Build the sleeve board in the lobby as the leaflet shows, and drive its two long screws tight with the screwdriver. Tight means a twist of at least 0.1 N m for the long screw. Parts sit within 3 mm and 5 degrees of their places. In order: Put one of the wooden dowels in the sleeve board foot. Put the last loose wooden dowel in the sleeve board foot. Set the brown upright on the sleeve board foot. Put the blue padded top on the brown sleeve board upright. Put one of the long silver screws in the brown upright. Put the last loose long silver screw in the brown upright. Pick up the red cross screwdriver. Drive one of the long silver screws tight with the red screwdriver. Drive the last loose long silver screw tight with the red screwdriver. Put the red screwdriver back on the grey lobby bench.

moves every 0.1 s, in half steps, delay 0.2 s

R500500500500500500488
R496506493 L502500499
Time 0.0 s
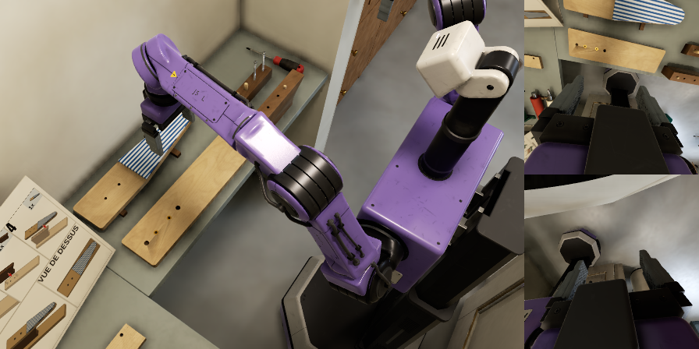C560 R599733518502600501554499584094e598659436 L460718399502600500554499584094e522663340

R490518483500500500487 L506500499
R480538465 L514500497
R467562445500500500487 L525500495
R456584426 L536500491
R451596413500500500488e491504452 L546500488
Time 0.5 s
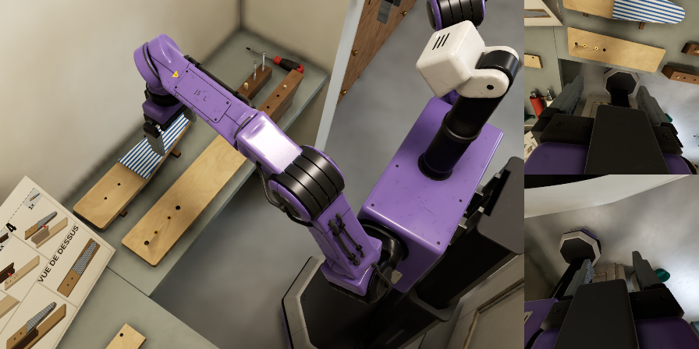C560 R596737514502600500554499584057e596659433 L461718398502600500554499584094e523662339

R451600408e506498458 L548500487
R453596409500500500488e522492469 L547500490
R460582421e517494477 L539498492
R470562439 L529498495
R479540459
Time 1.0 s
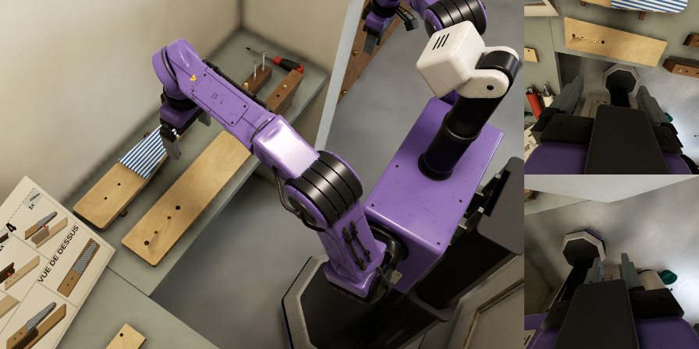C560 R587756497502600501554498584033e596659425 L470718396502600500554499584094e529659335

R489522476 L508500498
hold
hold
hold
hold
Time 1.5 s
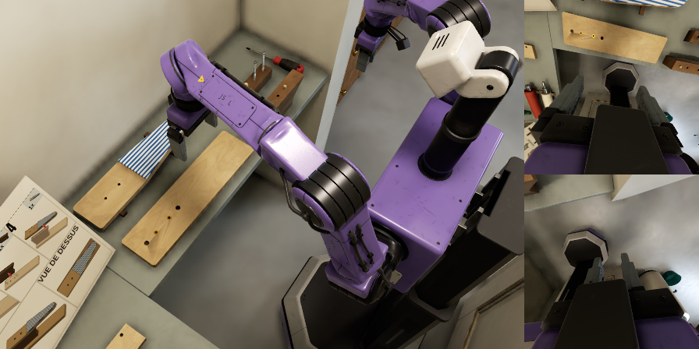C560 R584761492502600501554498584033e596659423 L472718396502600500554499584094e531658334

hold
L500500500 B500500502
B500500509
B500500519
B500500528
R497498499 L498500496 B500500537
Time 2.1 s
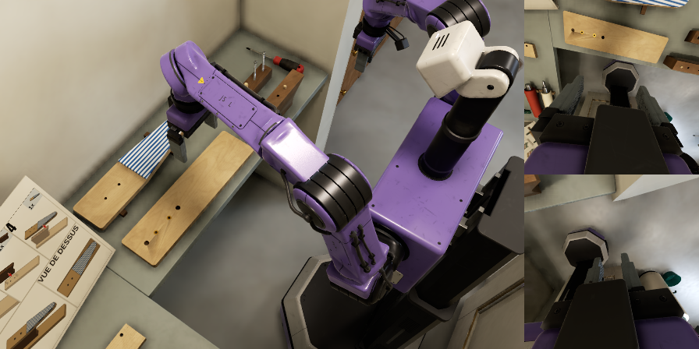C560 R581761492502600500552499586033e595659423 L472718393502600500552499585094e531658332

B500500545
R497500499 B500500553
L501500497 B500500560
R499500498 L501500497 B500500567
B500500572
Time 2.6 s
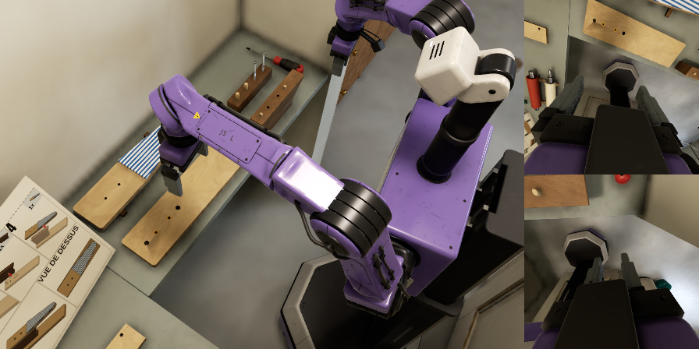C560 R560761486502600501537499593033e586659421 L469718370502600500537499593094e539658320

B500500577
B500500580
B500500583
B500500585
L502500498 B500500586
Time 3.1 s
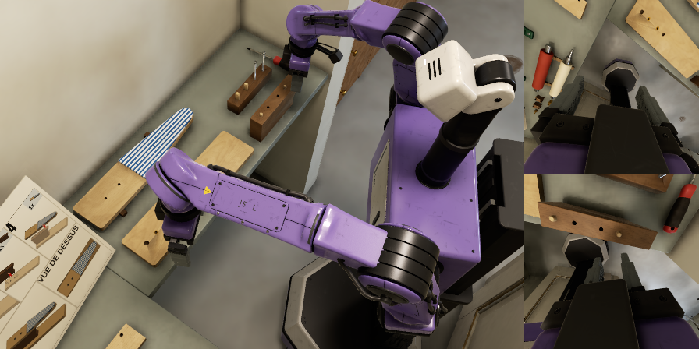C560 R530761469501600501509499600033e572659414 L475718332502600501510499600094e555658304

R500500498 B500500585
B500500583
B500500581
B500500577
L499498502 B500500573
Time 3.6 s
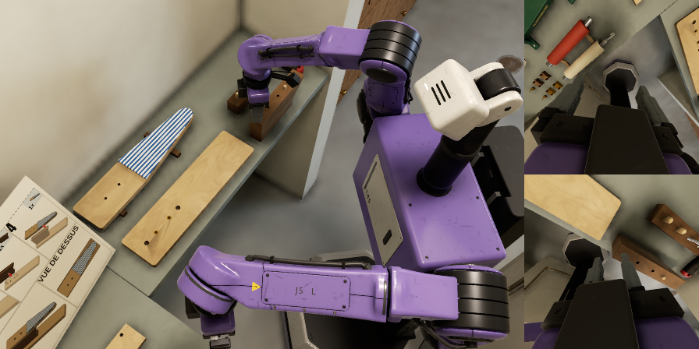C560 R503761442501600502479499598033e560659402 L492718294502600501479499598094e577658292

B500500567
B500500561
R501500503 B500500553
L499500502 B500500546
B500500537
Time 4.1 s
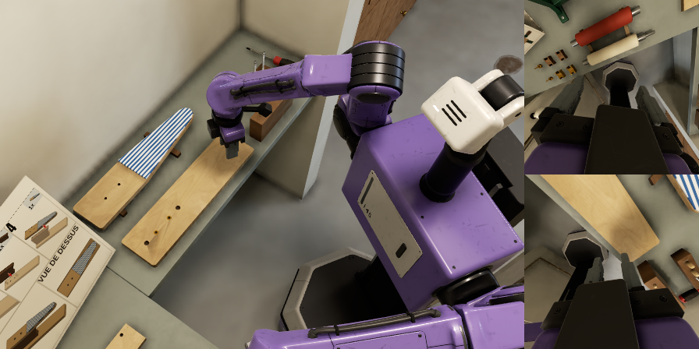C560 R489761416501600502456498590033e553659391 L513718270501600502457499590094e596658288

B500500528
R499500502 L499500502 B500500519
B500500510
R499500504 L498500503 B504500503
B514500500
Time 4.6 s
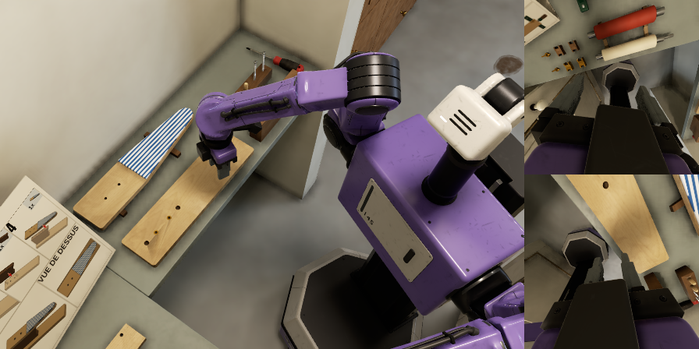C560 R485761405500600502448498585033e551659386 L522718262501600502448499586094e604658288

B529500500
B542500500
L488506492 B553500500
B560500500
B563500500
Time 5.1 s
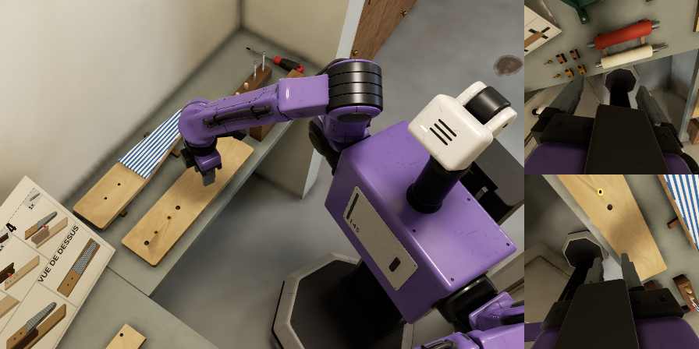C560 R471761397500600502448499585033e537659378 L508718254501600501448499586094e589658280

B561500500
B557500500
B549500500
B538500500
B524500500
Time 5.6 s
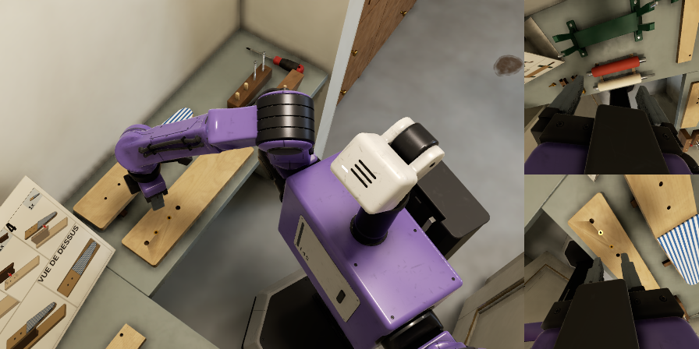C560 R444761382501600502448499585033e511659363 L481718239501600502448499586094e563658265

hold
B501500495
B499500486
B500500475
R496502499 L493502500 B500500465
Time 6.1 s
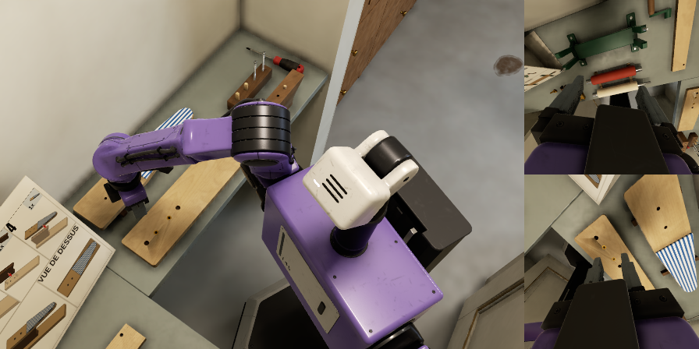C560 R440761381500600502449498586033e506659361 L475717237501600502450499586094e556658262

B500500457
R501500503 B500500448
L503498504 B500500441
B500500434
L499500502 B500500429
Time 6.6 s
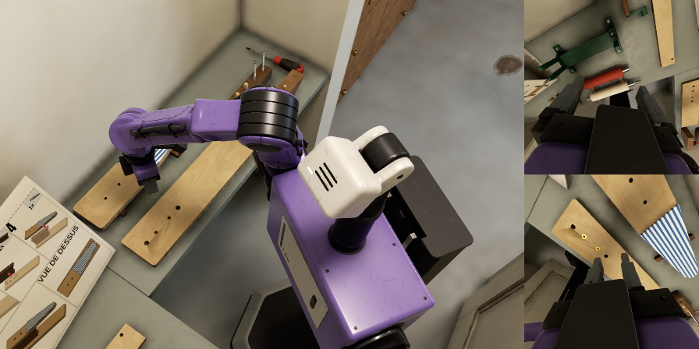C560 R448761400501600502464499593033e510659369 L458718252501600501465499594094e543658263

B500500423
R499500502 B500500420
B500500417
L502498502 B500500416
B500500415
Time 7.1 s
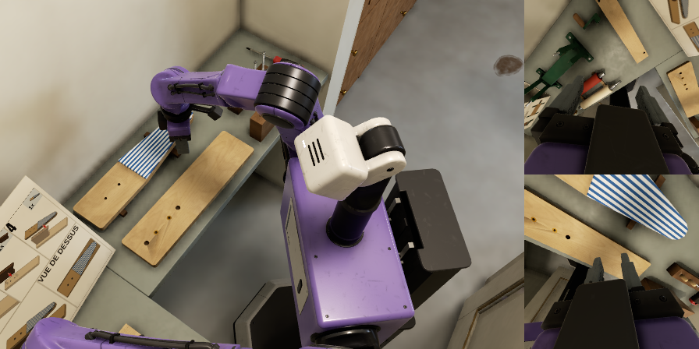C560 R468761428501600501491499600033e519659381 L437718284502600501492499600094e521658270

B500500416
B500500419
B500500422
B500500426
B500500432
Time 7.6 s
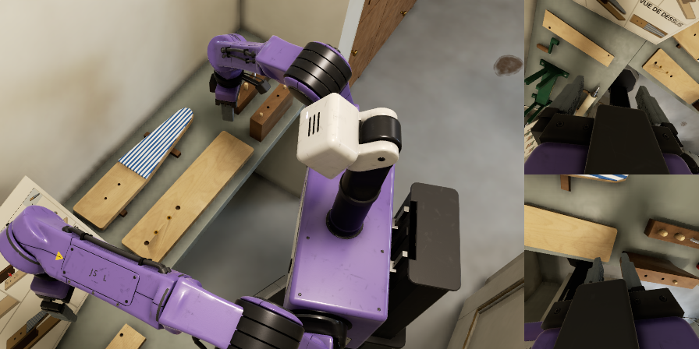C560 R497761451502600501521499598033e532659391 L425718322502600500522499598094e502658285

B500500439
R499500498 B500500446
B500500453
L501500497 B500500462
L500500496 B500500472
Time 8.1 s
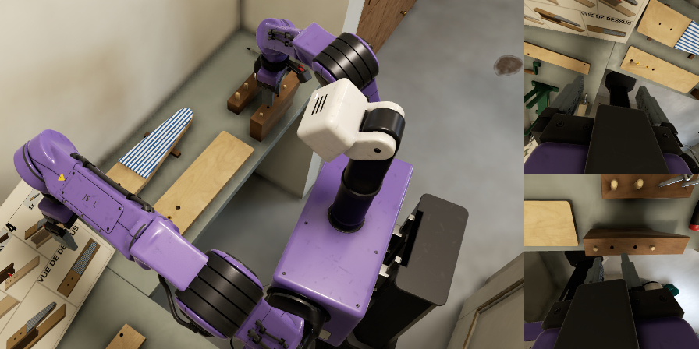C560 R522761462502600501542499591033e543659396 L424718351502600500542499591094e490658298

R497500499 B500500482
B500500491
R497498497 L498500496
hold
hold
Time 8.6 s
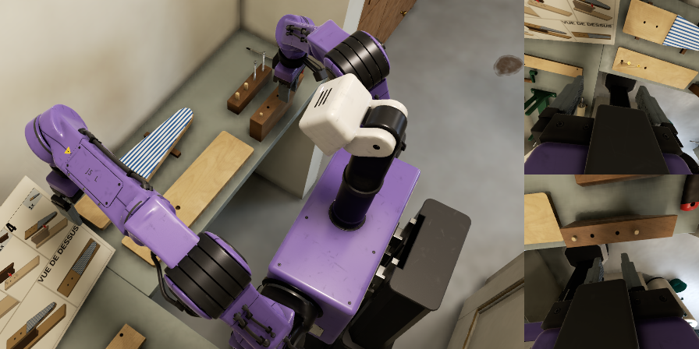C560 R529761464502600501547499588033e546659397 L425718359502600500548499588094e488658302

R500500500
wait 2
E494499
E474493
E445486
E422480
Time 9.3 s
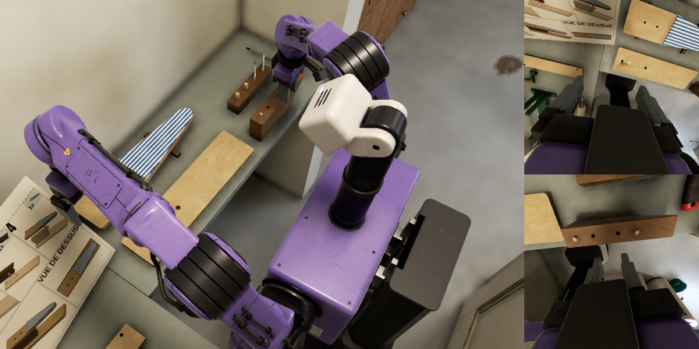C560 R529761463502600501547499588033e546659396 L425718359502600500548499588094e488658302

E418480
E438484
hold
hold
hold
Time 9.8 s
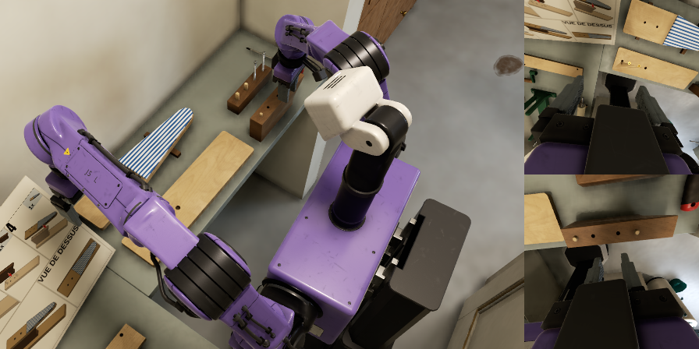C560 R529761464502600501547499588033e546659396 L425718359502600500548499588094e488658302

hold
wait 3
R500500497
R502504491496498499500
R505512480490494496500
R509520464481490494500e511492529
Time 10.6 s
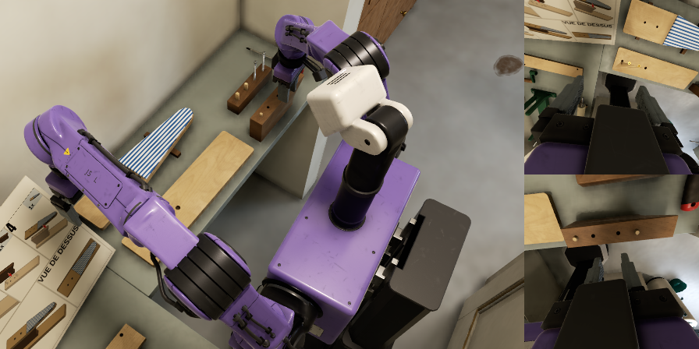C560 R529761463502600500547499588033e546659396 L425718359502600500548499588094e488658302

R511528447471486490500e519490545
R514532432464482489500e526488560
R517534417456476486500e528490572
R522532406448470485500e533492585
R527526397444462484500e539496596
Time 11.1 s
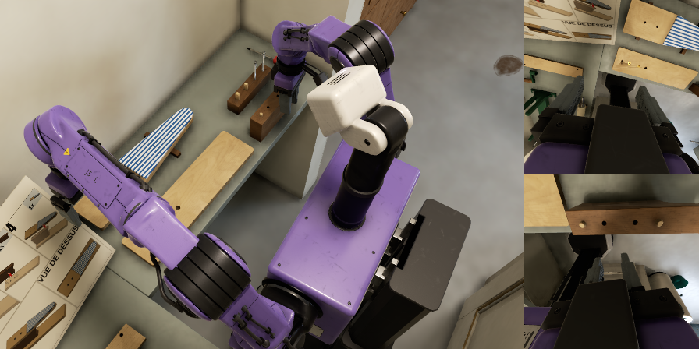C560 R531766453509598483539513591033e550657404 L425718359502600500548499588094e488658302

R533516391441456484500e547500606
R537506392441448484500e554508615
R541494396441442487500e559518622
R543486409443436491500e563530629
R542478425447432495500e567544630
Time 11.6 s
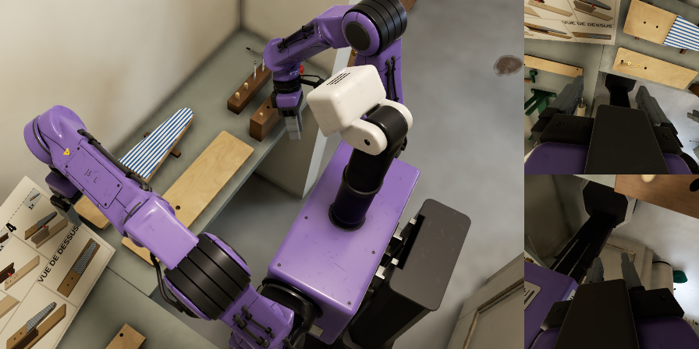C560 R536770433529584453515545588033e559658424 L425718359502600500548499588094e488658302

R540476445453428500500e572558632
R534476466461426507500e576572627
R526478486469426515500e577584623
R514482505478428523500e578596613
R502488521487432532500e578608605
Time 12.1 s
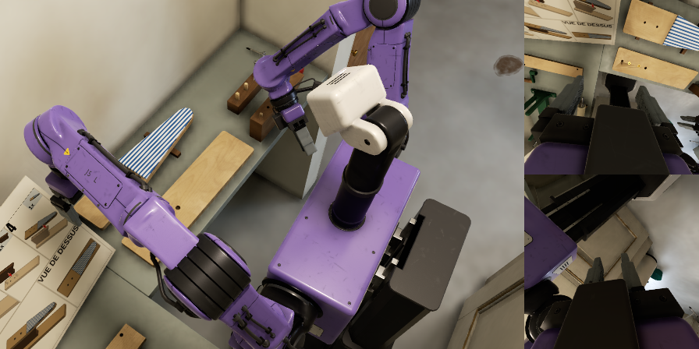C560 R543766423553568449476569568033e573668449 L425718359502600500548499588094e488658302

R489496536496438537500e576618592
R478500548503446544500e574624579
R465500558512456549500e572628564
R457500564518466552500e567628551
R452498567522474553500e560628539
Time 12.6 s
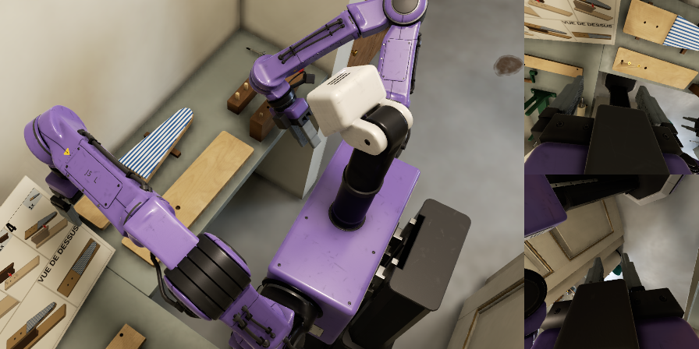C560 R541764430551580469435560547033e588690466 L425718359502600500548499588094e488658302

R450496571523484551500e555624526
R452492573526492549500e547616517
R458488572526500546500e543610507
R463486569524506542500
R471486566521510536500
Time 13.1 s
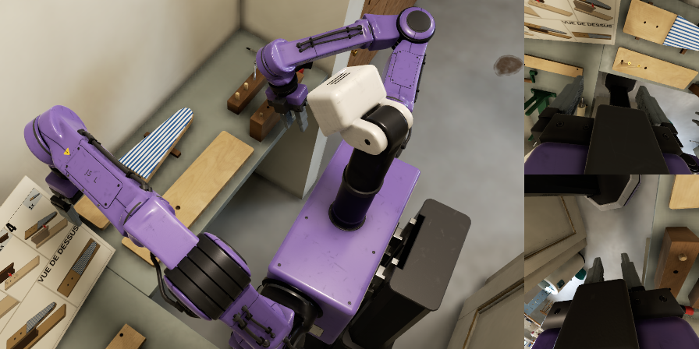C560 R531763444524596488415527545033e599714472 L425718359502600500548499588094e488658302

R478486559518510530500
R485488549515510525500
R489490539513510518500
R494494527510508512500
R496496516
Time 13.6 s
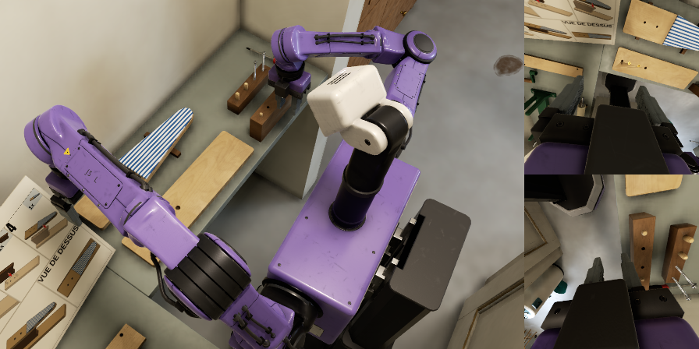C560 R527760455503600499415503553033e604730471 L425718359502600500548499588094e488658302

hold
hold
hold
R493490505 L497500486
R481484512 L495500470
R455486531 L489500441
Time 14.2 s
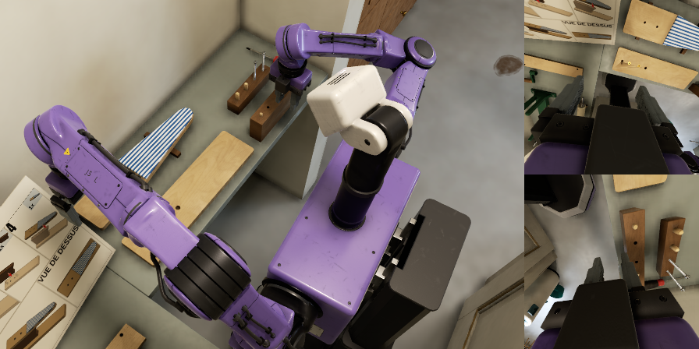C560 R527760457500600502416499555033e604731470 L425718359502600500548499588094e488658302

R428496548e458406513 L486502418e483508419
R405512562 L486502418e469518404
R389526569500500503500 L488502434e462524408
R380540571 L489502459e474520440
R384552575 L494502480e485512469
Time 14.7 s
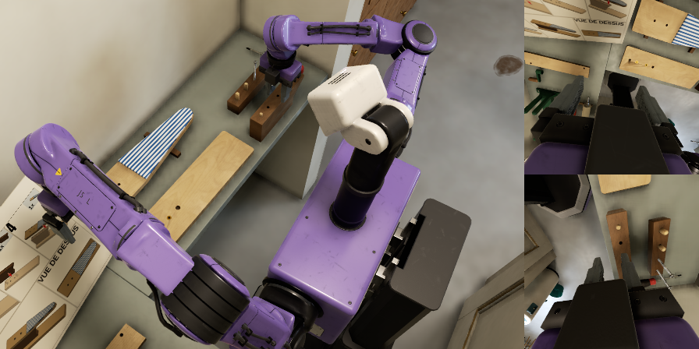C560 R517759464501600502417500555033e596714473 L423718347502600500548499588094e485660288

R398564569
R413570559
R441566538
R465554520
R486536509
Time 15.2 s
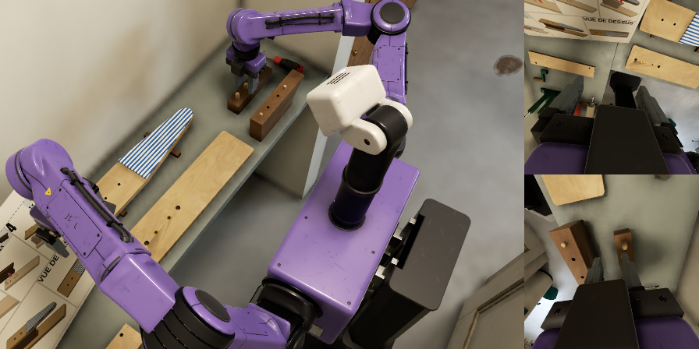C560 R497770478501600501416500555033e578706475 L422718344502600500548499588094e483661284

hold
R500508503
hold
hold
hold
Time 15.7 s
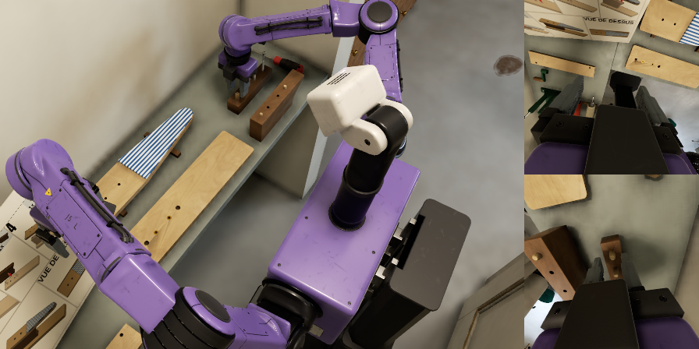C560 R494775479500600502416499555033e576707475 L422718344502600500548499588094e483661284

R499514499500498500500
R499528499
R497540500
R499540501
R499530501
hold
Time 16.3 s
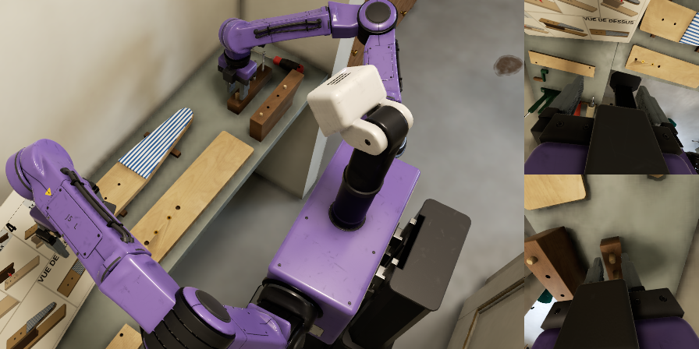C560 R493779479500600502416499554033e575708475 L422718344502600500548499588094e483661284

hold
R500502500500500500466
hold
hold
hold
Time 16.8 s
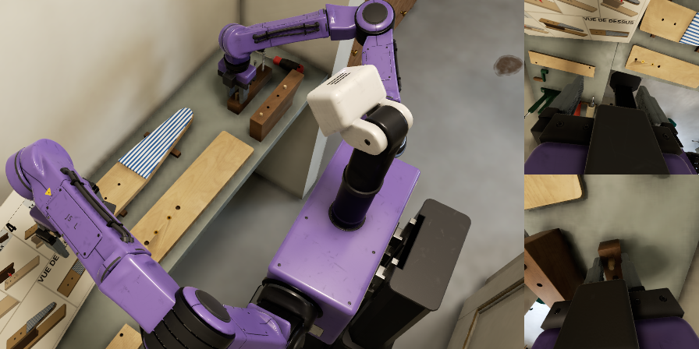C560 R493782479500600502416499554012e575708475 L422718343502600500548499588094e483661284

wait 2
R500484500
R500466497
R495440490
R489422476
R477418443e483466489
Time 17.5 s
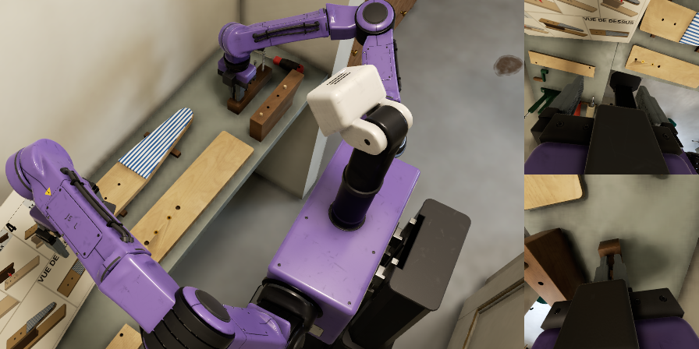C560 R493780479500600502416499554010e575707475 L421718344502600500548499588094e483661284

R463424411500500500500
R452440384
R444456372
R441470364e420448469
R438480361e412454465
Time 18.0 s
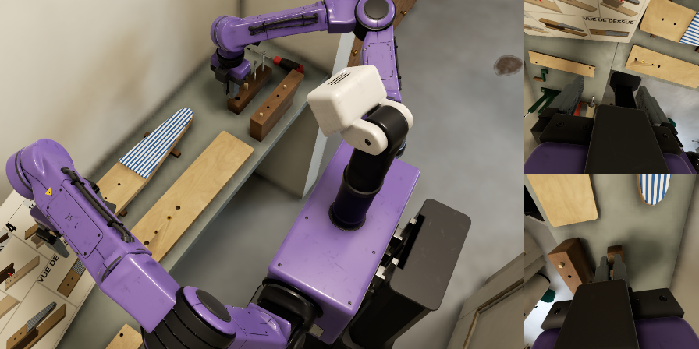C560 R487766466499600502416498554010e568699472 L422718344502600500548499588094e483661284

R437488360e406458457
R435492358e402462450
R432496358499502501500e400466443
R432498358e398474436
R432502358e398480430
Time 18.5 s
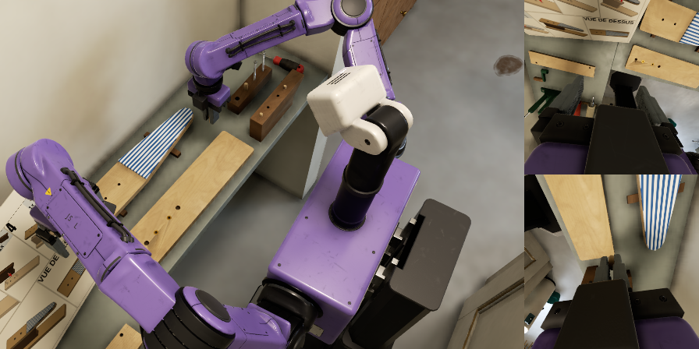C560 R475762439500600502416499554010e550690463 L422718344502600500548499588094e483661284

R434506360e401488425
R435510361e403494419
R435512361e406500413
R435516361e409506407
R435520361e411514402
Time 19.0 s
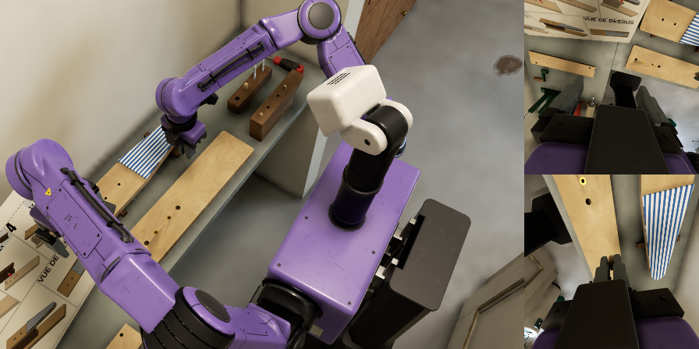C560 R462763413500600502416499555010e530687449 L421718344502600500548499588094e483661284

R437528362e417524399
R440534365499502501500e422534395
R438544367e428544390
R438552372e433556389
R448562392
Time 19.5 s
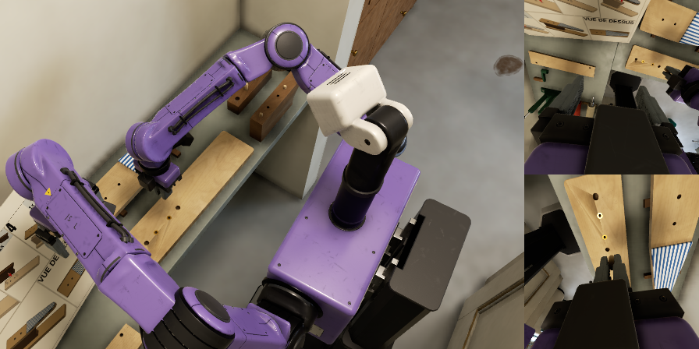C560 R449767386500600502417499555010e514691429 L421718343502600500548499588094e483661284

R460570417
R474564451
R485552478
R491532495
hold
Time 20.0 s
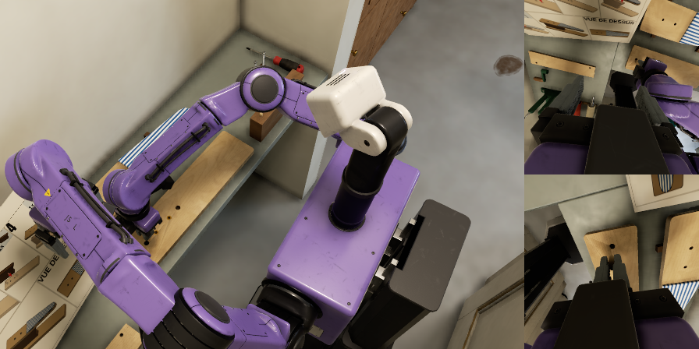C560 R441779369500600502417499555010e505701414 L421718343502600500548499588094e483661284

hold
R500502500
hold
hold
R500502503
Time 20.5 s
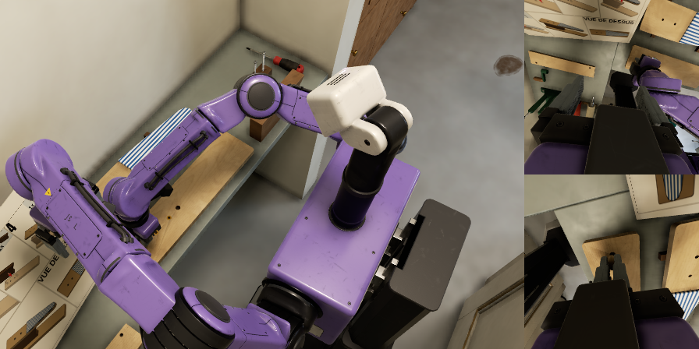C560 R440782368500600502417499556010e505703414 L421718343502600500548499588094e483661284

R499506504
R499510504
R499512504
R500514503
R500514503
R501516501
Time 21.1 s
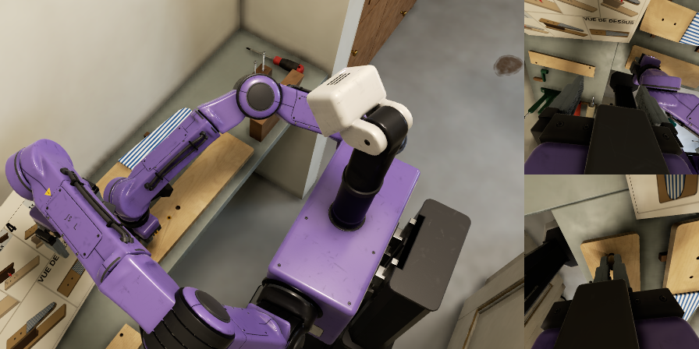C560 R440784369500600502417499556010e505703414 L421718343502600500548499588094e483661284

R500514500
R501514499
R501514501
R501516501
R501514501
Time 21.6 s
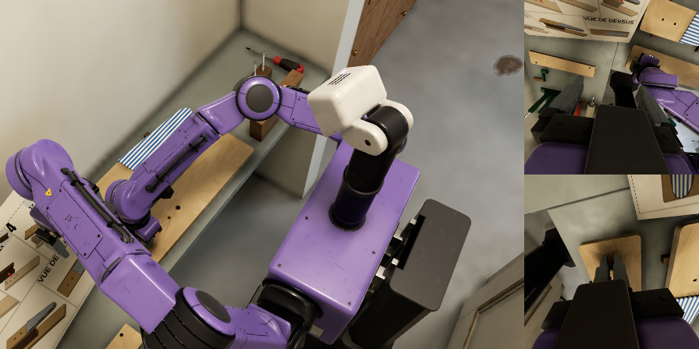C560 R440787369499600502417499556010e504705414 L422718343502600500548499588094e483661284

R501512501500500500519
hold
hold
hold
hold
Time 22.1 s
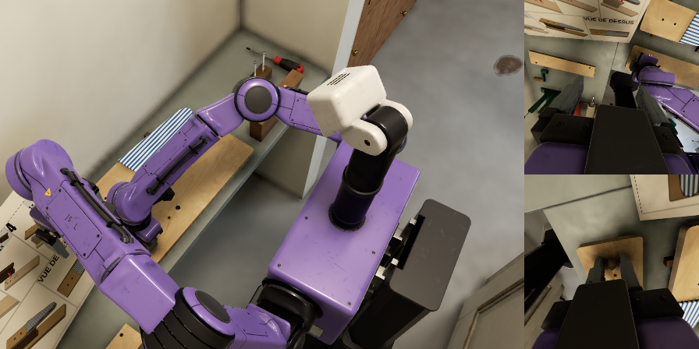C560 R440789369499600502417499556029e504705414 L422718344502600500548499588094e483661284

R499500499
hold
R500500500
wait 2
R500482500
R503462503e506484508
R512434522e517462529
R524416547e529446551
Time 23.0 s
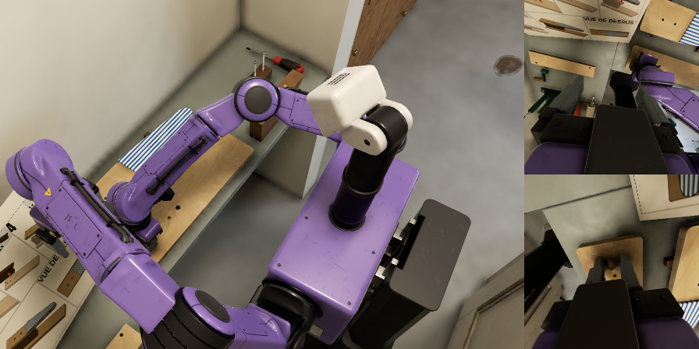C560 R440788369499600502417499556029e504704414 L421718343502600500548499588094e483661284

R537412581e544432576
R549422606e556434595
R560436624e568442609
R566448635501498499504e578452613
R569456640e585462611
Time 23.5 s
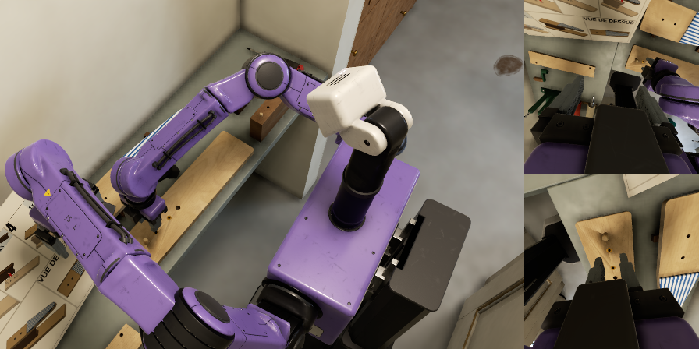C560 R446773381499600502417498556029e513693429 L421718343502600500548499588094e483661284

R569462640e590472605
R569466637e594480598
R568470636e596488591
R569476635e598496585
R569480635e601502580
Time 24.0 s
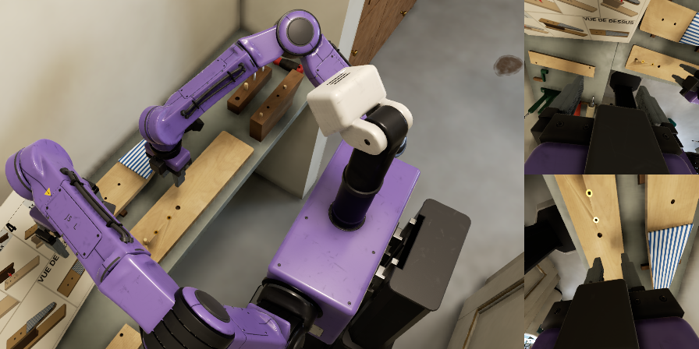C560 R459765407498600502416498555033e530687449 L421718343502600500548499588094e483661284

R569484635e602510572
R569488637e603518568
R569492640e604526561
R571496642e603534557
R571500644
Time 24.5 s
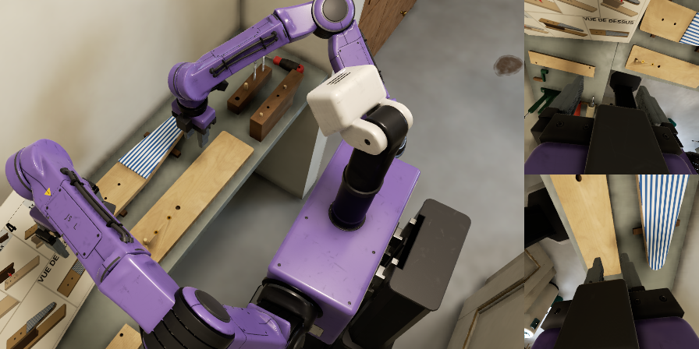C560 R472761433499600502416498555033e550689463 L422718343502600500548499588094e483661284

R571504644501498499500
R569508646
R568514645e586552531
R568524642e582558527
R569536637
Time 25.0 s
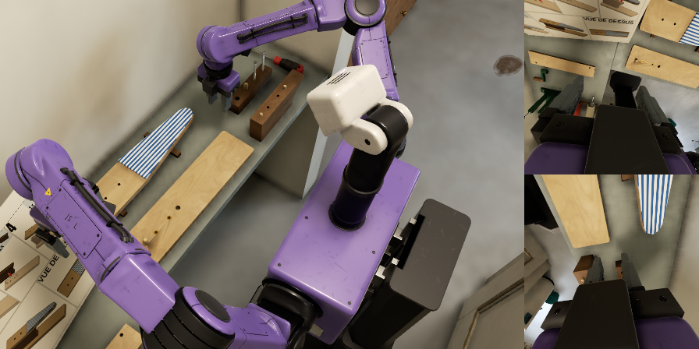C560 R485761461499600502416498554033e569697472 L422718344502600500548499588094e483661284

R567552628
R560564612
R543566578
R523560546
R509540519
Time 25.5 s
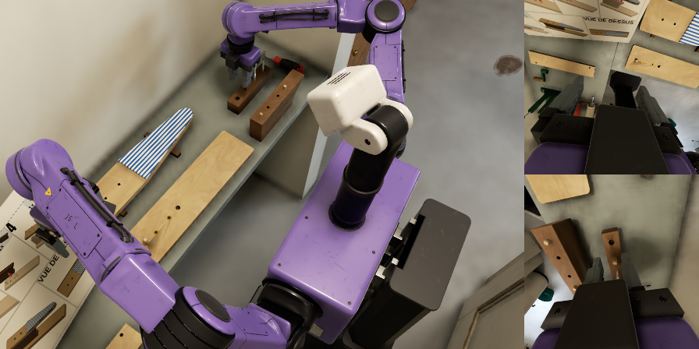C560 R497769485499600502416498554033e581708475 L422718344502600500548499588094e483661284

hold
R501508501
R501504501500500500500
hold
hold
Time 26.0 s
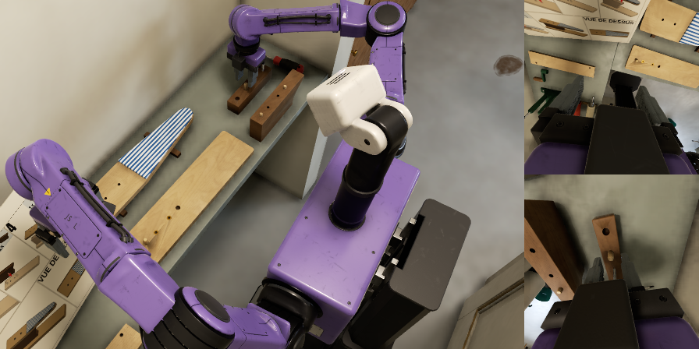C560 R499776489499600502416498554033e582709475 L421718343502600500548499588094e483661284

R500512500
R501524499
R501536499
R500538497
R499528499
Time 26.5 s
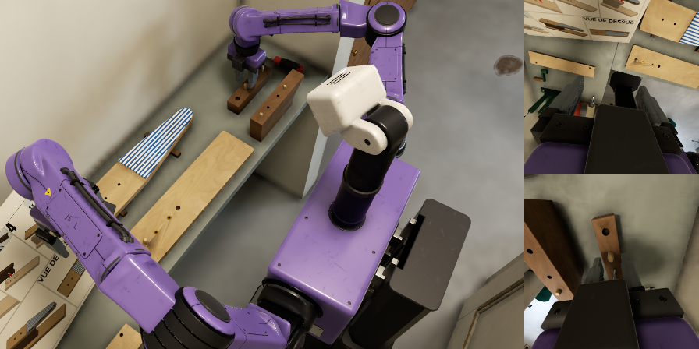C560 R499778489499600502416498554033e582710475 L421718343502600500548499588094e483661284

hold
R500506500
R501502499500500500466
hold
hold
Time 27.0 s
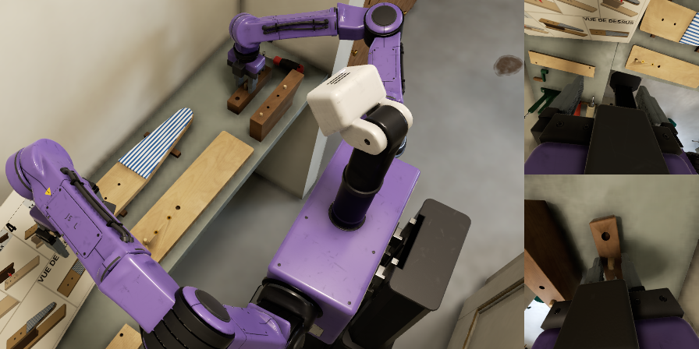C560 R499782489499600502416498554031e581711476 L421718344502600500548499588094e483661284

hold
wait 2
R500482500
R500464500
R497440489e503490497
R489426471
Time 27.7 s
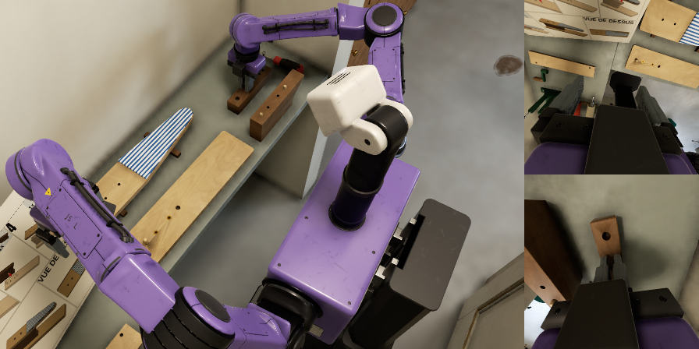C560 R499780489499600502416498554010e581710475 L421718344502600500548499588094e483661284

R472424436
R457432403
R447448375
R444462361e436446484
R442476356e426450480
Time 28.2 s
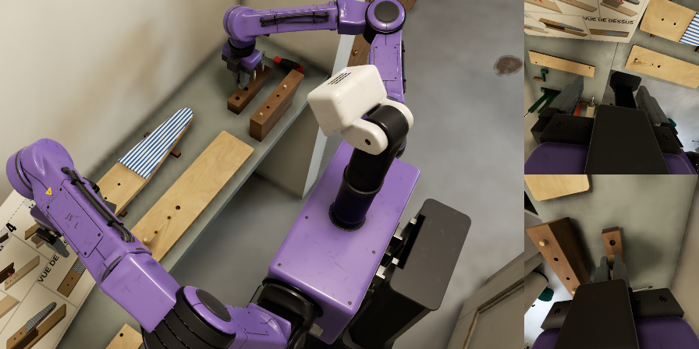C560 R494767476499600502416498554010e577704474 L422718344502600500548499588094e483661284

R441486355e417452475
R438494355e408452467
R435498355e402456461
R436504354499502501500e398462454
R436510354e395468449
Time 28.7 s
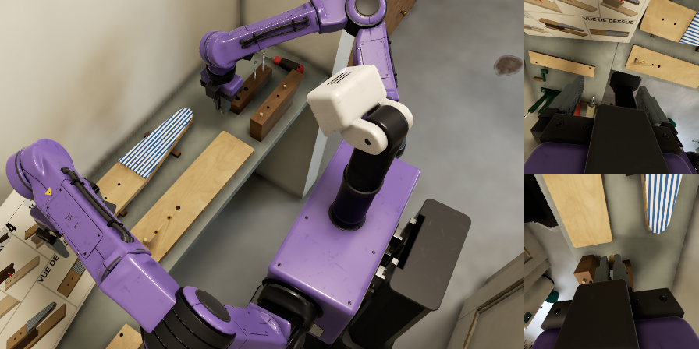C560 R482764449500600503416498554010e561694469 L422718344502600500548499588094e483661284

R436514354e392474441
R438518355e390480434
R438520355e392488428
R439526357e395496422
R444536358e398506416
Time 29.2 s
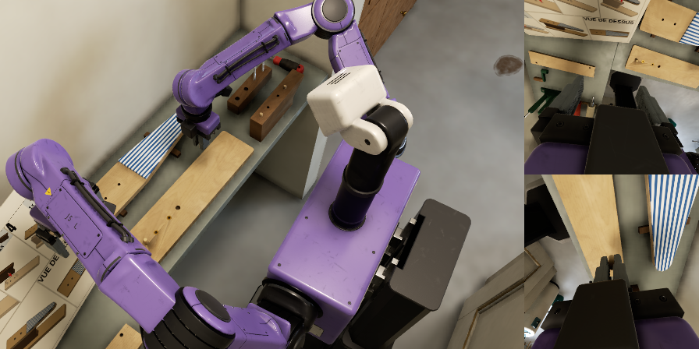C560 R469766422500600503417498555010e540688457 L422718344502600500548499588094e483661284

R447548363e402516415
R456560383e415524424
R465568408e428532439
R476564440e449532461
R486554468
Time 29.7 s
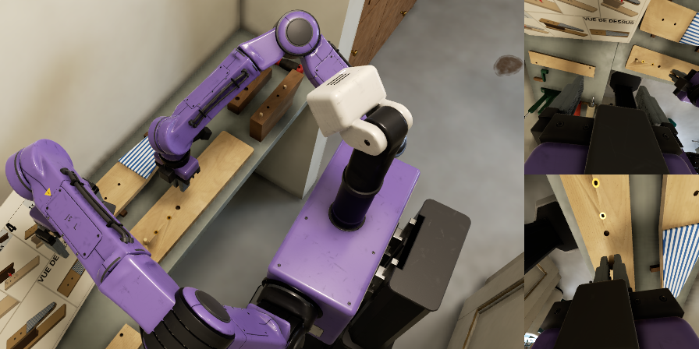C560 R460775397500600503417499555010e522690442 L421718343502600500548499588094e483661284

R494536489
hold
hold
R500502500
hold
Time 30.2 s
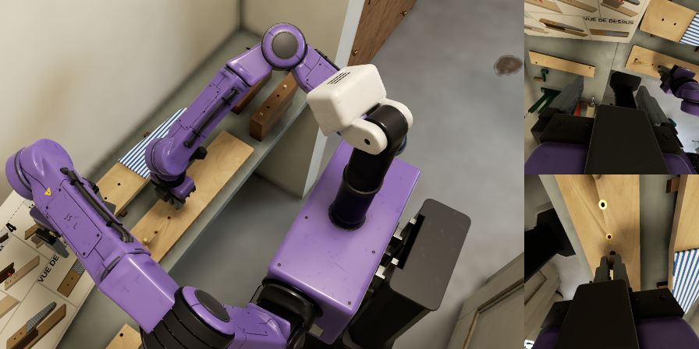C560 R458782393499600502417498555010e518694440 L421718344502600500548499588094e483661284

hold
R497500500
R496502502501502499500
R494504500
R496506502
R497508500
R497510500
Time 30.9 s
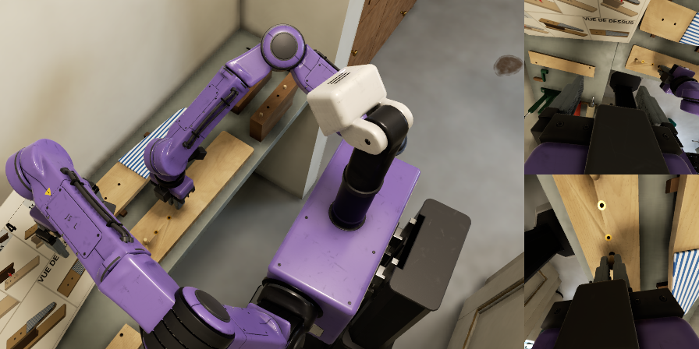C560 R457783393500600502417498556010e517694439 L422718343502600500548499588094e483661284

R499512499
R500512500
R500512500
R500514500
R499514501
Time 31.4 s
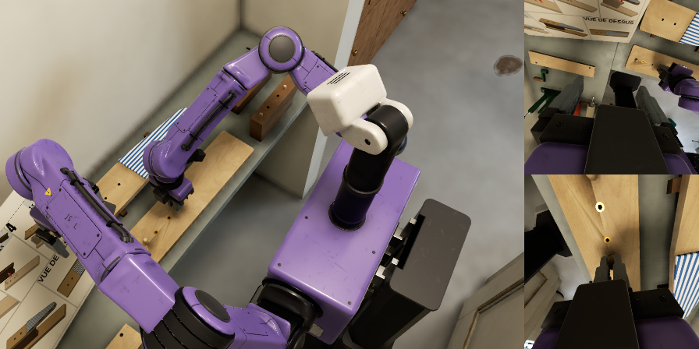C560 R457785393500600503417498556010e516695439 L421718343502600500548499588094e483661284

R499516501
R499520501
R496520502
R499512501500500500519
R499508501
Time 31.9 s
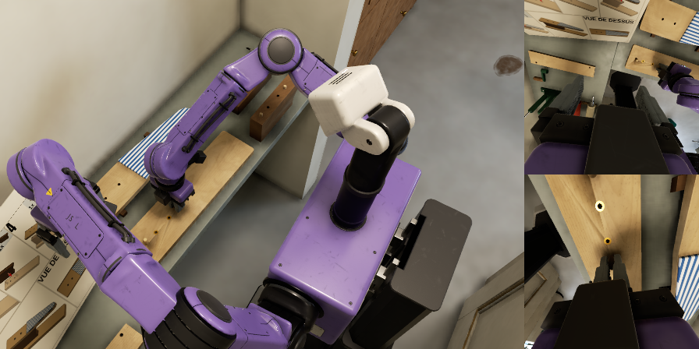C560 R457788393500600502417499556010e516697439 L422718343502600500548499588094e483661284

hold
hold
hold
hold
R500482500
R503462503
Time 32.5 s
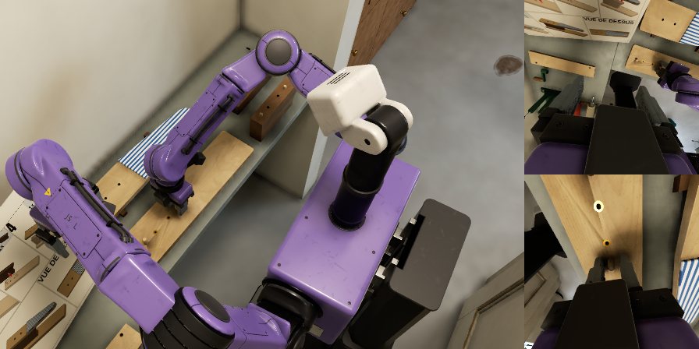C560 R457789394500600502417499556029e515697438 L421718343502600500548499588094e483661284

R518436519e534470526
R536422541500500500505
R556416569
R574422593500500500505
R585430609500498500500e617466586
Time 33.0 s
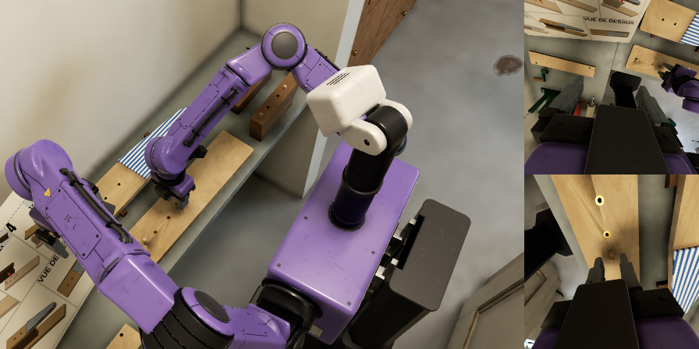C560 R460780397500600503417498556035e522691444 L421718343502600500548499588094e483661284

R594438614499498499507e628478588
R597446617e634492585
R601454618500498497507e640502578
R601462618e643514569
R601468618501500499508e645528561
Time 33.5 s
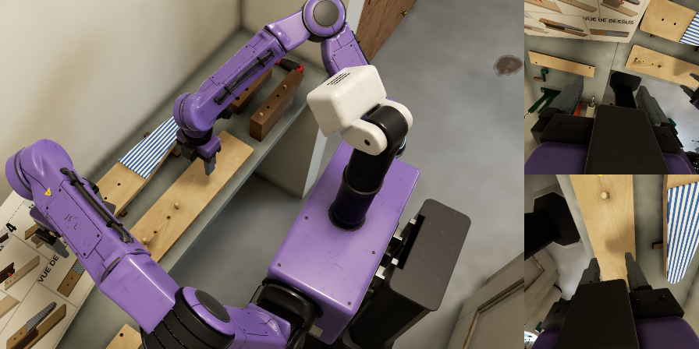C560 R476767418499600502417498555053e547687460 L421718344502600500548499588094e483661284

R601474618e646540554
R599478619501500499505e646554545
R599482619e643570537
R598488618500498497500
R599496619
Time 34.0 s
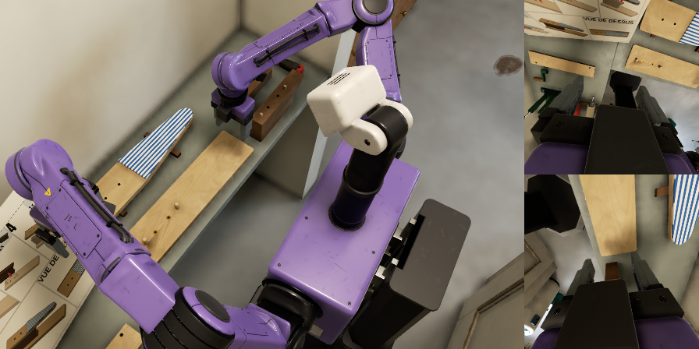C560 R495761440498600502416498555066e576695470 L422718343502600500548499588094e483661284

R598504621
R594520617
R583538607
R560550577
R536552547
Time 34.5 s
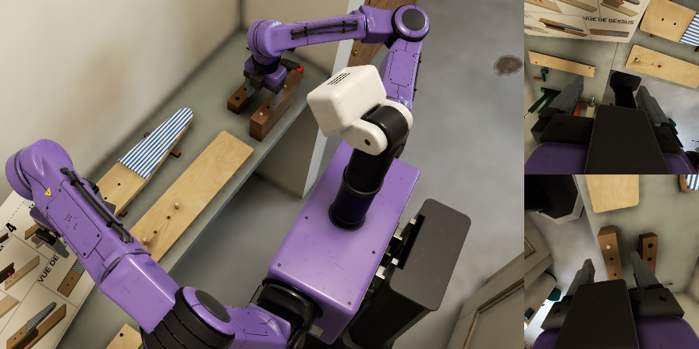C560 R514761463498600501416498554066e599717472 L422718344502600500548499588094e483661284

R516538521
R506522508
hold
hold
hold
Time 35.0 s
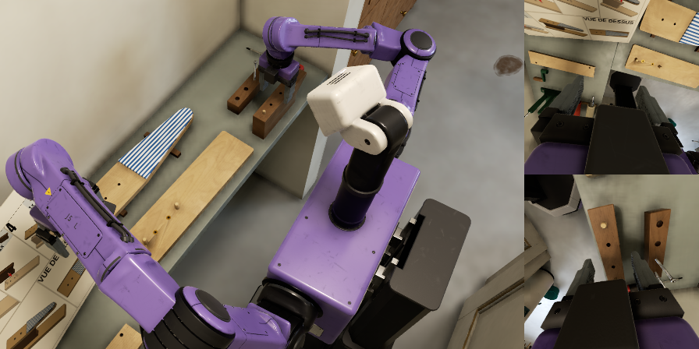C560 R520768471500600502416499554066e603727471 L421718343502600500548499588094e483661284

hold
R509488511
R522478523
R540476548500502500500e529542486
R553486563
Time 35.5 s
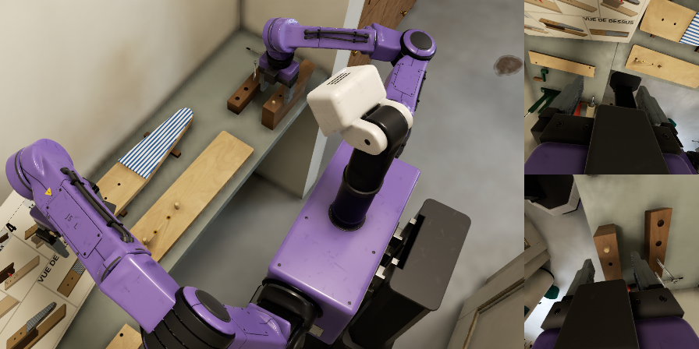C560 R521768472500600502416499554066e604728471 L421718343502600500548499588094e483661284

R548506558500504500500
R534522540
R518522519
hold
R501506501
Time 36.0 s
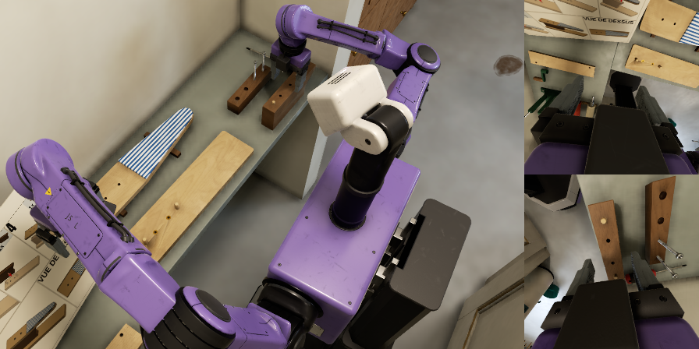C560 R529767481499600502417498556066e608737468 L422718344502600500548499588094e483661284

hold
hold
hold
R500514500
R499530499
R498550496
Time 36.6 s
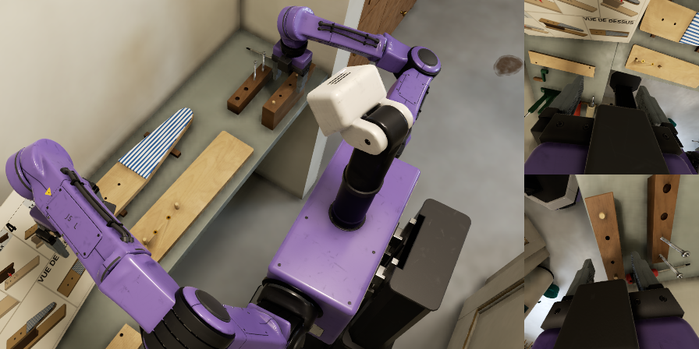C560 R529768482499600502417498556066e609737467 L422718344502600500548499588094e483661284

R498560496500498500500
R500562497
R500554497
R499538499
hold
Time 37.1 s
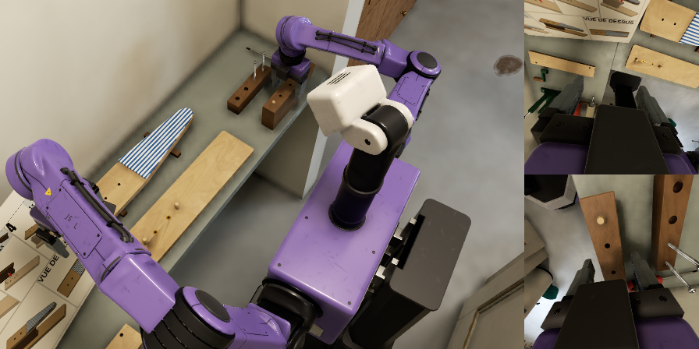C560 R529778481500600502417499555066e610741466 L422718344502600500548499588094e483661284

R500508500
R500502500500500500460
R500500500500500500460
R500500500500500500460
R500500500500500500490
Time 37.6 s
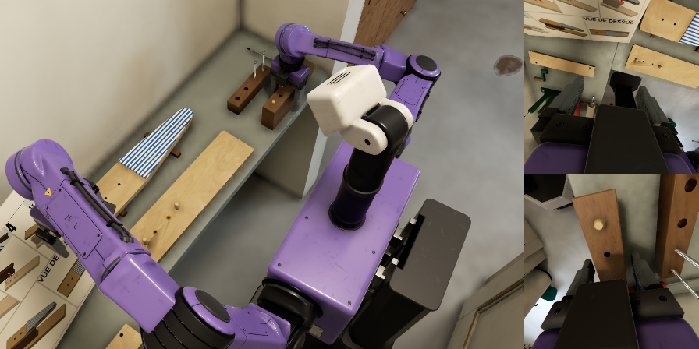C560 R529782481500600502416499555044e610742466 L422718344502600500548499588094e483661284

R501500499500500500490
R500500500500500500490
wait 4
R499484499
R495466493
R478440474
R460424449
R442418424
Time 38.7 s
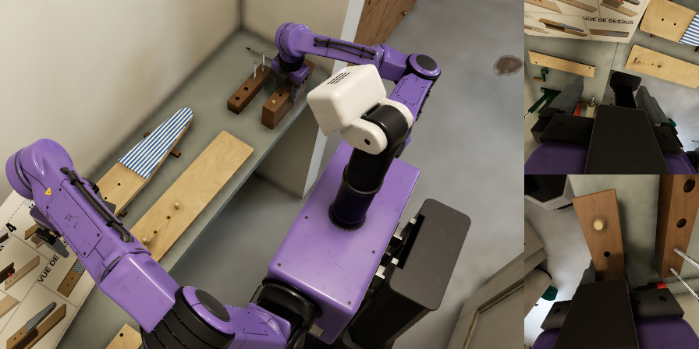C560 R528780481500600501417499555044e609740467 L422718344502600500548499588094e483661284

R430424405
R421434394
R416444387
R416454384
R415462383
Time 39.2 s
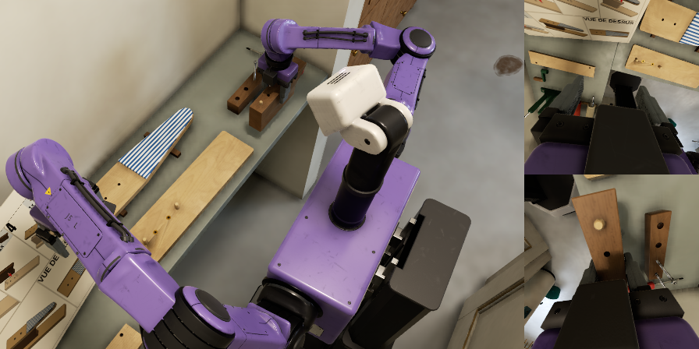C560 R516766466500600502416499555044e597716473 L421718344502600500548499588094e483661284

R413468384
R411472385
R406476386
R403478383e371422454
R402480382e371436446
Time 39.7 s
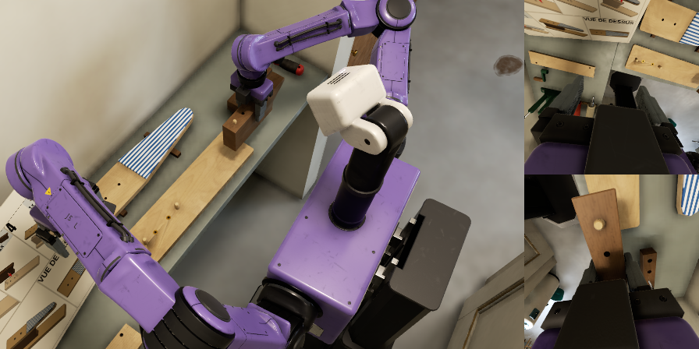C560 R500759444501600502417499555044e575693469 L421718344502600500548499588094e483661284

R403484381e372450438
R406488378e376460431
R408492379e380470427
R409494380e384480422
R408496382e388488418
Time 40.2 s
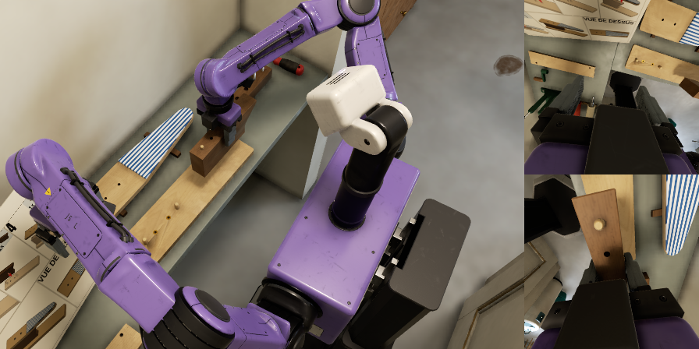C560 R481756422501600502417499555044e550682458 L421718344502600500548499588094e483661284

R406502383e390498412
R408508382e395508408
R409518383500502503500e399520403
R414530387
R427546405
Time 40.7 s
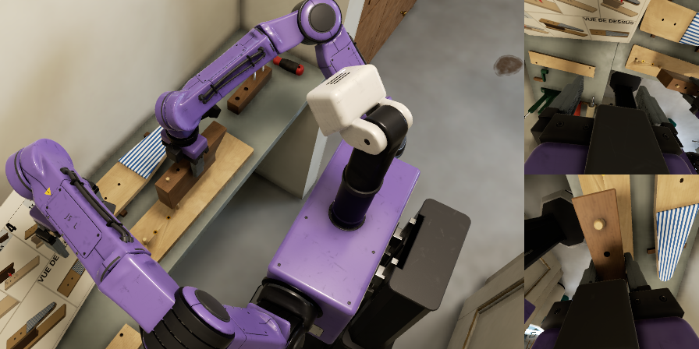C560 R463757400501600502416499555044e528682441 L421718344502600500548499588094e483661284

R443558426
R466556455
R481546477
R493528493
hold
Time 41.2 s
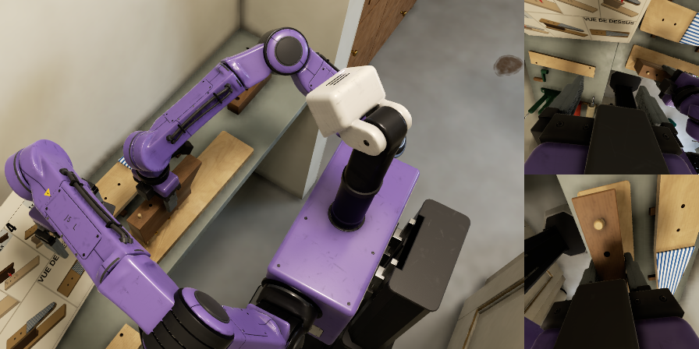C560 R451767384500600502417499556044e516688428 L421718343502600500548499588094e483661284

hold
R500498500
hold
hold
R500498500
R497502500
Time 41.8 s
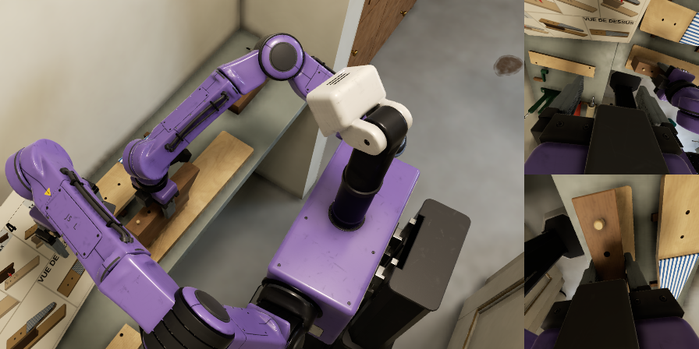C560 R450769383500600502417498556044e515689428 L421718344502600500548499588094e483661284

R497506500
R497510500
R497510500
R499512501
R500512500
R500512500
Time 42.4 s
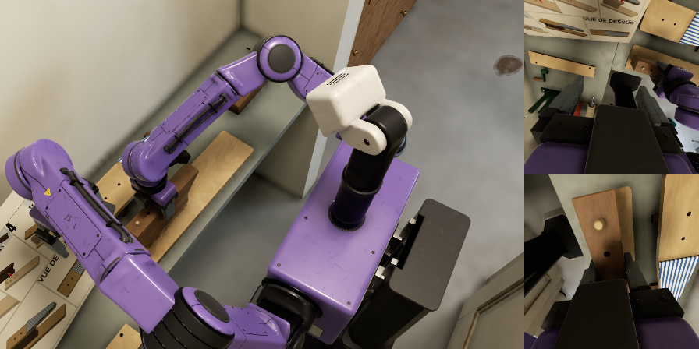C560 R450772383500600502417498556044e514690428 L421718343502600500548499588094e483661284

R501512499
R501512499
R501512499497500500500
R500512500
R501512501e496510507
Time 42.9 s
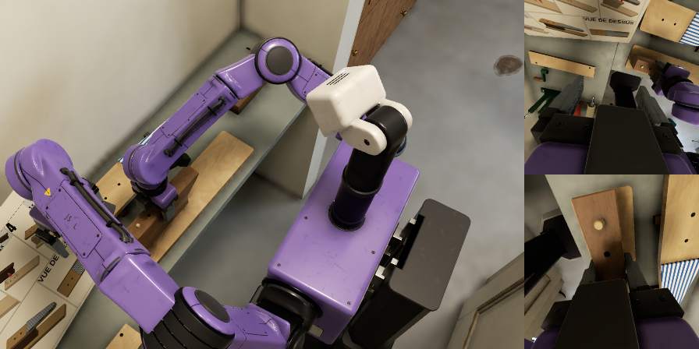C560 R450775383500600502417499556044e514691428 L421718343502600500548499588094e483661284

R500512503500500500500e495512506
R501512501500500500518
R500508500
hold
hold
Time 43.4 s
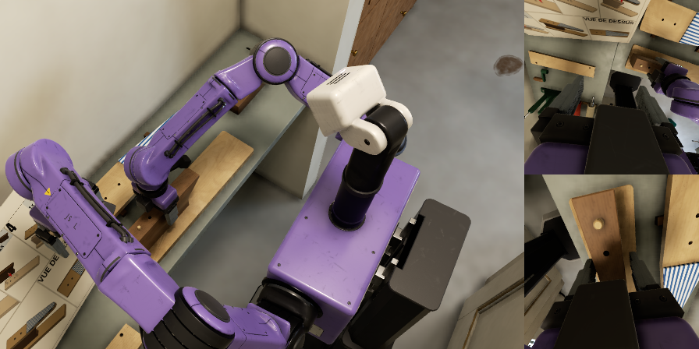C560 R450777383500600501417499556062e513693429 L421718343502600500548499588094e483661284

hold
hold
R500484500
R501466499
R501438501
R502422507500500500509
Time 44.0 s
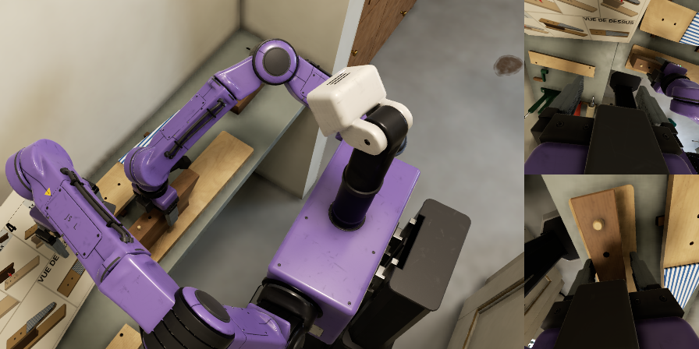C560 R449777383500600501417499556062e513692429 L421718343502600500548499588094e483661284

R493420537
R481428570500498500517
R467452609e517504546
R458476633501498499509e513522553
R455502646
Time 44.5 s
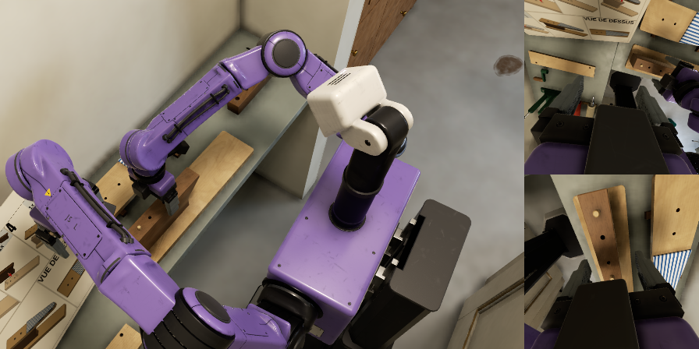C560 R448763389499600501417499555079e518688432 L422718343502600500548499588094e483661284

R456522647501498499506
R460540643
R463556637
R464576622
R467590603501500501500e485570525
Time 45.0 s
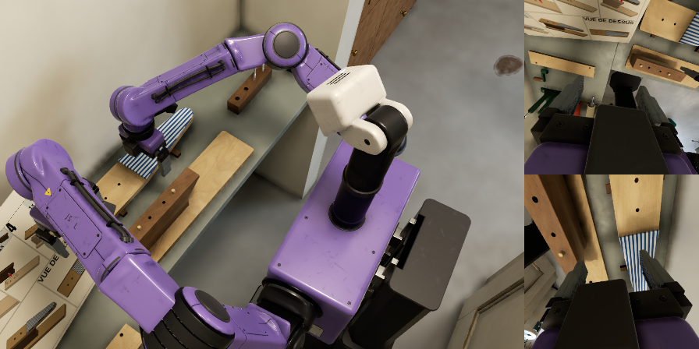C560 R440765417500600501416500554094e518696441 L421718343502600500548499588094e483661284

R476586570
R487570540
R495544517
hold
hold
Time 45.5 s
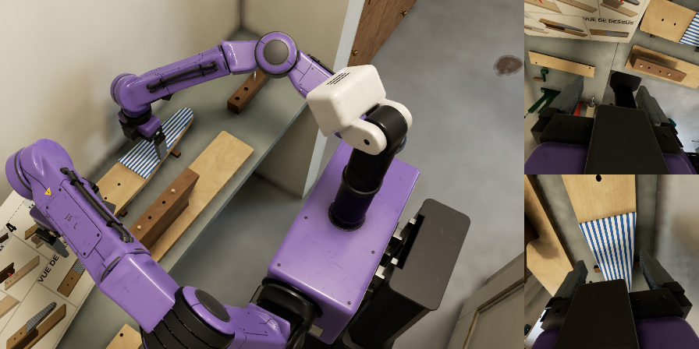C560 R435780433500600501416499554094e515706445 L421718344502600500548499588094e483661284

hold
hold
hold
R500516500
R501532499
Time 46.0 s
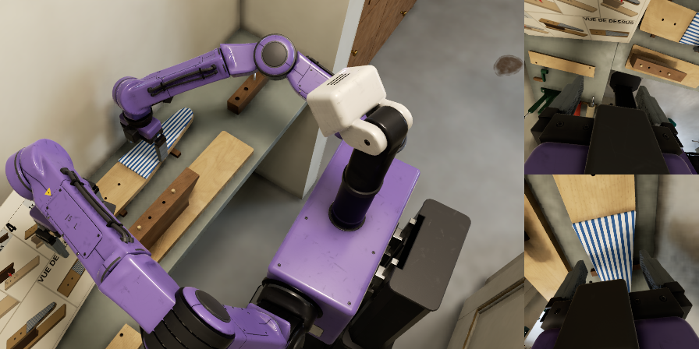C560 R435781433500600502416499554094e515707445 L421718344502600500548499588094e483661284

R501548499
R499552499
R499540499
hold
R500510500501498501500
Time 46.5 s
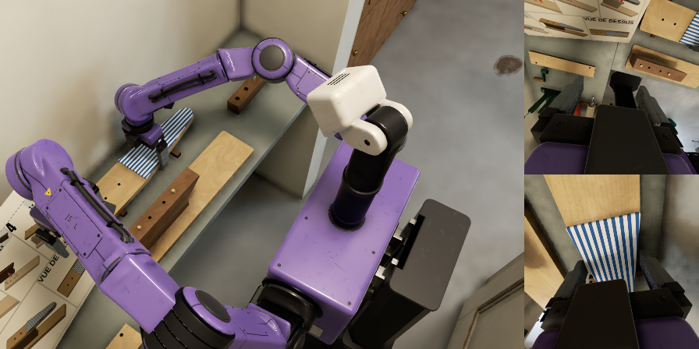C560 R435789433500600502416499554094e514710444 L421718344502600500548499588094e483661284

R501502499501498501460
R501500499500500500460
R500500500500500500490
R500500500500500500490
R500500500500500500490
hold
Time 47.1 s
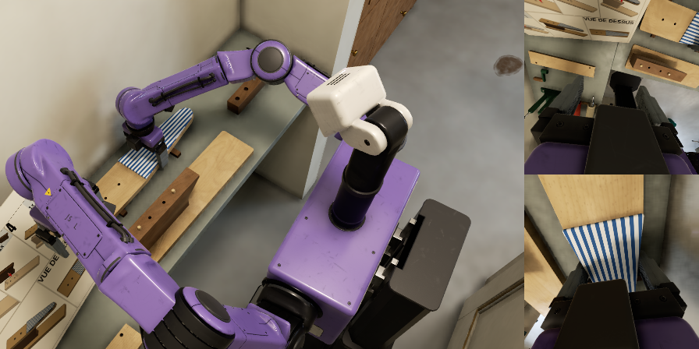C560 R435790433500600502416499554086e514710444 L422718343502600500548499588094e483661284

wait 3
R500488500
R501474499
R507448495
R517422491e523458513
R537398480e538438521
R557388468499502501500e552424526
R575390455e563416526
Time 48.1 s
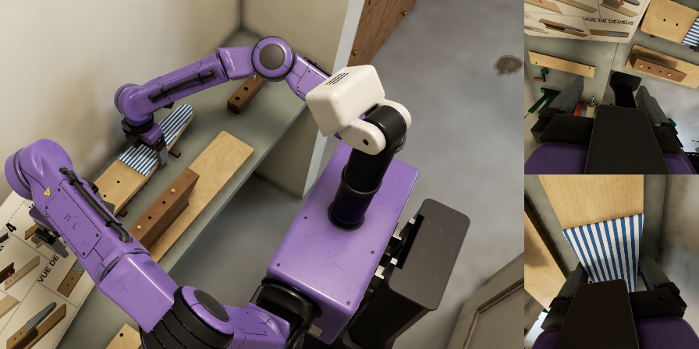C560 R436783432500600503416498554087e517705446 L421718344502600500548499588094e483661284

R590398444e567416521
R602414434499502499500e572422520
R609428429e573428516
R612446429499502499500e568438514
R606462432499502499500e561450510
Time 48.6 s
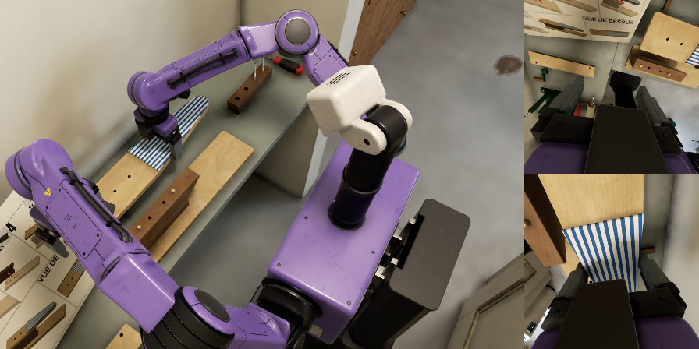C560 R451764423499600503416498555087e529689450 L421718344502600500548499588094e483661284

R586486446
R562508459
R536522476
R517526488
R507520495
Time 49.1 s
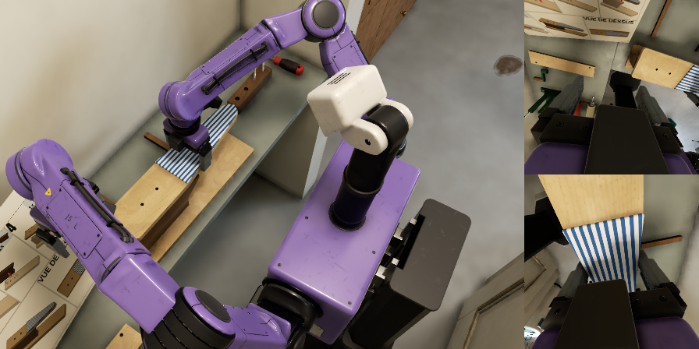C560 R468760412500600503417498556086e538682451 L422718343502600500548499588094e483661284

hold
hold
hold
hold
hold
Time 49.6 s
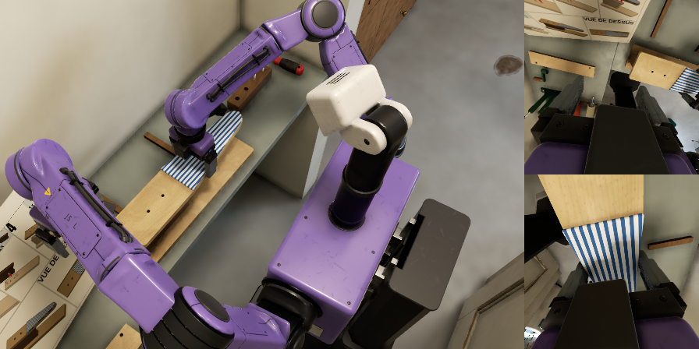C560 R470763411500600503417499556086e537683451 L421718344502600500548499588094e483661284

R499498499499500501500
R497500500
R497504500497500503500
R497508500
R500510500
R500510500
R500510500
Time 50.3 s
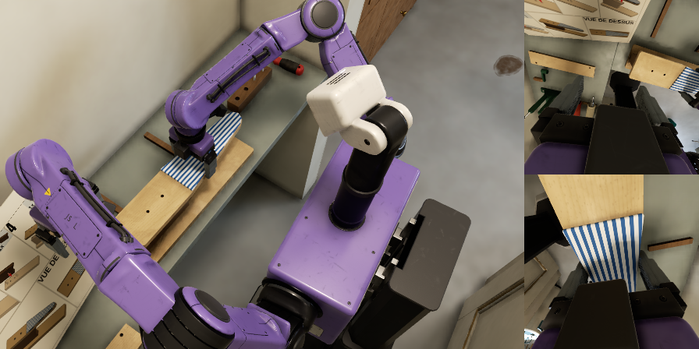C560 R469765411499600502417498556086e537684452 L421718344502600500548499588094e483661284

R499510499
R500510500
R500512500
R500512500500500500514
hold
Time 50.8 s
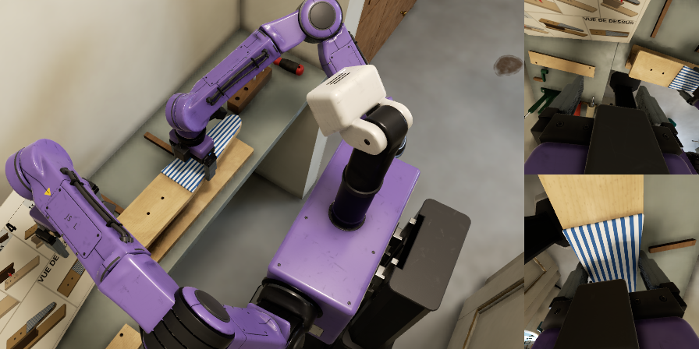C560 R469767411499600502417498556086e536685452 L421718343502600500548499588094e483661284

hold
hold
hold
hold
R501484499
R501464501
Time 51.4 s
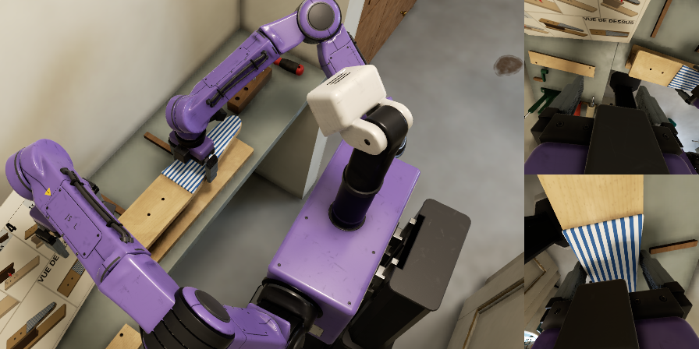C560 R469768411499600502417498556094e536685452 L421718343502600500548499588094e483661284

R508440515e527484506
R516424536500500500497e545482517
R530426571e566490534
R541434600500500500488e585498546
R551450621e594510554
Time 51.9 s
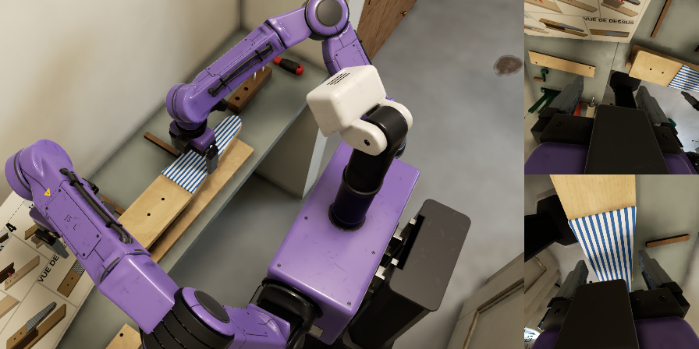C560 R471758415499600502417498556091e542682454 L421718343502600500548499588094e483661284

R555462630500500497488e597520554
R557472632501498499500e594526552
R558478635501498499488e592534547
R561484638e591538543
R561490641501498499487e588544538
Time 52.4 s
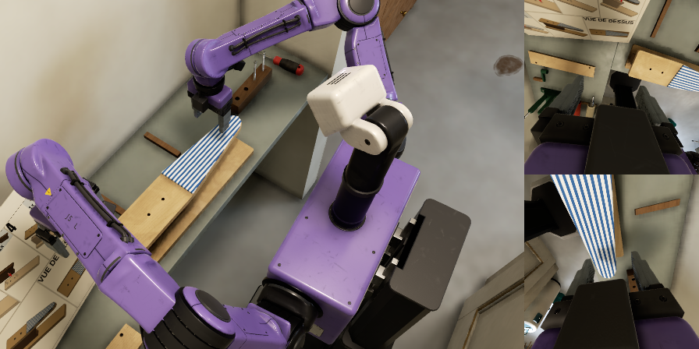C560 R481750439499600501417498555055e560686464 L421718344502600500548499588094e483661284

R561496643e581548534
R561502643501498499492e572552528
R558506644e565552524
R558512644e557552520
R558518644e550552516
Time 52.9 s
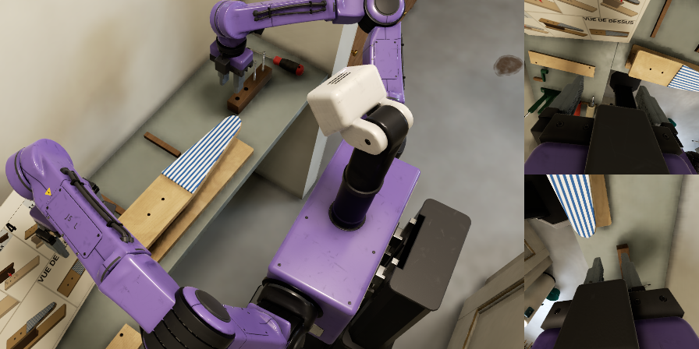C560 R492749466499600501416498554034e577695471 L422718344502600500548499588094e483661284

R559526642e544552514
R556542631e537552513
R548554613
R536558579
R520554546
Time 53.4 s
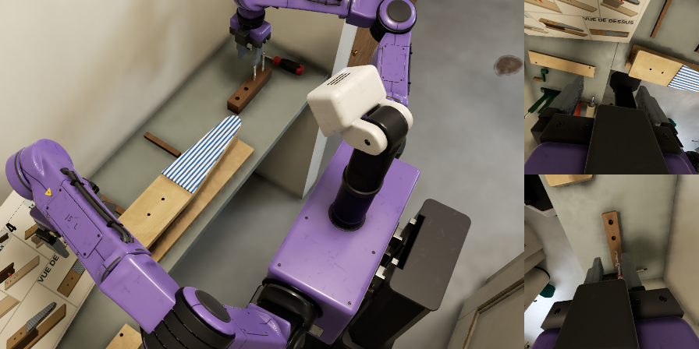C560 R503754492499600501416498554034e585705473 L422718344502600500548499588094e483661284

R508536521
R503520508501500499500
hold
hold
hold
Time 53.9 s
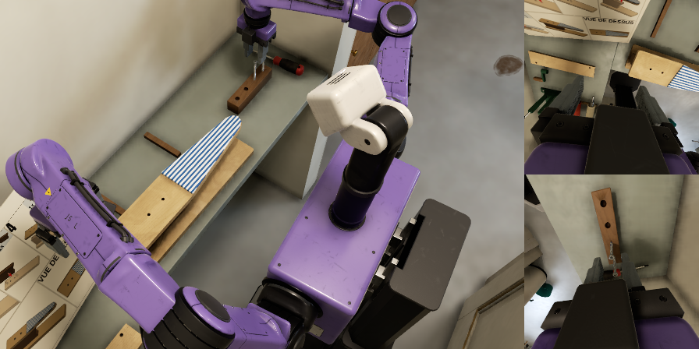C560 R506761498499600502416499554034e587708474 L421718343502600500548499588094e483661284

R500510500
R500520500
R500528500
R500528500
R500522500
hold
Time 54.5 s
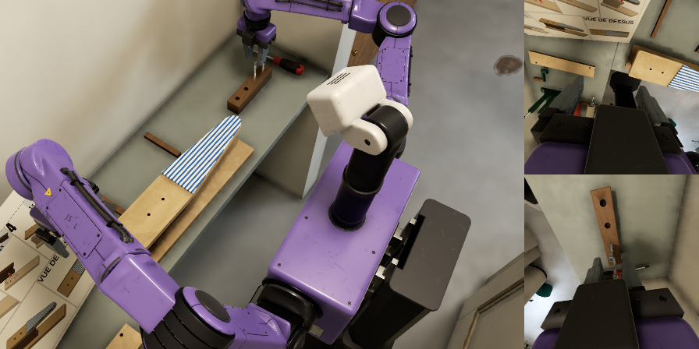C560 R506764498500600502416499554034e587709474 L421718343502600500548499588094e483661284

hold
R499500499500500500466
hold
R500500500
R500500500
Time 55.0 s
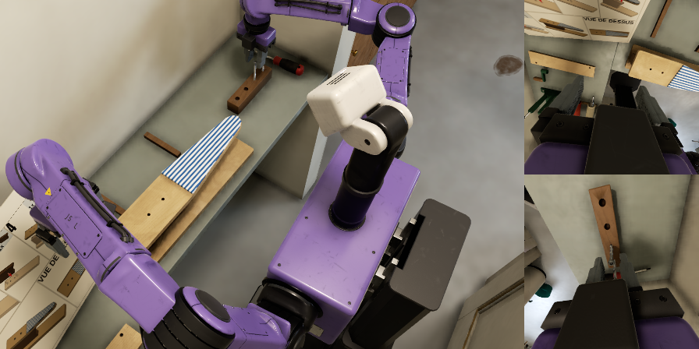C560 R506766498500600502416499554010e587710474 L422718344502600500548499588094e483661284

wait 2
R500484500
R500466500
R500440500
R501420496
R494404483
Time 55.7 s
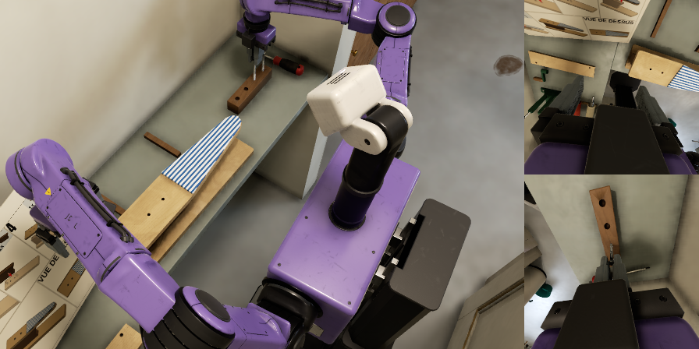C560 R506762498500600502416499554010e586708474 L421718344502600500548499588094e483661284

R485396467e483458489
R471400437
R457408411
R448422389
R441434378
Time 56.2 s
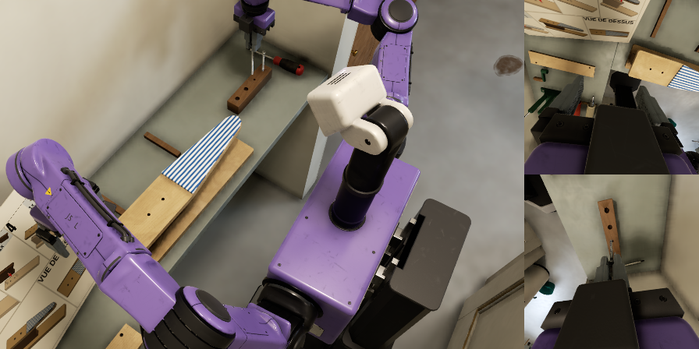C560 R502743491499600502416498554010e583700472 L422718344502600500548499588094e483661284

R440444371e449436472
R440450368e445438468
R440454368e441440464
R440458368499502501500e438442459
R437464365e432444453
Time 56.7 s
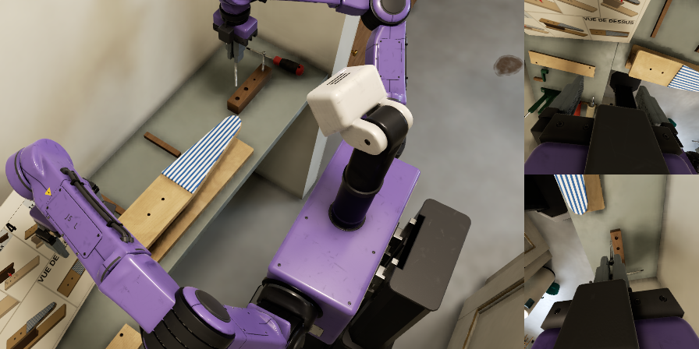C560 R490732466500600502416499554010e573687466 L422718344502600500548499588094e483661284

R437468362e429446448
R434474362e423450442
R434476362e421456438
R434480362e420462434
R434484362e418468430
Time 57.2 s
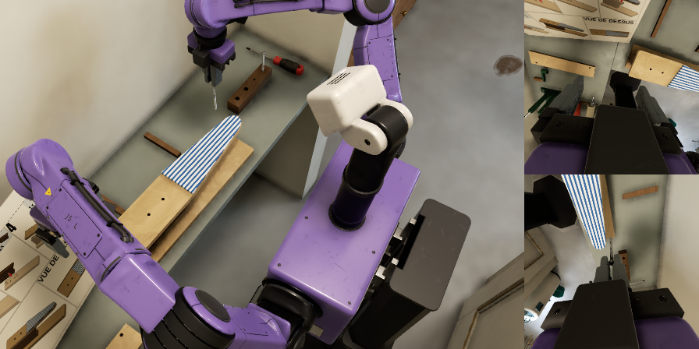C560 R478726440500600502417499555010e559676456 L422718343502600500548499588094e483661284

R434486362e418472424
R431488363e415478418
R430490361499502501500e413486411
R428492360e413494406
R428498360e413504400
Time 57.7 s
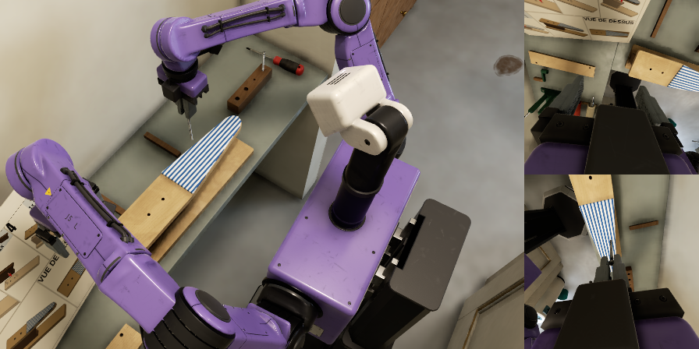C560 R465723414500600502417499555010e543671441 L422718344502600500548499588094e483661284

R427504358e414514396
R428516360e415524394
R432530364
R443548385
R456564413
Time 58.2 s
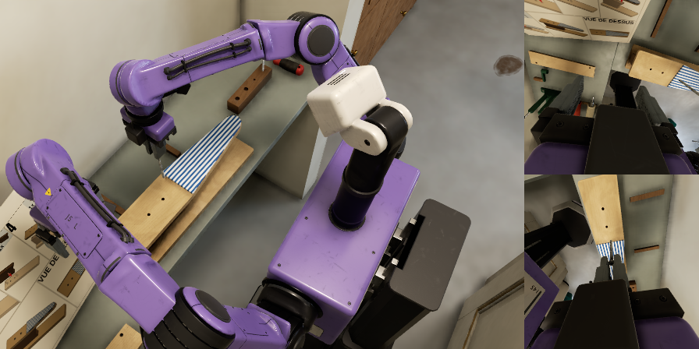C560 R451724388500600502417499556010e526673421 L421718343502600500548499588094e483661284

R471562446
R485552475
R494534492
hold
hold
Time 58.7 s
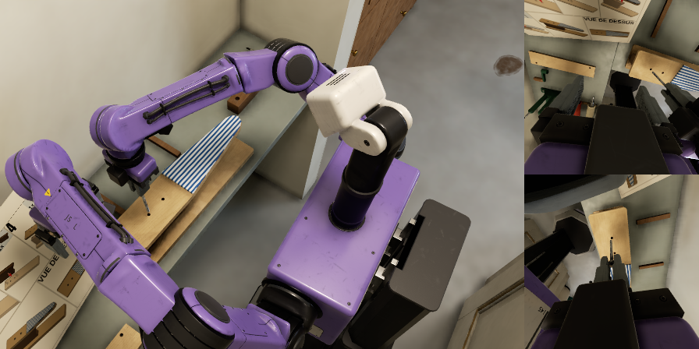C560 R445734376500600502417499556010e519678413 L421718343502600500548499588094e483661284

hold
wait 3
R500502503
R500506503503500500500
R500510503
R500512503
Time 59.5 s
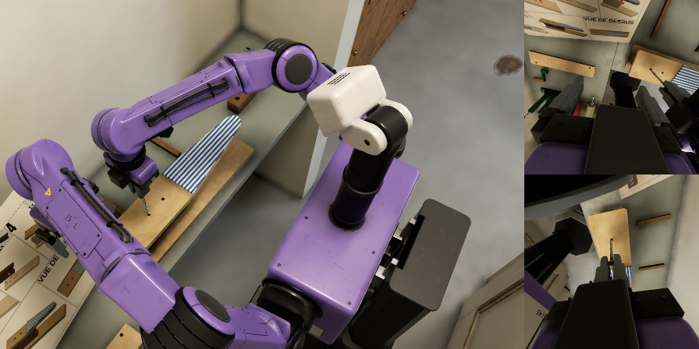C560 R445735376499600502417498556010e519678413 L421718343502600500548499588094e483661284

R500514500500500500500
R500516500
R500516500
R500516500
R500514500
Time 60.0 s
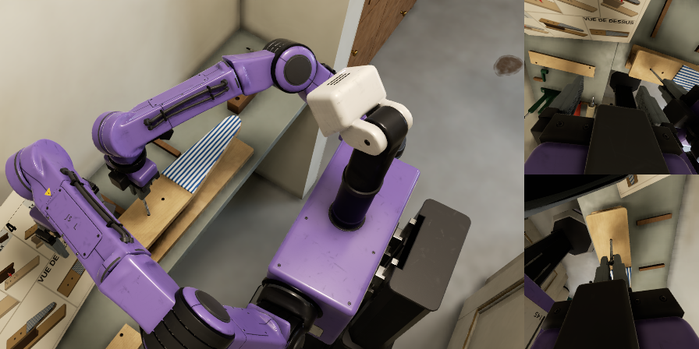C560 R445738376499600503417498556010e519679413 L421718343502600500548499588094e483661284

R500514500
R500516500
R500516500
hold
R500506500
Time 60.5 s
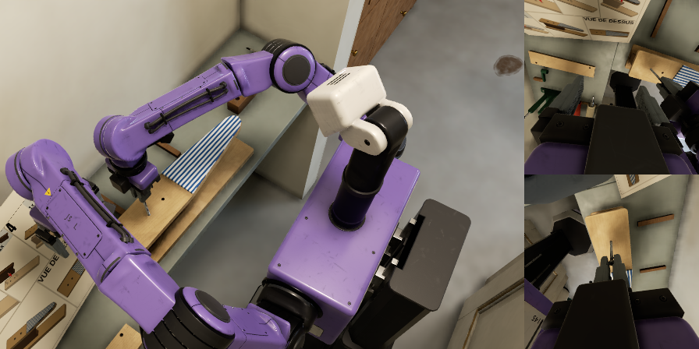C560 R445741376500600503417498556010e518679414 L421718343502600500548499588094e483661284

hold
hold
hold
R500516500
R500534500
R500560500e486518512
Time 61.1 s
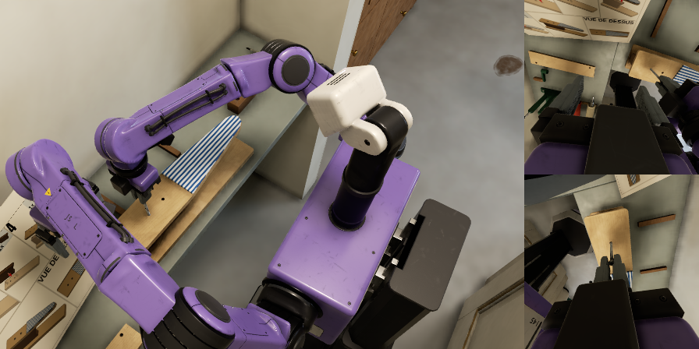C560 R445742376499600503417498556010e518680414 L421718343502600500548499588094e483661284

R500578500
R500588500
R500584500
R500570500
R503552500500500500518
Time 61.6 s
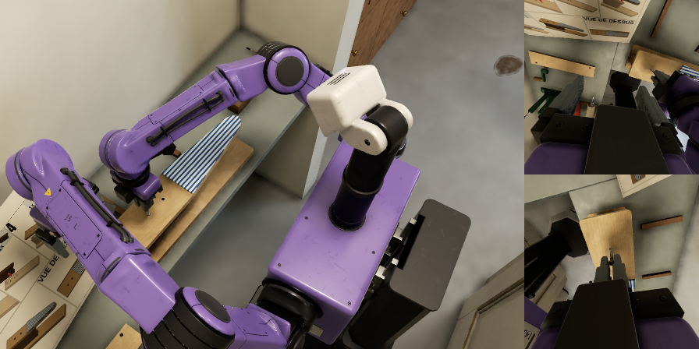C560 R444755376500600503417498556010e515684416 L421718343502600500548499588094e483661284

R503532500
hold
hold
R500502500
hold
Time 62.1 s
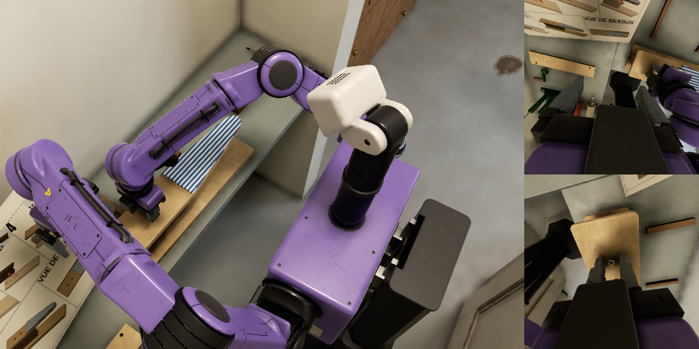C560 R445763376500600503417498556028e514686416 L421718343502600500548499588094e483661284

hold
R500484503
R505466510
R518440533
R533424561
R547424593e564452578
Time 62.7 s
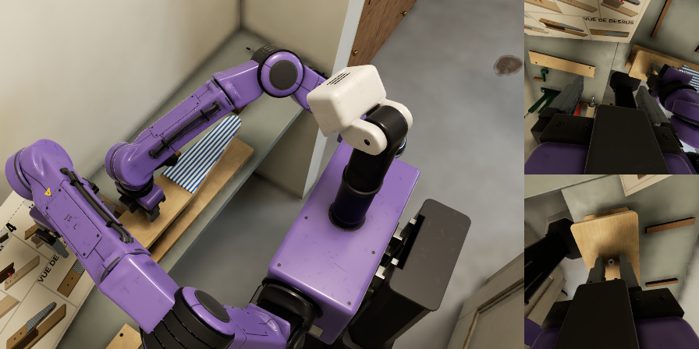C560 R445761377500600503417498556028e515684417 L421718343502600500548499588094e483661284

R558434614e573458592
R563448626
R565458633500500500504
R566464635
R570470636e593490591
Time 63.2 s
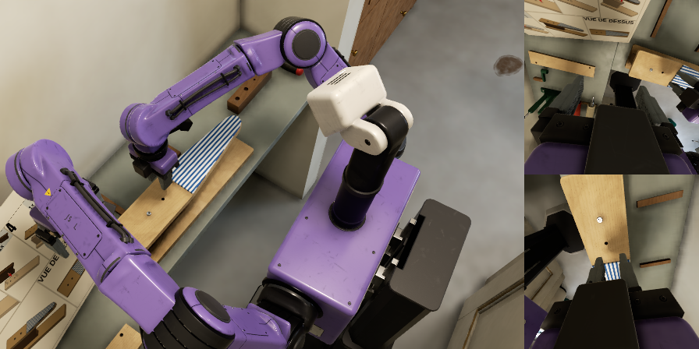C560 R454748396499600502417498556030e529675433 L422718344502600500548499588094e483661284

R575474634500498497500e595498588
R577480637e597508584
R576486639e596514578
R573492639e596522573
R570496639e593528567
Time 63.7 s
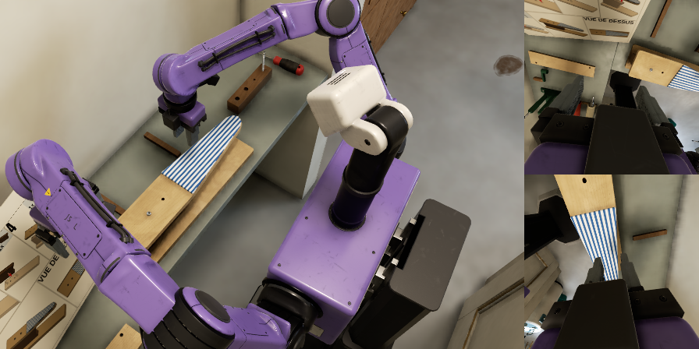C560 R468742422499600502417498555032e548675450 L422718344502600500548499588094e483661284

R569500640e590536562
R571502642
R571504642501500499505
R571506642
R572510640501498499497e578554542
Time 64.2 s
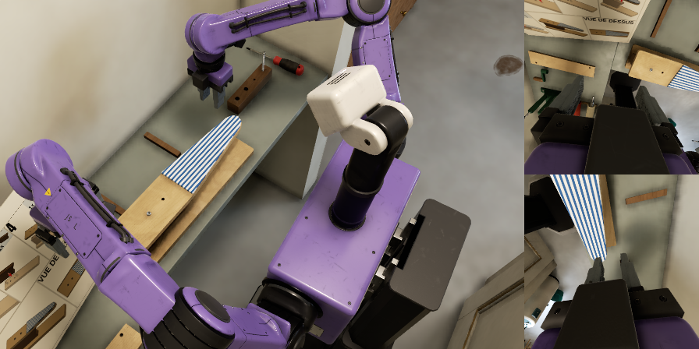C560 R482741448499600502417498555032e566681462 L421718343502600500548499588094e483661284

R572512640e574560538
R575516640
R575518640
R576524639
R573530639
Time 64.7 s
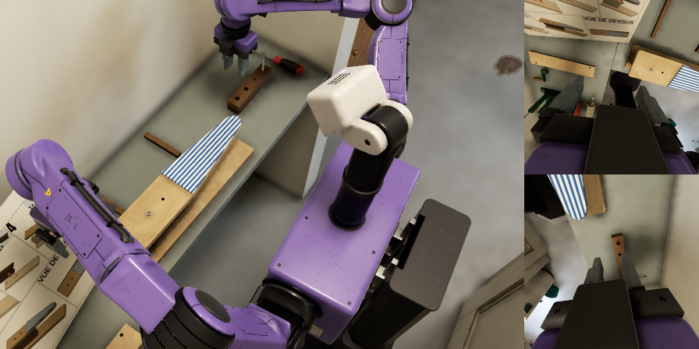C560 R495743475499600502416498554034e581692469 L422718344502600500548499588094e483661284

R570542636
R561560622
R551576604e519558518
R534578572
R519566542
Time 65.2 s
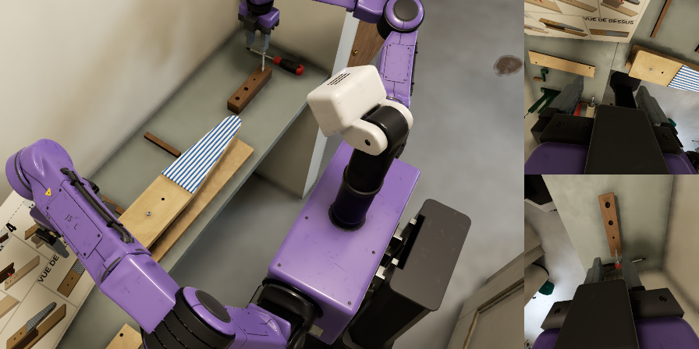C560 R509750500499600502416498554034e589703472 L422718344502600500548499588094e483661284

R508544518500500500500
hold
R501510501
hold
hold
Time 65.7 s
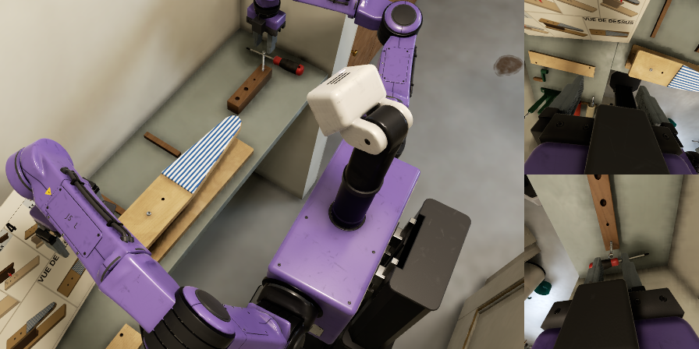C560 R512761507499600502416499554034e589707473 L422718344502600500548499588094e483661284

hold
R501510499
R500518497
R500528497
R497530497
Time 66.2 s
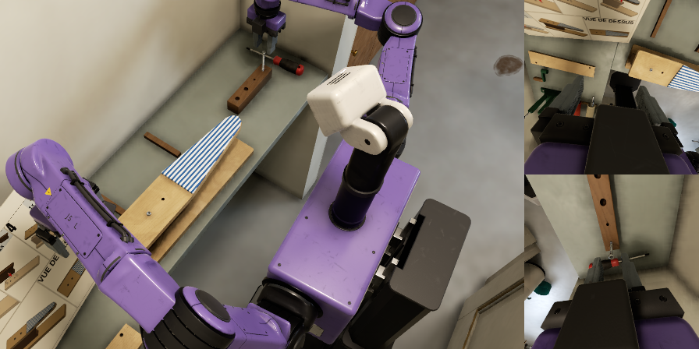C560 R512762507499600502416499554034e590708473 L422718344502600500548499588094e483661284

R499524499
hold
hold
R501500499501500499466
hold
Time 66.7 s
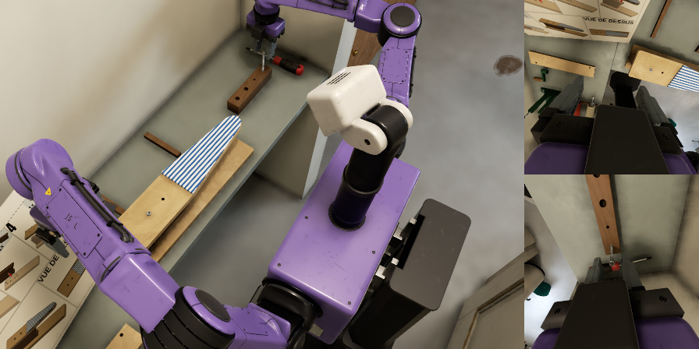C560 R512766507499600502416499554034e590709474 L421718344502600500548499588094e483661284

hold
R500500500500500500500
hold
hold
R500482500
R499464501
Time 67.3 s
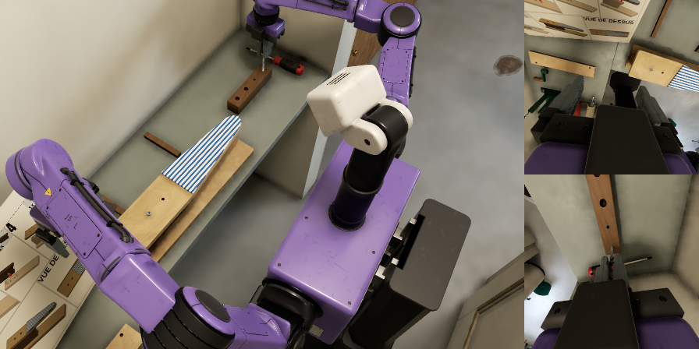C560 R512766507500600502416499554010e590709474 L422718344502600500548499588094e483661284

R497440500
R496422499
R492406485
R485400467
R474402437e484452485
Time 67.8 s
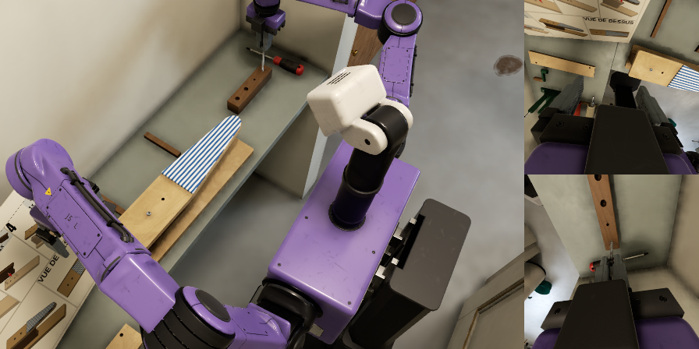C560 R511755506500600502416499554010e589705473 L422718344502600500548499588094e483661284

R460410411e478446482
R451420392e472442480
R444432380e465436476
R440440374e461436472
R437448371e453436468
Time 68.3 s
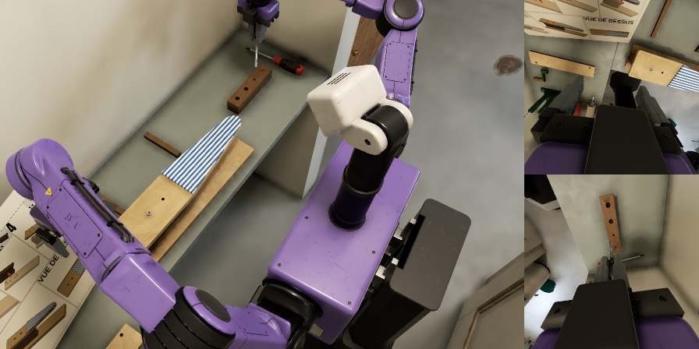C560 R504738491500600503416499554010e585694469 L422718344502600500548499588094e483661284

R435454369499502501500e448436465
R434458368e443438461
R434464365e439440457
R435470364e436444454
R435476367e433450452
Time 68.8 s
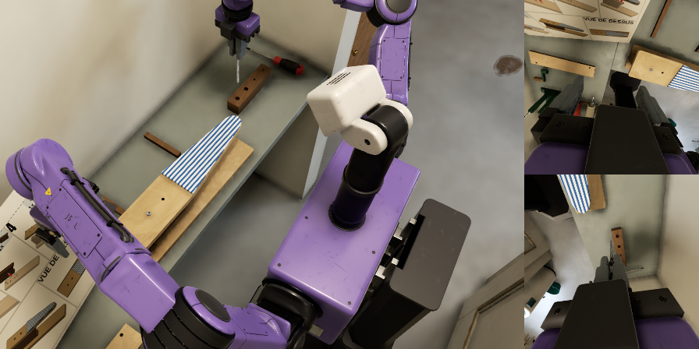C560 R491729466500600503416498555010e575682462 L422718344502600500548499588094e483661284

R435480367e429454448
R434482365e426458442
R431484363e421460438
R431486360e418466432
R429486358499502501500e416470425
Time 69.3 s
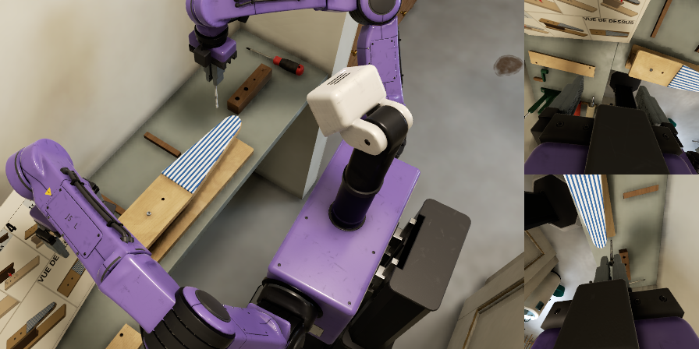C560 R479725440500600503417499555010e561672452 L422718344502600500548499588094e483661284

R431488357e416476420
R431490357e416482417
R432496358e416492414
R431504360e415500413
R431518363e416510411
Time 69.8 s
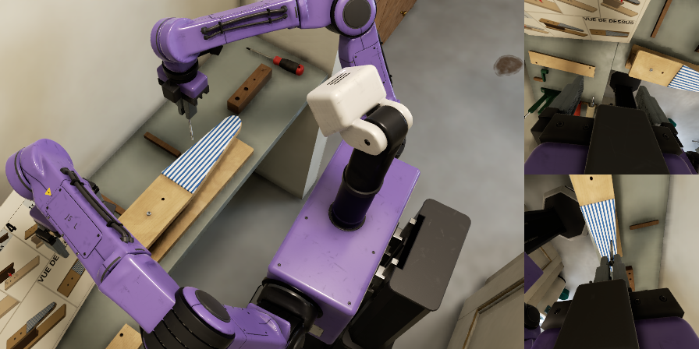C560 R465722413500600503417499556010e545667437 L421718343502600500548499588094e483661284

R432532364e417518413
R445550386
R458562412
R475560447499500501500
R488552475
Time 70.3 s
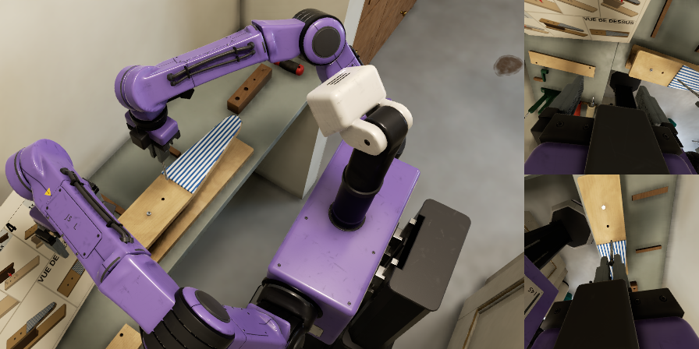C560 R453728390500600503417499556010e530670421 L421718343502600500548499588094e483661284

R495534493
hold
hold
hold
hold
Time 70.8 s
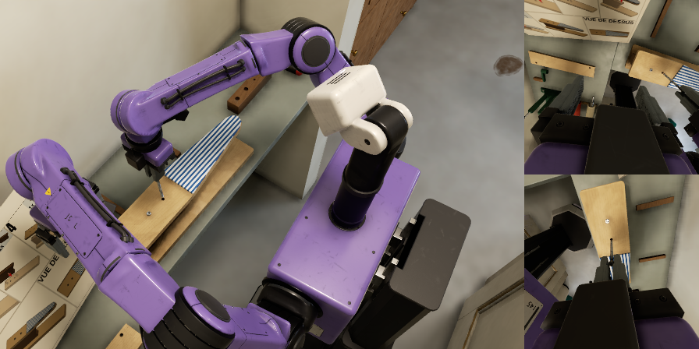C560 R452735386500600502417499556010e527672420 L421718344502600500548499588094e483661284

hold
R500500500
R500504500
R501506499
R501512499
R501514499
R501516501
R501514501
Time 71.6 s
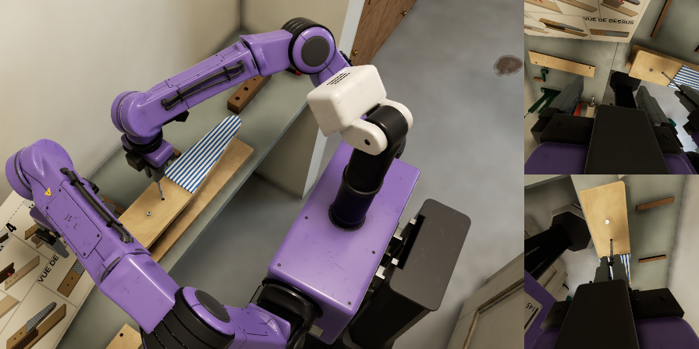C560 R452736386500600502417499556010e527672420 L421718343502600500548499588094e483661284

R500514500
R500514500
R500516500
R500516500
R500516500
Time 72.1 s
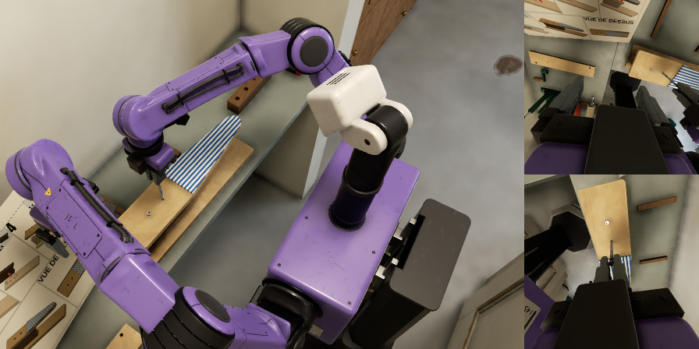C560 R452740386500600502417499556010e526673420 L421718343502600500548499588094e483661284

R500516500
hold
hold
hold
hold
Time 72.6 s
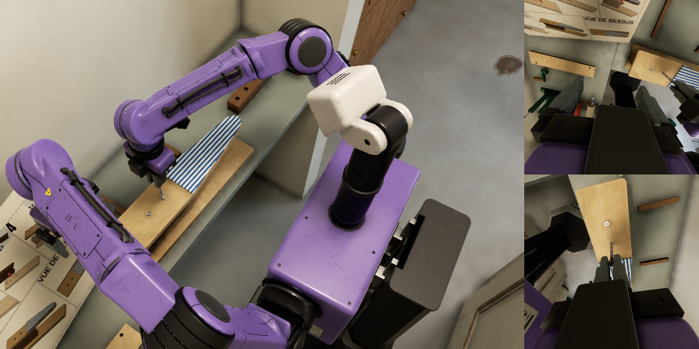C560 R452742386500600502417499556010e526673420 L421718343502600500548499588094e483661284

R500516500
R500534500
R500562500
R500582500e479524511
R499588501
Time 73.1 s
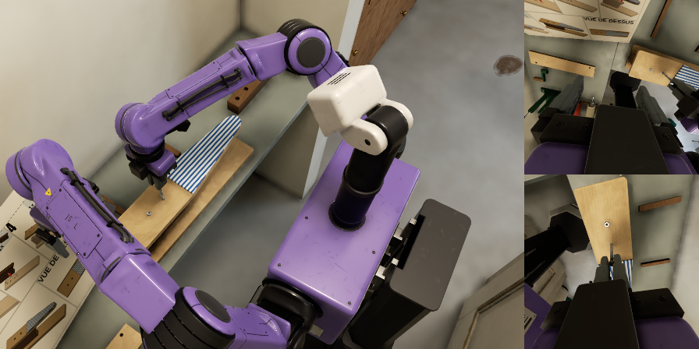C560 R452747386500600502417499556010e525674421 L422718343502600500548499588094e483661284

R501584501
R501568501
R503552500500500500518
R501532499
hold
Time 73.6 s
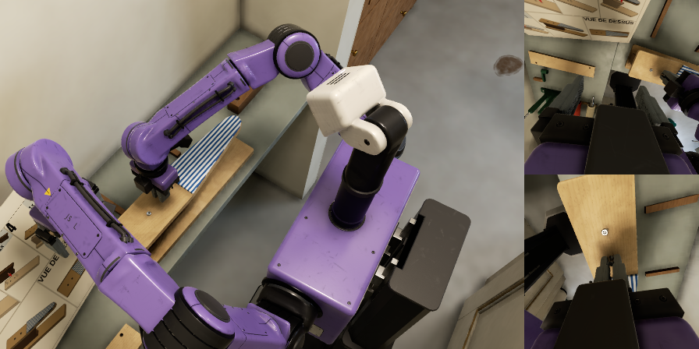C560 R452762387500600502417499556026e521678422 L421718344502600500548499588094e483661284

R500506500
hold
hold
hold
hold
R501484501
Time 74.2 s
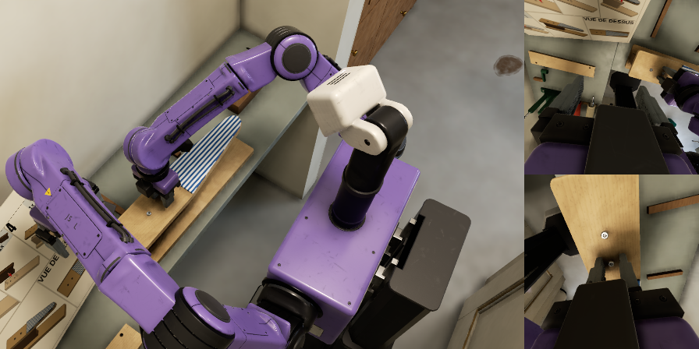C560 R452764387500600502417499556028e520679422 L422718343502600500548499588094e483661284

R505468507
R515444531499494501500
R532432560499486499500
R547434590499476499500
R561448611500470497500e574482593
R567464625500464497500
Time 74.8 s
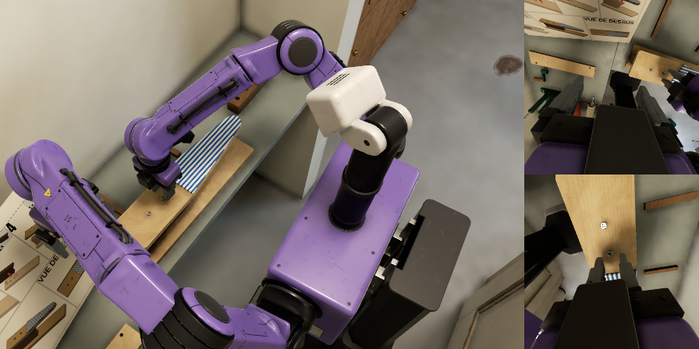C560 R454756391500600502415499553028e527675428 L421718343502600500548499588094e483661284

R572478632500458497505
R573486633498454496500
R574494632498452496500
R574498632501450496500
R575504634501448496500e587542589
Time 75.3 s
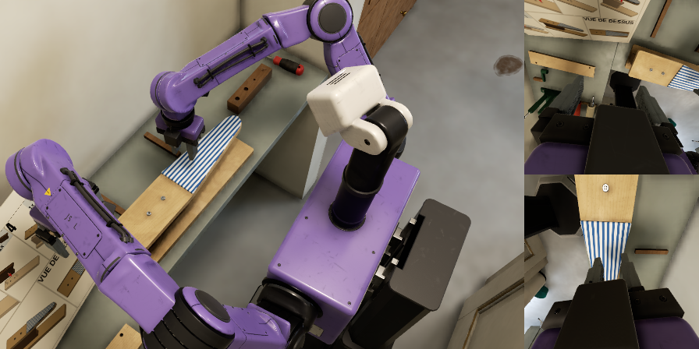C560 R467749415500600501404500529033e543675447 L421718343502600500548499588094e483661284

R573508636501446496500e588552584
R575510637501444496504e589560577
R575512640501444496500e590562567
R575512640503444494500e590564559
R573516639503444494500
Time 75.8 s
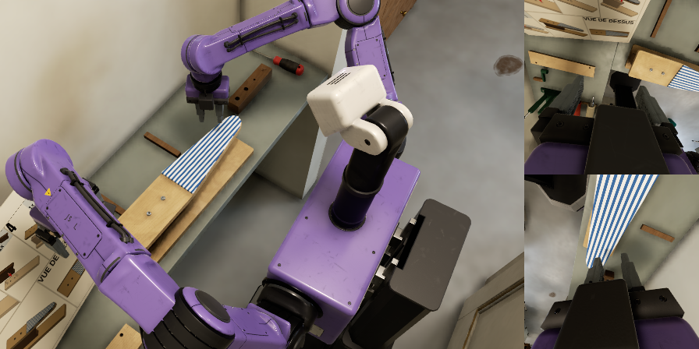C560 R480750441502600501400502495037e561685463 L421718344502600500548499588094e483661284

R570520639503444494505
R570524636503444494500
R572526634501444496500
R573530633503444497500
R574534632503446497500
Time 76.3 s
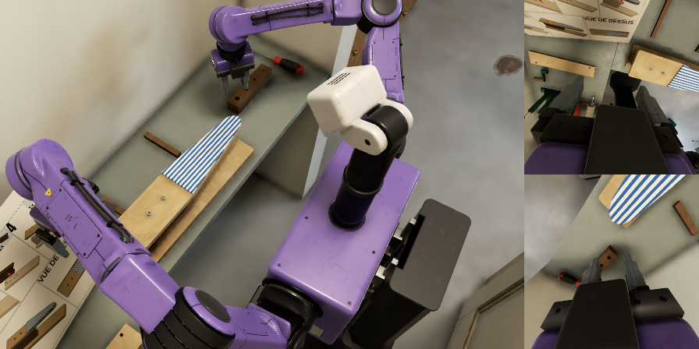C560 R493753466503600503409504459042e577697472 L422718344502600500548499588094e483661284

R574540632504448496500
R574544632504450496505
R572548632504454496500
R570552630503456497497
R570558627503458497500
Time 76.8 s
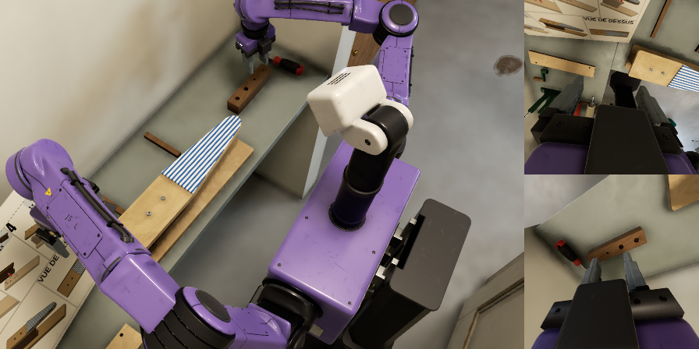C560 R507760491503600505429506430047e590711474 L422718344502600500548499588094e483661284

R567566622504462498500
R559576610504470498500
R550584593504480498500
R535578565
R521566539
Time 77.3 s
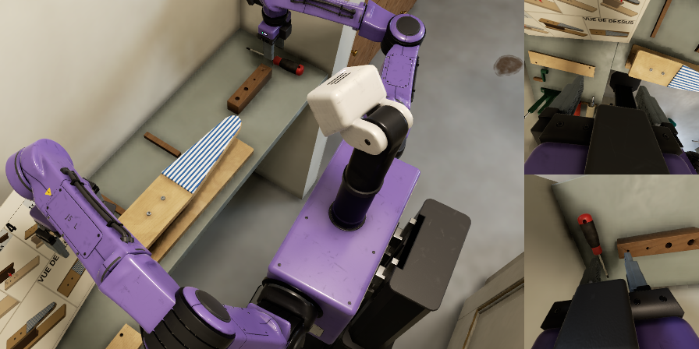C560 R519772513503600507449507414044e595719474 L422718344502600500548499588094e483661284

R509542519
hold
hold
hold
hold
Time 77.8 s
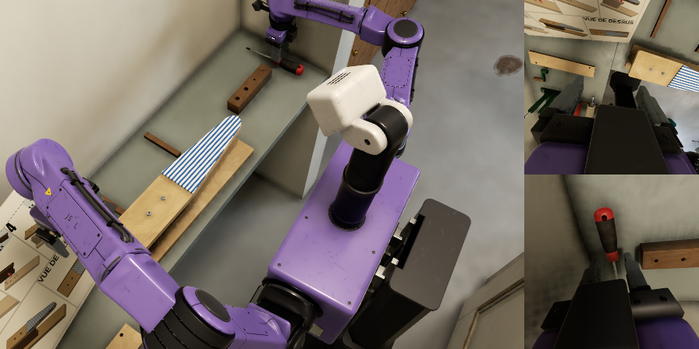C560 R523782520503600508452508413044e595720474 L422718344502600500548499588094e483661284

R501512501
R500524503
R502542504
R502552504
R502552504500502500500
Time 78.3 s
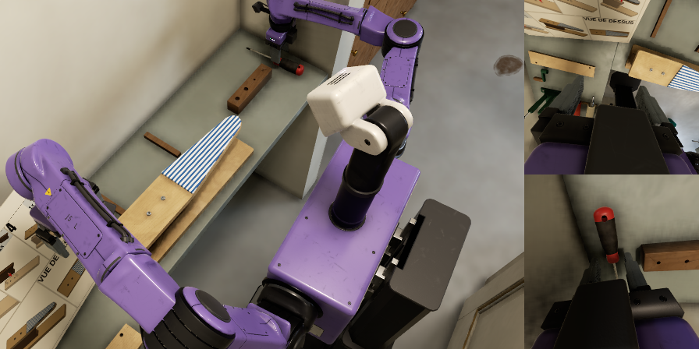C560 R523785520503600508451509413044e595720474 L422718343502600500548499588094e483661284

R500544503
hold
R500514500
hold
R500502500500500500460
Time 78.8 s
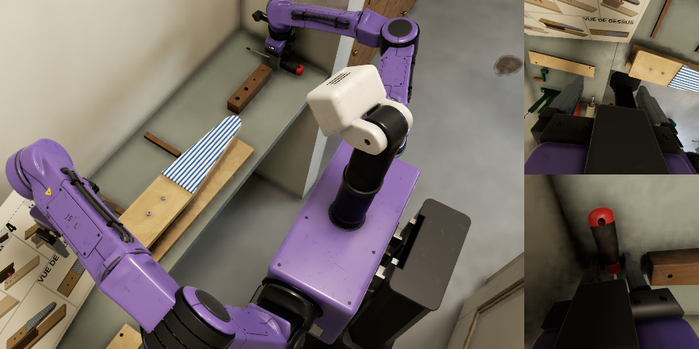C560 R523792521503600508451509413044e593721475 L422718344502600500548499588094e483661284

R500500500500500500460
R500500500500500500470
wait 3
R500484500 L505500507500500500496
R499464499 L512502517501504501492
R494430489499508499500 L524506539506516508500e497504489
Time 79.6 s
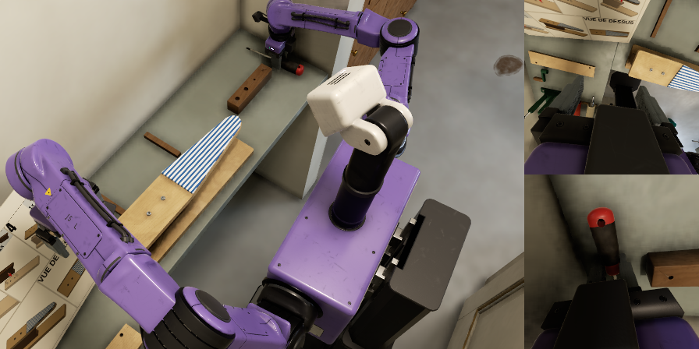C560 R523793521503600508451509413027e593721475 L422718344502600500548499588094e483661285

R489402474496518496500 L536508558510530515497e491510475
R482384448494530492500e489476500 L543508575516546523500e480518460
R473378426491542489500 L546508583522556526496e467530450
R464388407488552486500 L546506586527562527500e452544442
R456398394485558486500 L546504586531564526496e440556441
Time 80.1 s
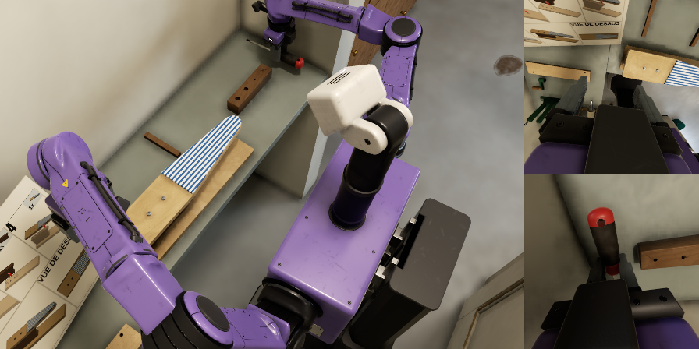C560 R521778517506600506442508419027e593718474 L427719353494600505561499579079e481663280

R449410385484564485500 L544502582535564524500e431568445
R446418376482568487500 L544502579538566521496e429574450
R445426370480570487500 L545500577540566518500e436572460
R443432368478572488500 L547500576540566515496e445566471
R441438364477574492500 L550500576541564511500e451560479
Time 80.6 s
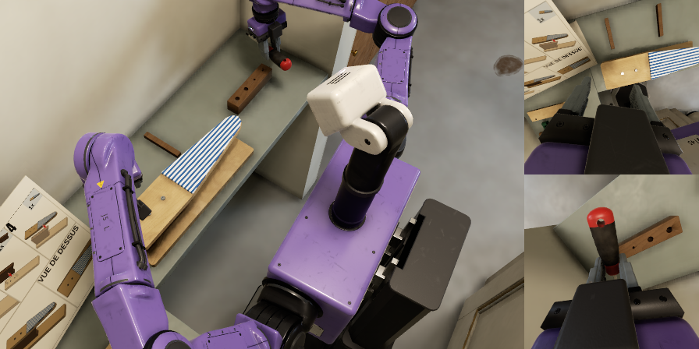C560 R513760497513599492416507447027e585706474 L436720370486594530589499546071e469675271

R438442364476576494500 L552500576541564508497
R435448361476576497500 L552502576543566504500
R431452363474574498500 L552502576543566501500
R428456363476572500500 L555504576544566497500
R427458364476570502500 L557504577544566494500
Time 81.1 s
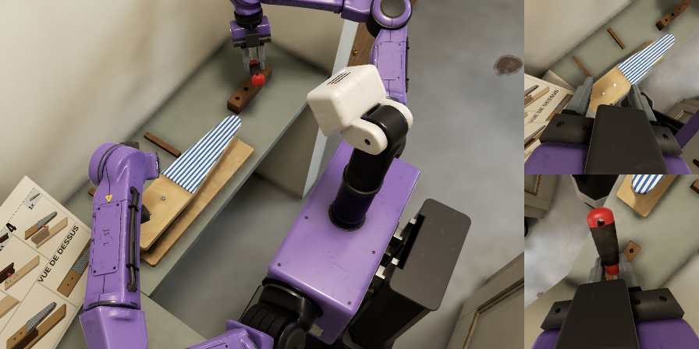C560 R501748472508596472401506492027e579695471 L447720385500582557600498503064e459685269

R427462364479566505500e490476488 L563504580542566490500
R427466364480562506500 L564506581540564486503
R430472364482556508500 L564508581536558484500
R434476371485548508500 L561512578529548486500
R446484390489534506500 L549512562521532489495
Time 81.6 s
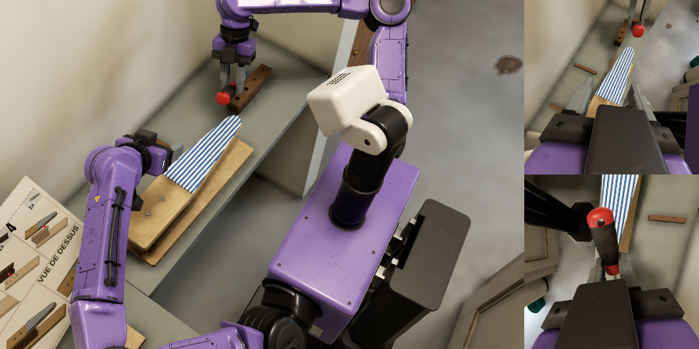C560 R488741446491591459406506535027e576689468 L459720400532564570592498460067e449697278

R460490417 L536512544
R477494449 L522508526
hold
hold
R498500496
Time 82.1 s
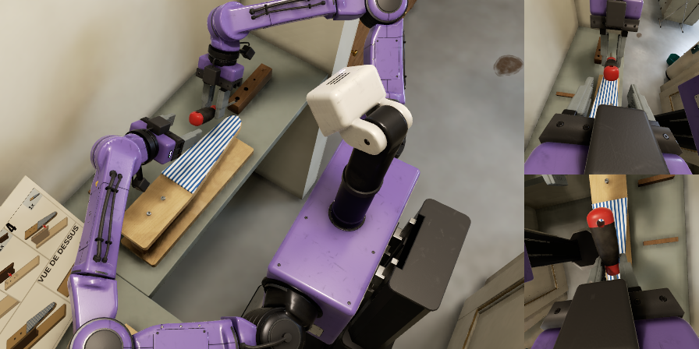C560 R479739429481588457414506551027e572685465 L467722410548554569583498444062e445701287

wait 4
L500500500
hold
hold
L508508515499500501500e495506517
L517518529e494504533
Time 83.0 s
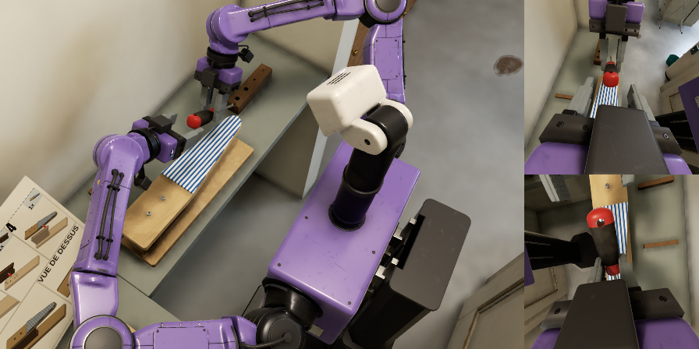C560 R479739428480588457414506551027e572685465 L467722411548554569583498444062e445701287

L529532548
L538544559
L539546558
L535540551
L523526535
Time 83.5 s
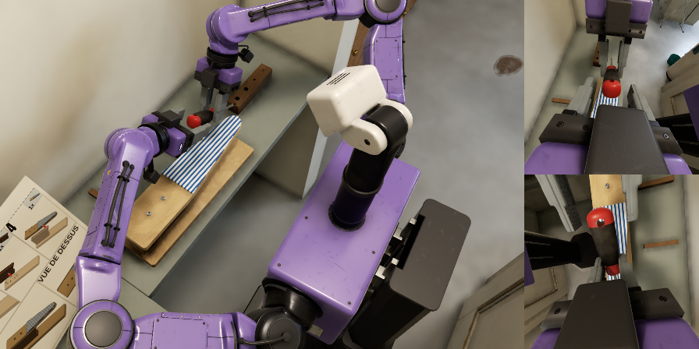C560 R479739428481588457414506551027e572685465 L473728419548555569583498444062e444702295

hold
hold
L501502501500500500460
L501500499500500500460
L501500499500500500460
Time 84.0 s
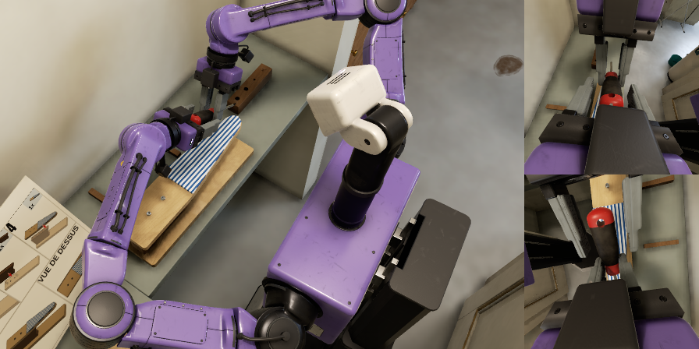C560 R479739428480588457414506551027e572685465 L475732424548554569583498444045e444702300

L500500500500500500490
L500500500500500500490
L500500500500502500490
hold
hold
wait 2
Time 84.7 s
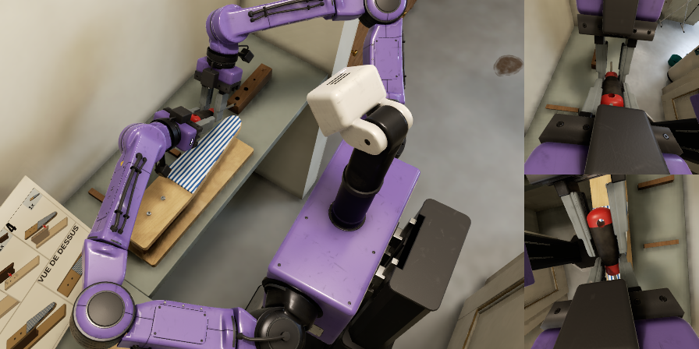C560 R479739428480588457414506551027e572685465 L475732424548554569583498444033e444702300

hold
R500498500500500500517
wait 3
R503492503
R505478510
R509454522
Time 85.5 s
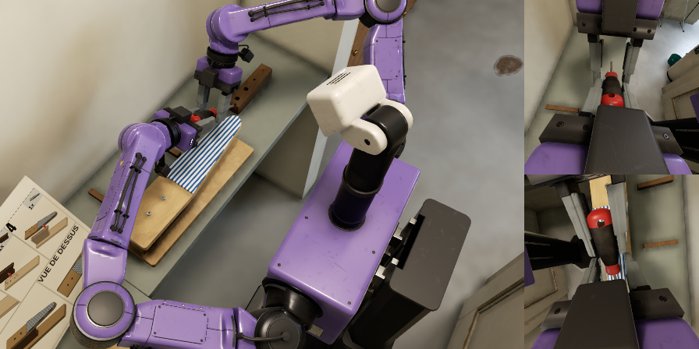C560 R479739428480588457414506551044e572685464 L475732424548555568582498443033e444702300

R516428536
R519418542 L495496493499496501500
R517424538 L487490482496490504500
R514444526 L473482464488476508500
L457476444475456512500
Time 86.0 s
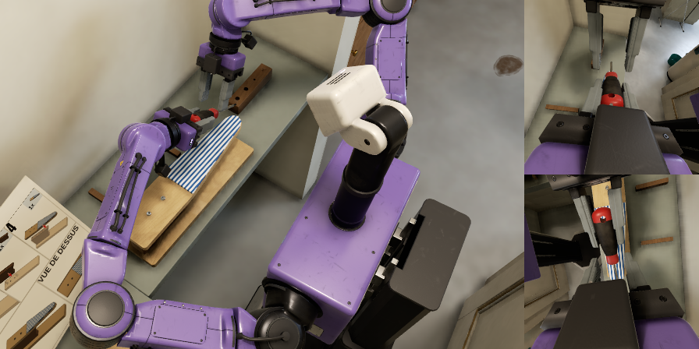C560 R481728433480588457414506551044e575683463 L475732423547555569583498444033e444701299

L448472430462438514500
L443472423453426516500
L442472424448420512500e616362474
L441474426445416509500e620378494
L442474427445414504500
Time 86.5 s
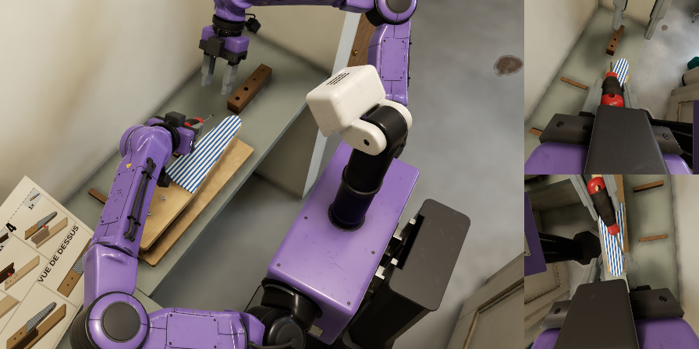C560 R482723435480588457414506551044e576682463 L466728412520572567597497474033e458678289

L443474426445414498500
L449474423446414491500e575446534
L452474420447416484500e541472535
L453476418450416478500e523484537
L453478416452416472500e519486542
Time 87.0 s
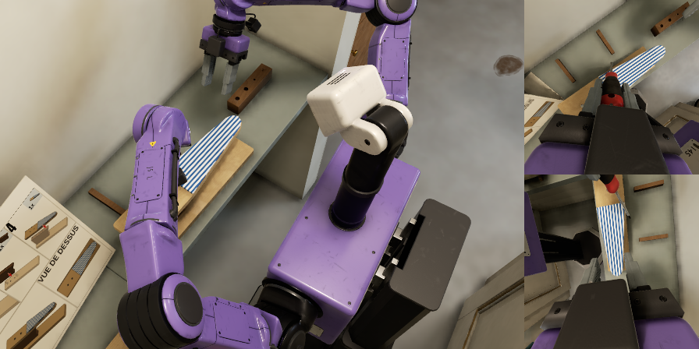C560 R482723436480588457414506551044e576683463 L455724398490592538595498531033e476664293

L453484413455420469500e517488538
L455486410462426468500e511494526
L463496422471442473500e502500513
L474510443
R500498500 L485518467491482492500
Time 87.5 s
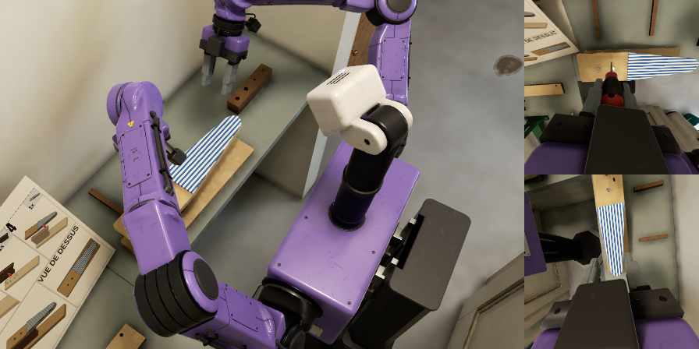C560 R482723436480588457414506551044e576682463 L445721380497600505565498576033e478662298

L494516483
hold
hold
hold
hold
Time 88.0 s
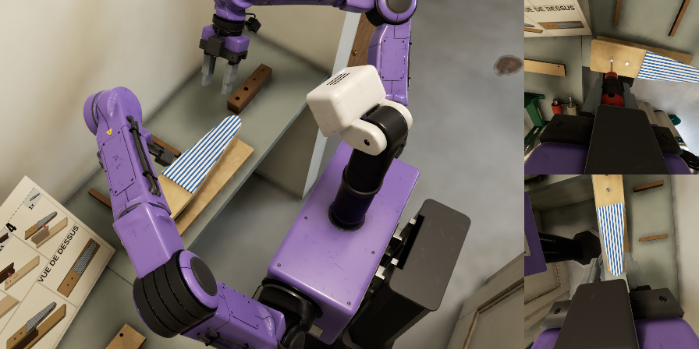C560 R482723436480588457414506551044e576682463 L443723374502600500556499583033e478662297

L500504500500494500500
L500510500501490501500
L500518500501490501500
L500522497501502501500
L500518497500546500500
L500512497501594499500
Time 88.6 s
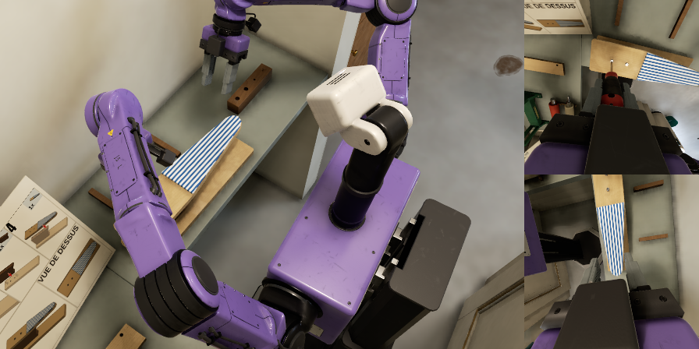C560 R482723436480588457414506551044e576682463 L443725374501600500553499585033e478662297

R499500499 L500510497500632500500e435542473
L497508497499652499500e427552473
L497508497499658499500e427558476
L496508499499662499500e431558483
L497508497499662499500e437558488
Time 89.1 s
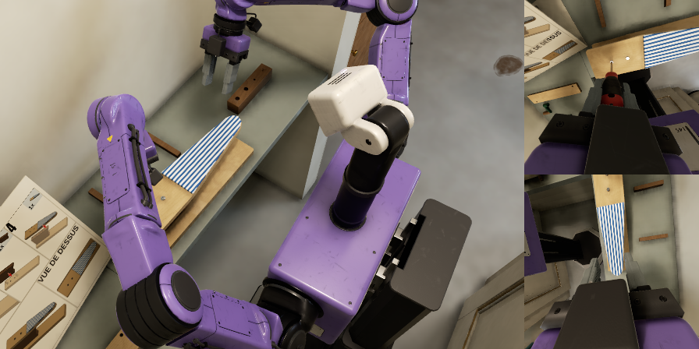C560 R482723436480588457414506551044e576682463 L443726375500600500594500533033e468669293

L499508499499662499500e442558492
L499508499500662497500e446560496
L499508499500662497500e449560499
L499508499500664497500e452560505
L500508500499664499500e455560507
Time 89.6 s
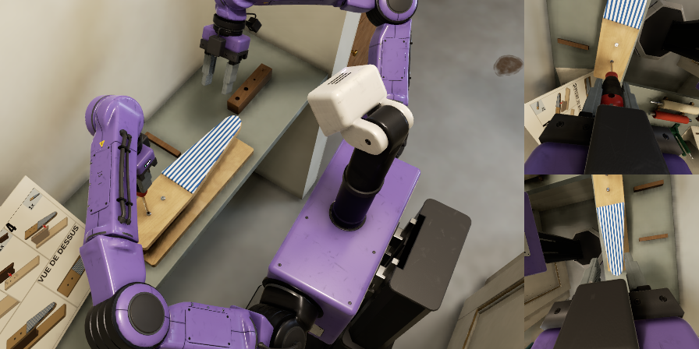C560 R482723436480588457414506551044e576683463 L445726376500600499574499433033e457680291

L500508500499664499500e458560510
L500508500499662499500e461560513
L500508500499662499500e464560513
L500508500500662497500e467560515
L500508500500664497500e468562517
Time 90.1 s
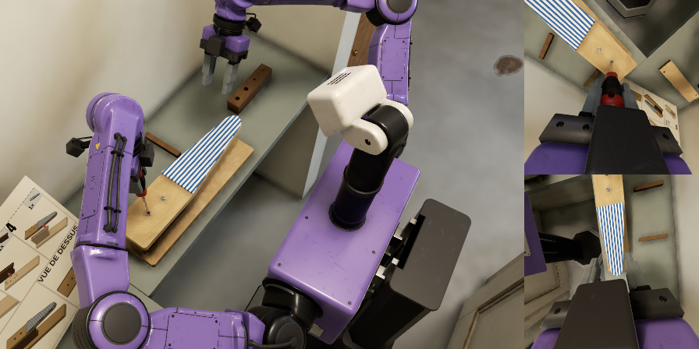C560 R482723436480588457414506551044e576682463 L447726375498600499475499403033e449690293

L499508499500664497500e470562518
L499508499499664499500e472562518
L500508500499662499500e482544513
L500508500499662499500e488536510
L500506500499654499500e489534509
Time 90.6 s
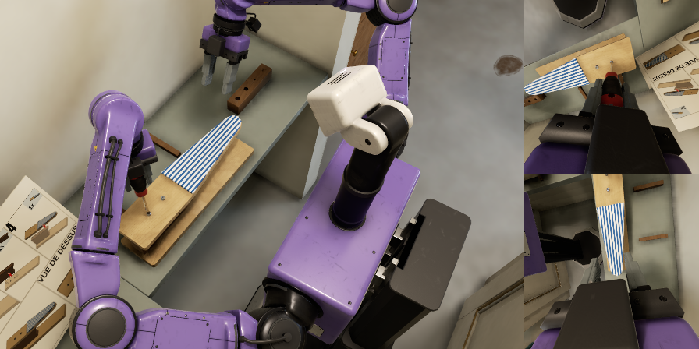C560 R482723436480588457414506551044e576682463 L446726373498600500403498477033e444701296

L500500500500610497500
L500492500500552497500
L500490500501474499500
L500490500500412500500
L501492501500370500500
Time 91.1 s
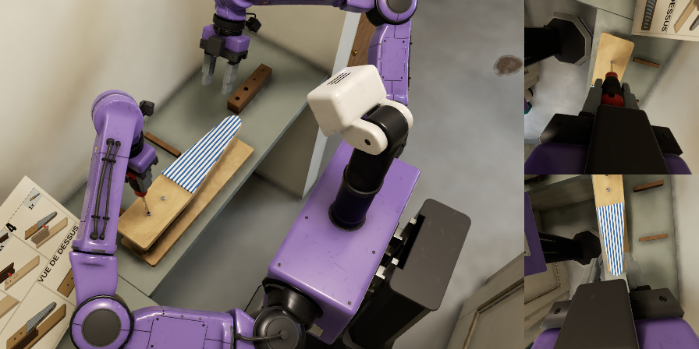C560 R482723436480588457414506551044e576682463 L445726372499600501413499550033e443703298

L500496500500350500500e523444484
L500498500501344501500
L499500499501342501500
L499500499500340500500e532444486
L499498499500340500500
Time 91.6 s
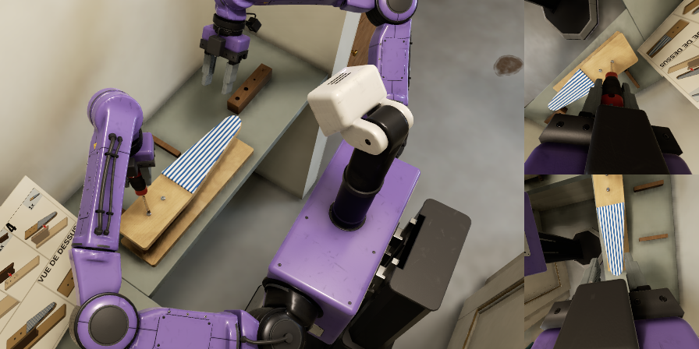C560 R482723436480588457414506551044e576682463 L446725373499600500406499466033e448693294

L500498500500340500500
L500498500499340501500e538446491
L499498499499340501500
L500498497500340500500
L500498497500342500500e547448497
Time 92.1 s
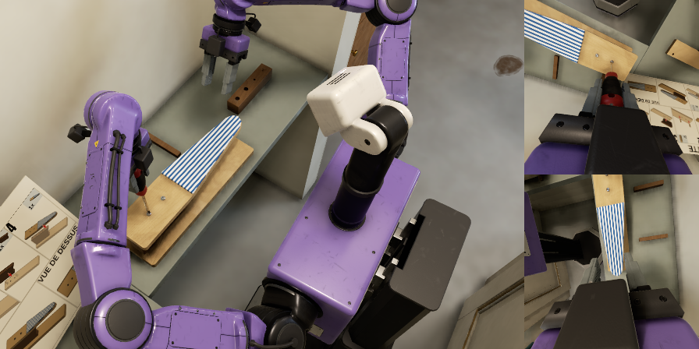C560 R482723436480588457414506551044e576682463 L446725375499600499485499401033e455682292

L500498497500340500500e542456498
L500498497500342500500
L500500497500340500500e548456507
L501500499500340500500
L501498499500340500500
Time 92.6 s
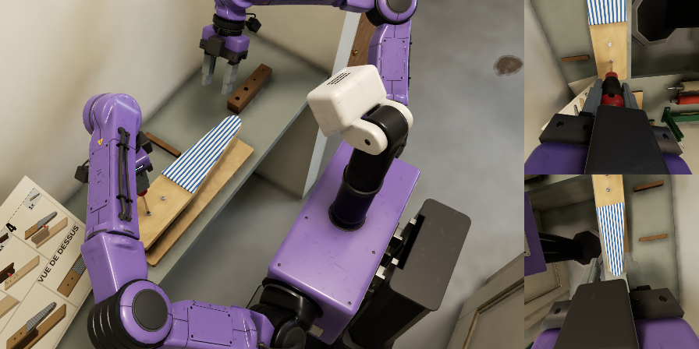C560 R482723436480588457414506551044e576682463 L445725376501600499579499439033e464672292

L500498500500340500500e566450523
L500498500500340500500
L500498500500340500500
L500498500500348500500e563464531
L500496500499388501500
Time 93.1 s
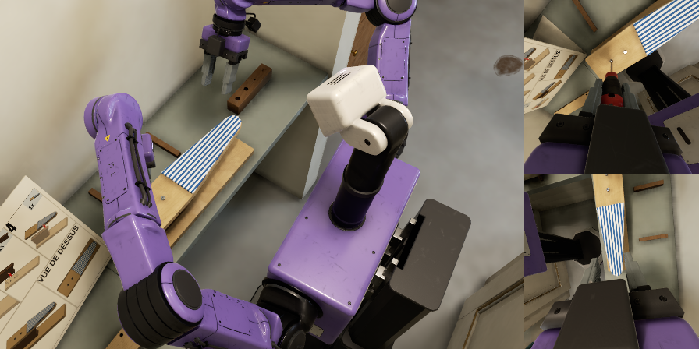C560 R482723436480588457414506551044e576682463 L443725375502600500591498541033e477663296

hold
hold
hold
L499500499
hold
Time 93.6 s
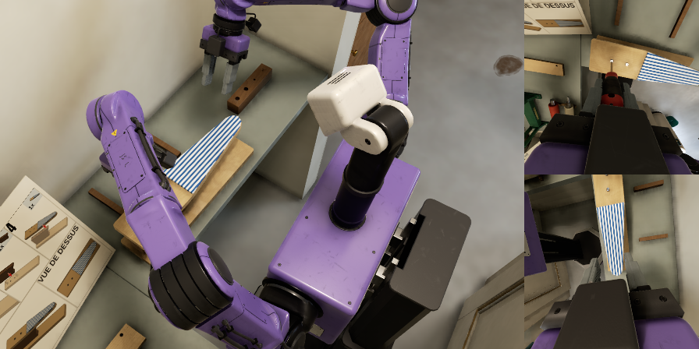C560 R482723436480588457414506551044e576682463 L443725374501600500553499585033e483660299

L500502500
L500508500
L500516500501506501500
L500516500501546501500e470516483
L500512500500594500500e447528472
L499510499500634500500e429542467
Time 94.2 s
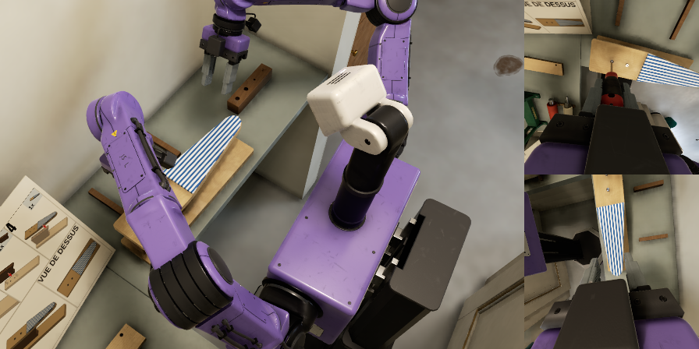C560 R482723436480588457414506551044e576682463 L443726374501600501554499584033e482660299

L496508499500652497500e421548468
L496508499500660497500e422554472
L497508500500662497500e426556477
L499508501499662499500e431558483
L499508501500662497500e434558488
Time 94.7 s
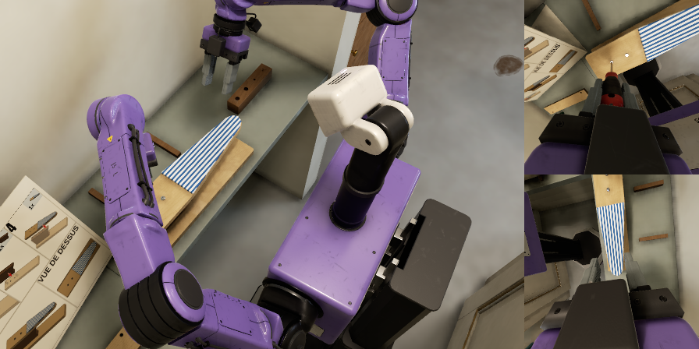C560 R482723436480588457414506551044e576682463 L443726376501600500599499512033e469668293

L500508500500662497500e439560490
L499508499500662497500e443560494
L499508499500664497500e446560496
L499510499500664497500e450560501
L499510499500664497500e453560503
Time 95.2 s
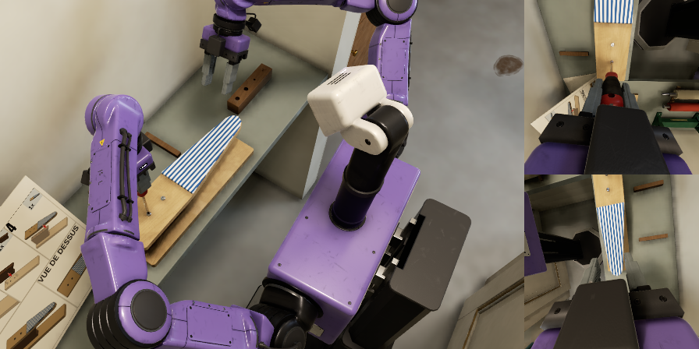C560 R482723436480588457414506551044e576682463 L445726376500600499558499418033e458679292

L497510500500662497500e458560507
L497510500500662497500e459562511
L497508500500662497500e462562511
L500508500500664497500e465562511
L500508500501664499500e467562513
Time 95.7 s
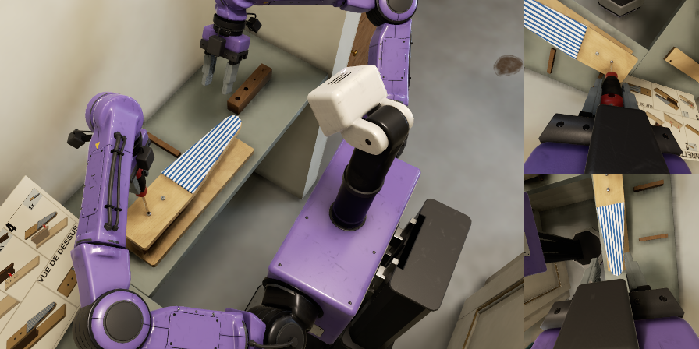C560 R482723436480588457414506551044e576682463 L447726375499600499455498411033e450689294

L500508500500664500500e469562515
L500508500500662500500e472564515
L500508500501662499500e474566519
L500506500500654497500
L497500500500610497500
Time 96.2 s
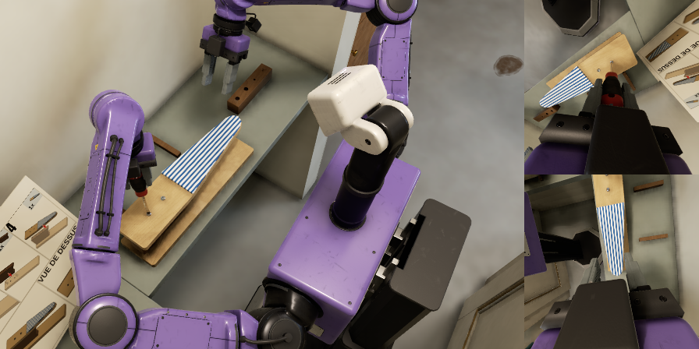C560 R482723436480588457414506551044e576682463 L446726373498600500400498498033e445700297

L499492499501550499500
L500490500501474499500
L500490500501412501500
L500494500500370500500e519450485
L500496500500350500500
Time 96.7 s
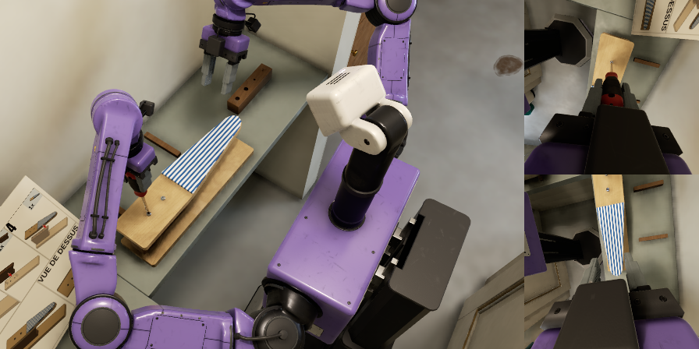C560 R482723436480588457414506551044e576682463 L445726372499600500409499542033e444702298

L500498500500344500500
L499498499501342501500e528446482
L499498499501342501500
L500498497501340501500
L500498500500340500500e535446489
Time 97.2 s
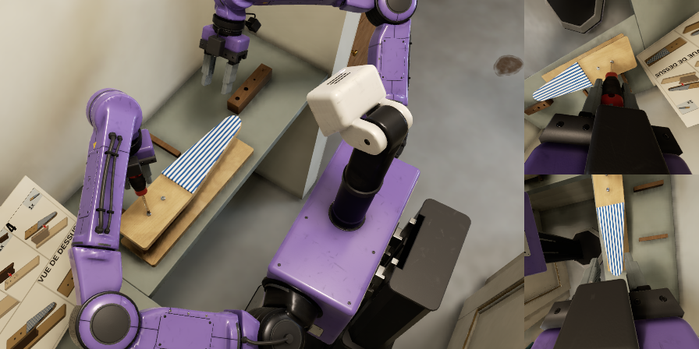C560 R482723436480588457414506551044e576682463 L446725374499600499415499447033e449691294

L500498500500340500500
L500498500500340500500
L500498500500340500500e542448496
L500500500500340500500
L500500500500340500500
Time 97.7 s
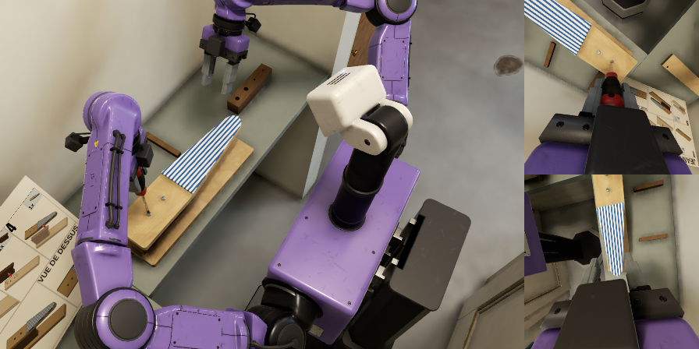C560 R482723436480588457414506551044e576682463 L446725376500600499506499400033e456680292

L500500497500342500500e551448504
L500498497500342500500
L501498499500340500500
L501498499500340500500e563450517
L500500500500340500500
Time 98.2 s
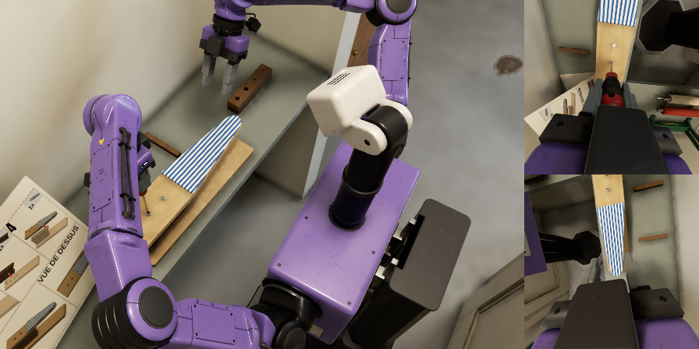C560 R482723436480588457414506551044e576682463 L444725376501600499590499457033e467670293

L500500500500340500500
L500498500500340500500e572456534
L500498500500348500500e555468526
L500496500500388500500
Le513494507
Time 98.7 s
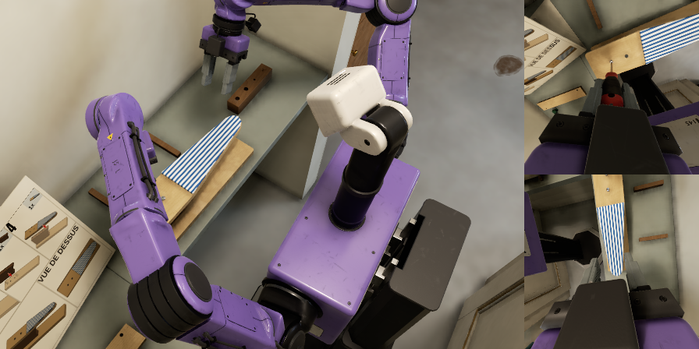C560 R482723436480588457414506551044e576682463 L443726375501600500581499559033e480661298

L499498499500472500500
hold
hold
hold
L500508500
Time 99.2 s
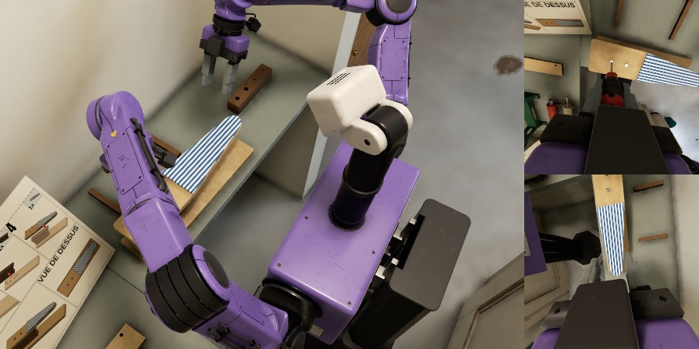C560 R482723436480588457414506551044e576682463 L443725374501600501552499585033e482661299

L499516499501508501500
L499516499500548500500
L501512499500596500500
L500508500500634500500e432540467
L499508499499652499500e422550466
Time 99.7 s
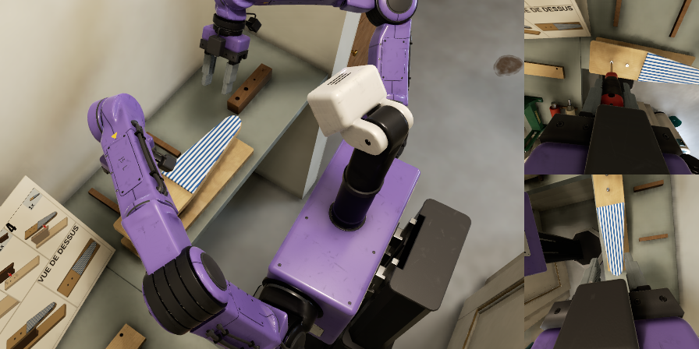C560 R482723436480588457414506551044e576682463 L443726375500600501567499574033e479662297

L496508499500658497500e421556471
L496508499500660497500e424558476
L496508499500662497500e430560482
L497508500501664499500e436560487
L497508500501664499500e440560491
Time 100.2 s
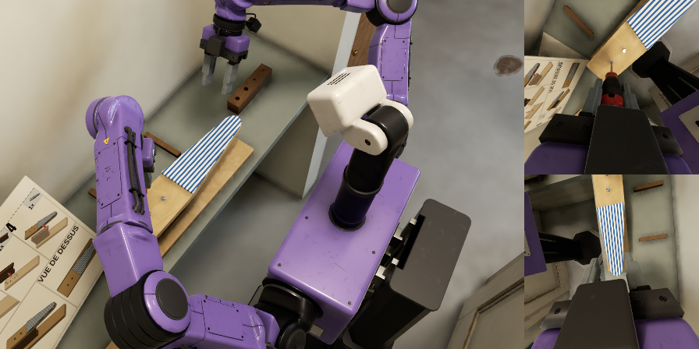C560 R482723436480588457414506551044e576682463 L444726376500600500598499480033e465671292

L499508499501664499500e445560495
L499508499501662499500e449560499
L497508500501662499500e451560503
L497508500499662499500e455560507
L497508500499664499500e458560510
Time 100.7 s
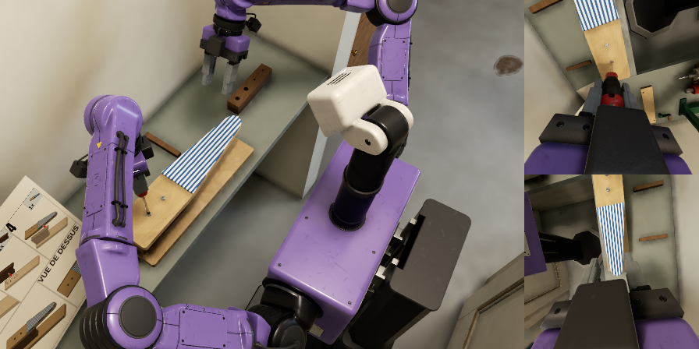C560 R482723436480588457414506551044e576683463 L446726376500600499529499404033e455682292

L497508500500664500500e461560510
L499508499501664499500e464560513
L499508499501662499500e467560513
L499508499501662499500e468562514
L499508499500662500500e471562517
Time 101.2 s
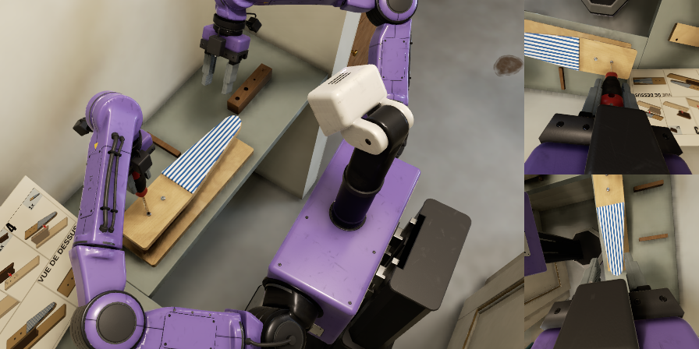C560 R482723436480588457414506551044e576682463 L447726374499600499429499430033e448692294

L499508499500664500500e472564518
L499508499500664500500e479554514
L499506499501654499500e483546512
L497500500501610499500
L499492501501550499500
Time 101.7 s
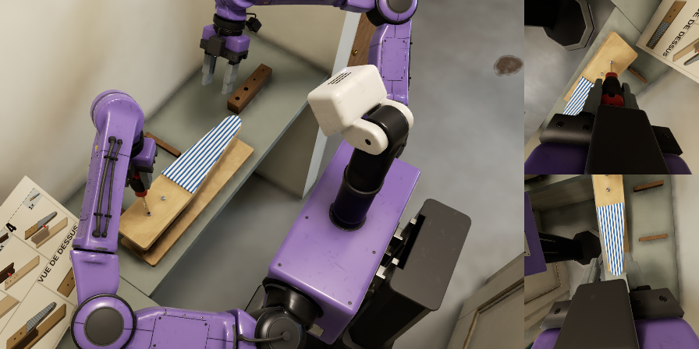C560 R482723436480588457414506551044e576683463 L445726372498600500404499529033e444702297

L499490501500474500500
L501490501500412500500
L501494501501370501500
L501496499501350501500e523446484
L499498499501344501500
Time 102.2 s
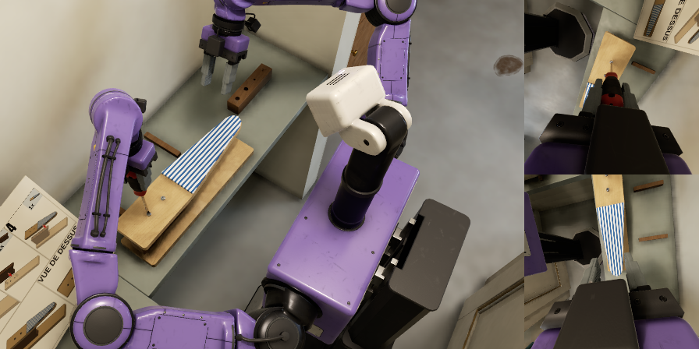C560 R482723436480588457414506551044e576683463 L445726373499600500402499517033e445698297

L497498497500342500500
L499500499500340500500e529446486
L499498499500340500500
L500498500500340500500
L499498499500340500500
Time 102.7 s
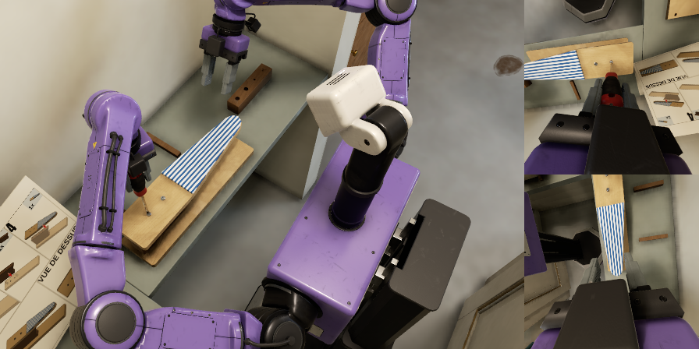C560 R482723436480588457414506551044e576682463 L446726374500600499437499423033e451688293

L499498499500340500500e541448494
L499498499500340500500
L500498500500342500500
L500498500499342501500e542456498
L501498499500342500500
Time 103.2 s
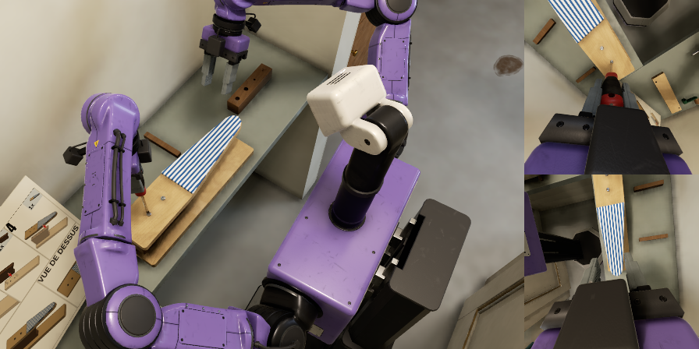C560 R482723436480588457414506551044e576682463 L445725376501600499538499407033e459677292

L501500499500340500500
L501500499500340500500e556452511
L500498500500340500500
L500498500500340500500
L500498500500340500500e572452528
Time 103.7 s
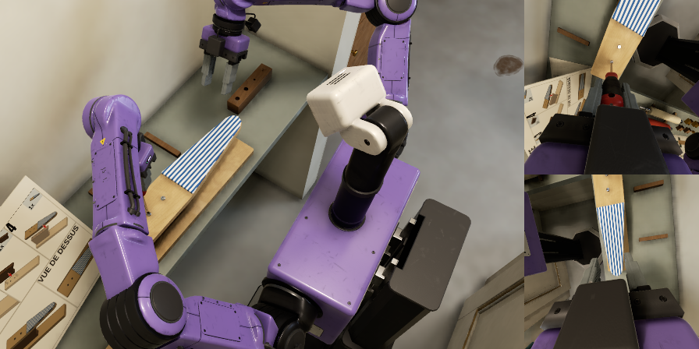C560 R482723436480588457414506551044e576682463 L444726376501600500599499488033e469668293

L500498500500340500500
L500498500500348500500e563466531
L500498500499388501500
hold
L499498499500472500500
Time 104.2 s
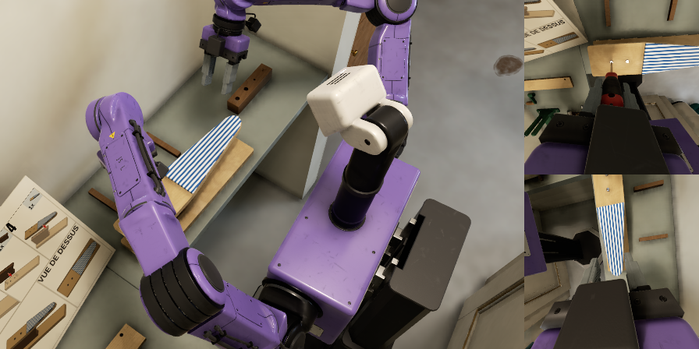C560 R482723436480588457414506551044e576682463 L443725375501600501562499578033e482660299

hold
hold
hold
L501508499e491504495
L503516500500508503500e477510487
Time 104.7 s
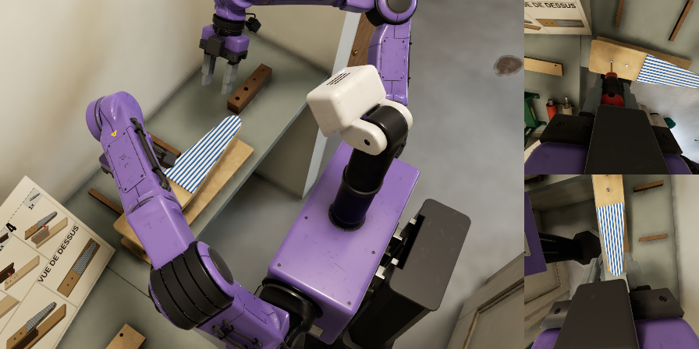C560 R482723436480588457414506551044e576682463 L442725374501600501552499585033e483660299

L503516500499548501500e452524475
L501510499500594500500e434536466
L499508499501634499500e424546465
L496508499500652497500e422552466
L496508499500660497500e424556473
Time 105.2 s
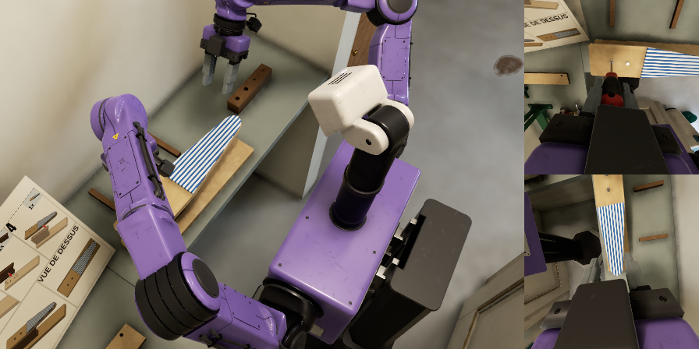C560 R482723436480588457414506551044e576682463 L443726375499600501580500561033e475664295

L499508499500662497500e428558480
L499508499500662500500e437556485
L499508499500662500500e446552491
L497508500500662497500e447554495
L497508500500664497500e449554499
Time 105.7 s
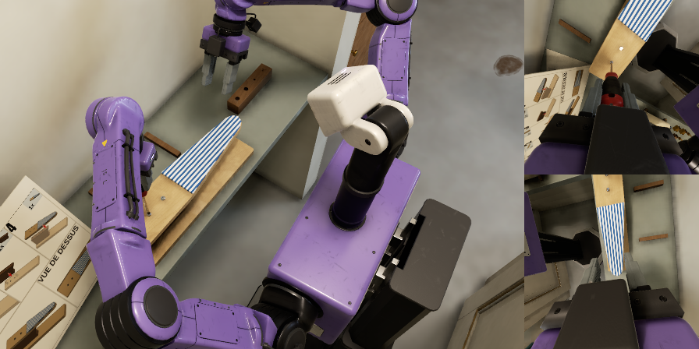C560 R482723436480588457414506551044e576682463 L444727376500600500591500460033e463674291

L497508500500664497500e451558503
L499508501501664499500e452558505
L500508500501662499500e455560507
L500508500501662499500e459558509
L500508500501662499500e462558511
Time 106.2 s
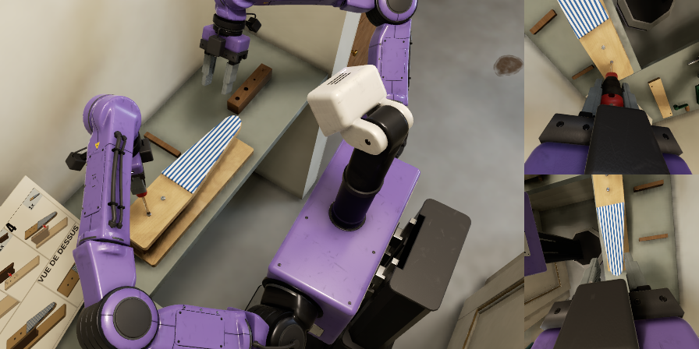C560 R482723436480588457414506551044e576682463 L446727376500600499507499400033e454684292

L500508500500664497500e464560513
L500508500499664499500e467560515
L500508500501664499500e468562514
L500508500501664499500e471562517
L499508499501664499500e472564515
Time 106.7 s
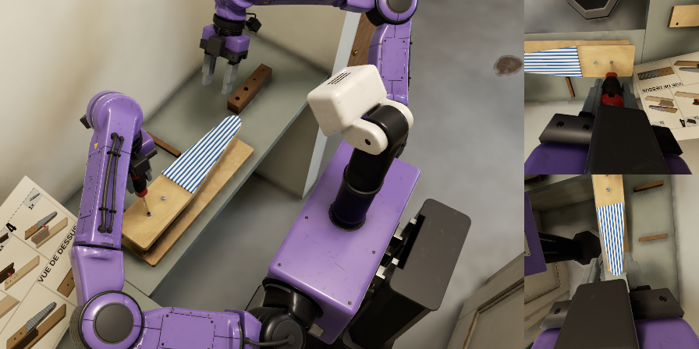C560 R482723436480588457414506551044e576682463 L447727374499600498415498447033e447694295

L500508500501664499500e475562518
L500506500500654497500e478560518
L499498501501610499500
L499492501501550499500
L500490500501474499500
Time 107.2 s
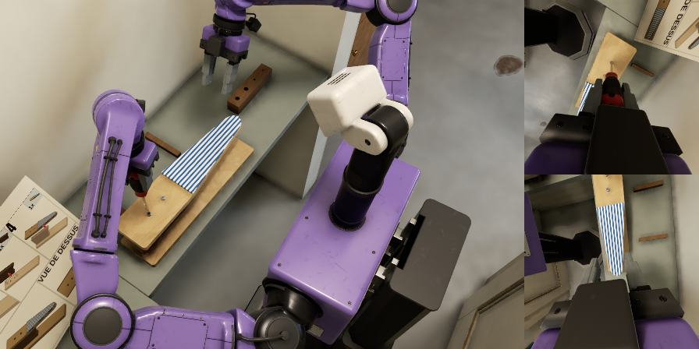C560 R482723436480588457414506551044e576682463 L445727372498600499410499544033e443704298

L500490500501412501500
L500494500501370501500
L500496500500350500500e522446482
L499498499500344500500
L499498499500342500500
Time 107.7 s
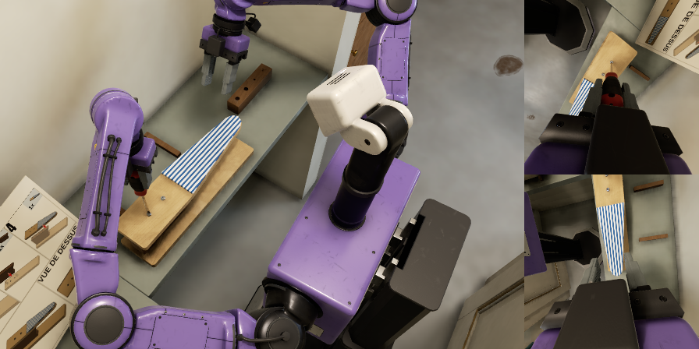C560 R482723436480588457414506551044e576682463 L446726373499600499400499497033e445698296

L499500499501340501500e529448483
L500498500501340501500
L500498500500340500500
L501498499500342500500e535448489
L500498500500340500500
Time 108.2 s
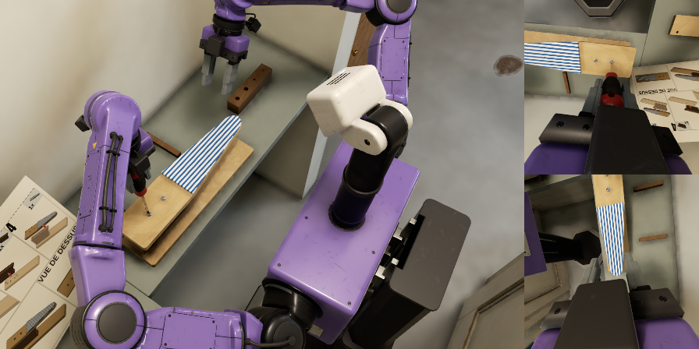C560 R482723436480588457414506551044e576683463 L447726375500600499455499411033e451687293

L500498497500340500500
L501498499500340500500e544448494
L501498499500342500500
L500498500500342500500e541456500
L499498499500340500500
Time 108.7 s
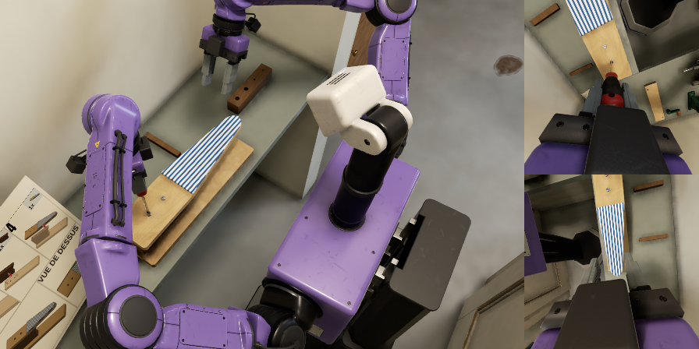C560 R482723436480588457414506551044e576682463 L445726376501600500556499417033e459677291

L499500499500340500500e551454507
L500500500500340500500
L501500499500340500500
L501498499500340500500e569450526
L500498500500340500500
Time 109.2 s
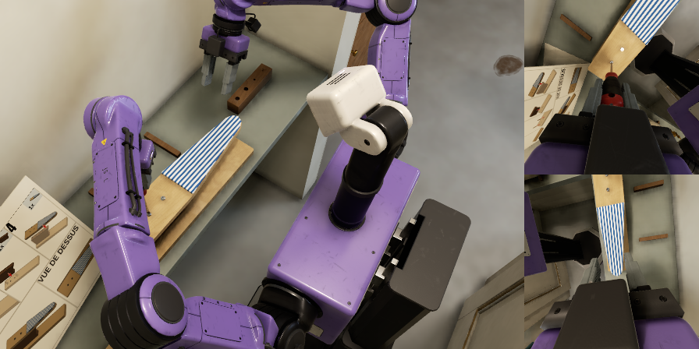C560 R482723436480588457414506551044e576682463 L443726376501600501600499510033e470668293

L500498500500348500500
L497498500500388500500
hold
hold
hold
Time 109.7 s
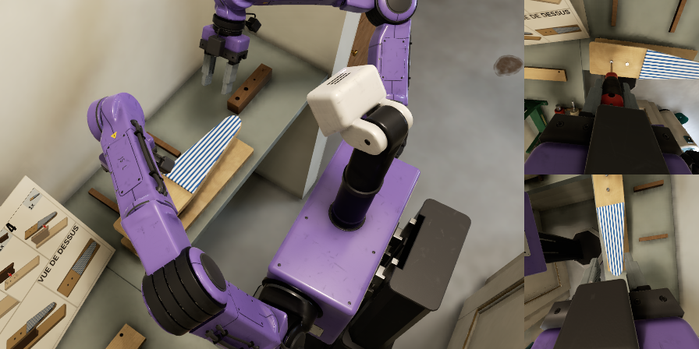C560 R482723436480588457414506551044e576682463 L443726374500600501556499583033e482660299

hold
L501500499500498500500
L503498500
hold
hold
L500508500
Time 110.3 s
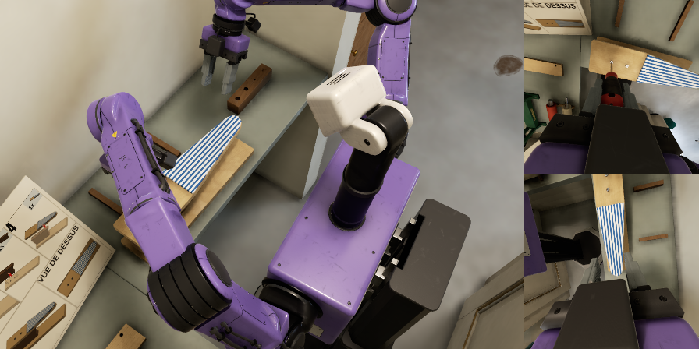C560 R482723436480588457414506551044e576682463 L443726374500600501552499585033e483660299

L500516500501508501500e487506493
L500516500501548501500e467516483
L500510500500596500500e445528471
L500508500500634500500e431540466
L499508499499652499500e422550466
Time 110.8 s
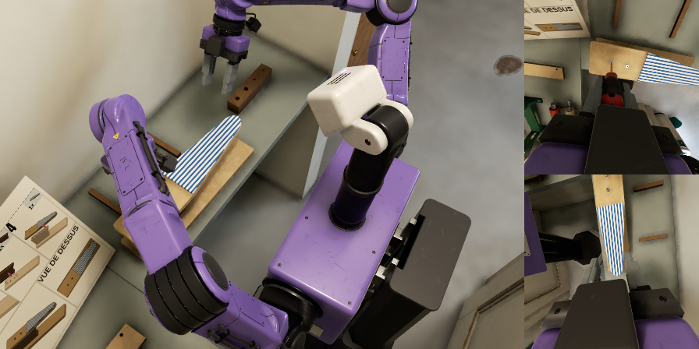C560 R482723436480588457414506551044e576682463 L443727375499600501567500574033e479661297

L497508497500658497500
L497508497500662497500
L496508499500662497500
L497508500500664497500e434560488
L497508500500662497500e437562494
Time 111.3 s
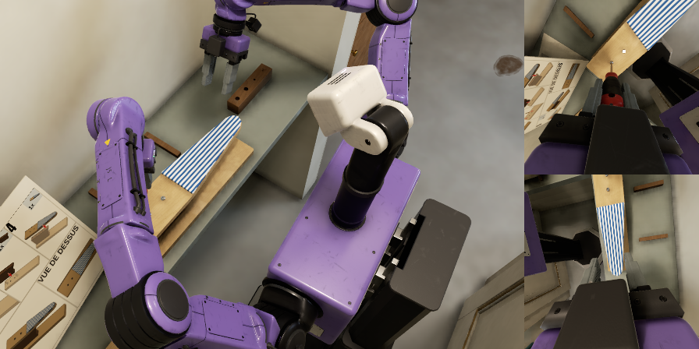C560 R482723436480588457414506551044e576682463 L444727376500600500598500480033e466671292

L499508499501662499500e442562495
L500508497501662499500e448562498
L500508497501664499500e451560503
L499508499500664497500e455560507
L499508499499664499500e459558511
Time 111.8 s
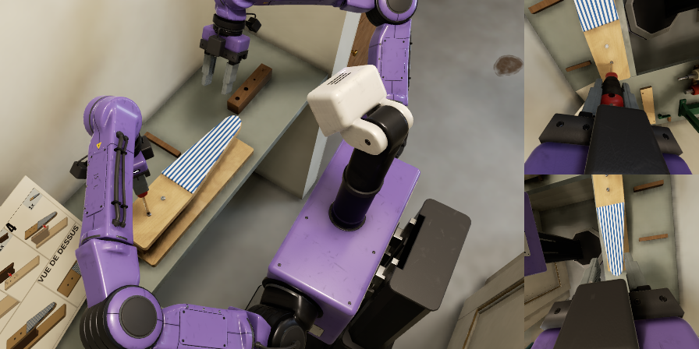C560 R482723436480588457414506551044e576682463 L446727376500600499529499404033e455682291

L499508499499662499500e461558513
L499508499499662499500e464560513
L499508499500662497500
L499508499500664497500
L499508499500664497500
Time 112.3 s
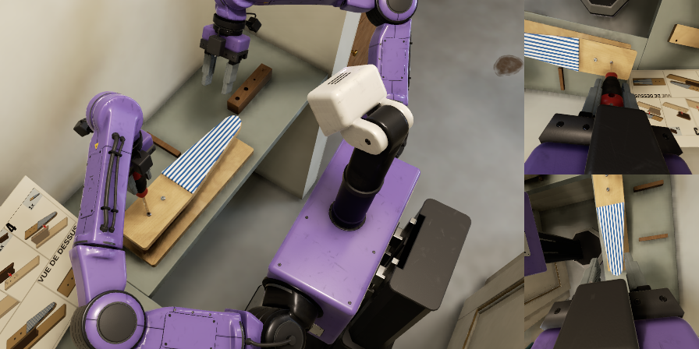C560 R482723436480588457414506551044e576682463 L447727374499600498429498430033e448692294

L499508499501664499500e472564515
L500508500501664499500e472568518
L500506500501654499500e477564519
L500500500500610497500
L500492500500550497500
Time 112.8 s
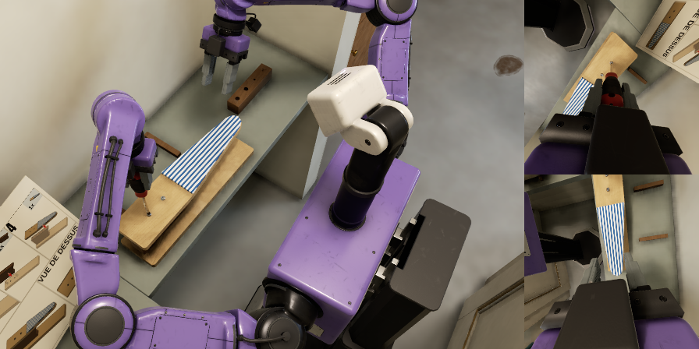C560 R482723436480588457414506551044e576682463 L445727372498600499404498530033e444702298

L500490500501474499500
L500490500500410500500
L500494500500370500500e518452487
L499496501500350500500
L499498501501344501500
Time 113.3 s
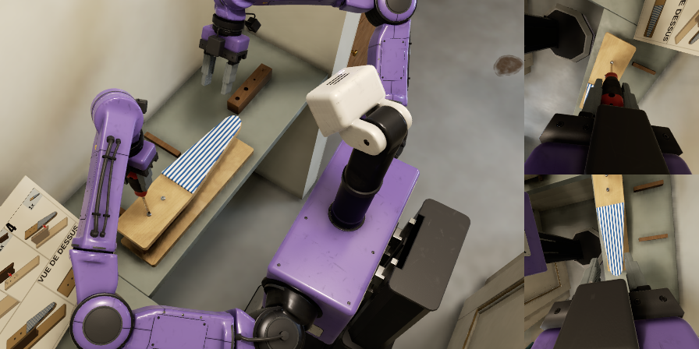C560 R482723436480588457414506551044e576683463 L446726372499600499401499517033e445700297

L497498500501342501500e526446481
L499498499501340501500
L500498497500340500500
L500498497500340500500e533448485
L500498497500342500500
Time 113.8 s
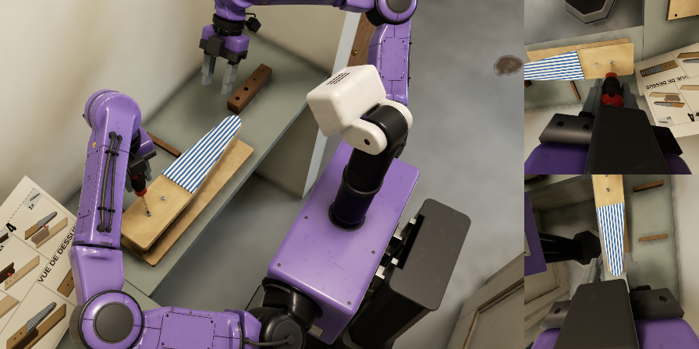C560 R482723436480588457414506551044e576682463 L447726374500600499437499423033e450689294

L500498500500342500500
L500498500500340500500e541448491
L501498499500340500500
L501500499500340500500
L501500499500340500500e551448501
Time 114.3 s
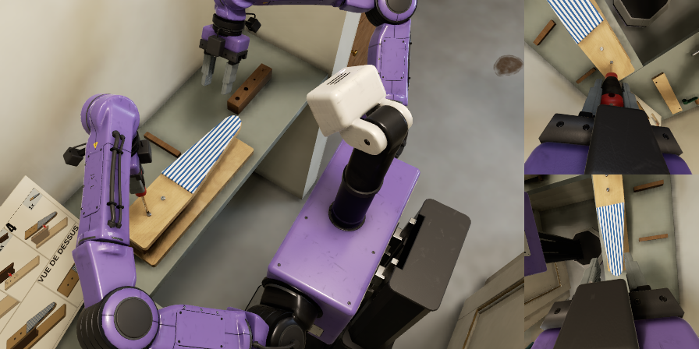C560 R482723436480588457414506551044e576682463 L446726376501600500537499407033e457679291

L500498500500340500500
L500498500500340500500
L500498500500342500500e561448516
L500498500500342500500
L501498499500340500500
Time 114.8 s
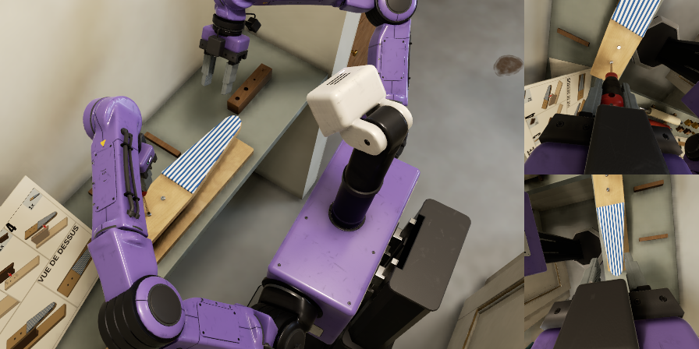C560 R482723436480588457414506551044e576682463 L444726376501600501599499488033e468669292

L501498499500340500500e566458529
L500496500500348500500e555470526
L500498500500388500500
L499498499500434500500
hold
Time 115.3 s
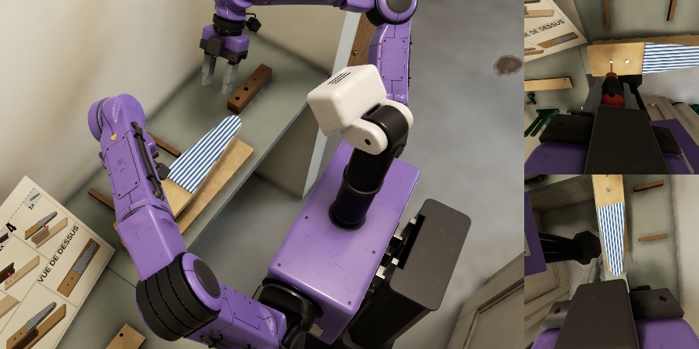C560 R482723436480588457414506551044e576682463 L443726375500600501562499578033e480661297

hold
hold
hold
L499500501
L497502503501500501500
L497510503
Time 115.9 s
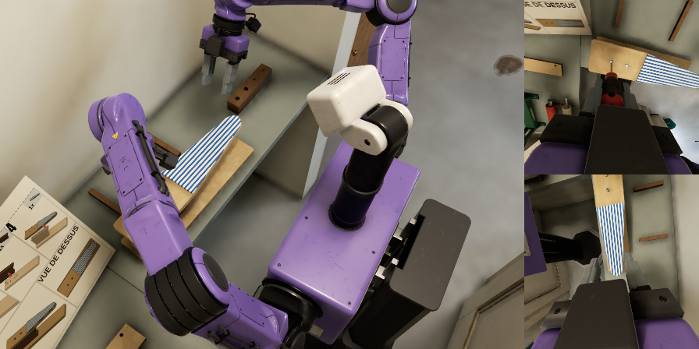C560 R482723436480588457414506551044e576682463 L443726374500600501552499585033e481661298

L499516501501508501500
L500516500500542500500
L501512499500582500500e452526475
L500508500500614500500e435538467
L499508499500632497500
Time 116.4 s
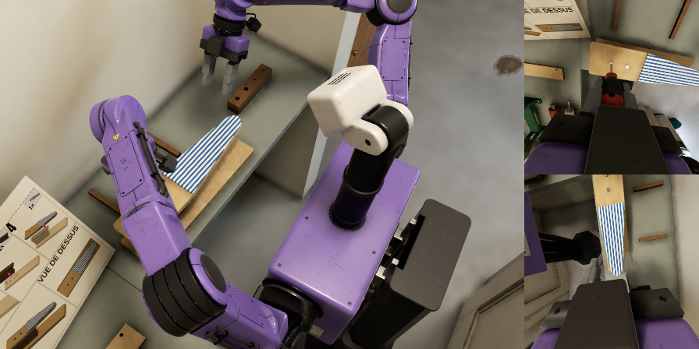C560 R482722436480588457414506551044e576682463 L443727375499600502565500576033e479662297

L497508497500638497500
L497508497500640497500
L499508499500640500500e437552483
L499508499500642500500e440554488
L497508500499642499500e442554492
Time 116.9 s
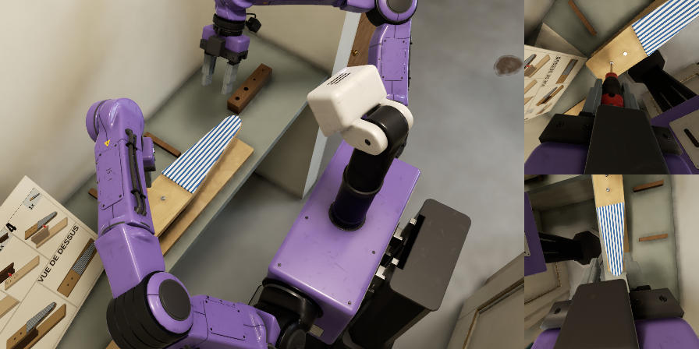C560 R482723436480588457414506551044e576682463 L444727376501600502600499496033e467670292

L496508499500642497500e448554498
L497508500500640497500e450552501
L499508499501634499500e458550502
L499508499500600500500
hold
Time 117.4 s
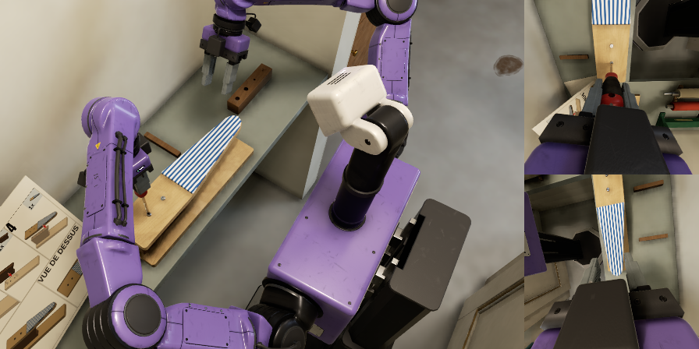C560 R482723436480588457414506551044e576682463 L445727376502600500557499418033e457679291

L499508499500528500500
hold
hold
hold
hold
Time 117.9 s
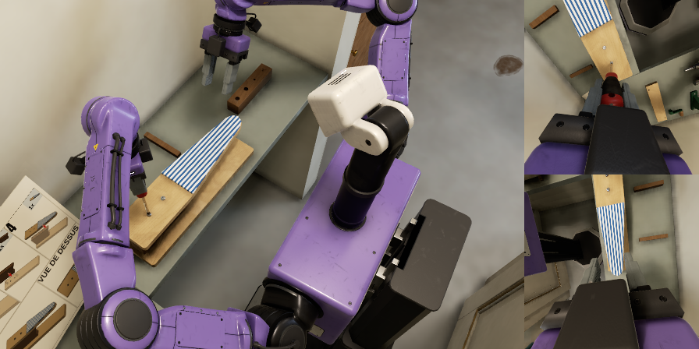C560 R482723436480588457414506551044e576682463 L446727376502600500535499406033e455682291

L497506500500494500500
L499504499500484500500
L497498500500484500500
L499488501500482500500
L502480504500464500500
L505472507499434501500
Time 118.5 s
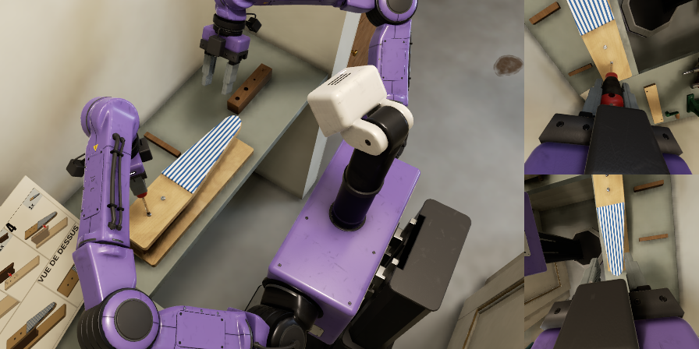C560 R482723436480588457414506551044e576683463 L445727376502600500542499409033e456681291

L510474512499402501500e536456511
L515480516500378500500e545452517
L516486523500366500500e552450521
L515490525500360500500e559448525
L515494525500358500500e563446531
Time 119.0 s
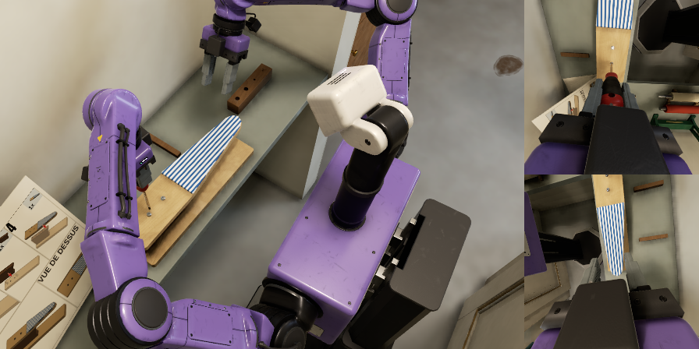C560 R482723436480588457414506551044e576682463 L446723379502600501586499450033e463673294

L515496525501356501500e568448533
L518500525501356501500e571452538
L519502523501358501500e575456542
L519506523500368500500e573464545
L516508521500384500500e564472543
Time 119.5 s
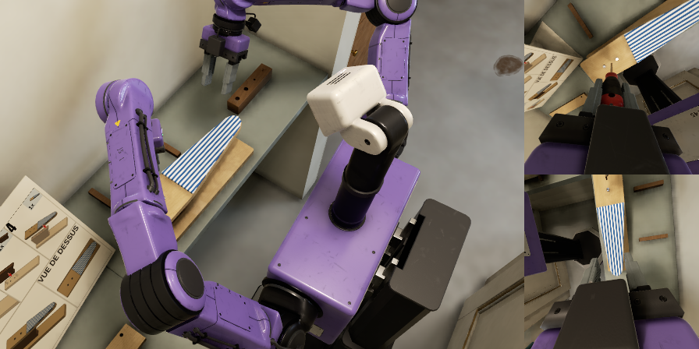C560 R482723436480588457414506551044e576682463 L448722383500600502591499542033e476663300

L510506515500420500500
L506504508500454500500
hold
hold
hold
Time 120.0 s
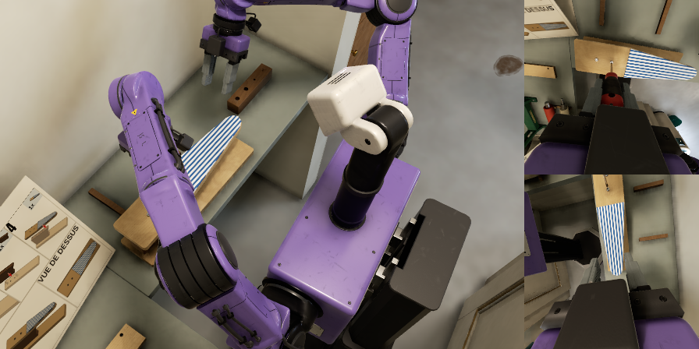C560 R482723436480588457414506551044e576682463 L450723385499600502557499582033e484660306

hold
L500502500500494500500
L500506500500490500500
L501516499500490500500
L503522500500502500500
L503518500500546500500
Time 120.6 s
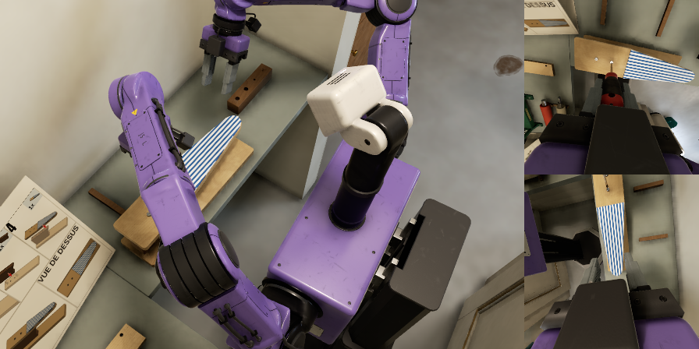C560 R482723436480588457414506551044e576682463 L450724385499600501554499584033e485660307

L501512501500594500500
L500508500500632500500e427534467
L497508500500652497500e415544468
L496508499500658497500e413552471
L496508499500662497500e417556478
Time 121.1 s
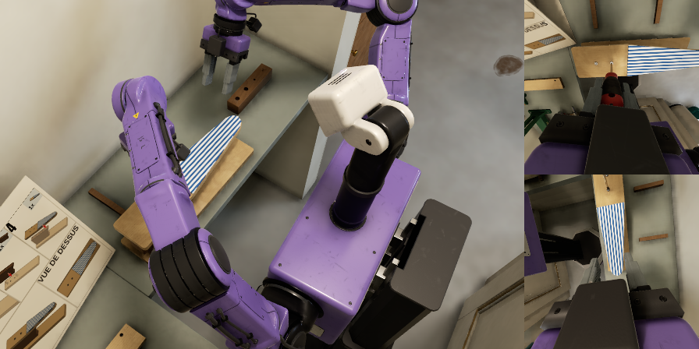C560 R482723436480588457414506551044e576682463 L450726386499600501585500552033e477663303

L499508499500662497500e423558483
L499508499500662497500e427560490
L497508500500662497500e433560496
L497508500500662497500e439562501
L497508500500664497500e444562505
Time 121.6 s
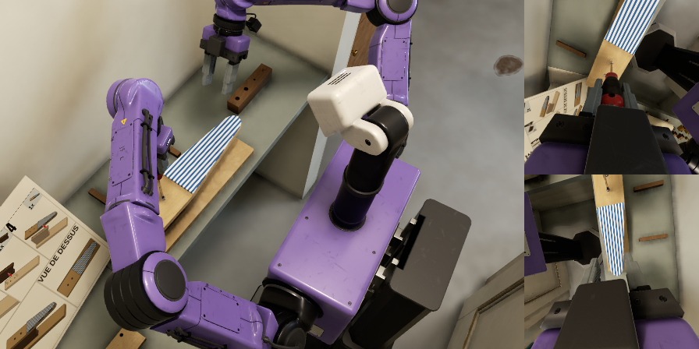C560 R482723436480588457414506551044e576682463 L452726387501600500587500450033e463673300

L499508499501664499500e448562509
L499506499501664499500e452562510
L499506499501662499500
L499506499499662499500
L499506499499662499500e462562517
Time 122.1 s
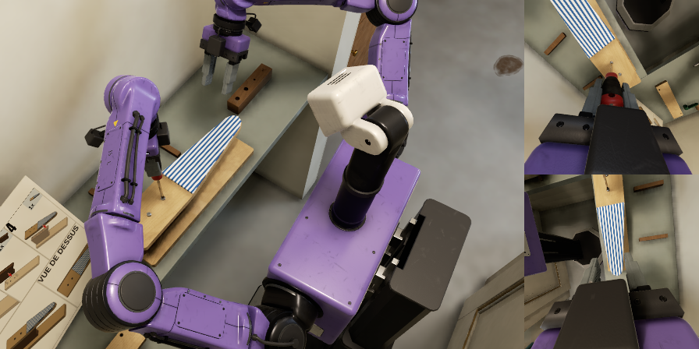C560 R482723436480588457414506551044e576683463 L454726386501600499496499400033e453684302

L499506499500664500500
L499506499500664500500
L497506500500664497500e470566521
L497506500499662499500
L497506500499662499500e479554516
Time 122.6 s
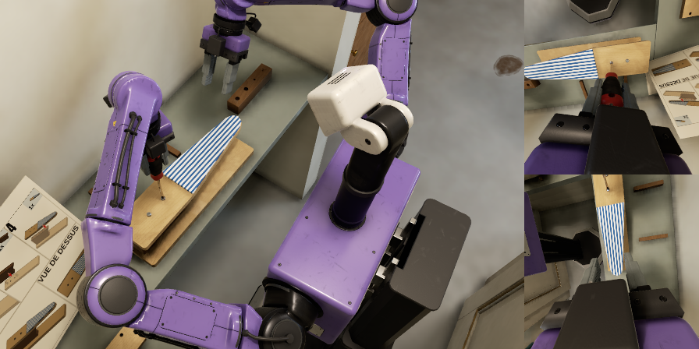C560 R482723436480588457414506551044e576682463 L454726384499600498410498456033e447695306

L497506500500654500500
L499498499501610499500
L500490500501550499500
L500490500501474499500
L501490501500412500500
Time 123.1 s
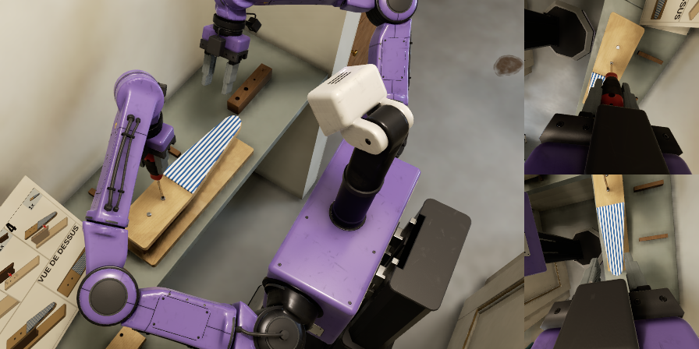C560 R482723436480588457414506551044e576682463 L452726383498600499412499548033e445702309

L501494501501370501500e521446484
L500496500501350501500
L499498499501344501500
L497498497500342500500e529444480
L499498499500340500500
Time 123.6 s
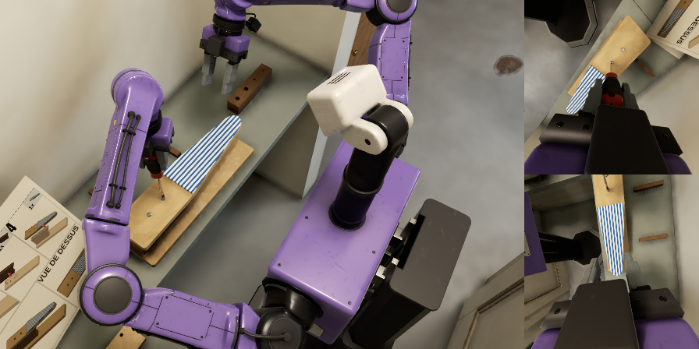C560 R482723436480588457414506551044e576682463 L453725383499600498401499486033e448693306

L499498499500340500500
L500498500500340500500e535446483
L500498500500340500500
L499498499500340500500
L499498499500340500500e546446488
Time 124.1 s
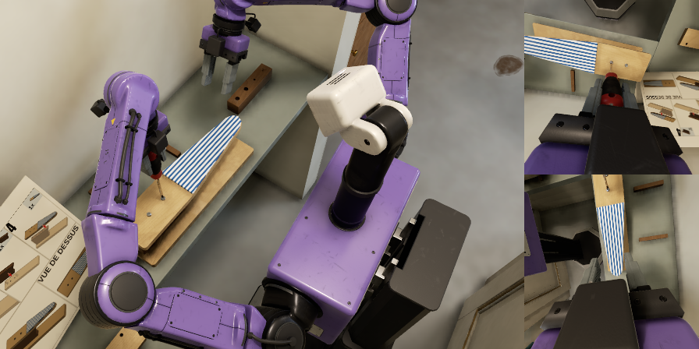C560 R482723436480588457414506551044e576682463 L454725385501600498464499407033e455682302

L499498499500342500500
L499498499500342500500e546454494
L500498500500342500500
L500500500499340501500e554454504
L500498500500340500500
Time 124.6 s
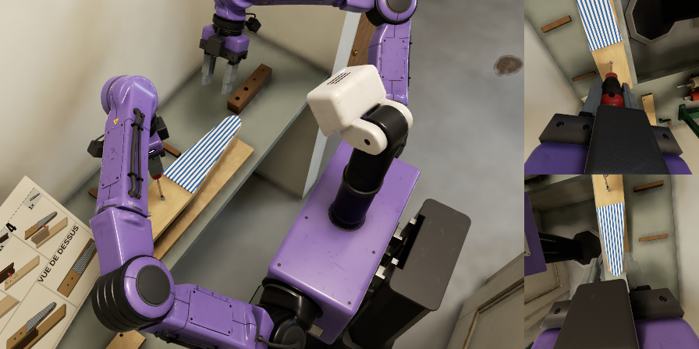C560 R482723436480588457414506551044e576682463 L452725386502600500565499424033e464672300

L501498501500340500500
L500498500500340500500
L500498500500340500500e579458527
L499498499500340500500
L499498499500348500500e549478521
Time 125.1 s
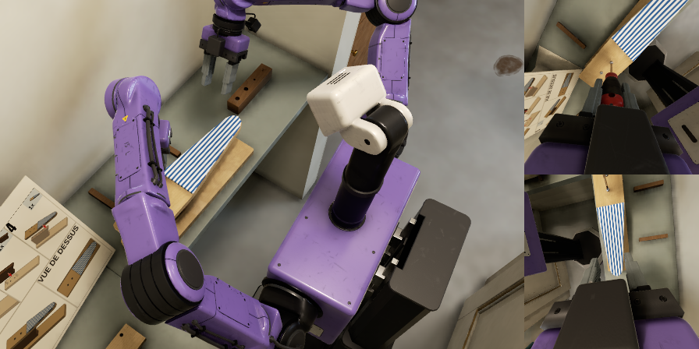C560 R482723436480588457414506551044e576682463 L450725386501600502598499520033e478663303

L499498499499388501500e525490512
hold
L499500499500472500500
hold
hold
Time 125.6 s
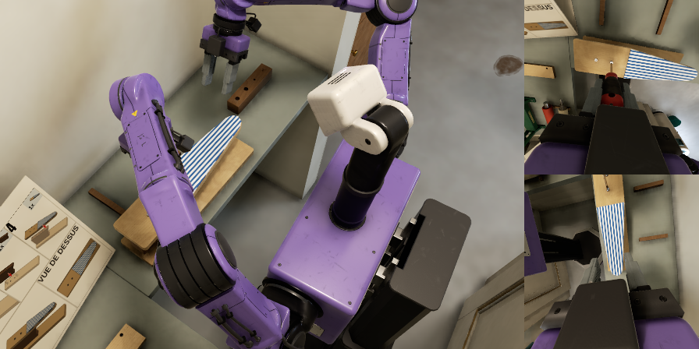C560 R482723436480588457414506551044e576682463 L450725385499600501554499584033e484660306

L501500499
L501502499
L501508499
L501514499501508501500
L501514501501548501500
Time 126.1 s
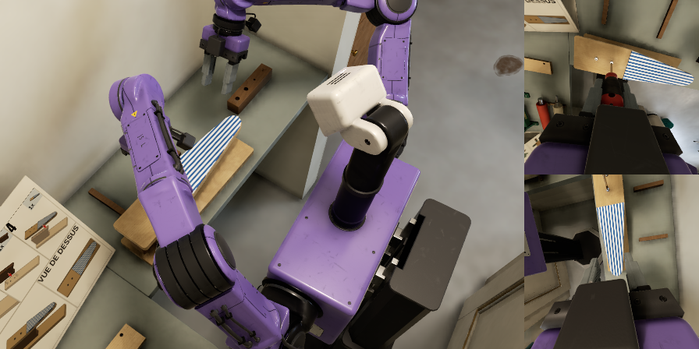C560 R482723436480588457414506551044e576682463 L450725384500600502552499585033e484660306

L503510500500594500500
L501508501500632500500e428536472
L500508500499652499500e418548471
L499508499500660497500e414554475
L499508499500662497500e419558479
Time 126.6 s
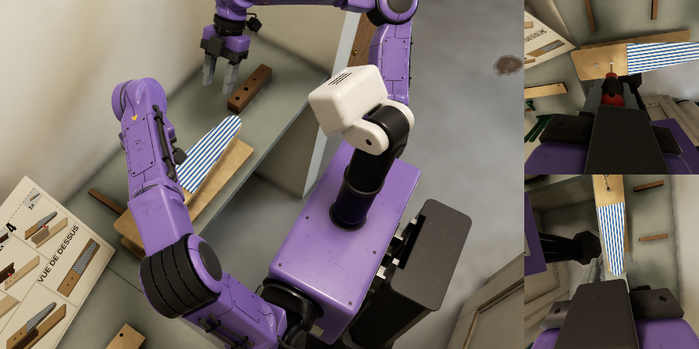C560 R482723436480588457414506551044e576682463 L450726386499600502590500543033e475664302

L499508499500662497500e423560486
L499508499500662497500e429562494
L499508499499664499500e435562500
L497508500500664497500e441562505
L500508500500664497500e445562509
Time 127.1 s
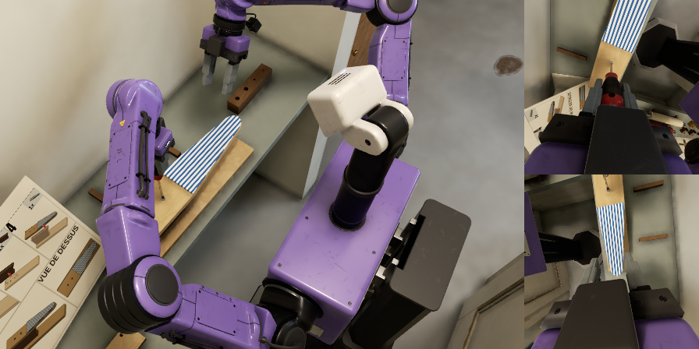C560 R482723436480588457414506551044e576682463 L452726387501600501581500441033e462674300

L500508500500662497500e451562512
L500508500500662497500e455560513
L499508499500662497500e458562516
L499508499500664497500e461562516
L499508499500664497500e462564517
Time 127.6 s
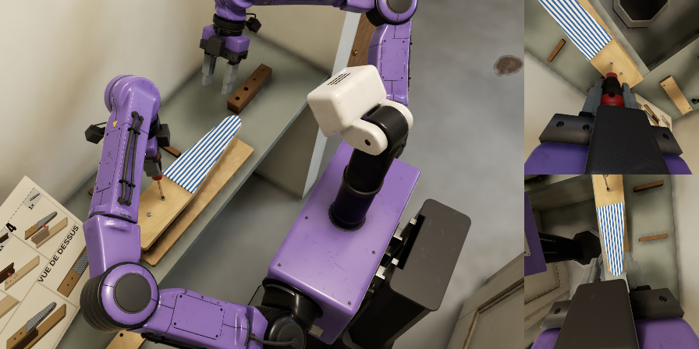C560 R482723436480588457414506551044e576682463 L454726386501600498486498401033e453685303

L499508499500664497500e467564518
L499508499501662499500e468566520
L499508499501662499500e473564521
L500508500501662499500e479550516
L500508500500664497500e486536512
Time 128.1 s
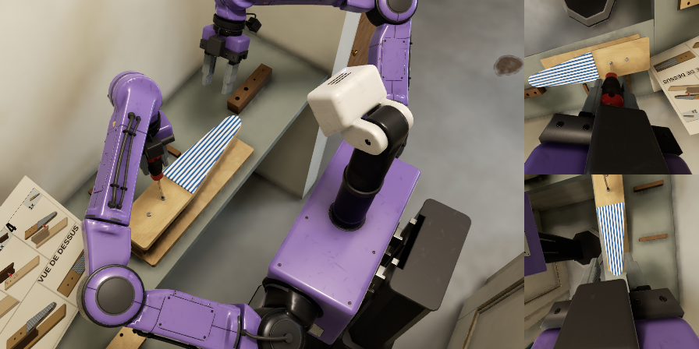C560 R482723436480588457414506551044e576682463 L454726383499600498406498466033e447696306

L500506500499654499500
L500500500499610499500
L500492500499552499500
L500490500501474499500
L501490499501412499500
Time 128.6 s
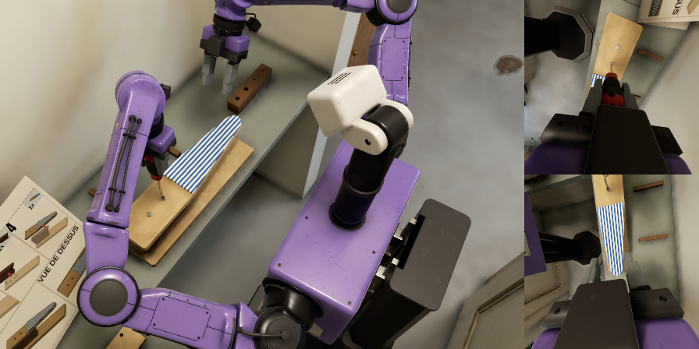C560 R482723436480588457414506551044e576682463 L452726383498600498413499550033e445701308

L503494500501370501500e522446482
L501496499500350500500
L500498500500344500500
L497498500500342500500e529444480
L497498500501340501500
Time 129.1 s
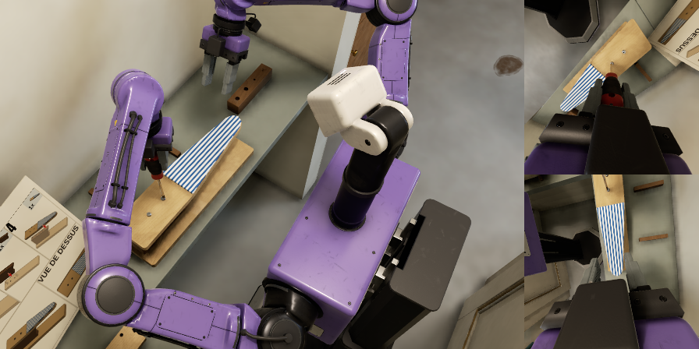C560 R482723436480588457414506551044e576682463 L454725383500600497403499476033e449692305

L500498500501340501500
L500498500500340500500e538446483
L500498500500340500500
L499498499500340500500
L499498499500340500500e546448488
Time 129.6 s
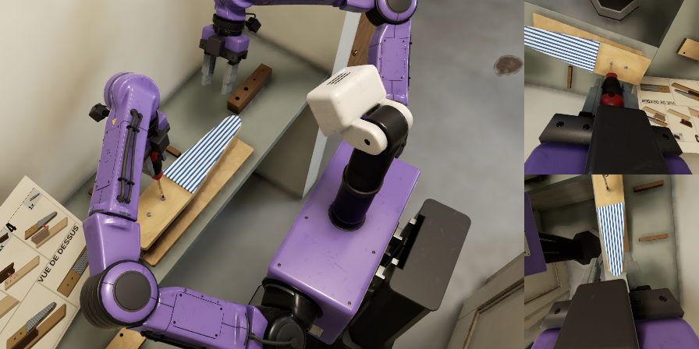C560 R482723436480588457414506551044e576682463 L454725385502600499475499403033e456681302

L499498499500342500500
L499498499500342500500e545458495
L500500500499342501500
L500500500500340500500
L500500500500340500500e565452509
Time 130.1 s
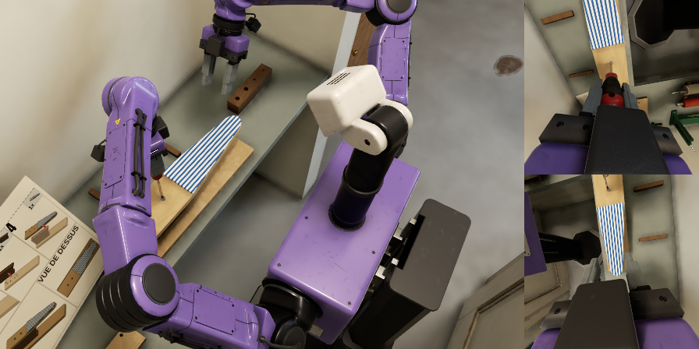C560 R482723436480588457414506551044e576682463 L452725386502600501572499431033e465671300

L500498500500340500500
L500498500500340500500
L500496500500340500500e580458528
L500496500500340500500e566468526
L500498500501348501500e539482517
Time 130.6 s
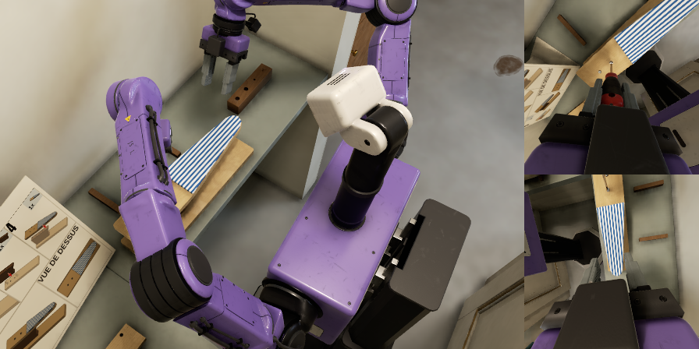C560 R482723436480588457414506551044e576682463 L450725386501600502595499531033e479662304

L500498500501388501500
L499500499e503498503
L499500499500472500500
hold
hold
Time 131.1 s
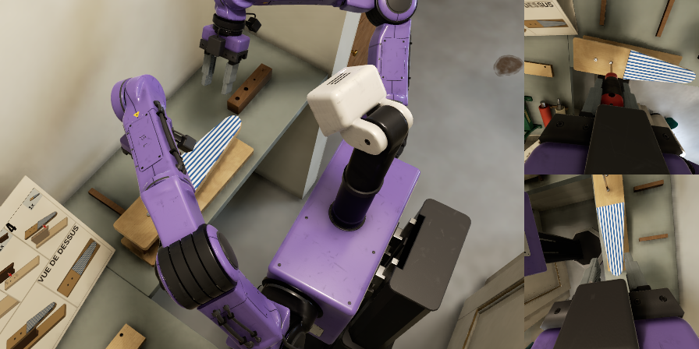C560 R482723436480588457414506551044e576682463 L450725385499600502553499585033e484660306

hold
hold
L500506500
L500514500500508500500
L499514499500548500500
L500510500500594500500
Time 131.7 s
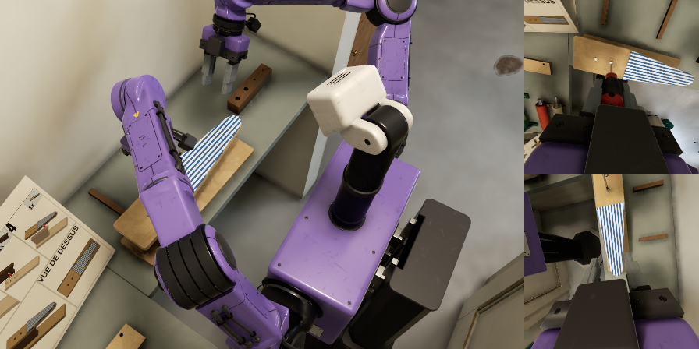C560 R482723436480588457414506551044e576682463 L450726385499600502553499585033e484660306

L500506500500632500500e427538467
L499506499499652499500
L499506499500660497500
L499508499500662497500
L499508499500662497500e423560486
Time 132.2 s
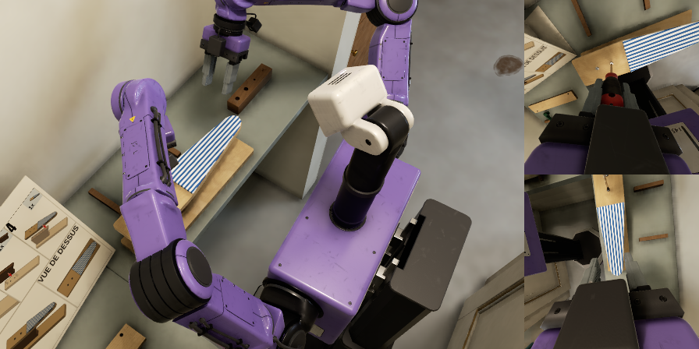C560 R482723436480588457414506551044e576683463 L451726386500600502597500523033e472666301

L499508499501662499500e426562492
L499508499500662497500e432564497
L497508497500662497500e438564502
L499508499500664497500e445562506
L500508497500664497500e449562510
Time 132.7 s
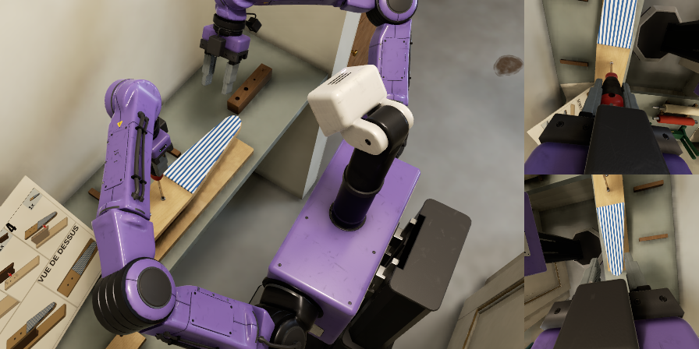C560 R482723436480588457414506551044e576682463 L452726387502600500566499425033e459677300

L500508497500664497500e455562516
L500508497500662497500e460562517
L499508499499662499500e463562520
L500508500499662499500
L500508500499664499500
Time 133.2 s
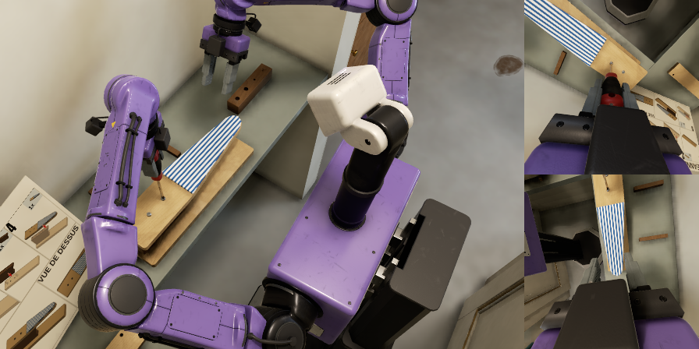C560 R482723436480588457414506551044e576683463 L454726385501600498465499406033e451687303

L500508500500664497500
L500508500500664497500e471566520
L499508499500662497500e477558516
L500508500500662497500e483542512
L500506500500654497500
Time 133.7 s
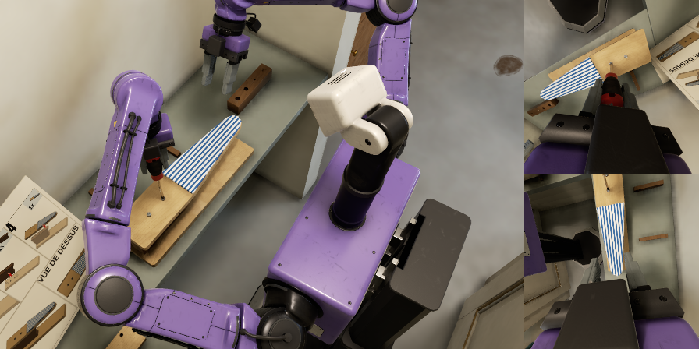C560 R482723436480588457414506551044e576682463 L453726383498600497401498487033e446698307

L500500500501610499500
L499492501500552497500
L499490501500474497500
L501490501501410499500
L503492500501368501500
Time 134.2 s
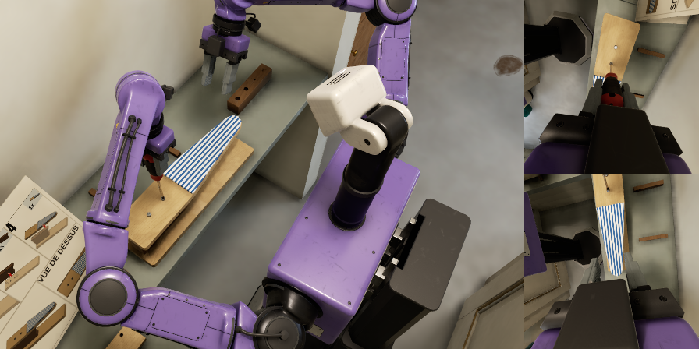C560 R482723436480588457414506551044e576682463 L452726383498600498412499547033e445701309

L501496499501350501500e526442481
L499498499501344501500
L497498500500342500500
L497498500500342500500e530446482
L500498500500340500500
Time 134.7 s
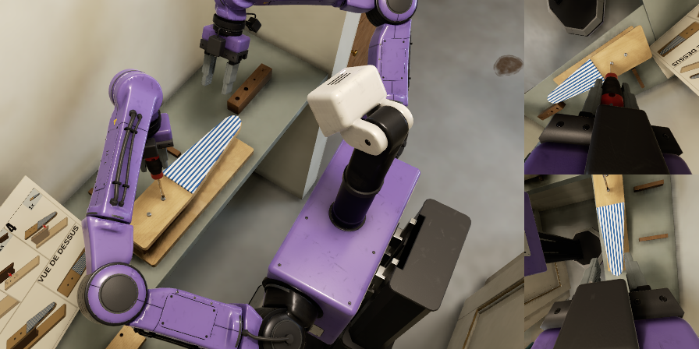C560 R482723436480588457414506551044e576683463 L454725384500600497410499456033e450689305

L500498500500340500500
L499498499500340500500e540448483
L499498499500342500500
L499498499500342500500
L499498499499340501500e548450490
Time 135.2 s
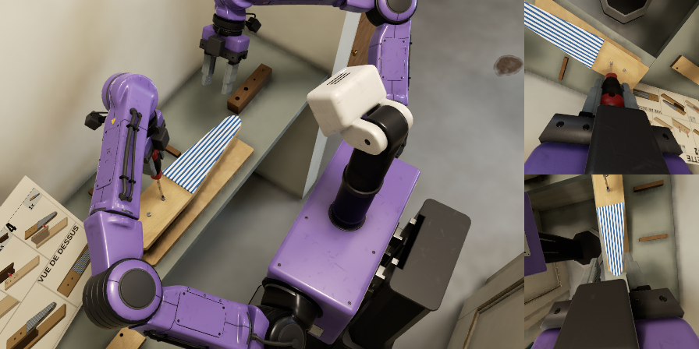C560 R482723436480588457414506551044e576683463 L454725386503600499496499400033e457679302

L500498500500340500500e545454493
L501498499500340500500
L501498499500340500500e557452501
L500500497500340500500
L501500499500340500500
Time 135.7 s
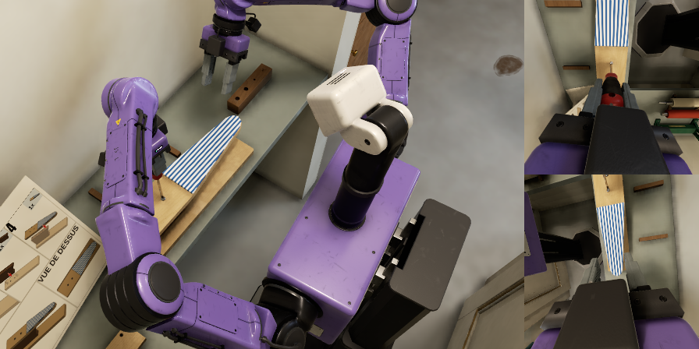C560 R482723436480588457414506551044e576682463 L452725386502600502586499448033e467669300

L500500500500342500500
L499498499499342501500e580458528
L499498499500340500500e560472526
L499498499500348500500e540484518
L500498500500388500500
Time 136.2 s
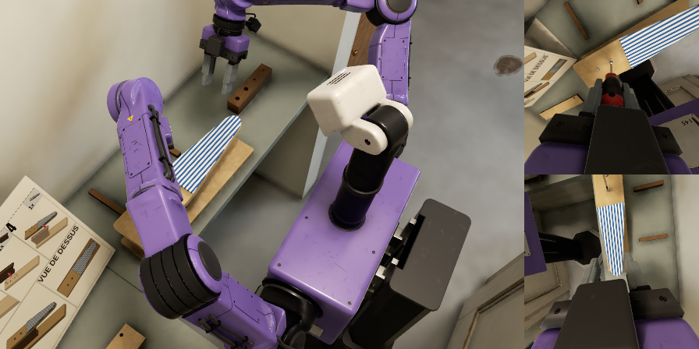C560 R482723436480588457414506551044e576682463 L450725385500600502587499550033e482661304

Le509498505
L500498500500472500500
hold
hold
hold
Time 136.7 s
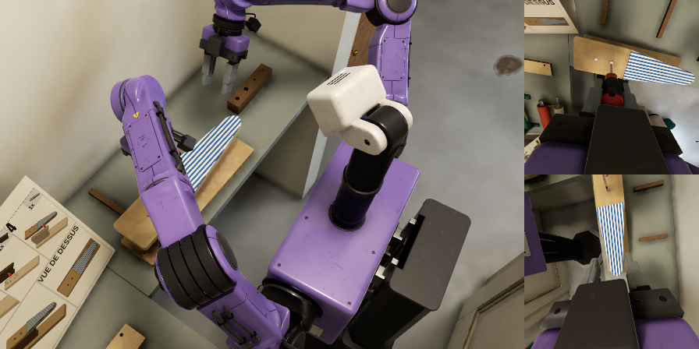C560 R482723436480588457414506551044e576682463 L450725384499600502553499585033e484660306

hold
L499500499501500501500
L497502500
L499508499
L500516500500508500500
L503516500500548500500
L503512500500594500500
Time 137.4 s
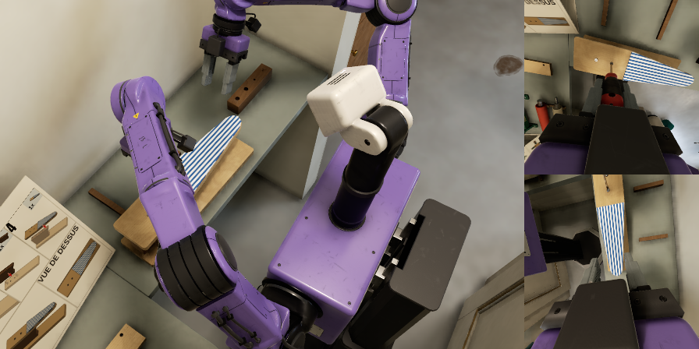C560 R482723436480588457414506551044e576682463 L450726384498600503553499585033e484660305

L501508499500632500500e425538469
L499508499499652499500e414548469
L497508500497660497500e411556475
L497508500497662497500e416558482
L497508500500662497500e423560489
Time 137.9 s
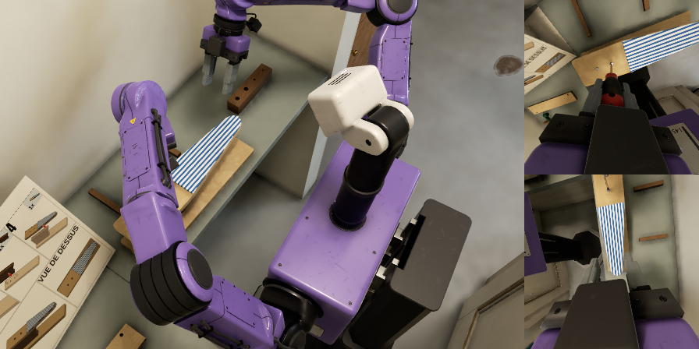C560 R482723436480588457414506551044e576682463 L451726386499600503597500523033e472666300

L499508499500662497500e429562494
L499508499500662497500e435562500
L500508500500664497500e441562505
L500508500500664497500e447560511
L500508500500664497500e452560513
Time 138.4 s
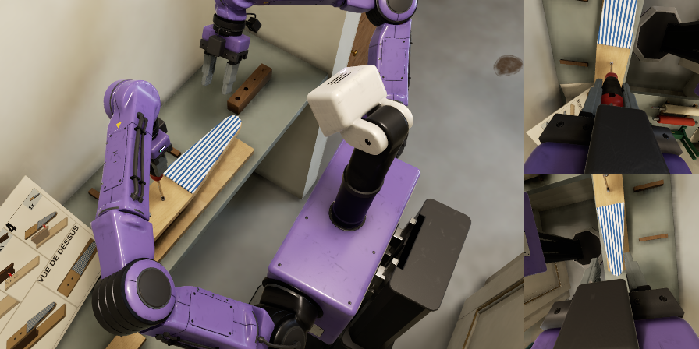C560 R482723436480588457414506551044e576682463 L452727387502600501566499425033e459677300

L499506499500662497500e455560516
L499508499500662497500
L499508499500662497500
L500508497499664499500e465562520
L500508497499664499500e467564521
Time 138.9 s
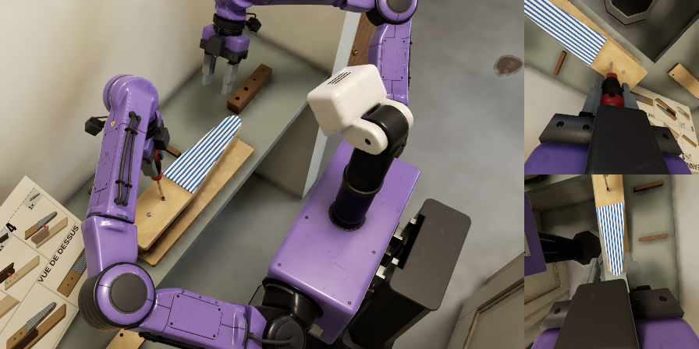C560 R482723436480588457414506551044e576682463 L454727385502600498465498406033e451687303

L499508499499664499500e468568522
L499508499499662499500e473564521
L497508500499662499500e481548515
L499508499500662497500e486538509
L499508499500654497500e486538509
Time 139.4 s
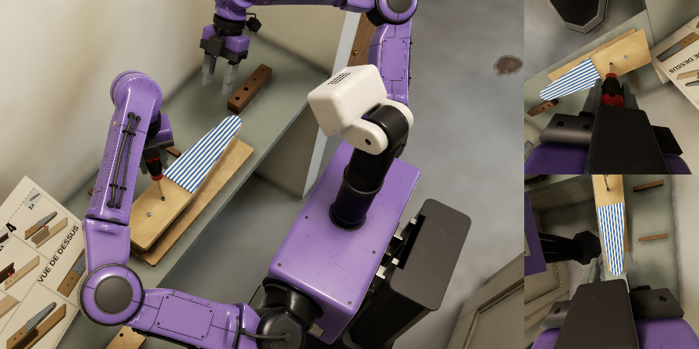C560 R482723436480588457414506551044e576682463 L453727383498600497401498487033e446698307

L499500499500610500500e490526505
L499494499499552499500
L499492499499474499500
L499492499500412500500
L500492500500370500500
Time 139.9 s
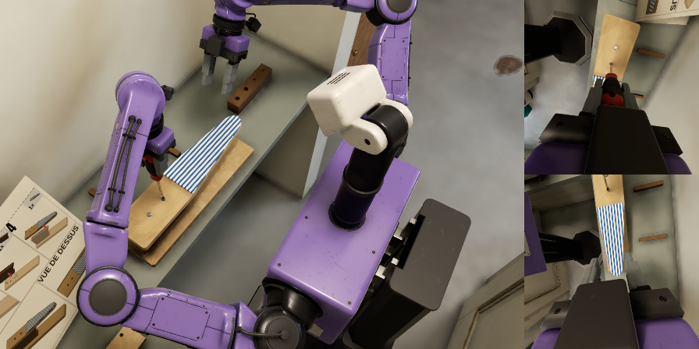C560 R482723436480588457414506551044e576682463 L452726382498600498412499547033e445701308

L500494500501350501500e526442483
L500496500501344501500
L500498500501342501500
L500498500500340500500e533444482
L501498501500340500500
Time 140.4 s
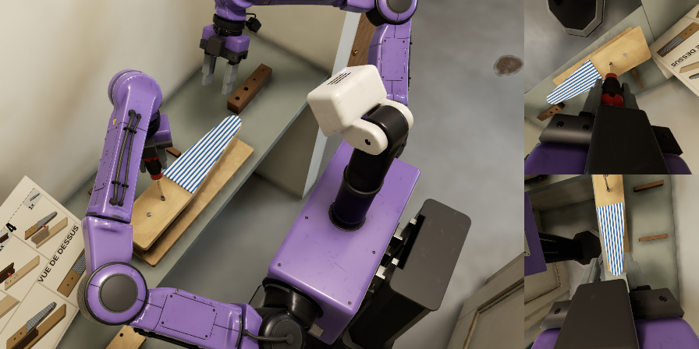C560 R482723436480588457414506551044e576682463 L453726383500600497410499456033e450689305

L501498501500340500500
L500498500500342500500e539448484
L500498500500342500500
L499498499500340500500
L499498499500340500500e546450488
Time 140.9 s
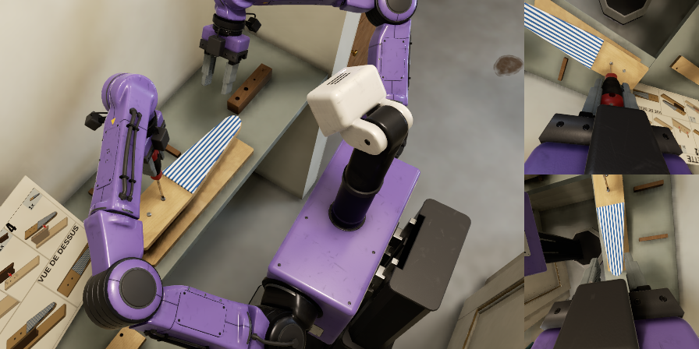C560 R482723436480588457414506551044e576682463 L454726386503600498495499400033e457679302

L500498500499340501500e545456490
L500498500499340501500
L500498500500340500500
L499498499500340500500e565452506
L500498500501342501500
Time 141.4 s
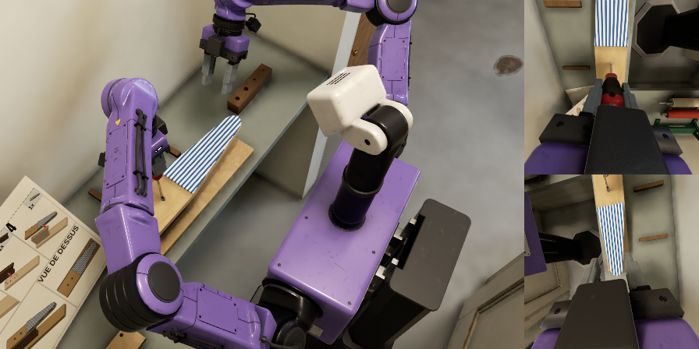C560 R482723436480588457414506551044e576682463 L452726387503600501586498448033e467669301

L500498500500342500500
L499498499500340500500e582458527
L499498499500340500500e565470524
L499498499501348501500e533484514
L499498499500388503500e510496507
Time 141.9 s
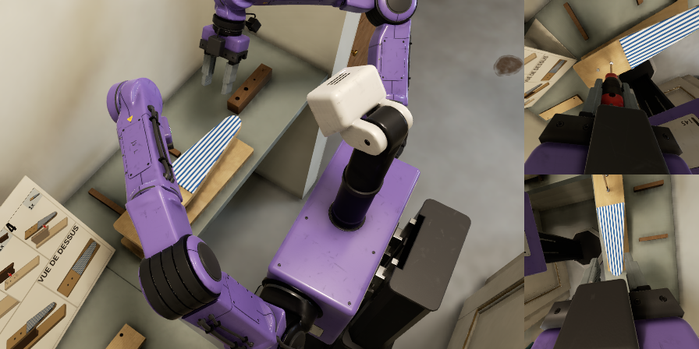C560 R482723436480588457414506551044e576682463 L450726385500600503586498550033e482661304

hold
L500500500500472500500
hold
hold
hold
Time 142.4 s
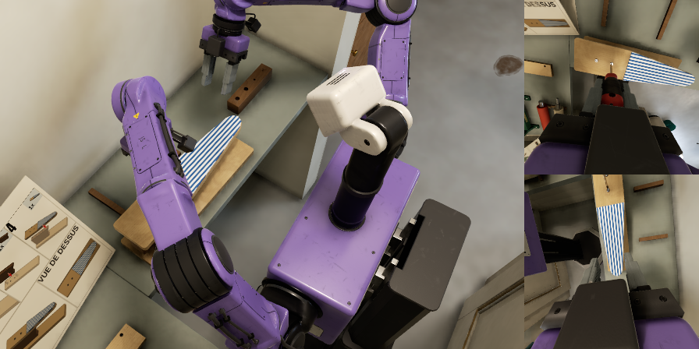C560 R482723436480588457414506551044e576683463 L450725384498600503553499585033e483660305

L500508500
L500516500500508500500
L503518500500548500500
L503512500500594500500
L503508500500632500500
L500508500500652497500e415550471
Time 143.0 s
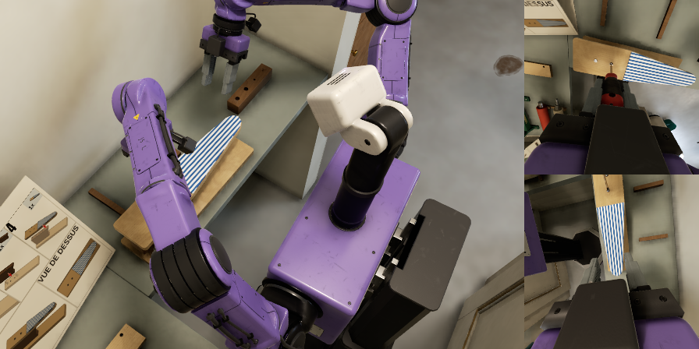C560 R482723436480588457414506551044e576682463 L450727385498600503562499579033e480661304

L499508499500660497500e411558475
L499508499498662496500e414562481
L500508500500662497500e423562489
L500508500500662497500e429562497
L500508500500664497500e436564504
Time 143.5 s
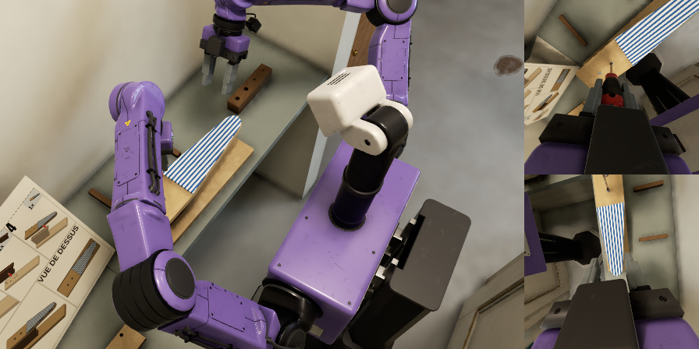C560 R482723436480588457414506551044e576682463 L451727386500600503600500491033e465671299

L500508500500664497500e441564508
L499508499500664497500e448562512
L499508499500662497500e453560516
L499508499500662497500e457560517
L499508499500662497500e460560520
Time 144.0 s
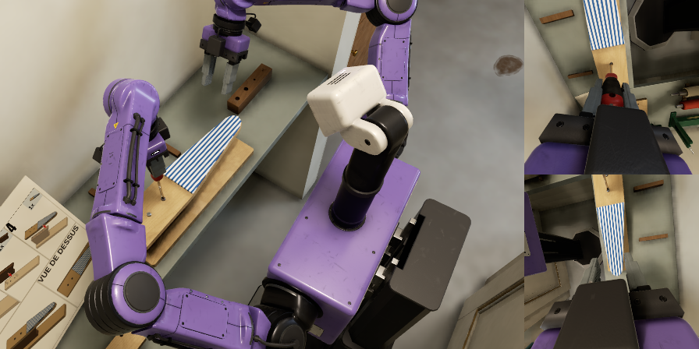C560 R482723436480588457414506551044e576682463 L453727386503600500538499408032e455682301

L499508499500664497500e464560521
L499508499500664497500e468560522
L499508499501664499500e470562521
L499508499501664499500e471562522
L499508499500664500500e477556519
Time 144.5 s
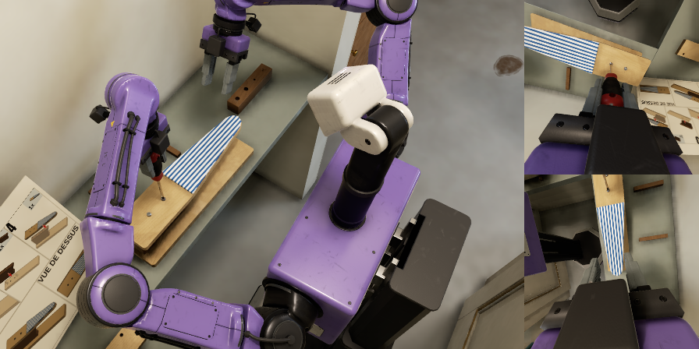C560 R482723436480588457414506551044e576682463 L454727384501600496437498423032e449692305

L499508501500664500500e484542515
L499508501499662499500e486538512
L499506501499654499500
L499498501499610499500
L497492500500550497500
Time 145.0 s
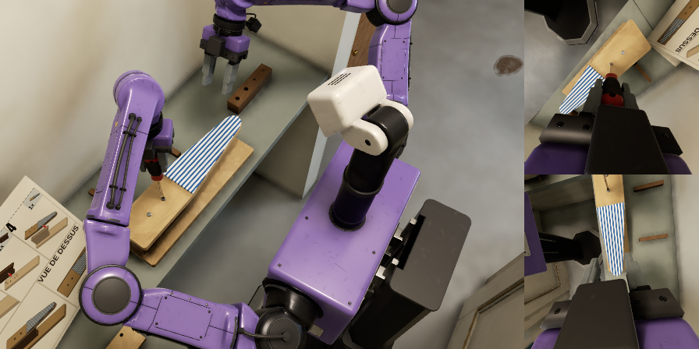C560 R482723436480588457414506551044e576682463 L453727382497600497402498519032e445700309

L497490500501474499500
L501490499503412500500
L503494500501370501500
L503496500501350501500e525442482
L500498500500344500500
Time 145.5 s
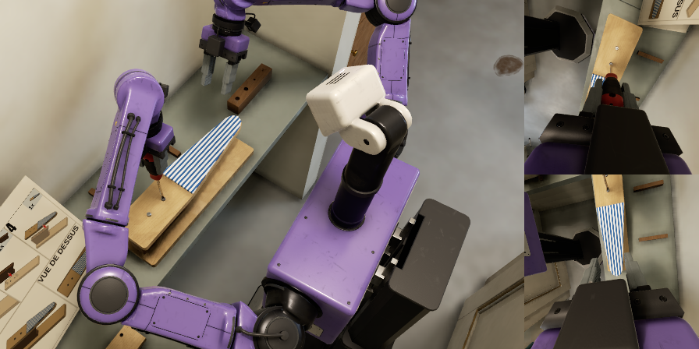C560 R482723436480588457414506551044e576682463 L452726383498600497404499527032e447697308

L499498499500342500500
L499498499500340500500e530446479
L500498500500340500500
L500498500501340501500
L500498500500342500500e539448482
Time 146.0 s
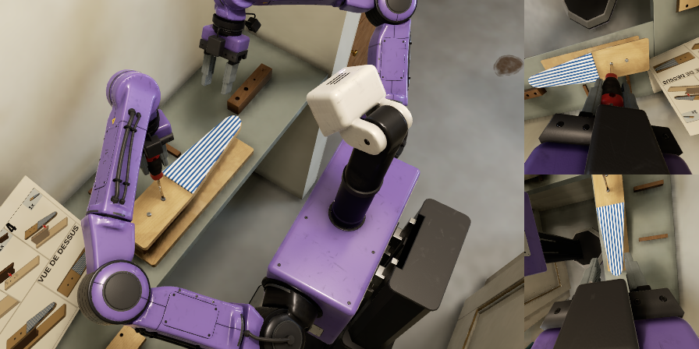C560 R482723436480588457414506551044e576682463 L454726384502600496429499430032e452686304

L500498500500342500500
L500498500500340500500e543450486
L500498500500340500500
L500498500500340500500e546452491
L500498500500340500500
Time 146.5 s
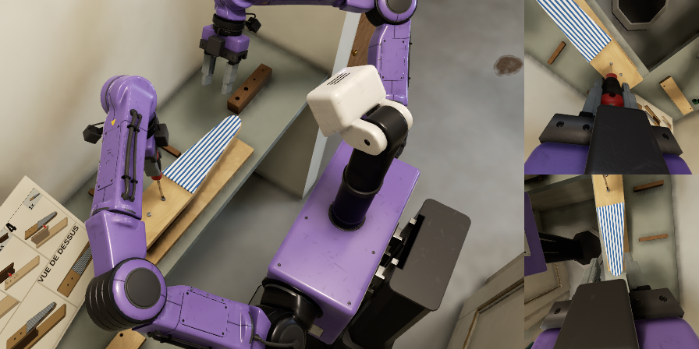C560 R482723436480588457414506551044e576682463 L453726386504600500527499404032e460676301

L500498500500340500500e555454499
L500498500500340500500
L500498500500342500500
L499498499500342500500
L499498499500340500500e580456525
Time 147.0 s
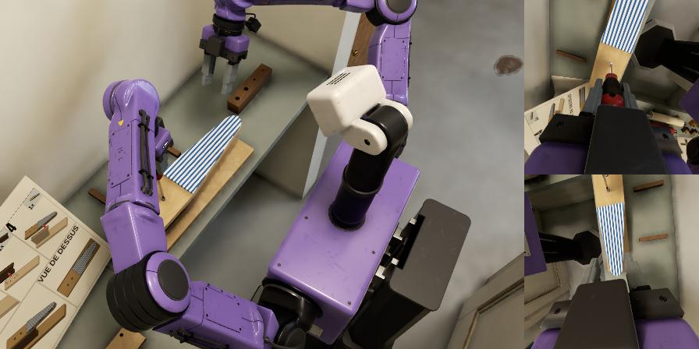C560 R482723436480588457414506551044e576682463 L451726387502600503598499478032e472666301

L497498497500340500500e560468523
L499498499500348500500e540480518
L499500499500388500500
Le509496505
hold
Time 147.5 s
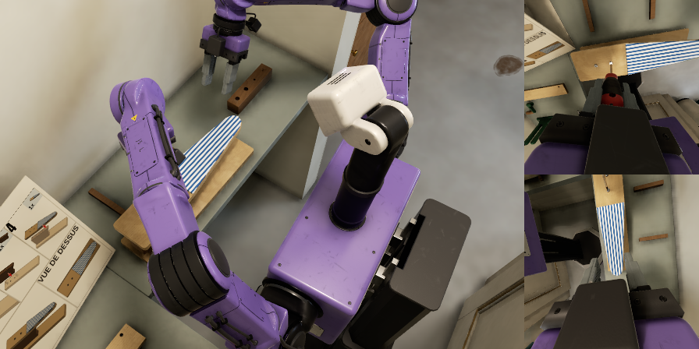C560 R482723436480588457414506551044e576682463 L450726385499600503568498574032e483660304

hold
hold
L500498500500498500500
hold
hold
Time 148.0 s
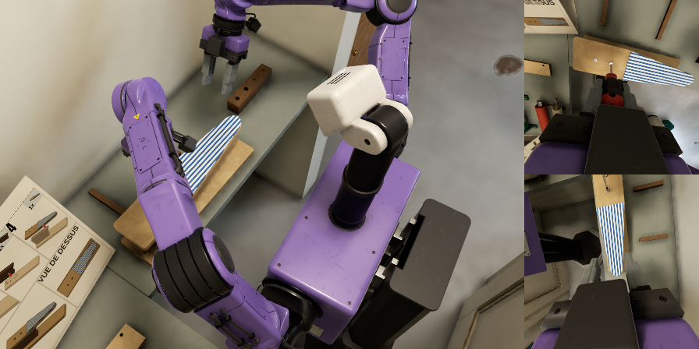C560 R482723436480588457414506551044e576682463 L450726384498600503552498585032e483660305

hold
L499500501500500503500
L499508501
L499514501499508501500
L500514500500542500500
L500510500500582500500
L500506500500614500500e432534470
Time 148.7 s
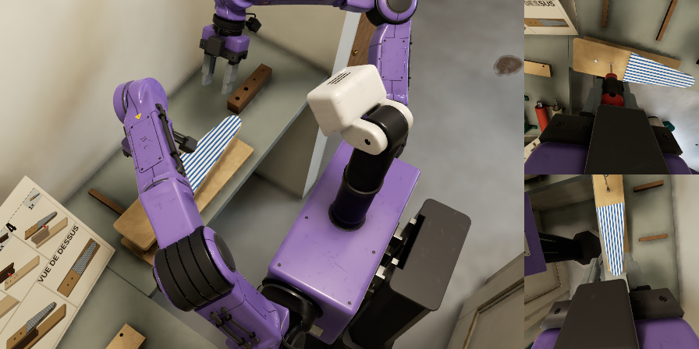C560 R482723436480588457414506551044e576682463 L450727385497600503556499583032e483660305

L499506499501632499500
L499506499500638497500
L499506499500640497500
L500506500499640499500e430554487
L500506500500640500500
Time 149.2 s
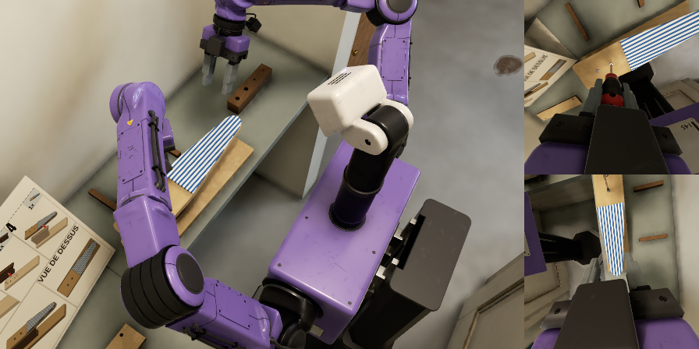C560 R482723436480588457414506551044e576682463 L451727386500600504599499515032e470667300

L499506499501640499500
L499506499500640497500
L499506499500642497500e448556506
L499506499501634499500
L500506500501600499500
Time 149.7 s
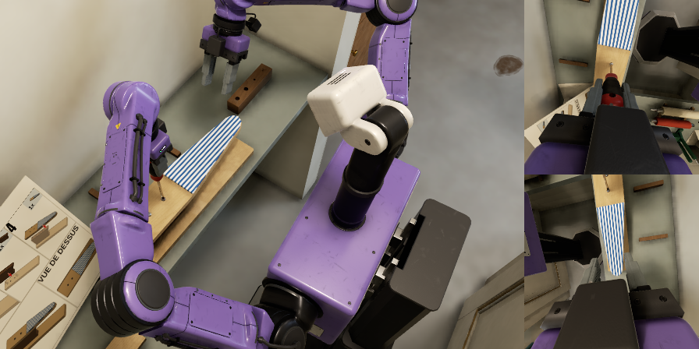C560 R482723436480588457414506551044e576682463 L452727387503600502571499429032e459676300

L500506500501560499500
hold
L500506500
hold
hold
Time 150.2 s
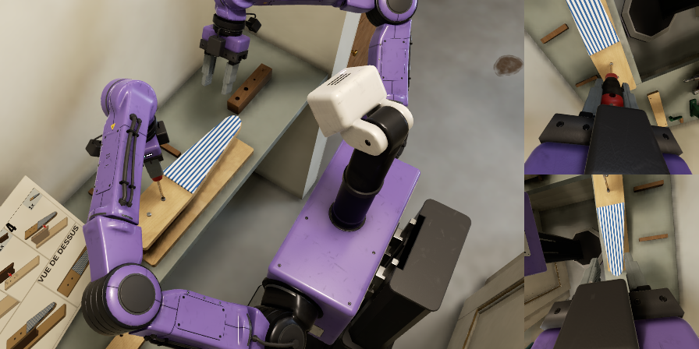C560 R482723436480588457414506551044e576682463 L453727386504600500535499406032e456681301

hold
L500506500500492500500
L499504501500484500500
L499496501500484500500
L500486503500488497500
L506474508503492494500
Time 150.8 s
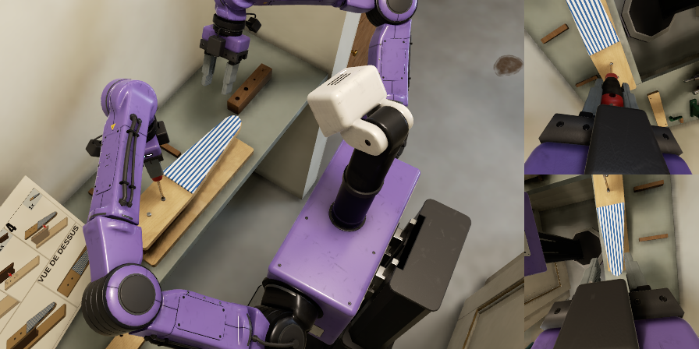C560 R482723436480588457414506551044e576683463 L453727386504600501539499408032e456680300

L515466519507490487500
L534478545516480471500
L550494573528470452500e477530516
L560510591539460438500e461550504
L562520598547456432500e451566485
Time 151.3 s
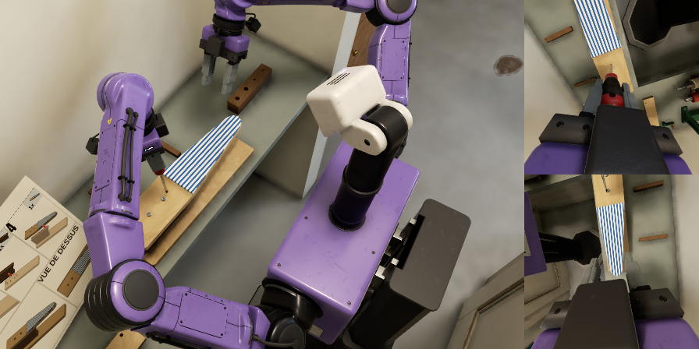C560 R482723436480588457414506551044e576682463 L456723390512599505547499412032e456680303

L565524598554452430500
L565526598561452431500
L565530601565452435500
L559532601564454442500
L549530586551464457500
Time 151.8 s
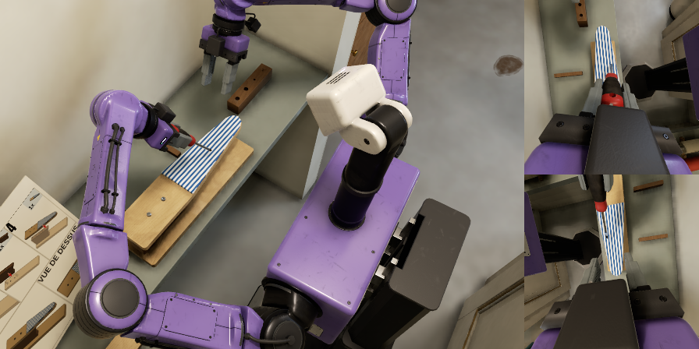C560 R482723436480588457414506551044e576682463 L468726409546578543570498429032e447694299

L536526564536474473500
L523516537521486486500
hold
hold
hold
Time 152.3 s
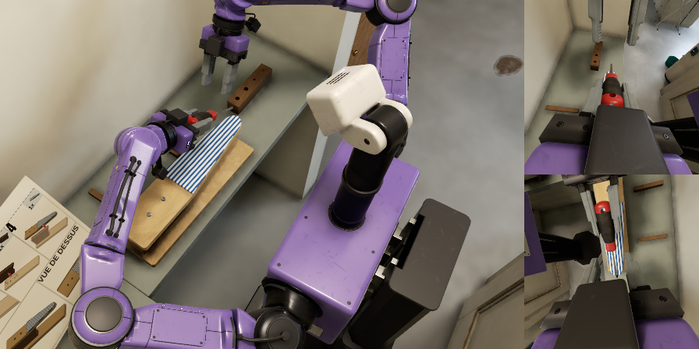C560 R482723436480588457414506551044e576682463 L475731423550550571582498443032e443703298

hold
L501500501
R501502499
R500510494
R497522489
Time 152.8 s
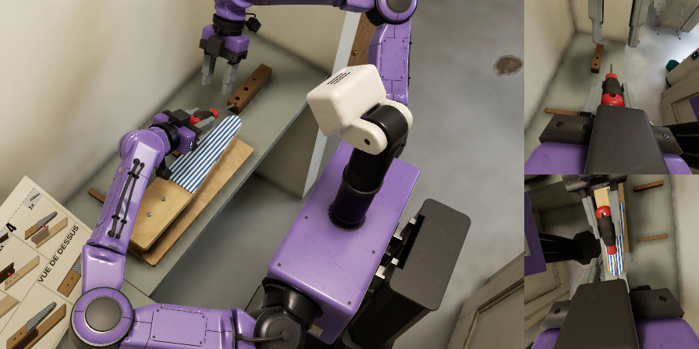C560 R482723436480588457414506551044e576682463 L476731423550549572583498444032e443703298

R492540479
R489554471e489514509
R489564465
R489566465
R490558469
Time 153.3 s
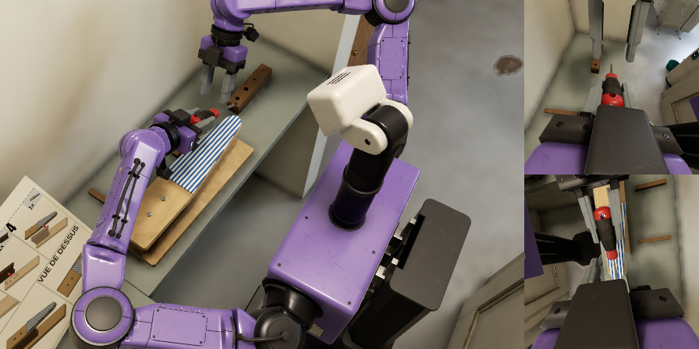C560 R481730432481588457414506551044e575684464 L476731423550549572583498444032e443703298

R492546476
R495528485
R497514492
hold
R501502499500500500460
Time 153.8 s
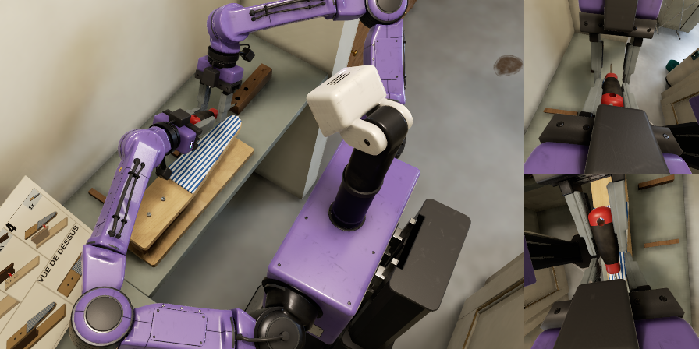C560 R479739427481588457414506551044e572685465 L476731423550549572583498444032e443704298

R500500500500500500460
R500500500500500500472
hold
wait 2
L499500499500500500530
hold
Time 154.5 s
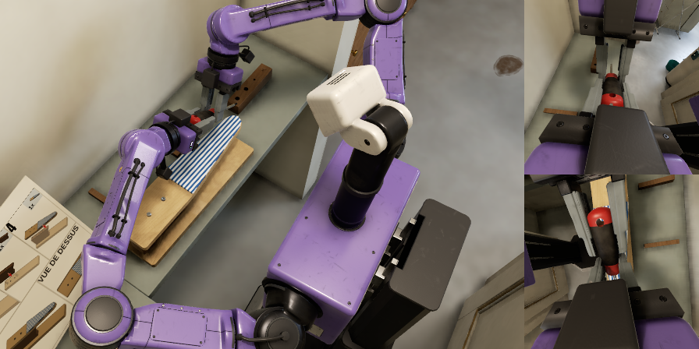C560 R479739427480588457414506551026e572685465 L476731423550549571583498444032e443704298

hold
hold
L495494493
L488486481
L473474461
L458460439
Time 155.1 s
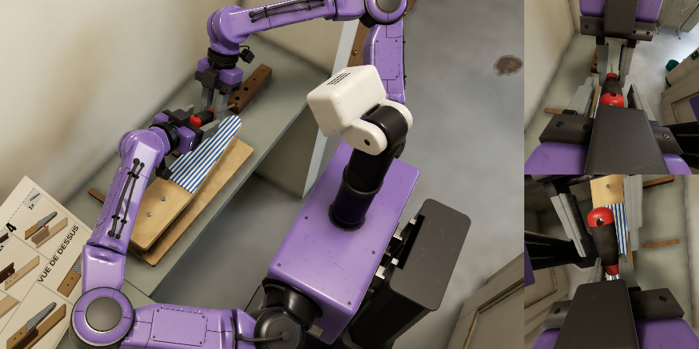C560 R479739427480588457414506551026e572685465 L475731423550549571583498444062e443704297

R503498506 L452456431
R509500519 L456458435
R523504546501492499500 L468468452
R540512578506480497500
R555518605510468495500
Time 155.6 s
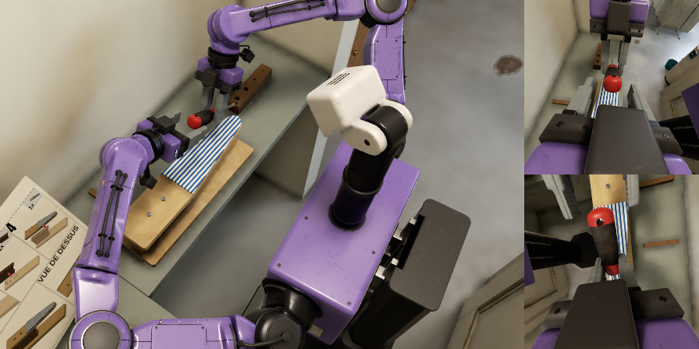C560 R480739429480588457414506551026e573686465 L467724412549549572583498444062e444703286

R566520623513456495500
R573524630514448494500
R576528633517442494500
R575534634520436494500
R572540634521432495500e508532515
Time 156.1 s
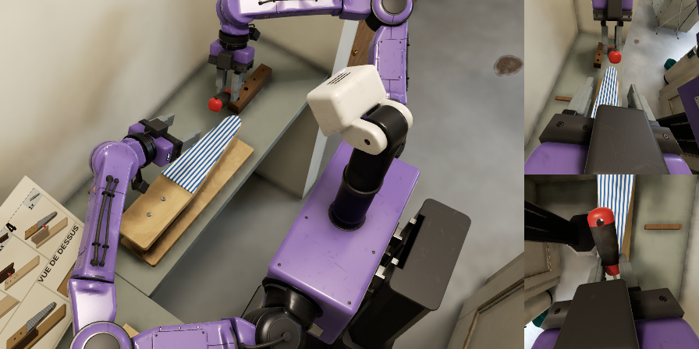C560 R490742449493591459405505529026e579692469 L466722410550549571583498444062e445703285

R569544635523430496500
R566546635525428499500
R565548633526426502500
R562550633524426503500
R563554632523426505500
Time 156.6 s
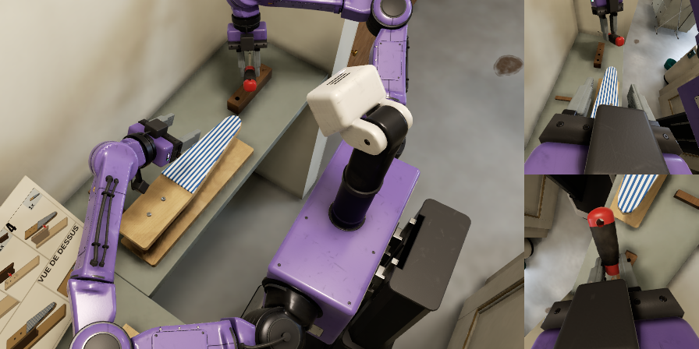C560 R503750475510596473401506486026e581699472 L466722410550549571583498444062e445703285

R562558631523428508500
R560566626522430509500
R556572622520432511500
R550582617519436512500
R544592612516438512500
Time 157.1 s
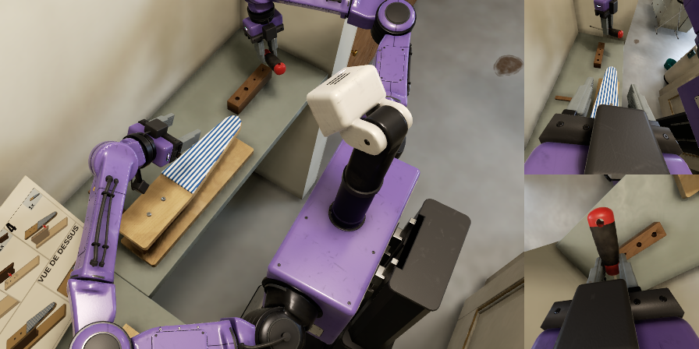C560 R514761499513599493419507442026e588710474 L466722410550549571583498444062e445703285

R539602599513444512500 L499500499
R531610581512452511500
R523606557510464510500
R513588533507476507500
R506562517504488504500
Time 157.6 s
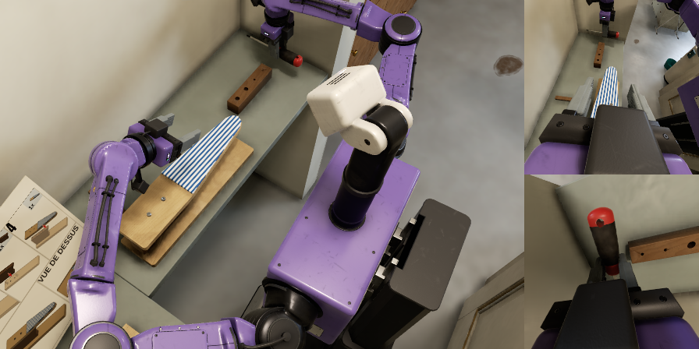C560 R522780518506600505445507417026e594720474 L466722410550549571583498444062e445703285

hold
hold
hold
hold
hold
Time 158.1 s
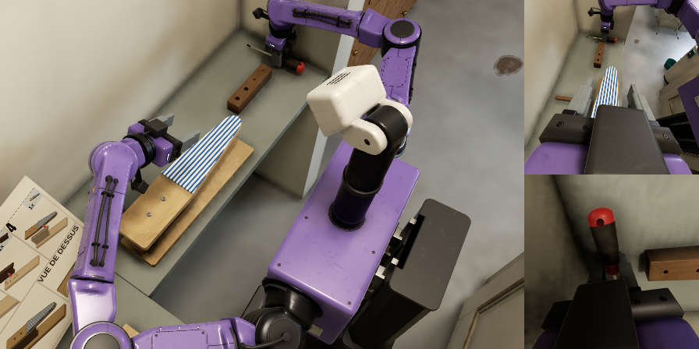C560 R523789521503600508451508413026e594721474 L466722410550549571583498444062e445703285

R500502500
R501506499
R500510500499500499500
R500512500
R500512500
R500512500
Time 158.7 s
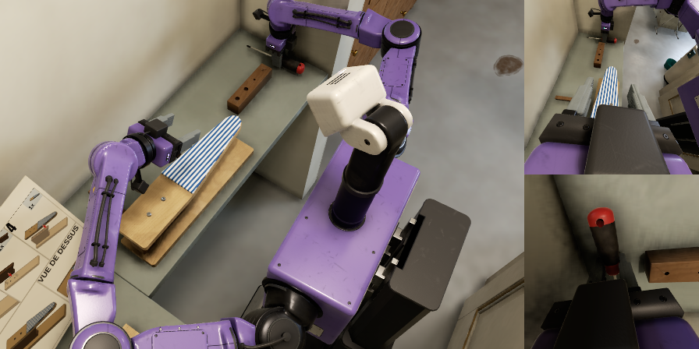C560 R524791521503600507451508413026e594721474 L466722410550549571583498444062e445703285

R500510500500500500517
hold
hold
hold
hold
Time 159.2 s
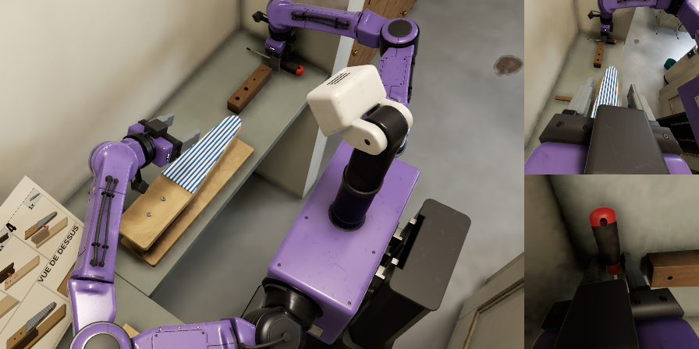C560 R523793521504600507451508413043e593721475 L466722410550549571583498444062e445703285

hold
R499486499
R497468497
R496442496
R498420493
R512400487
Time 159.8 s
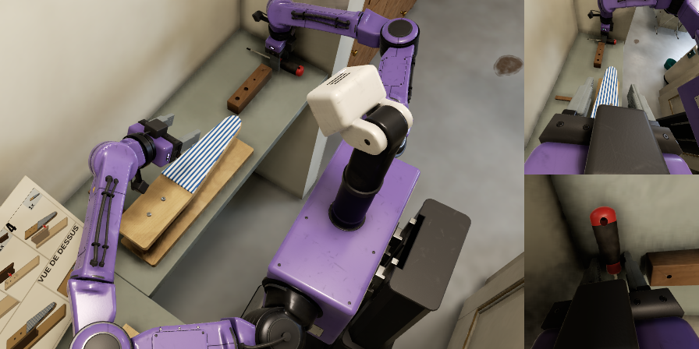C560 R523790521504600507451508413043e594721474 L466723410550549571583498444062e445703285

R530388476
R552390464
R566402455
R563424458
R550448467
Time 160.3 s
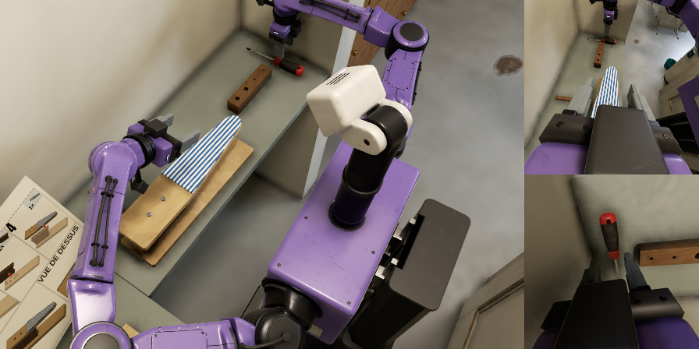C560 R528771516503600507451508413043e602725472 L466723410550549571583498444062e445703285

R529470480 L500500500
R514486491500500497500
hold
hold
R501500499
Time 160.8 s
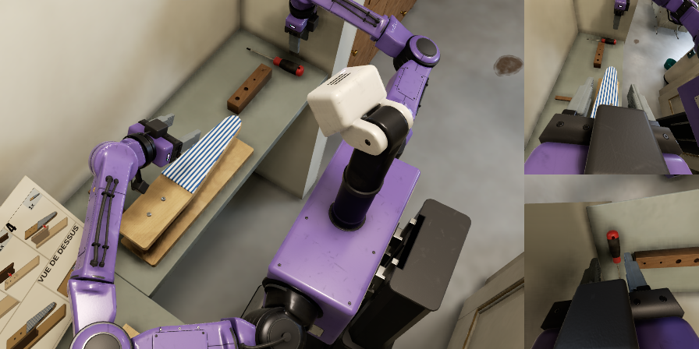C560 R535762511503600508451508413043e606730470 L466722410550549571583498444062e445703285

hold
hold
hold
hold
hold
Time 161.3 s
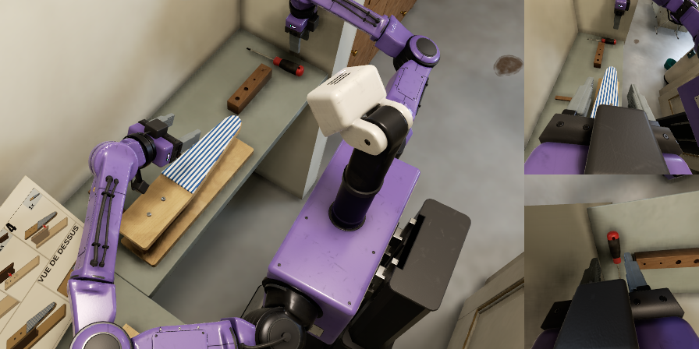C560 R535762511504600507451508413043e606730470 L466722410550549571583498444062e445703285

hold
hold
hold
hold
hold
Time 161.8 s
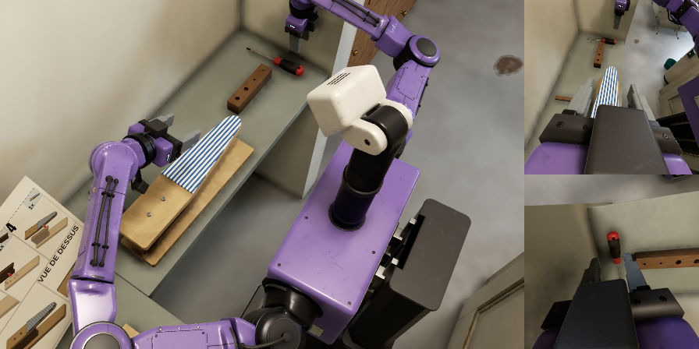C560 R535762511504600507451508413043e606730470 L466722410550549571583498444062e445703285

done
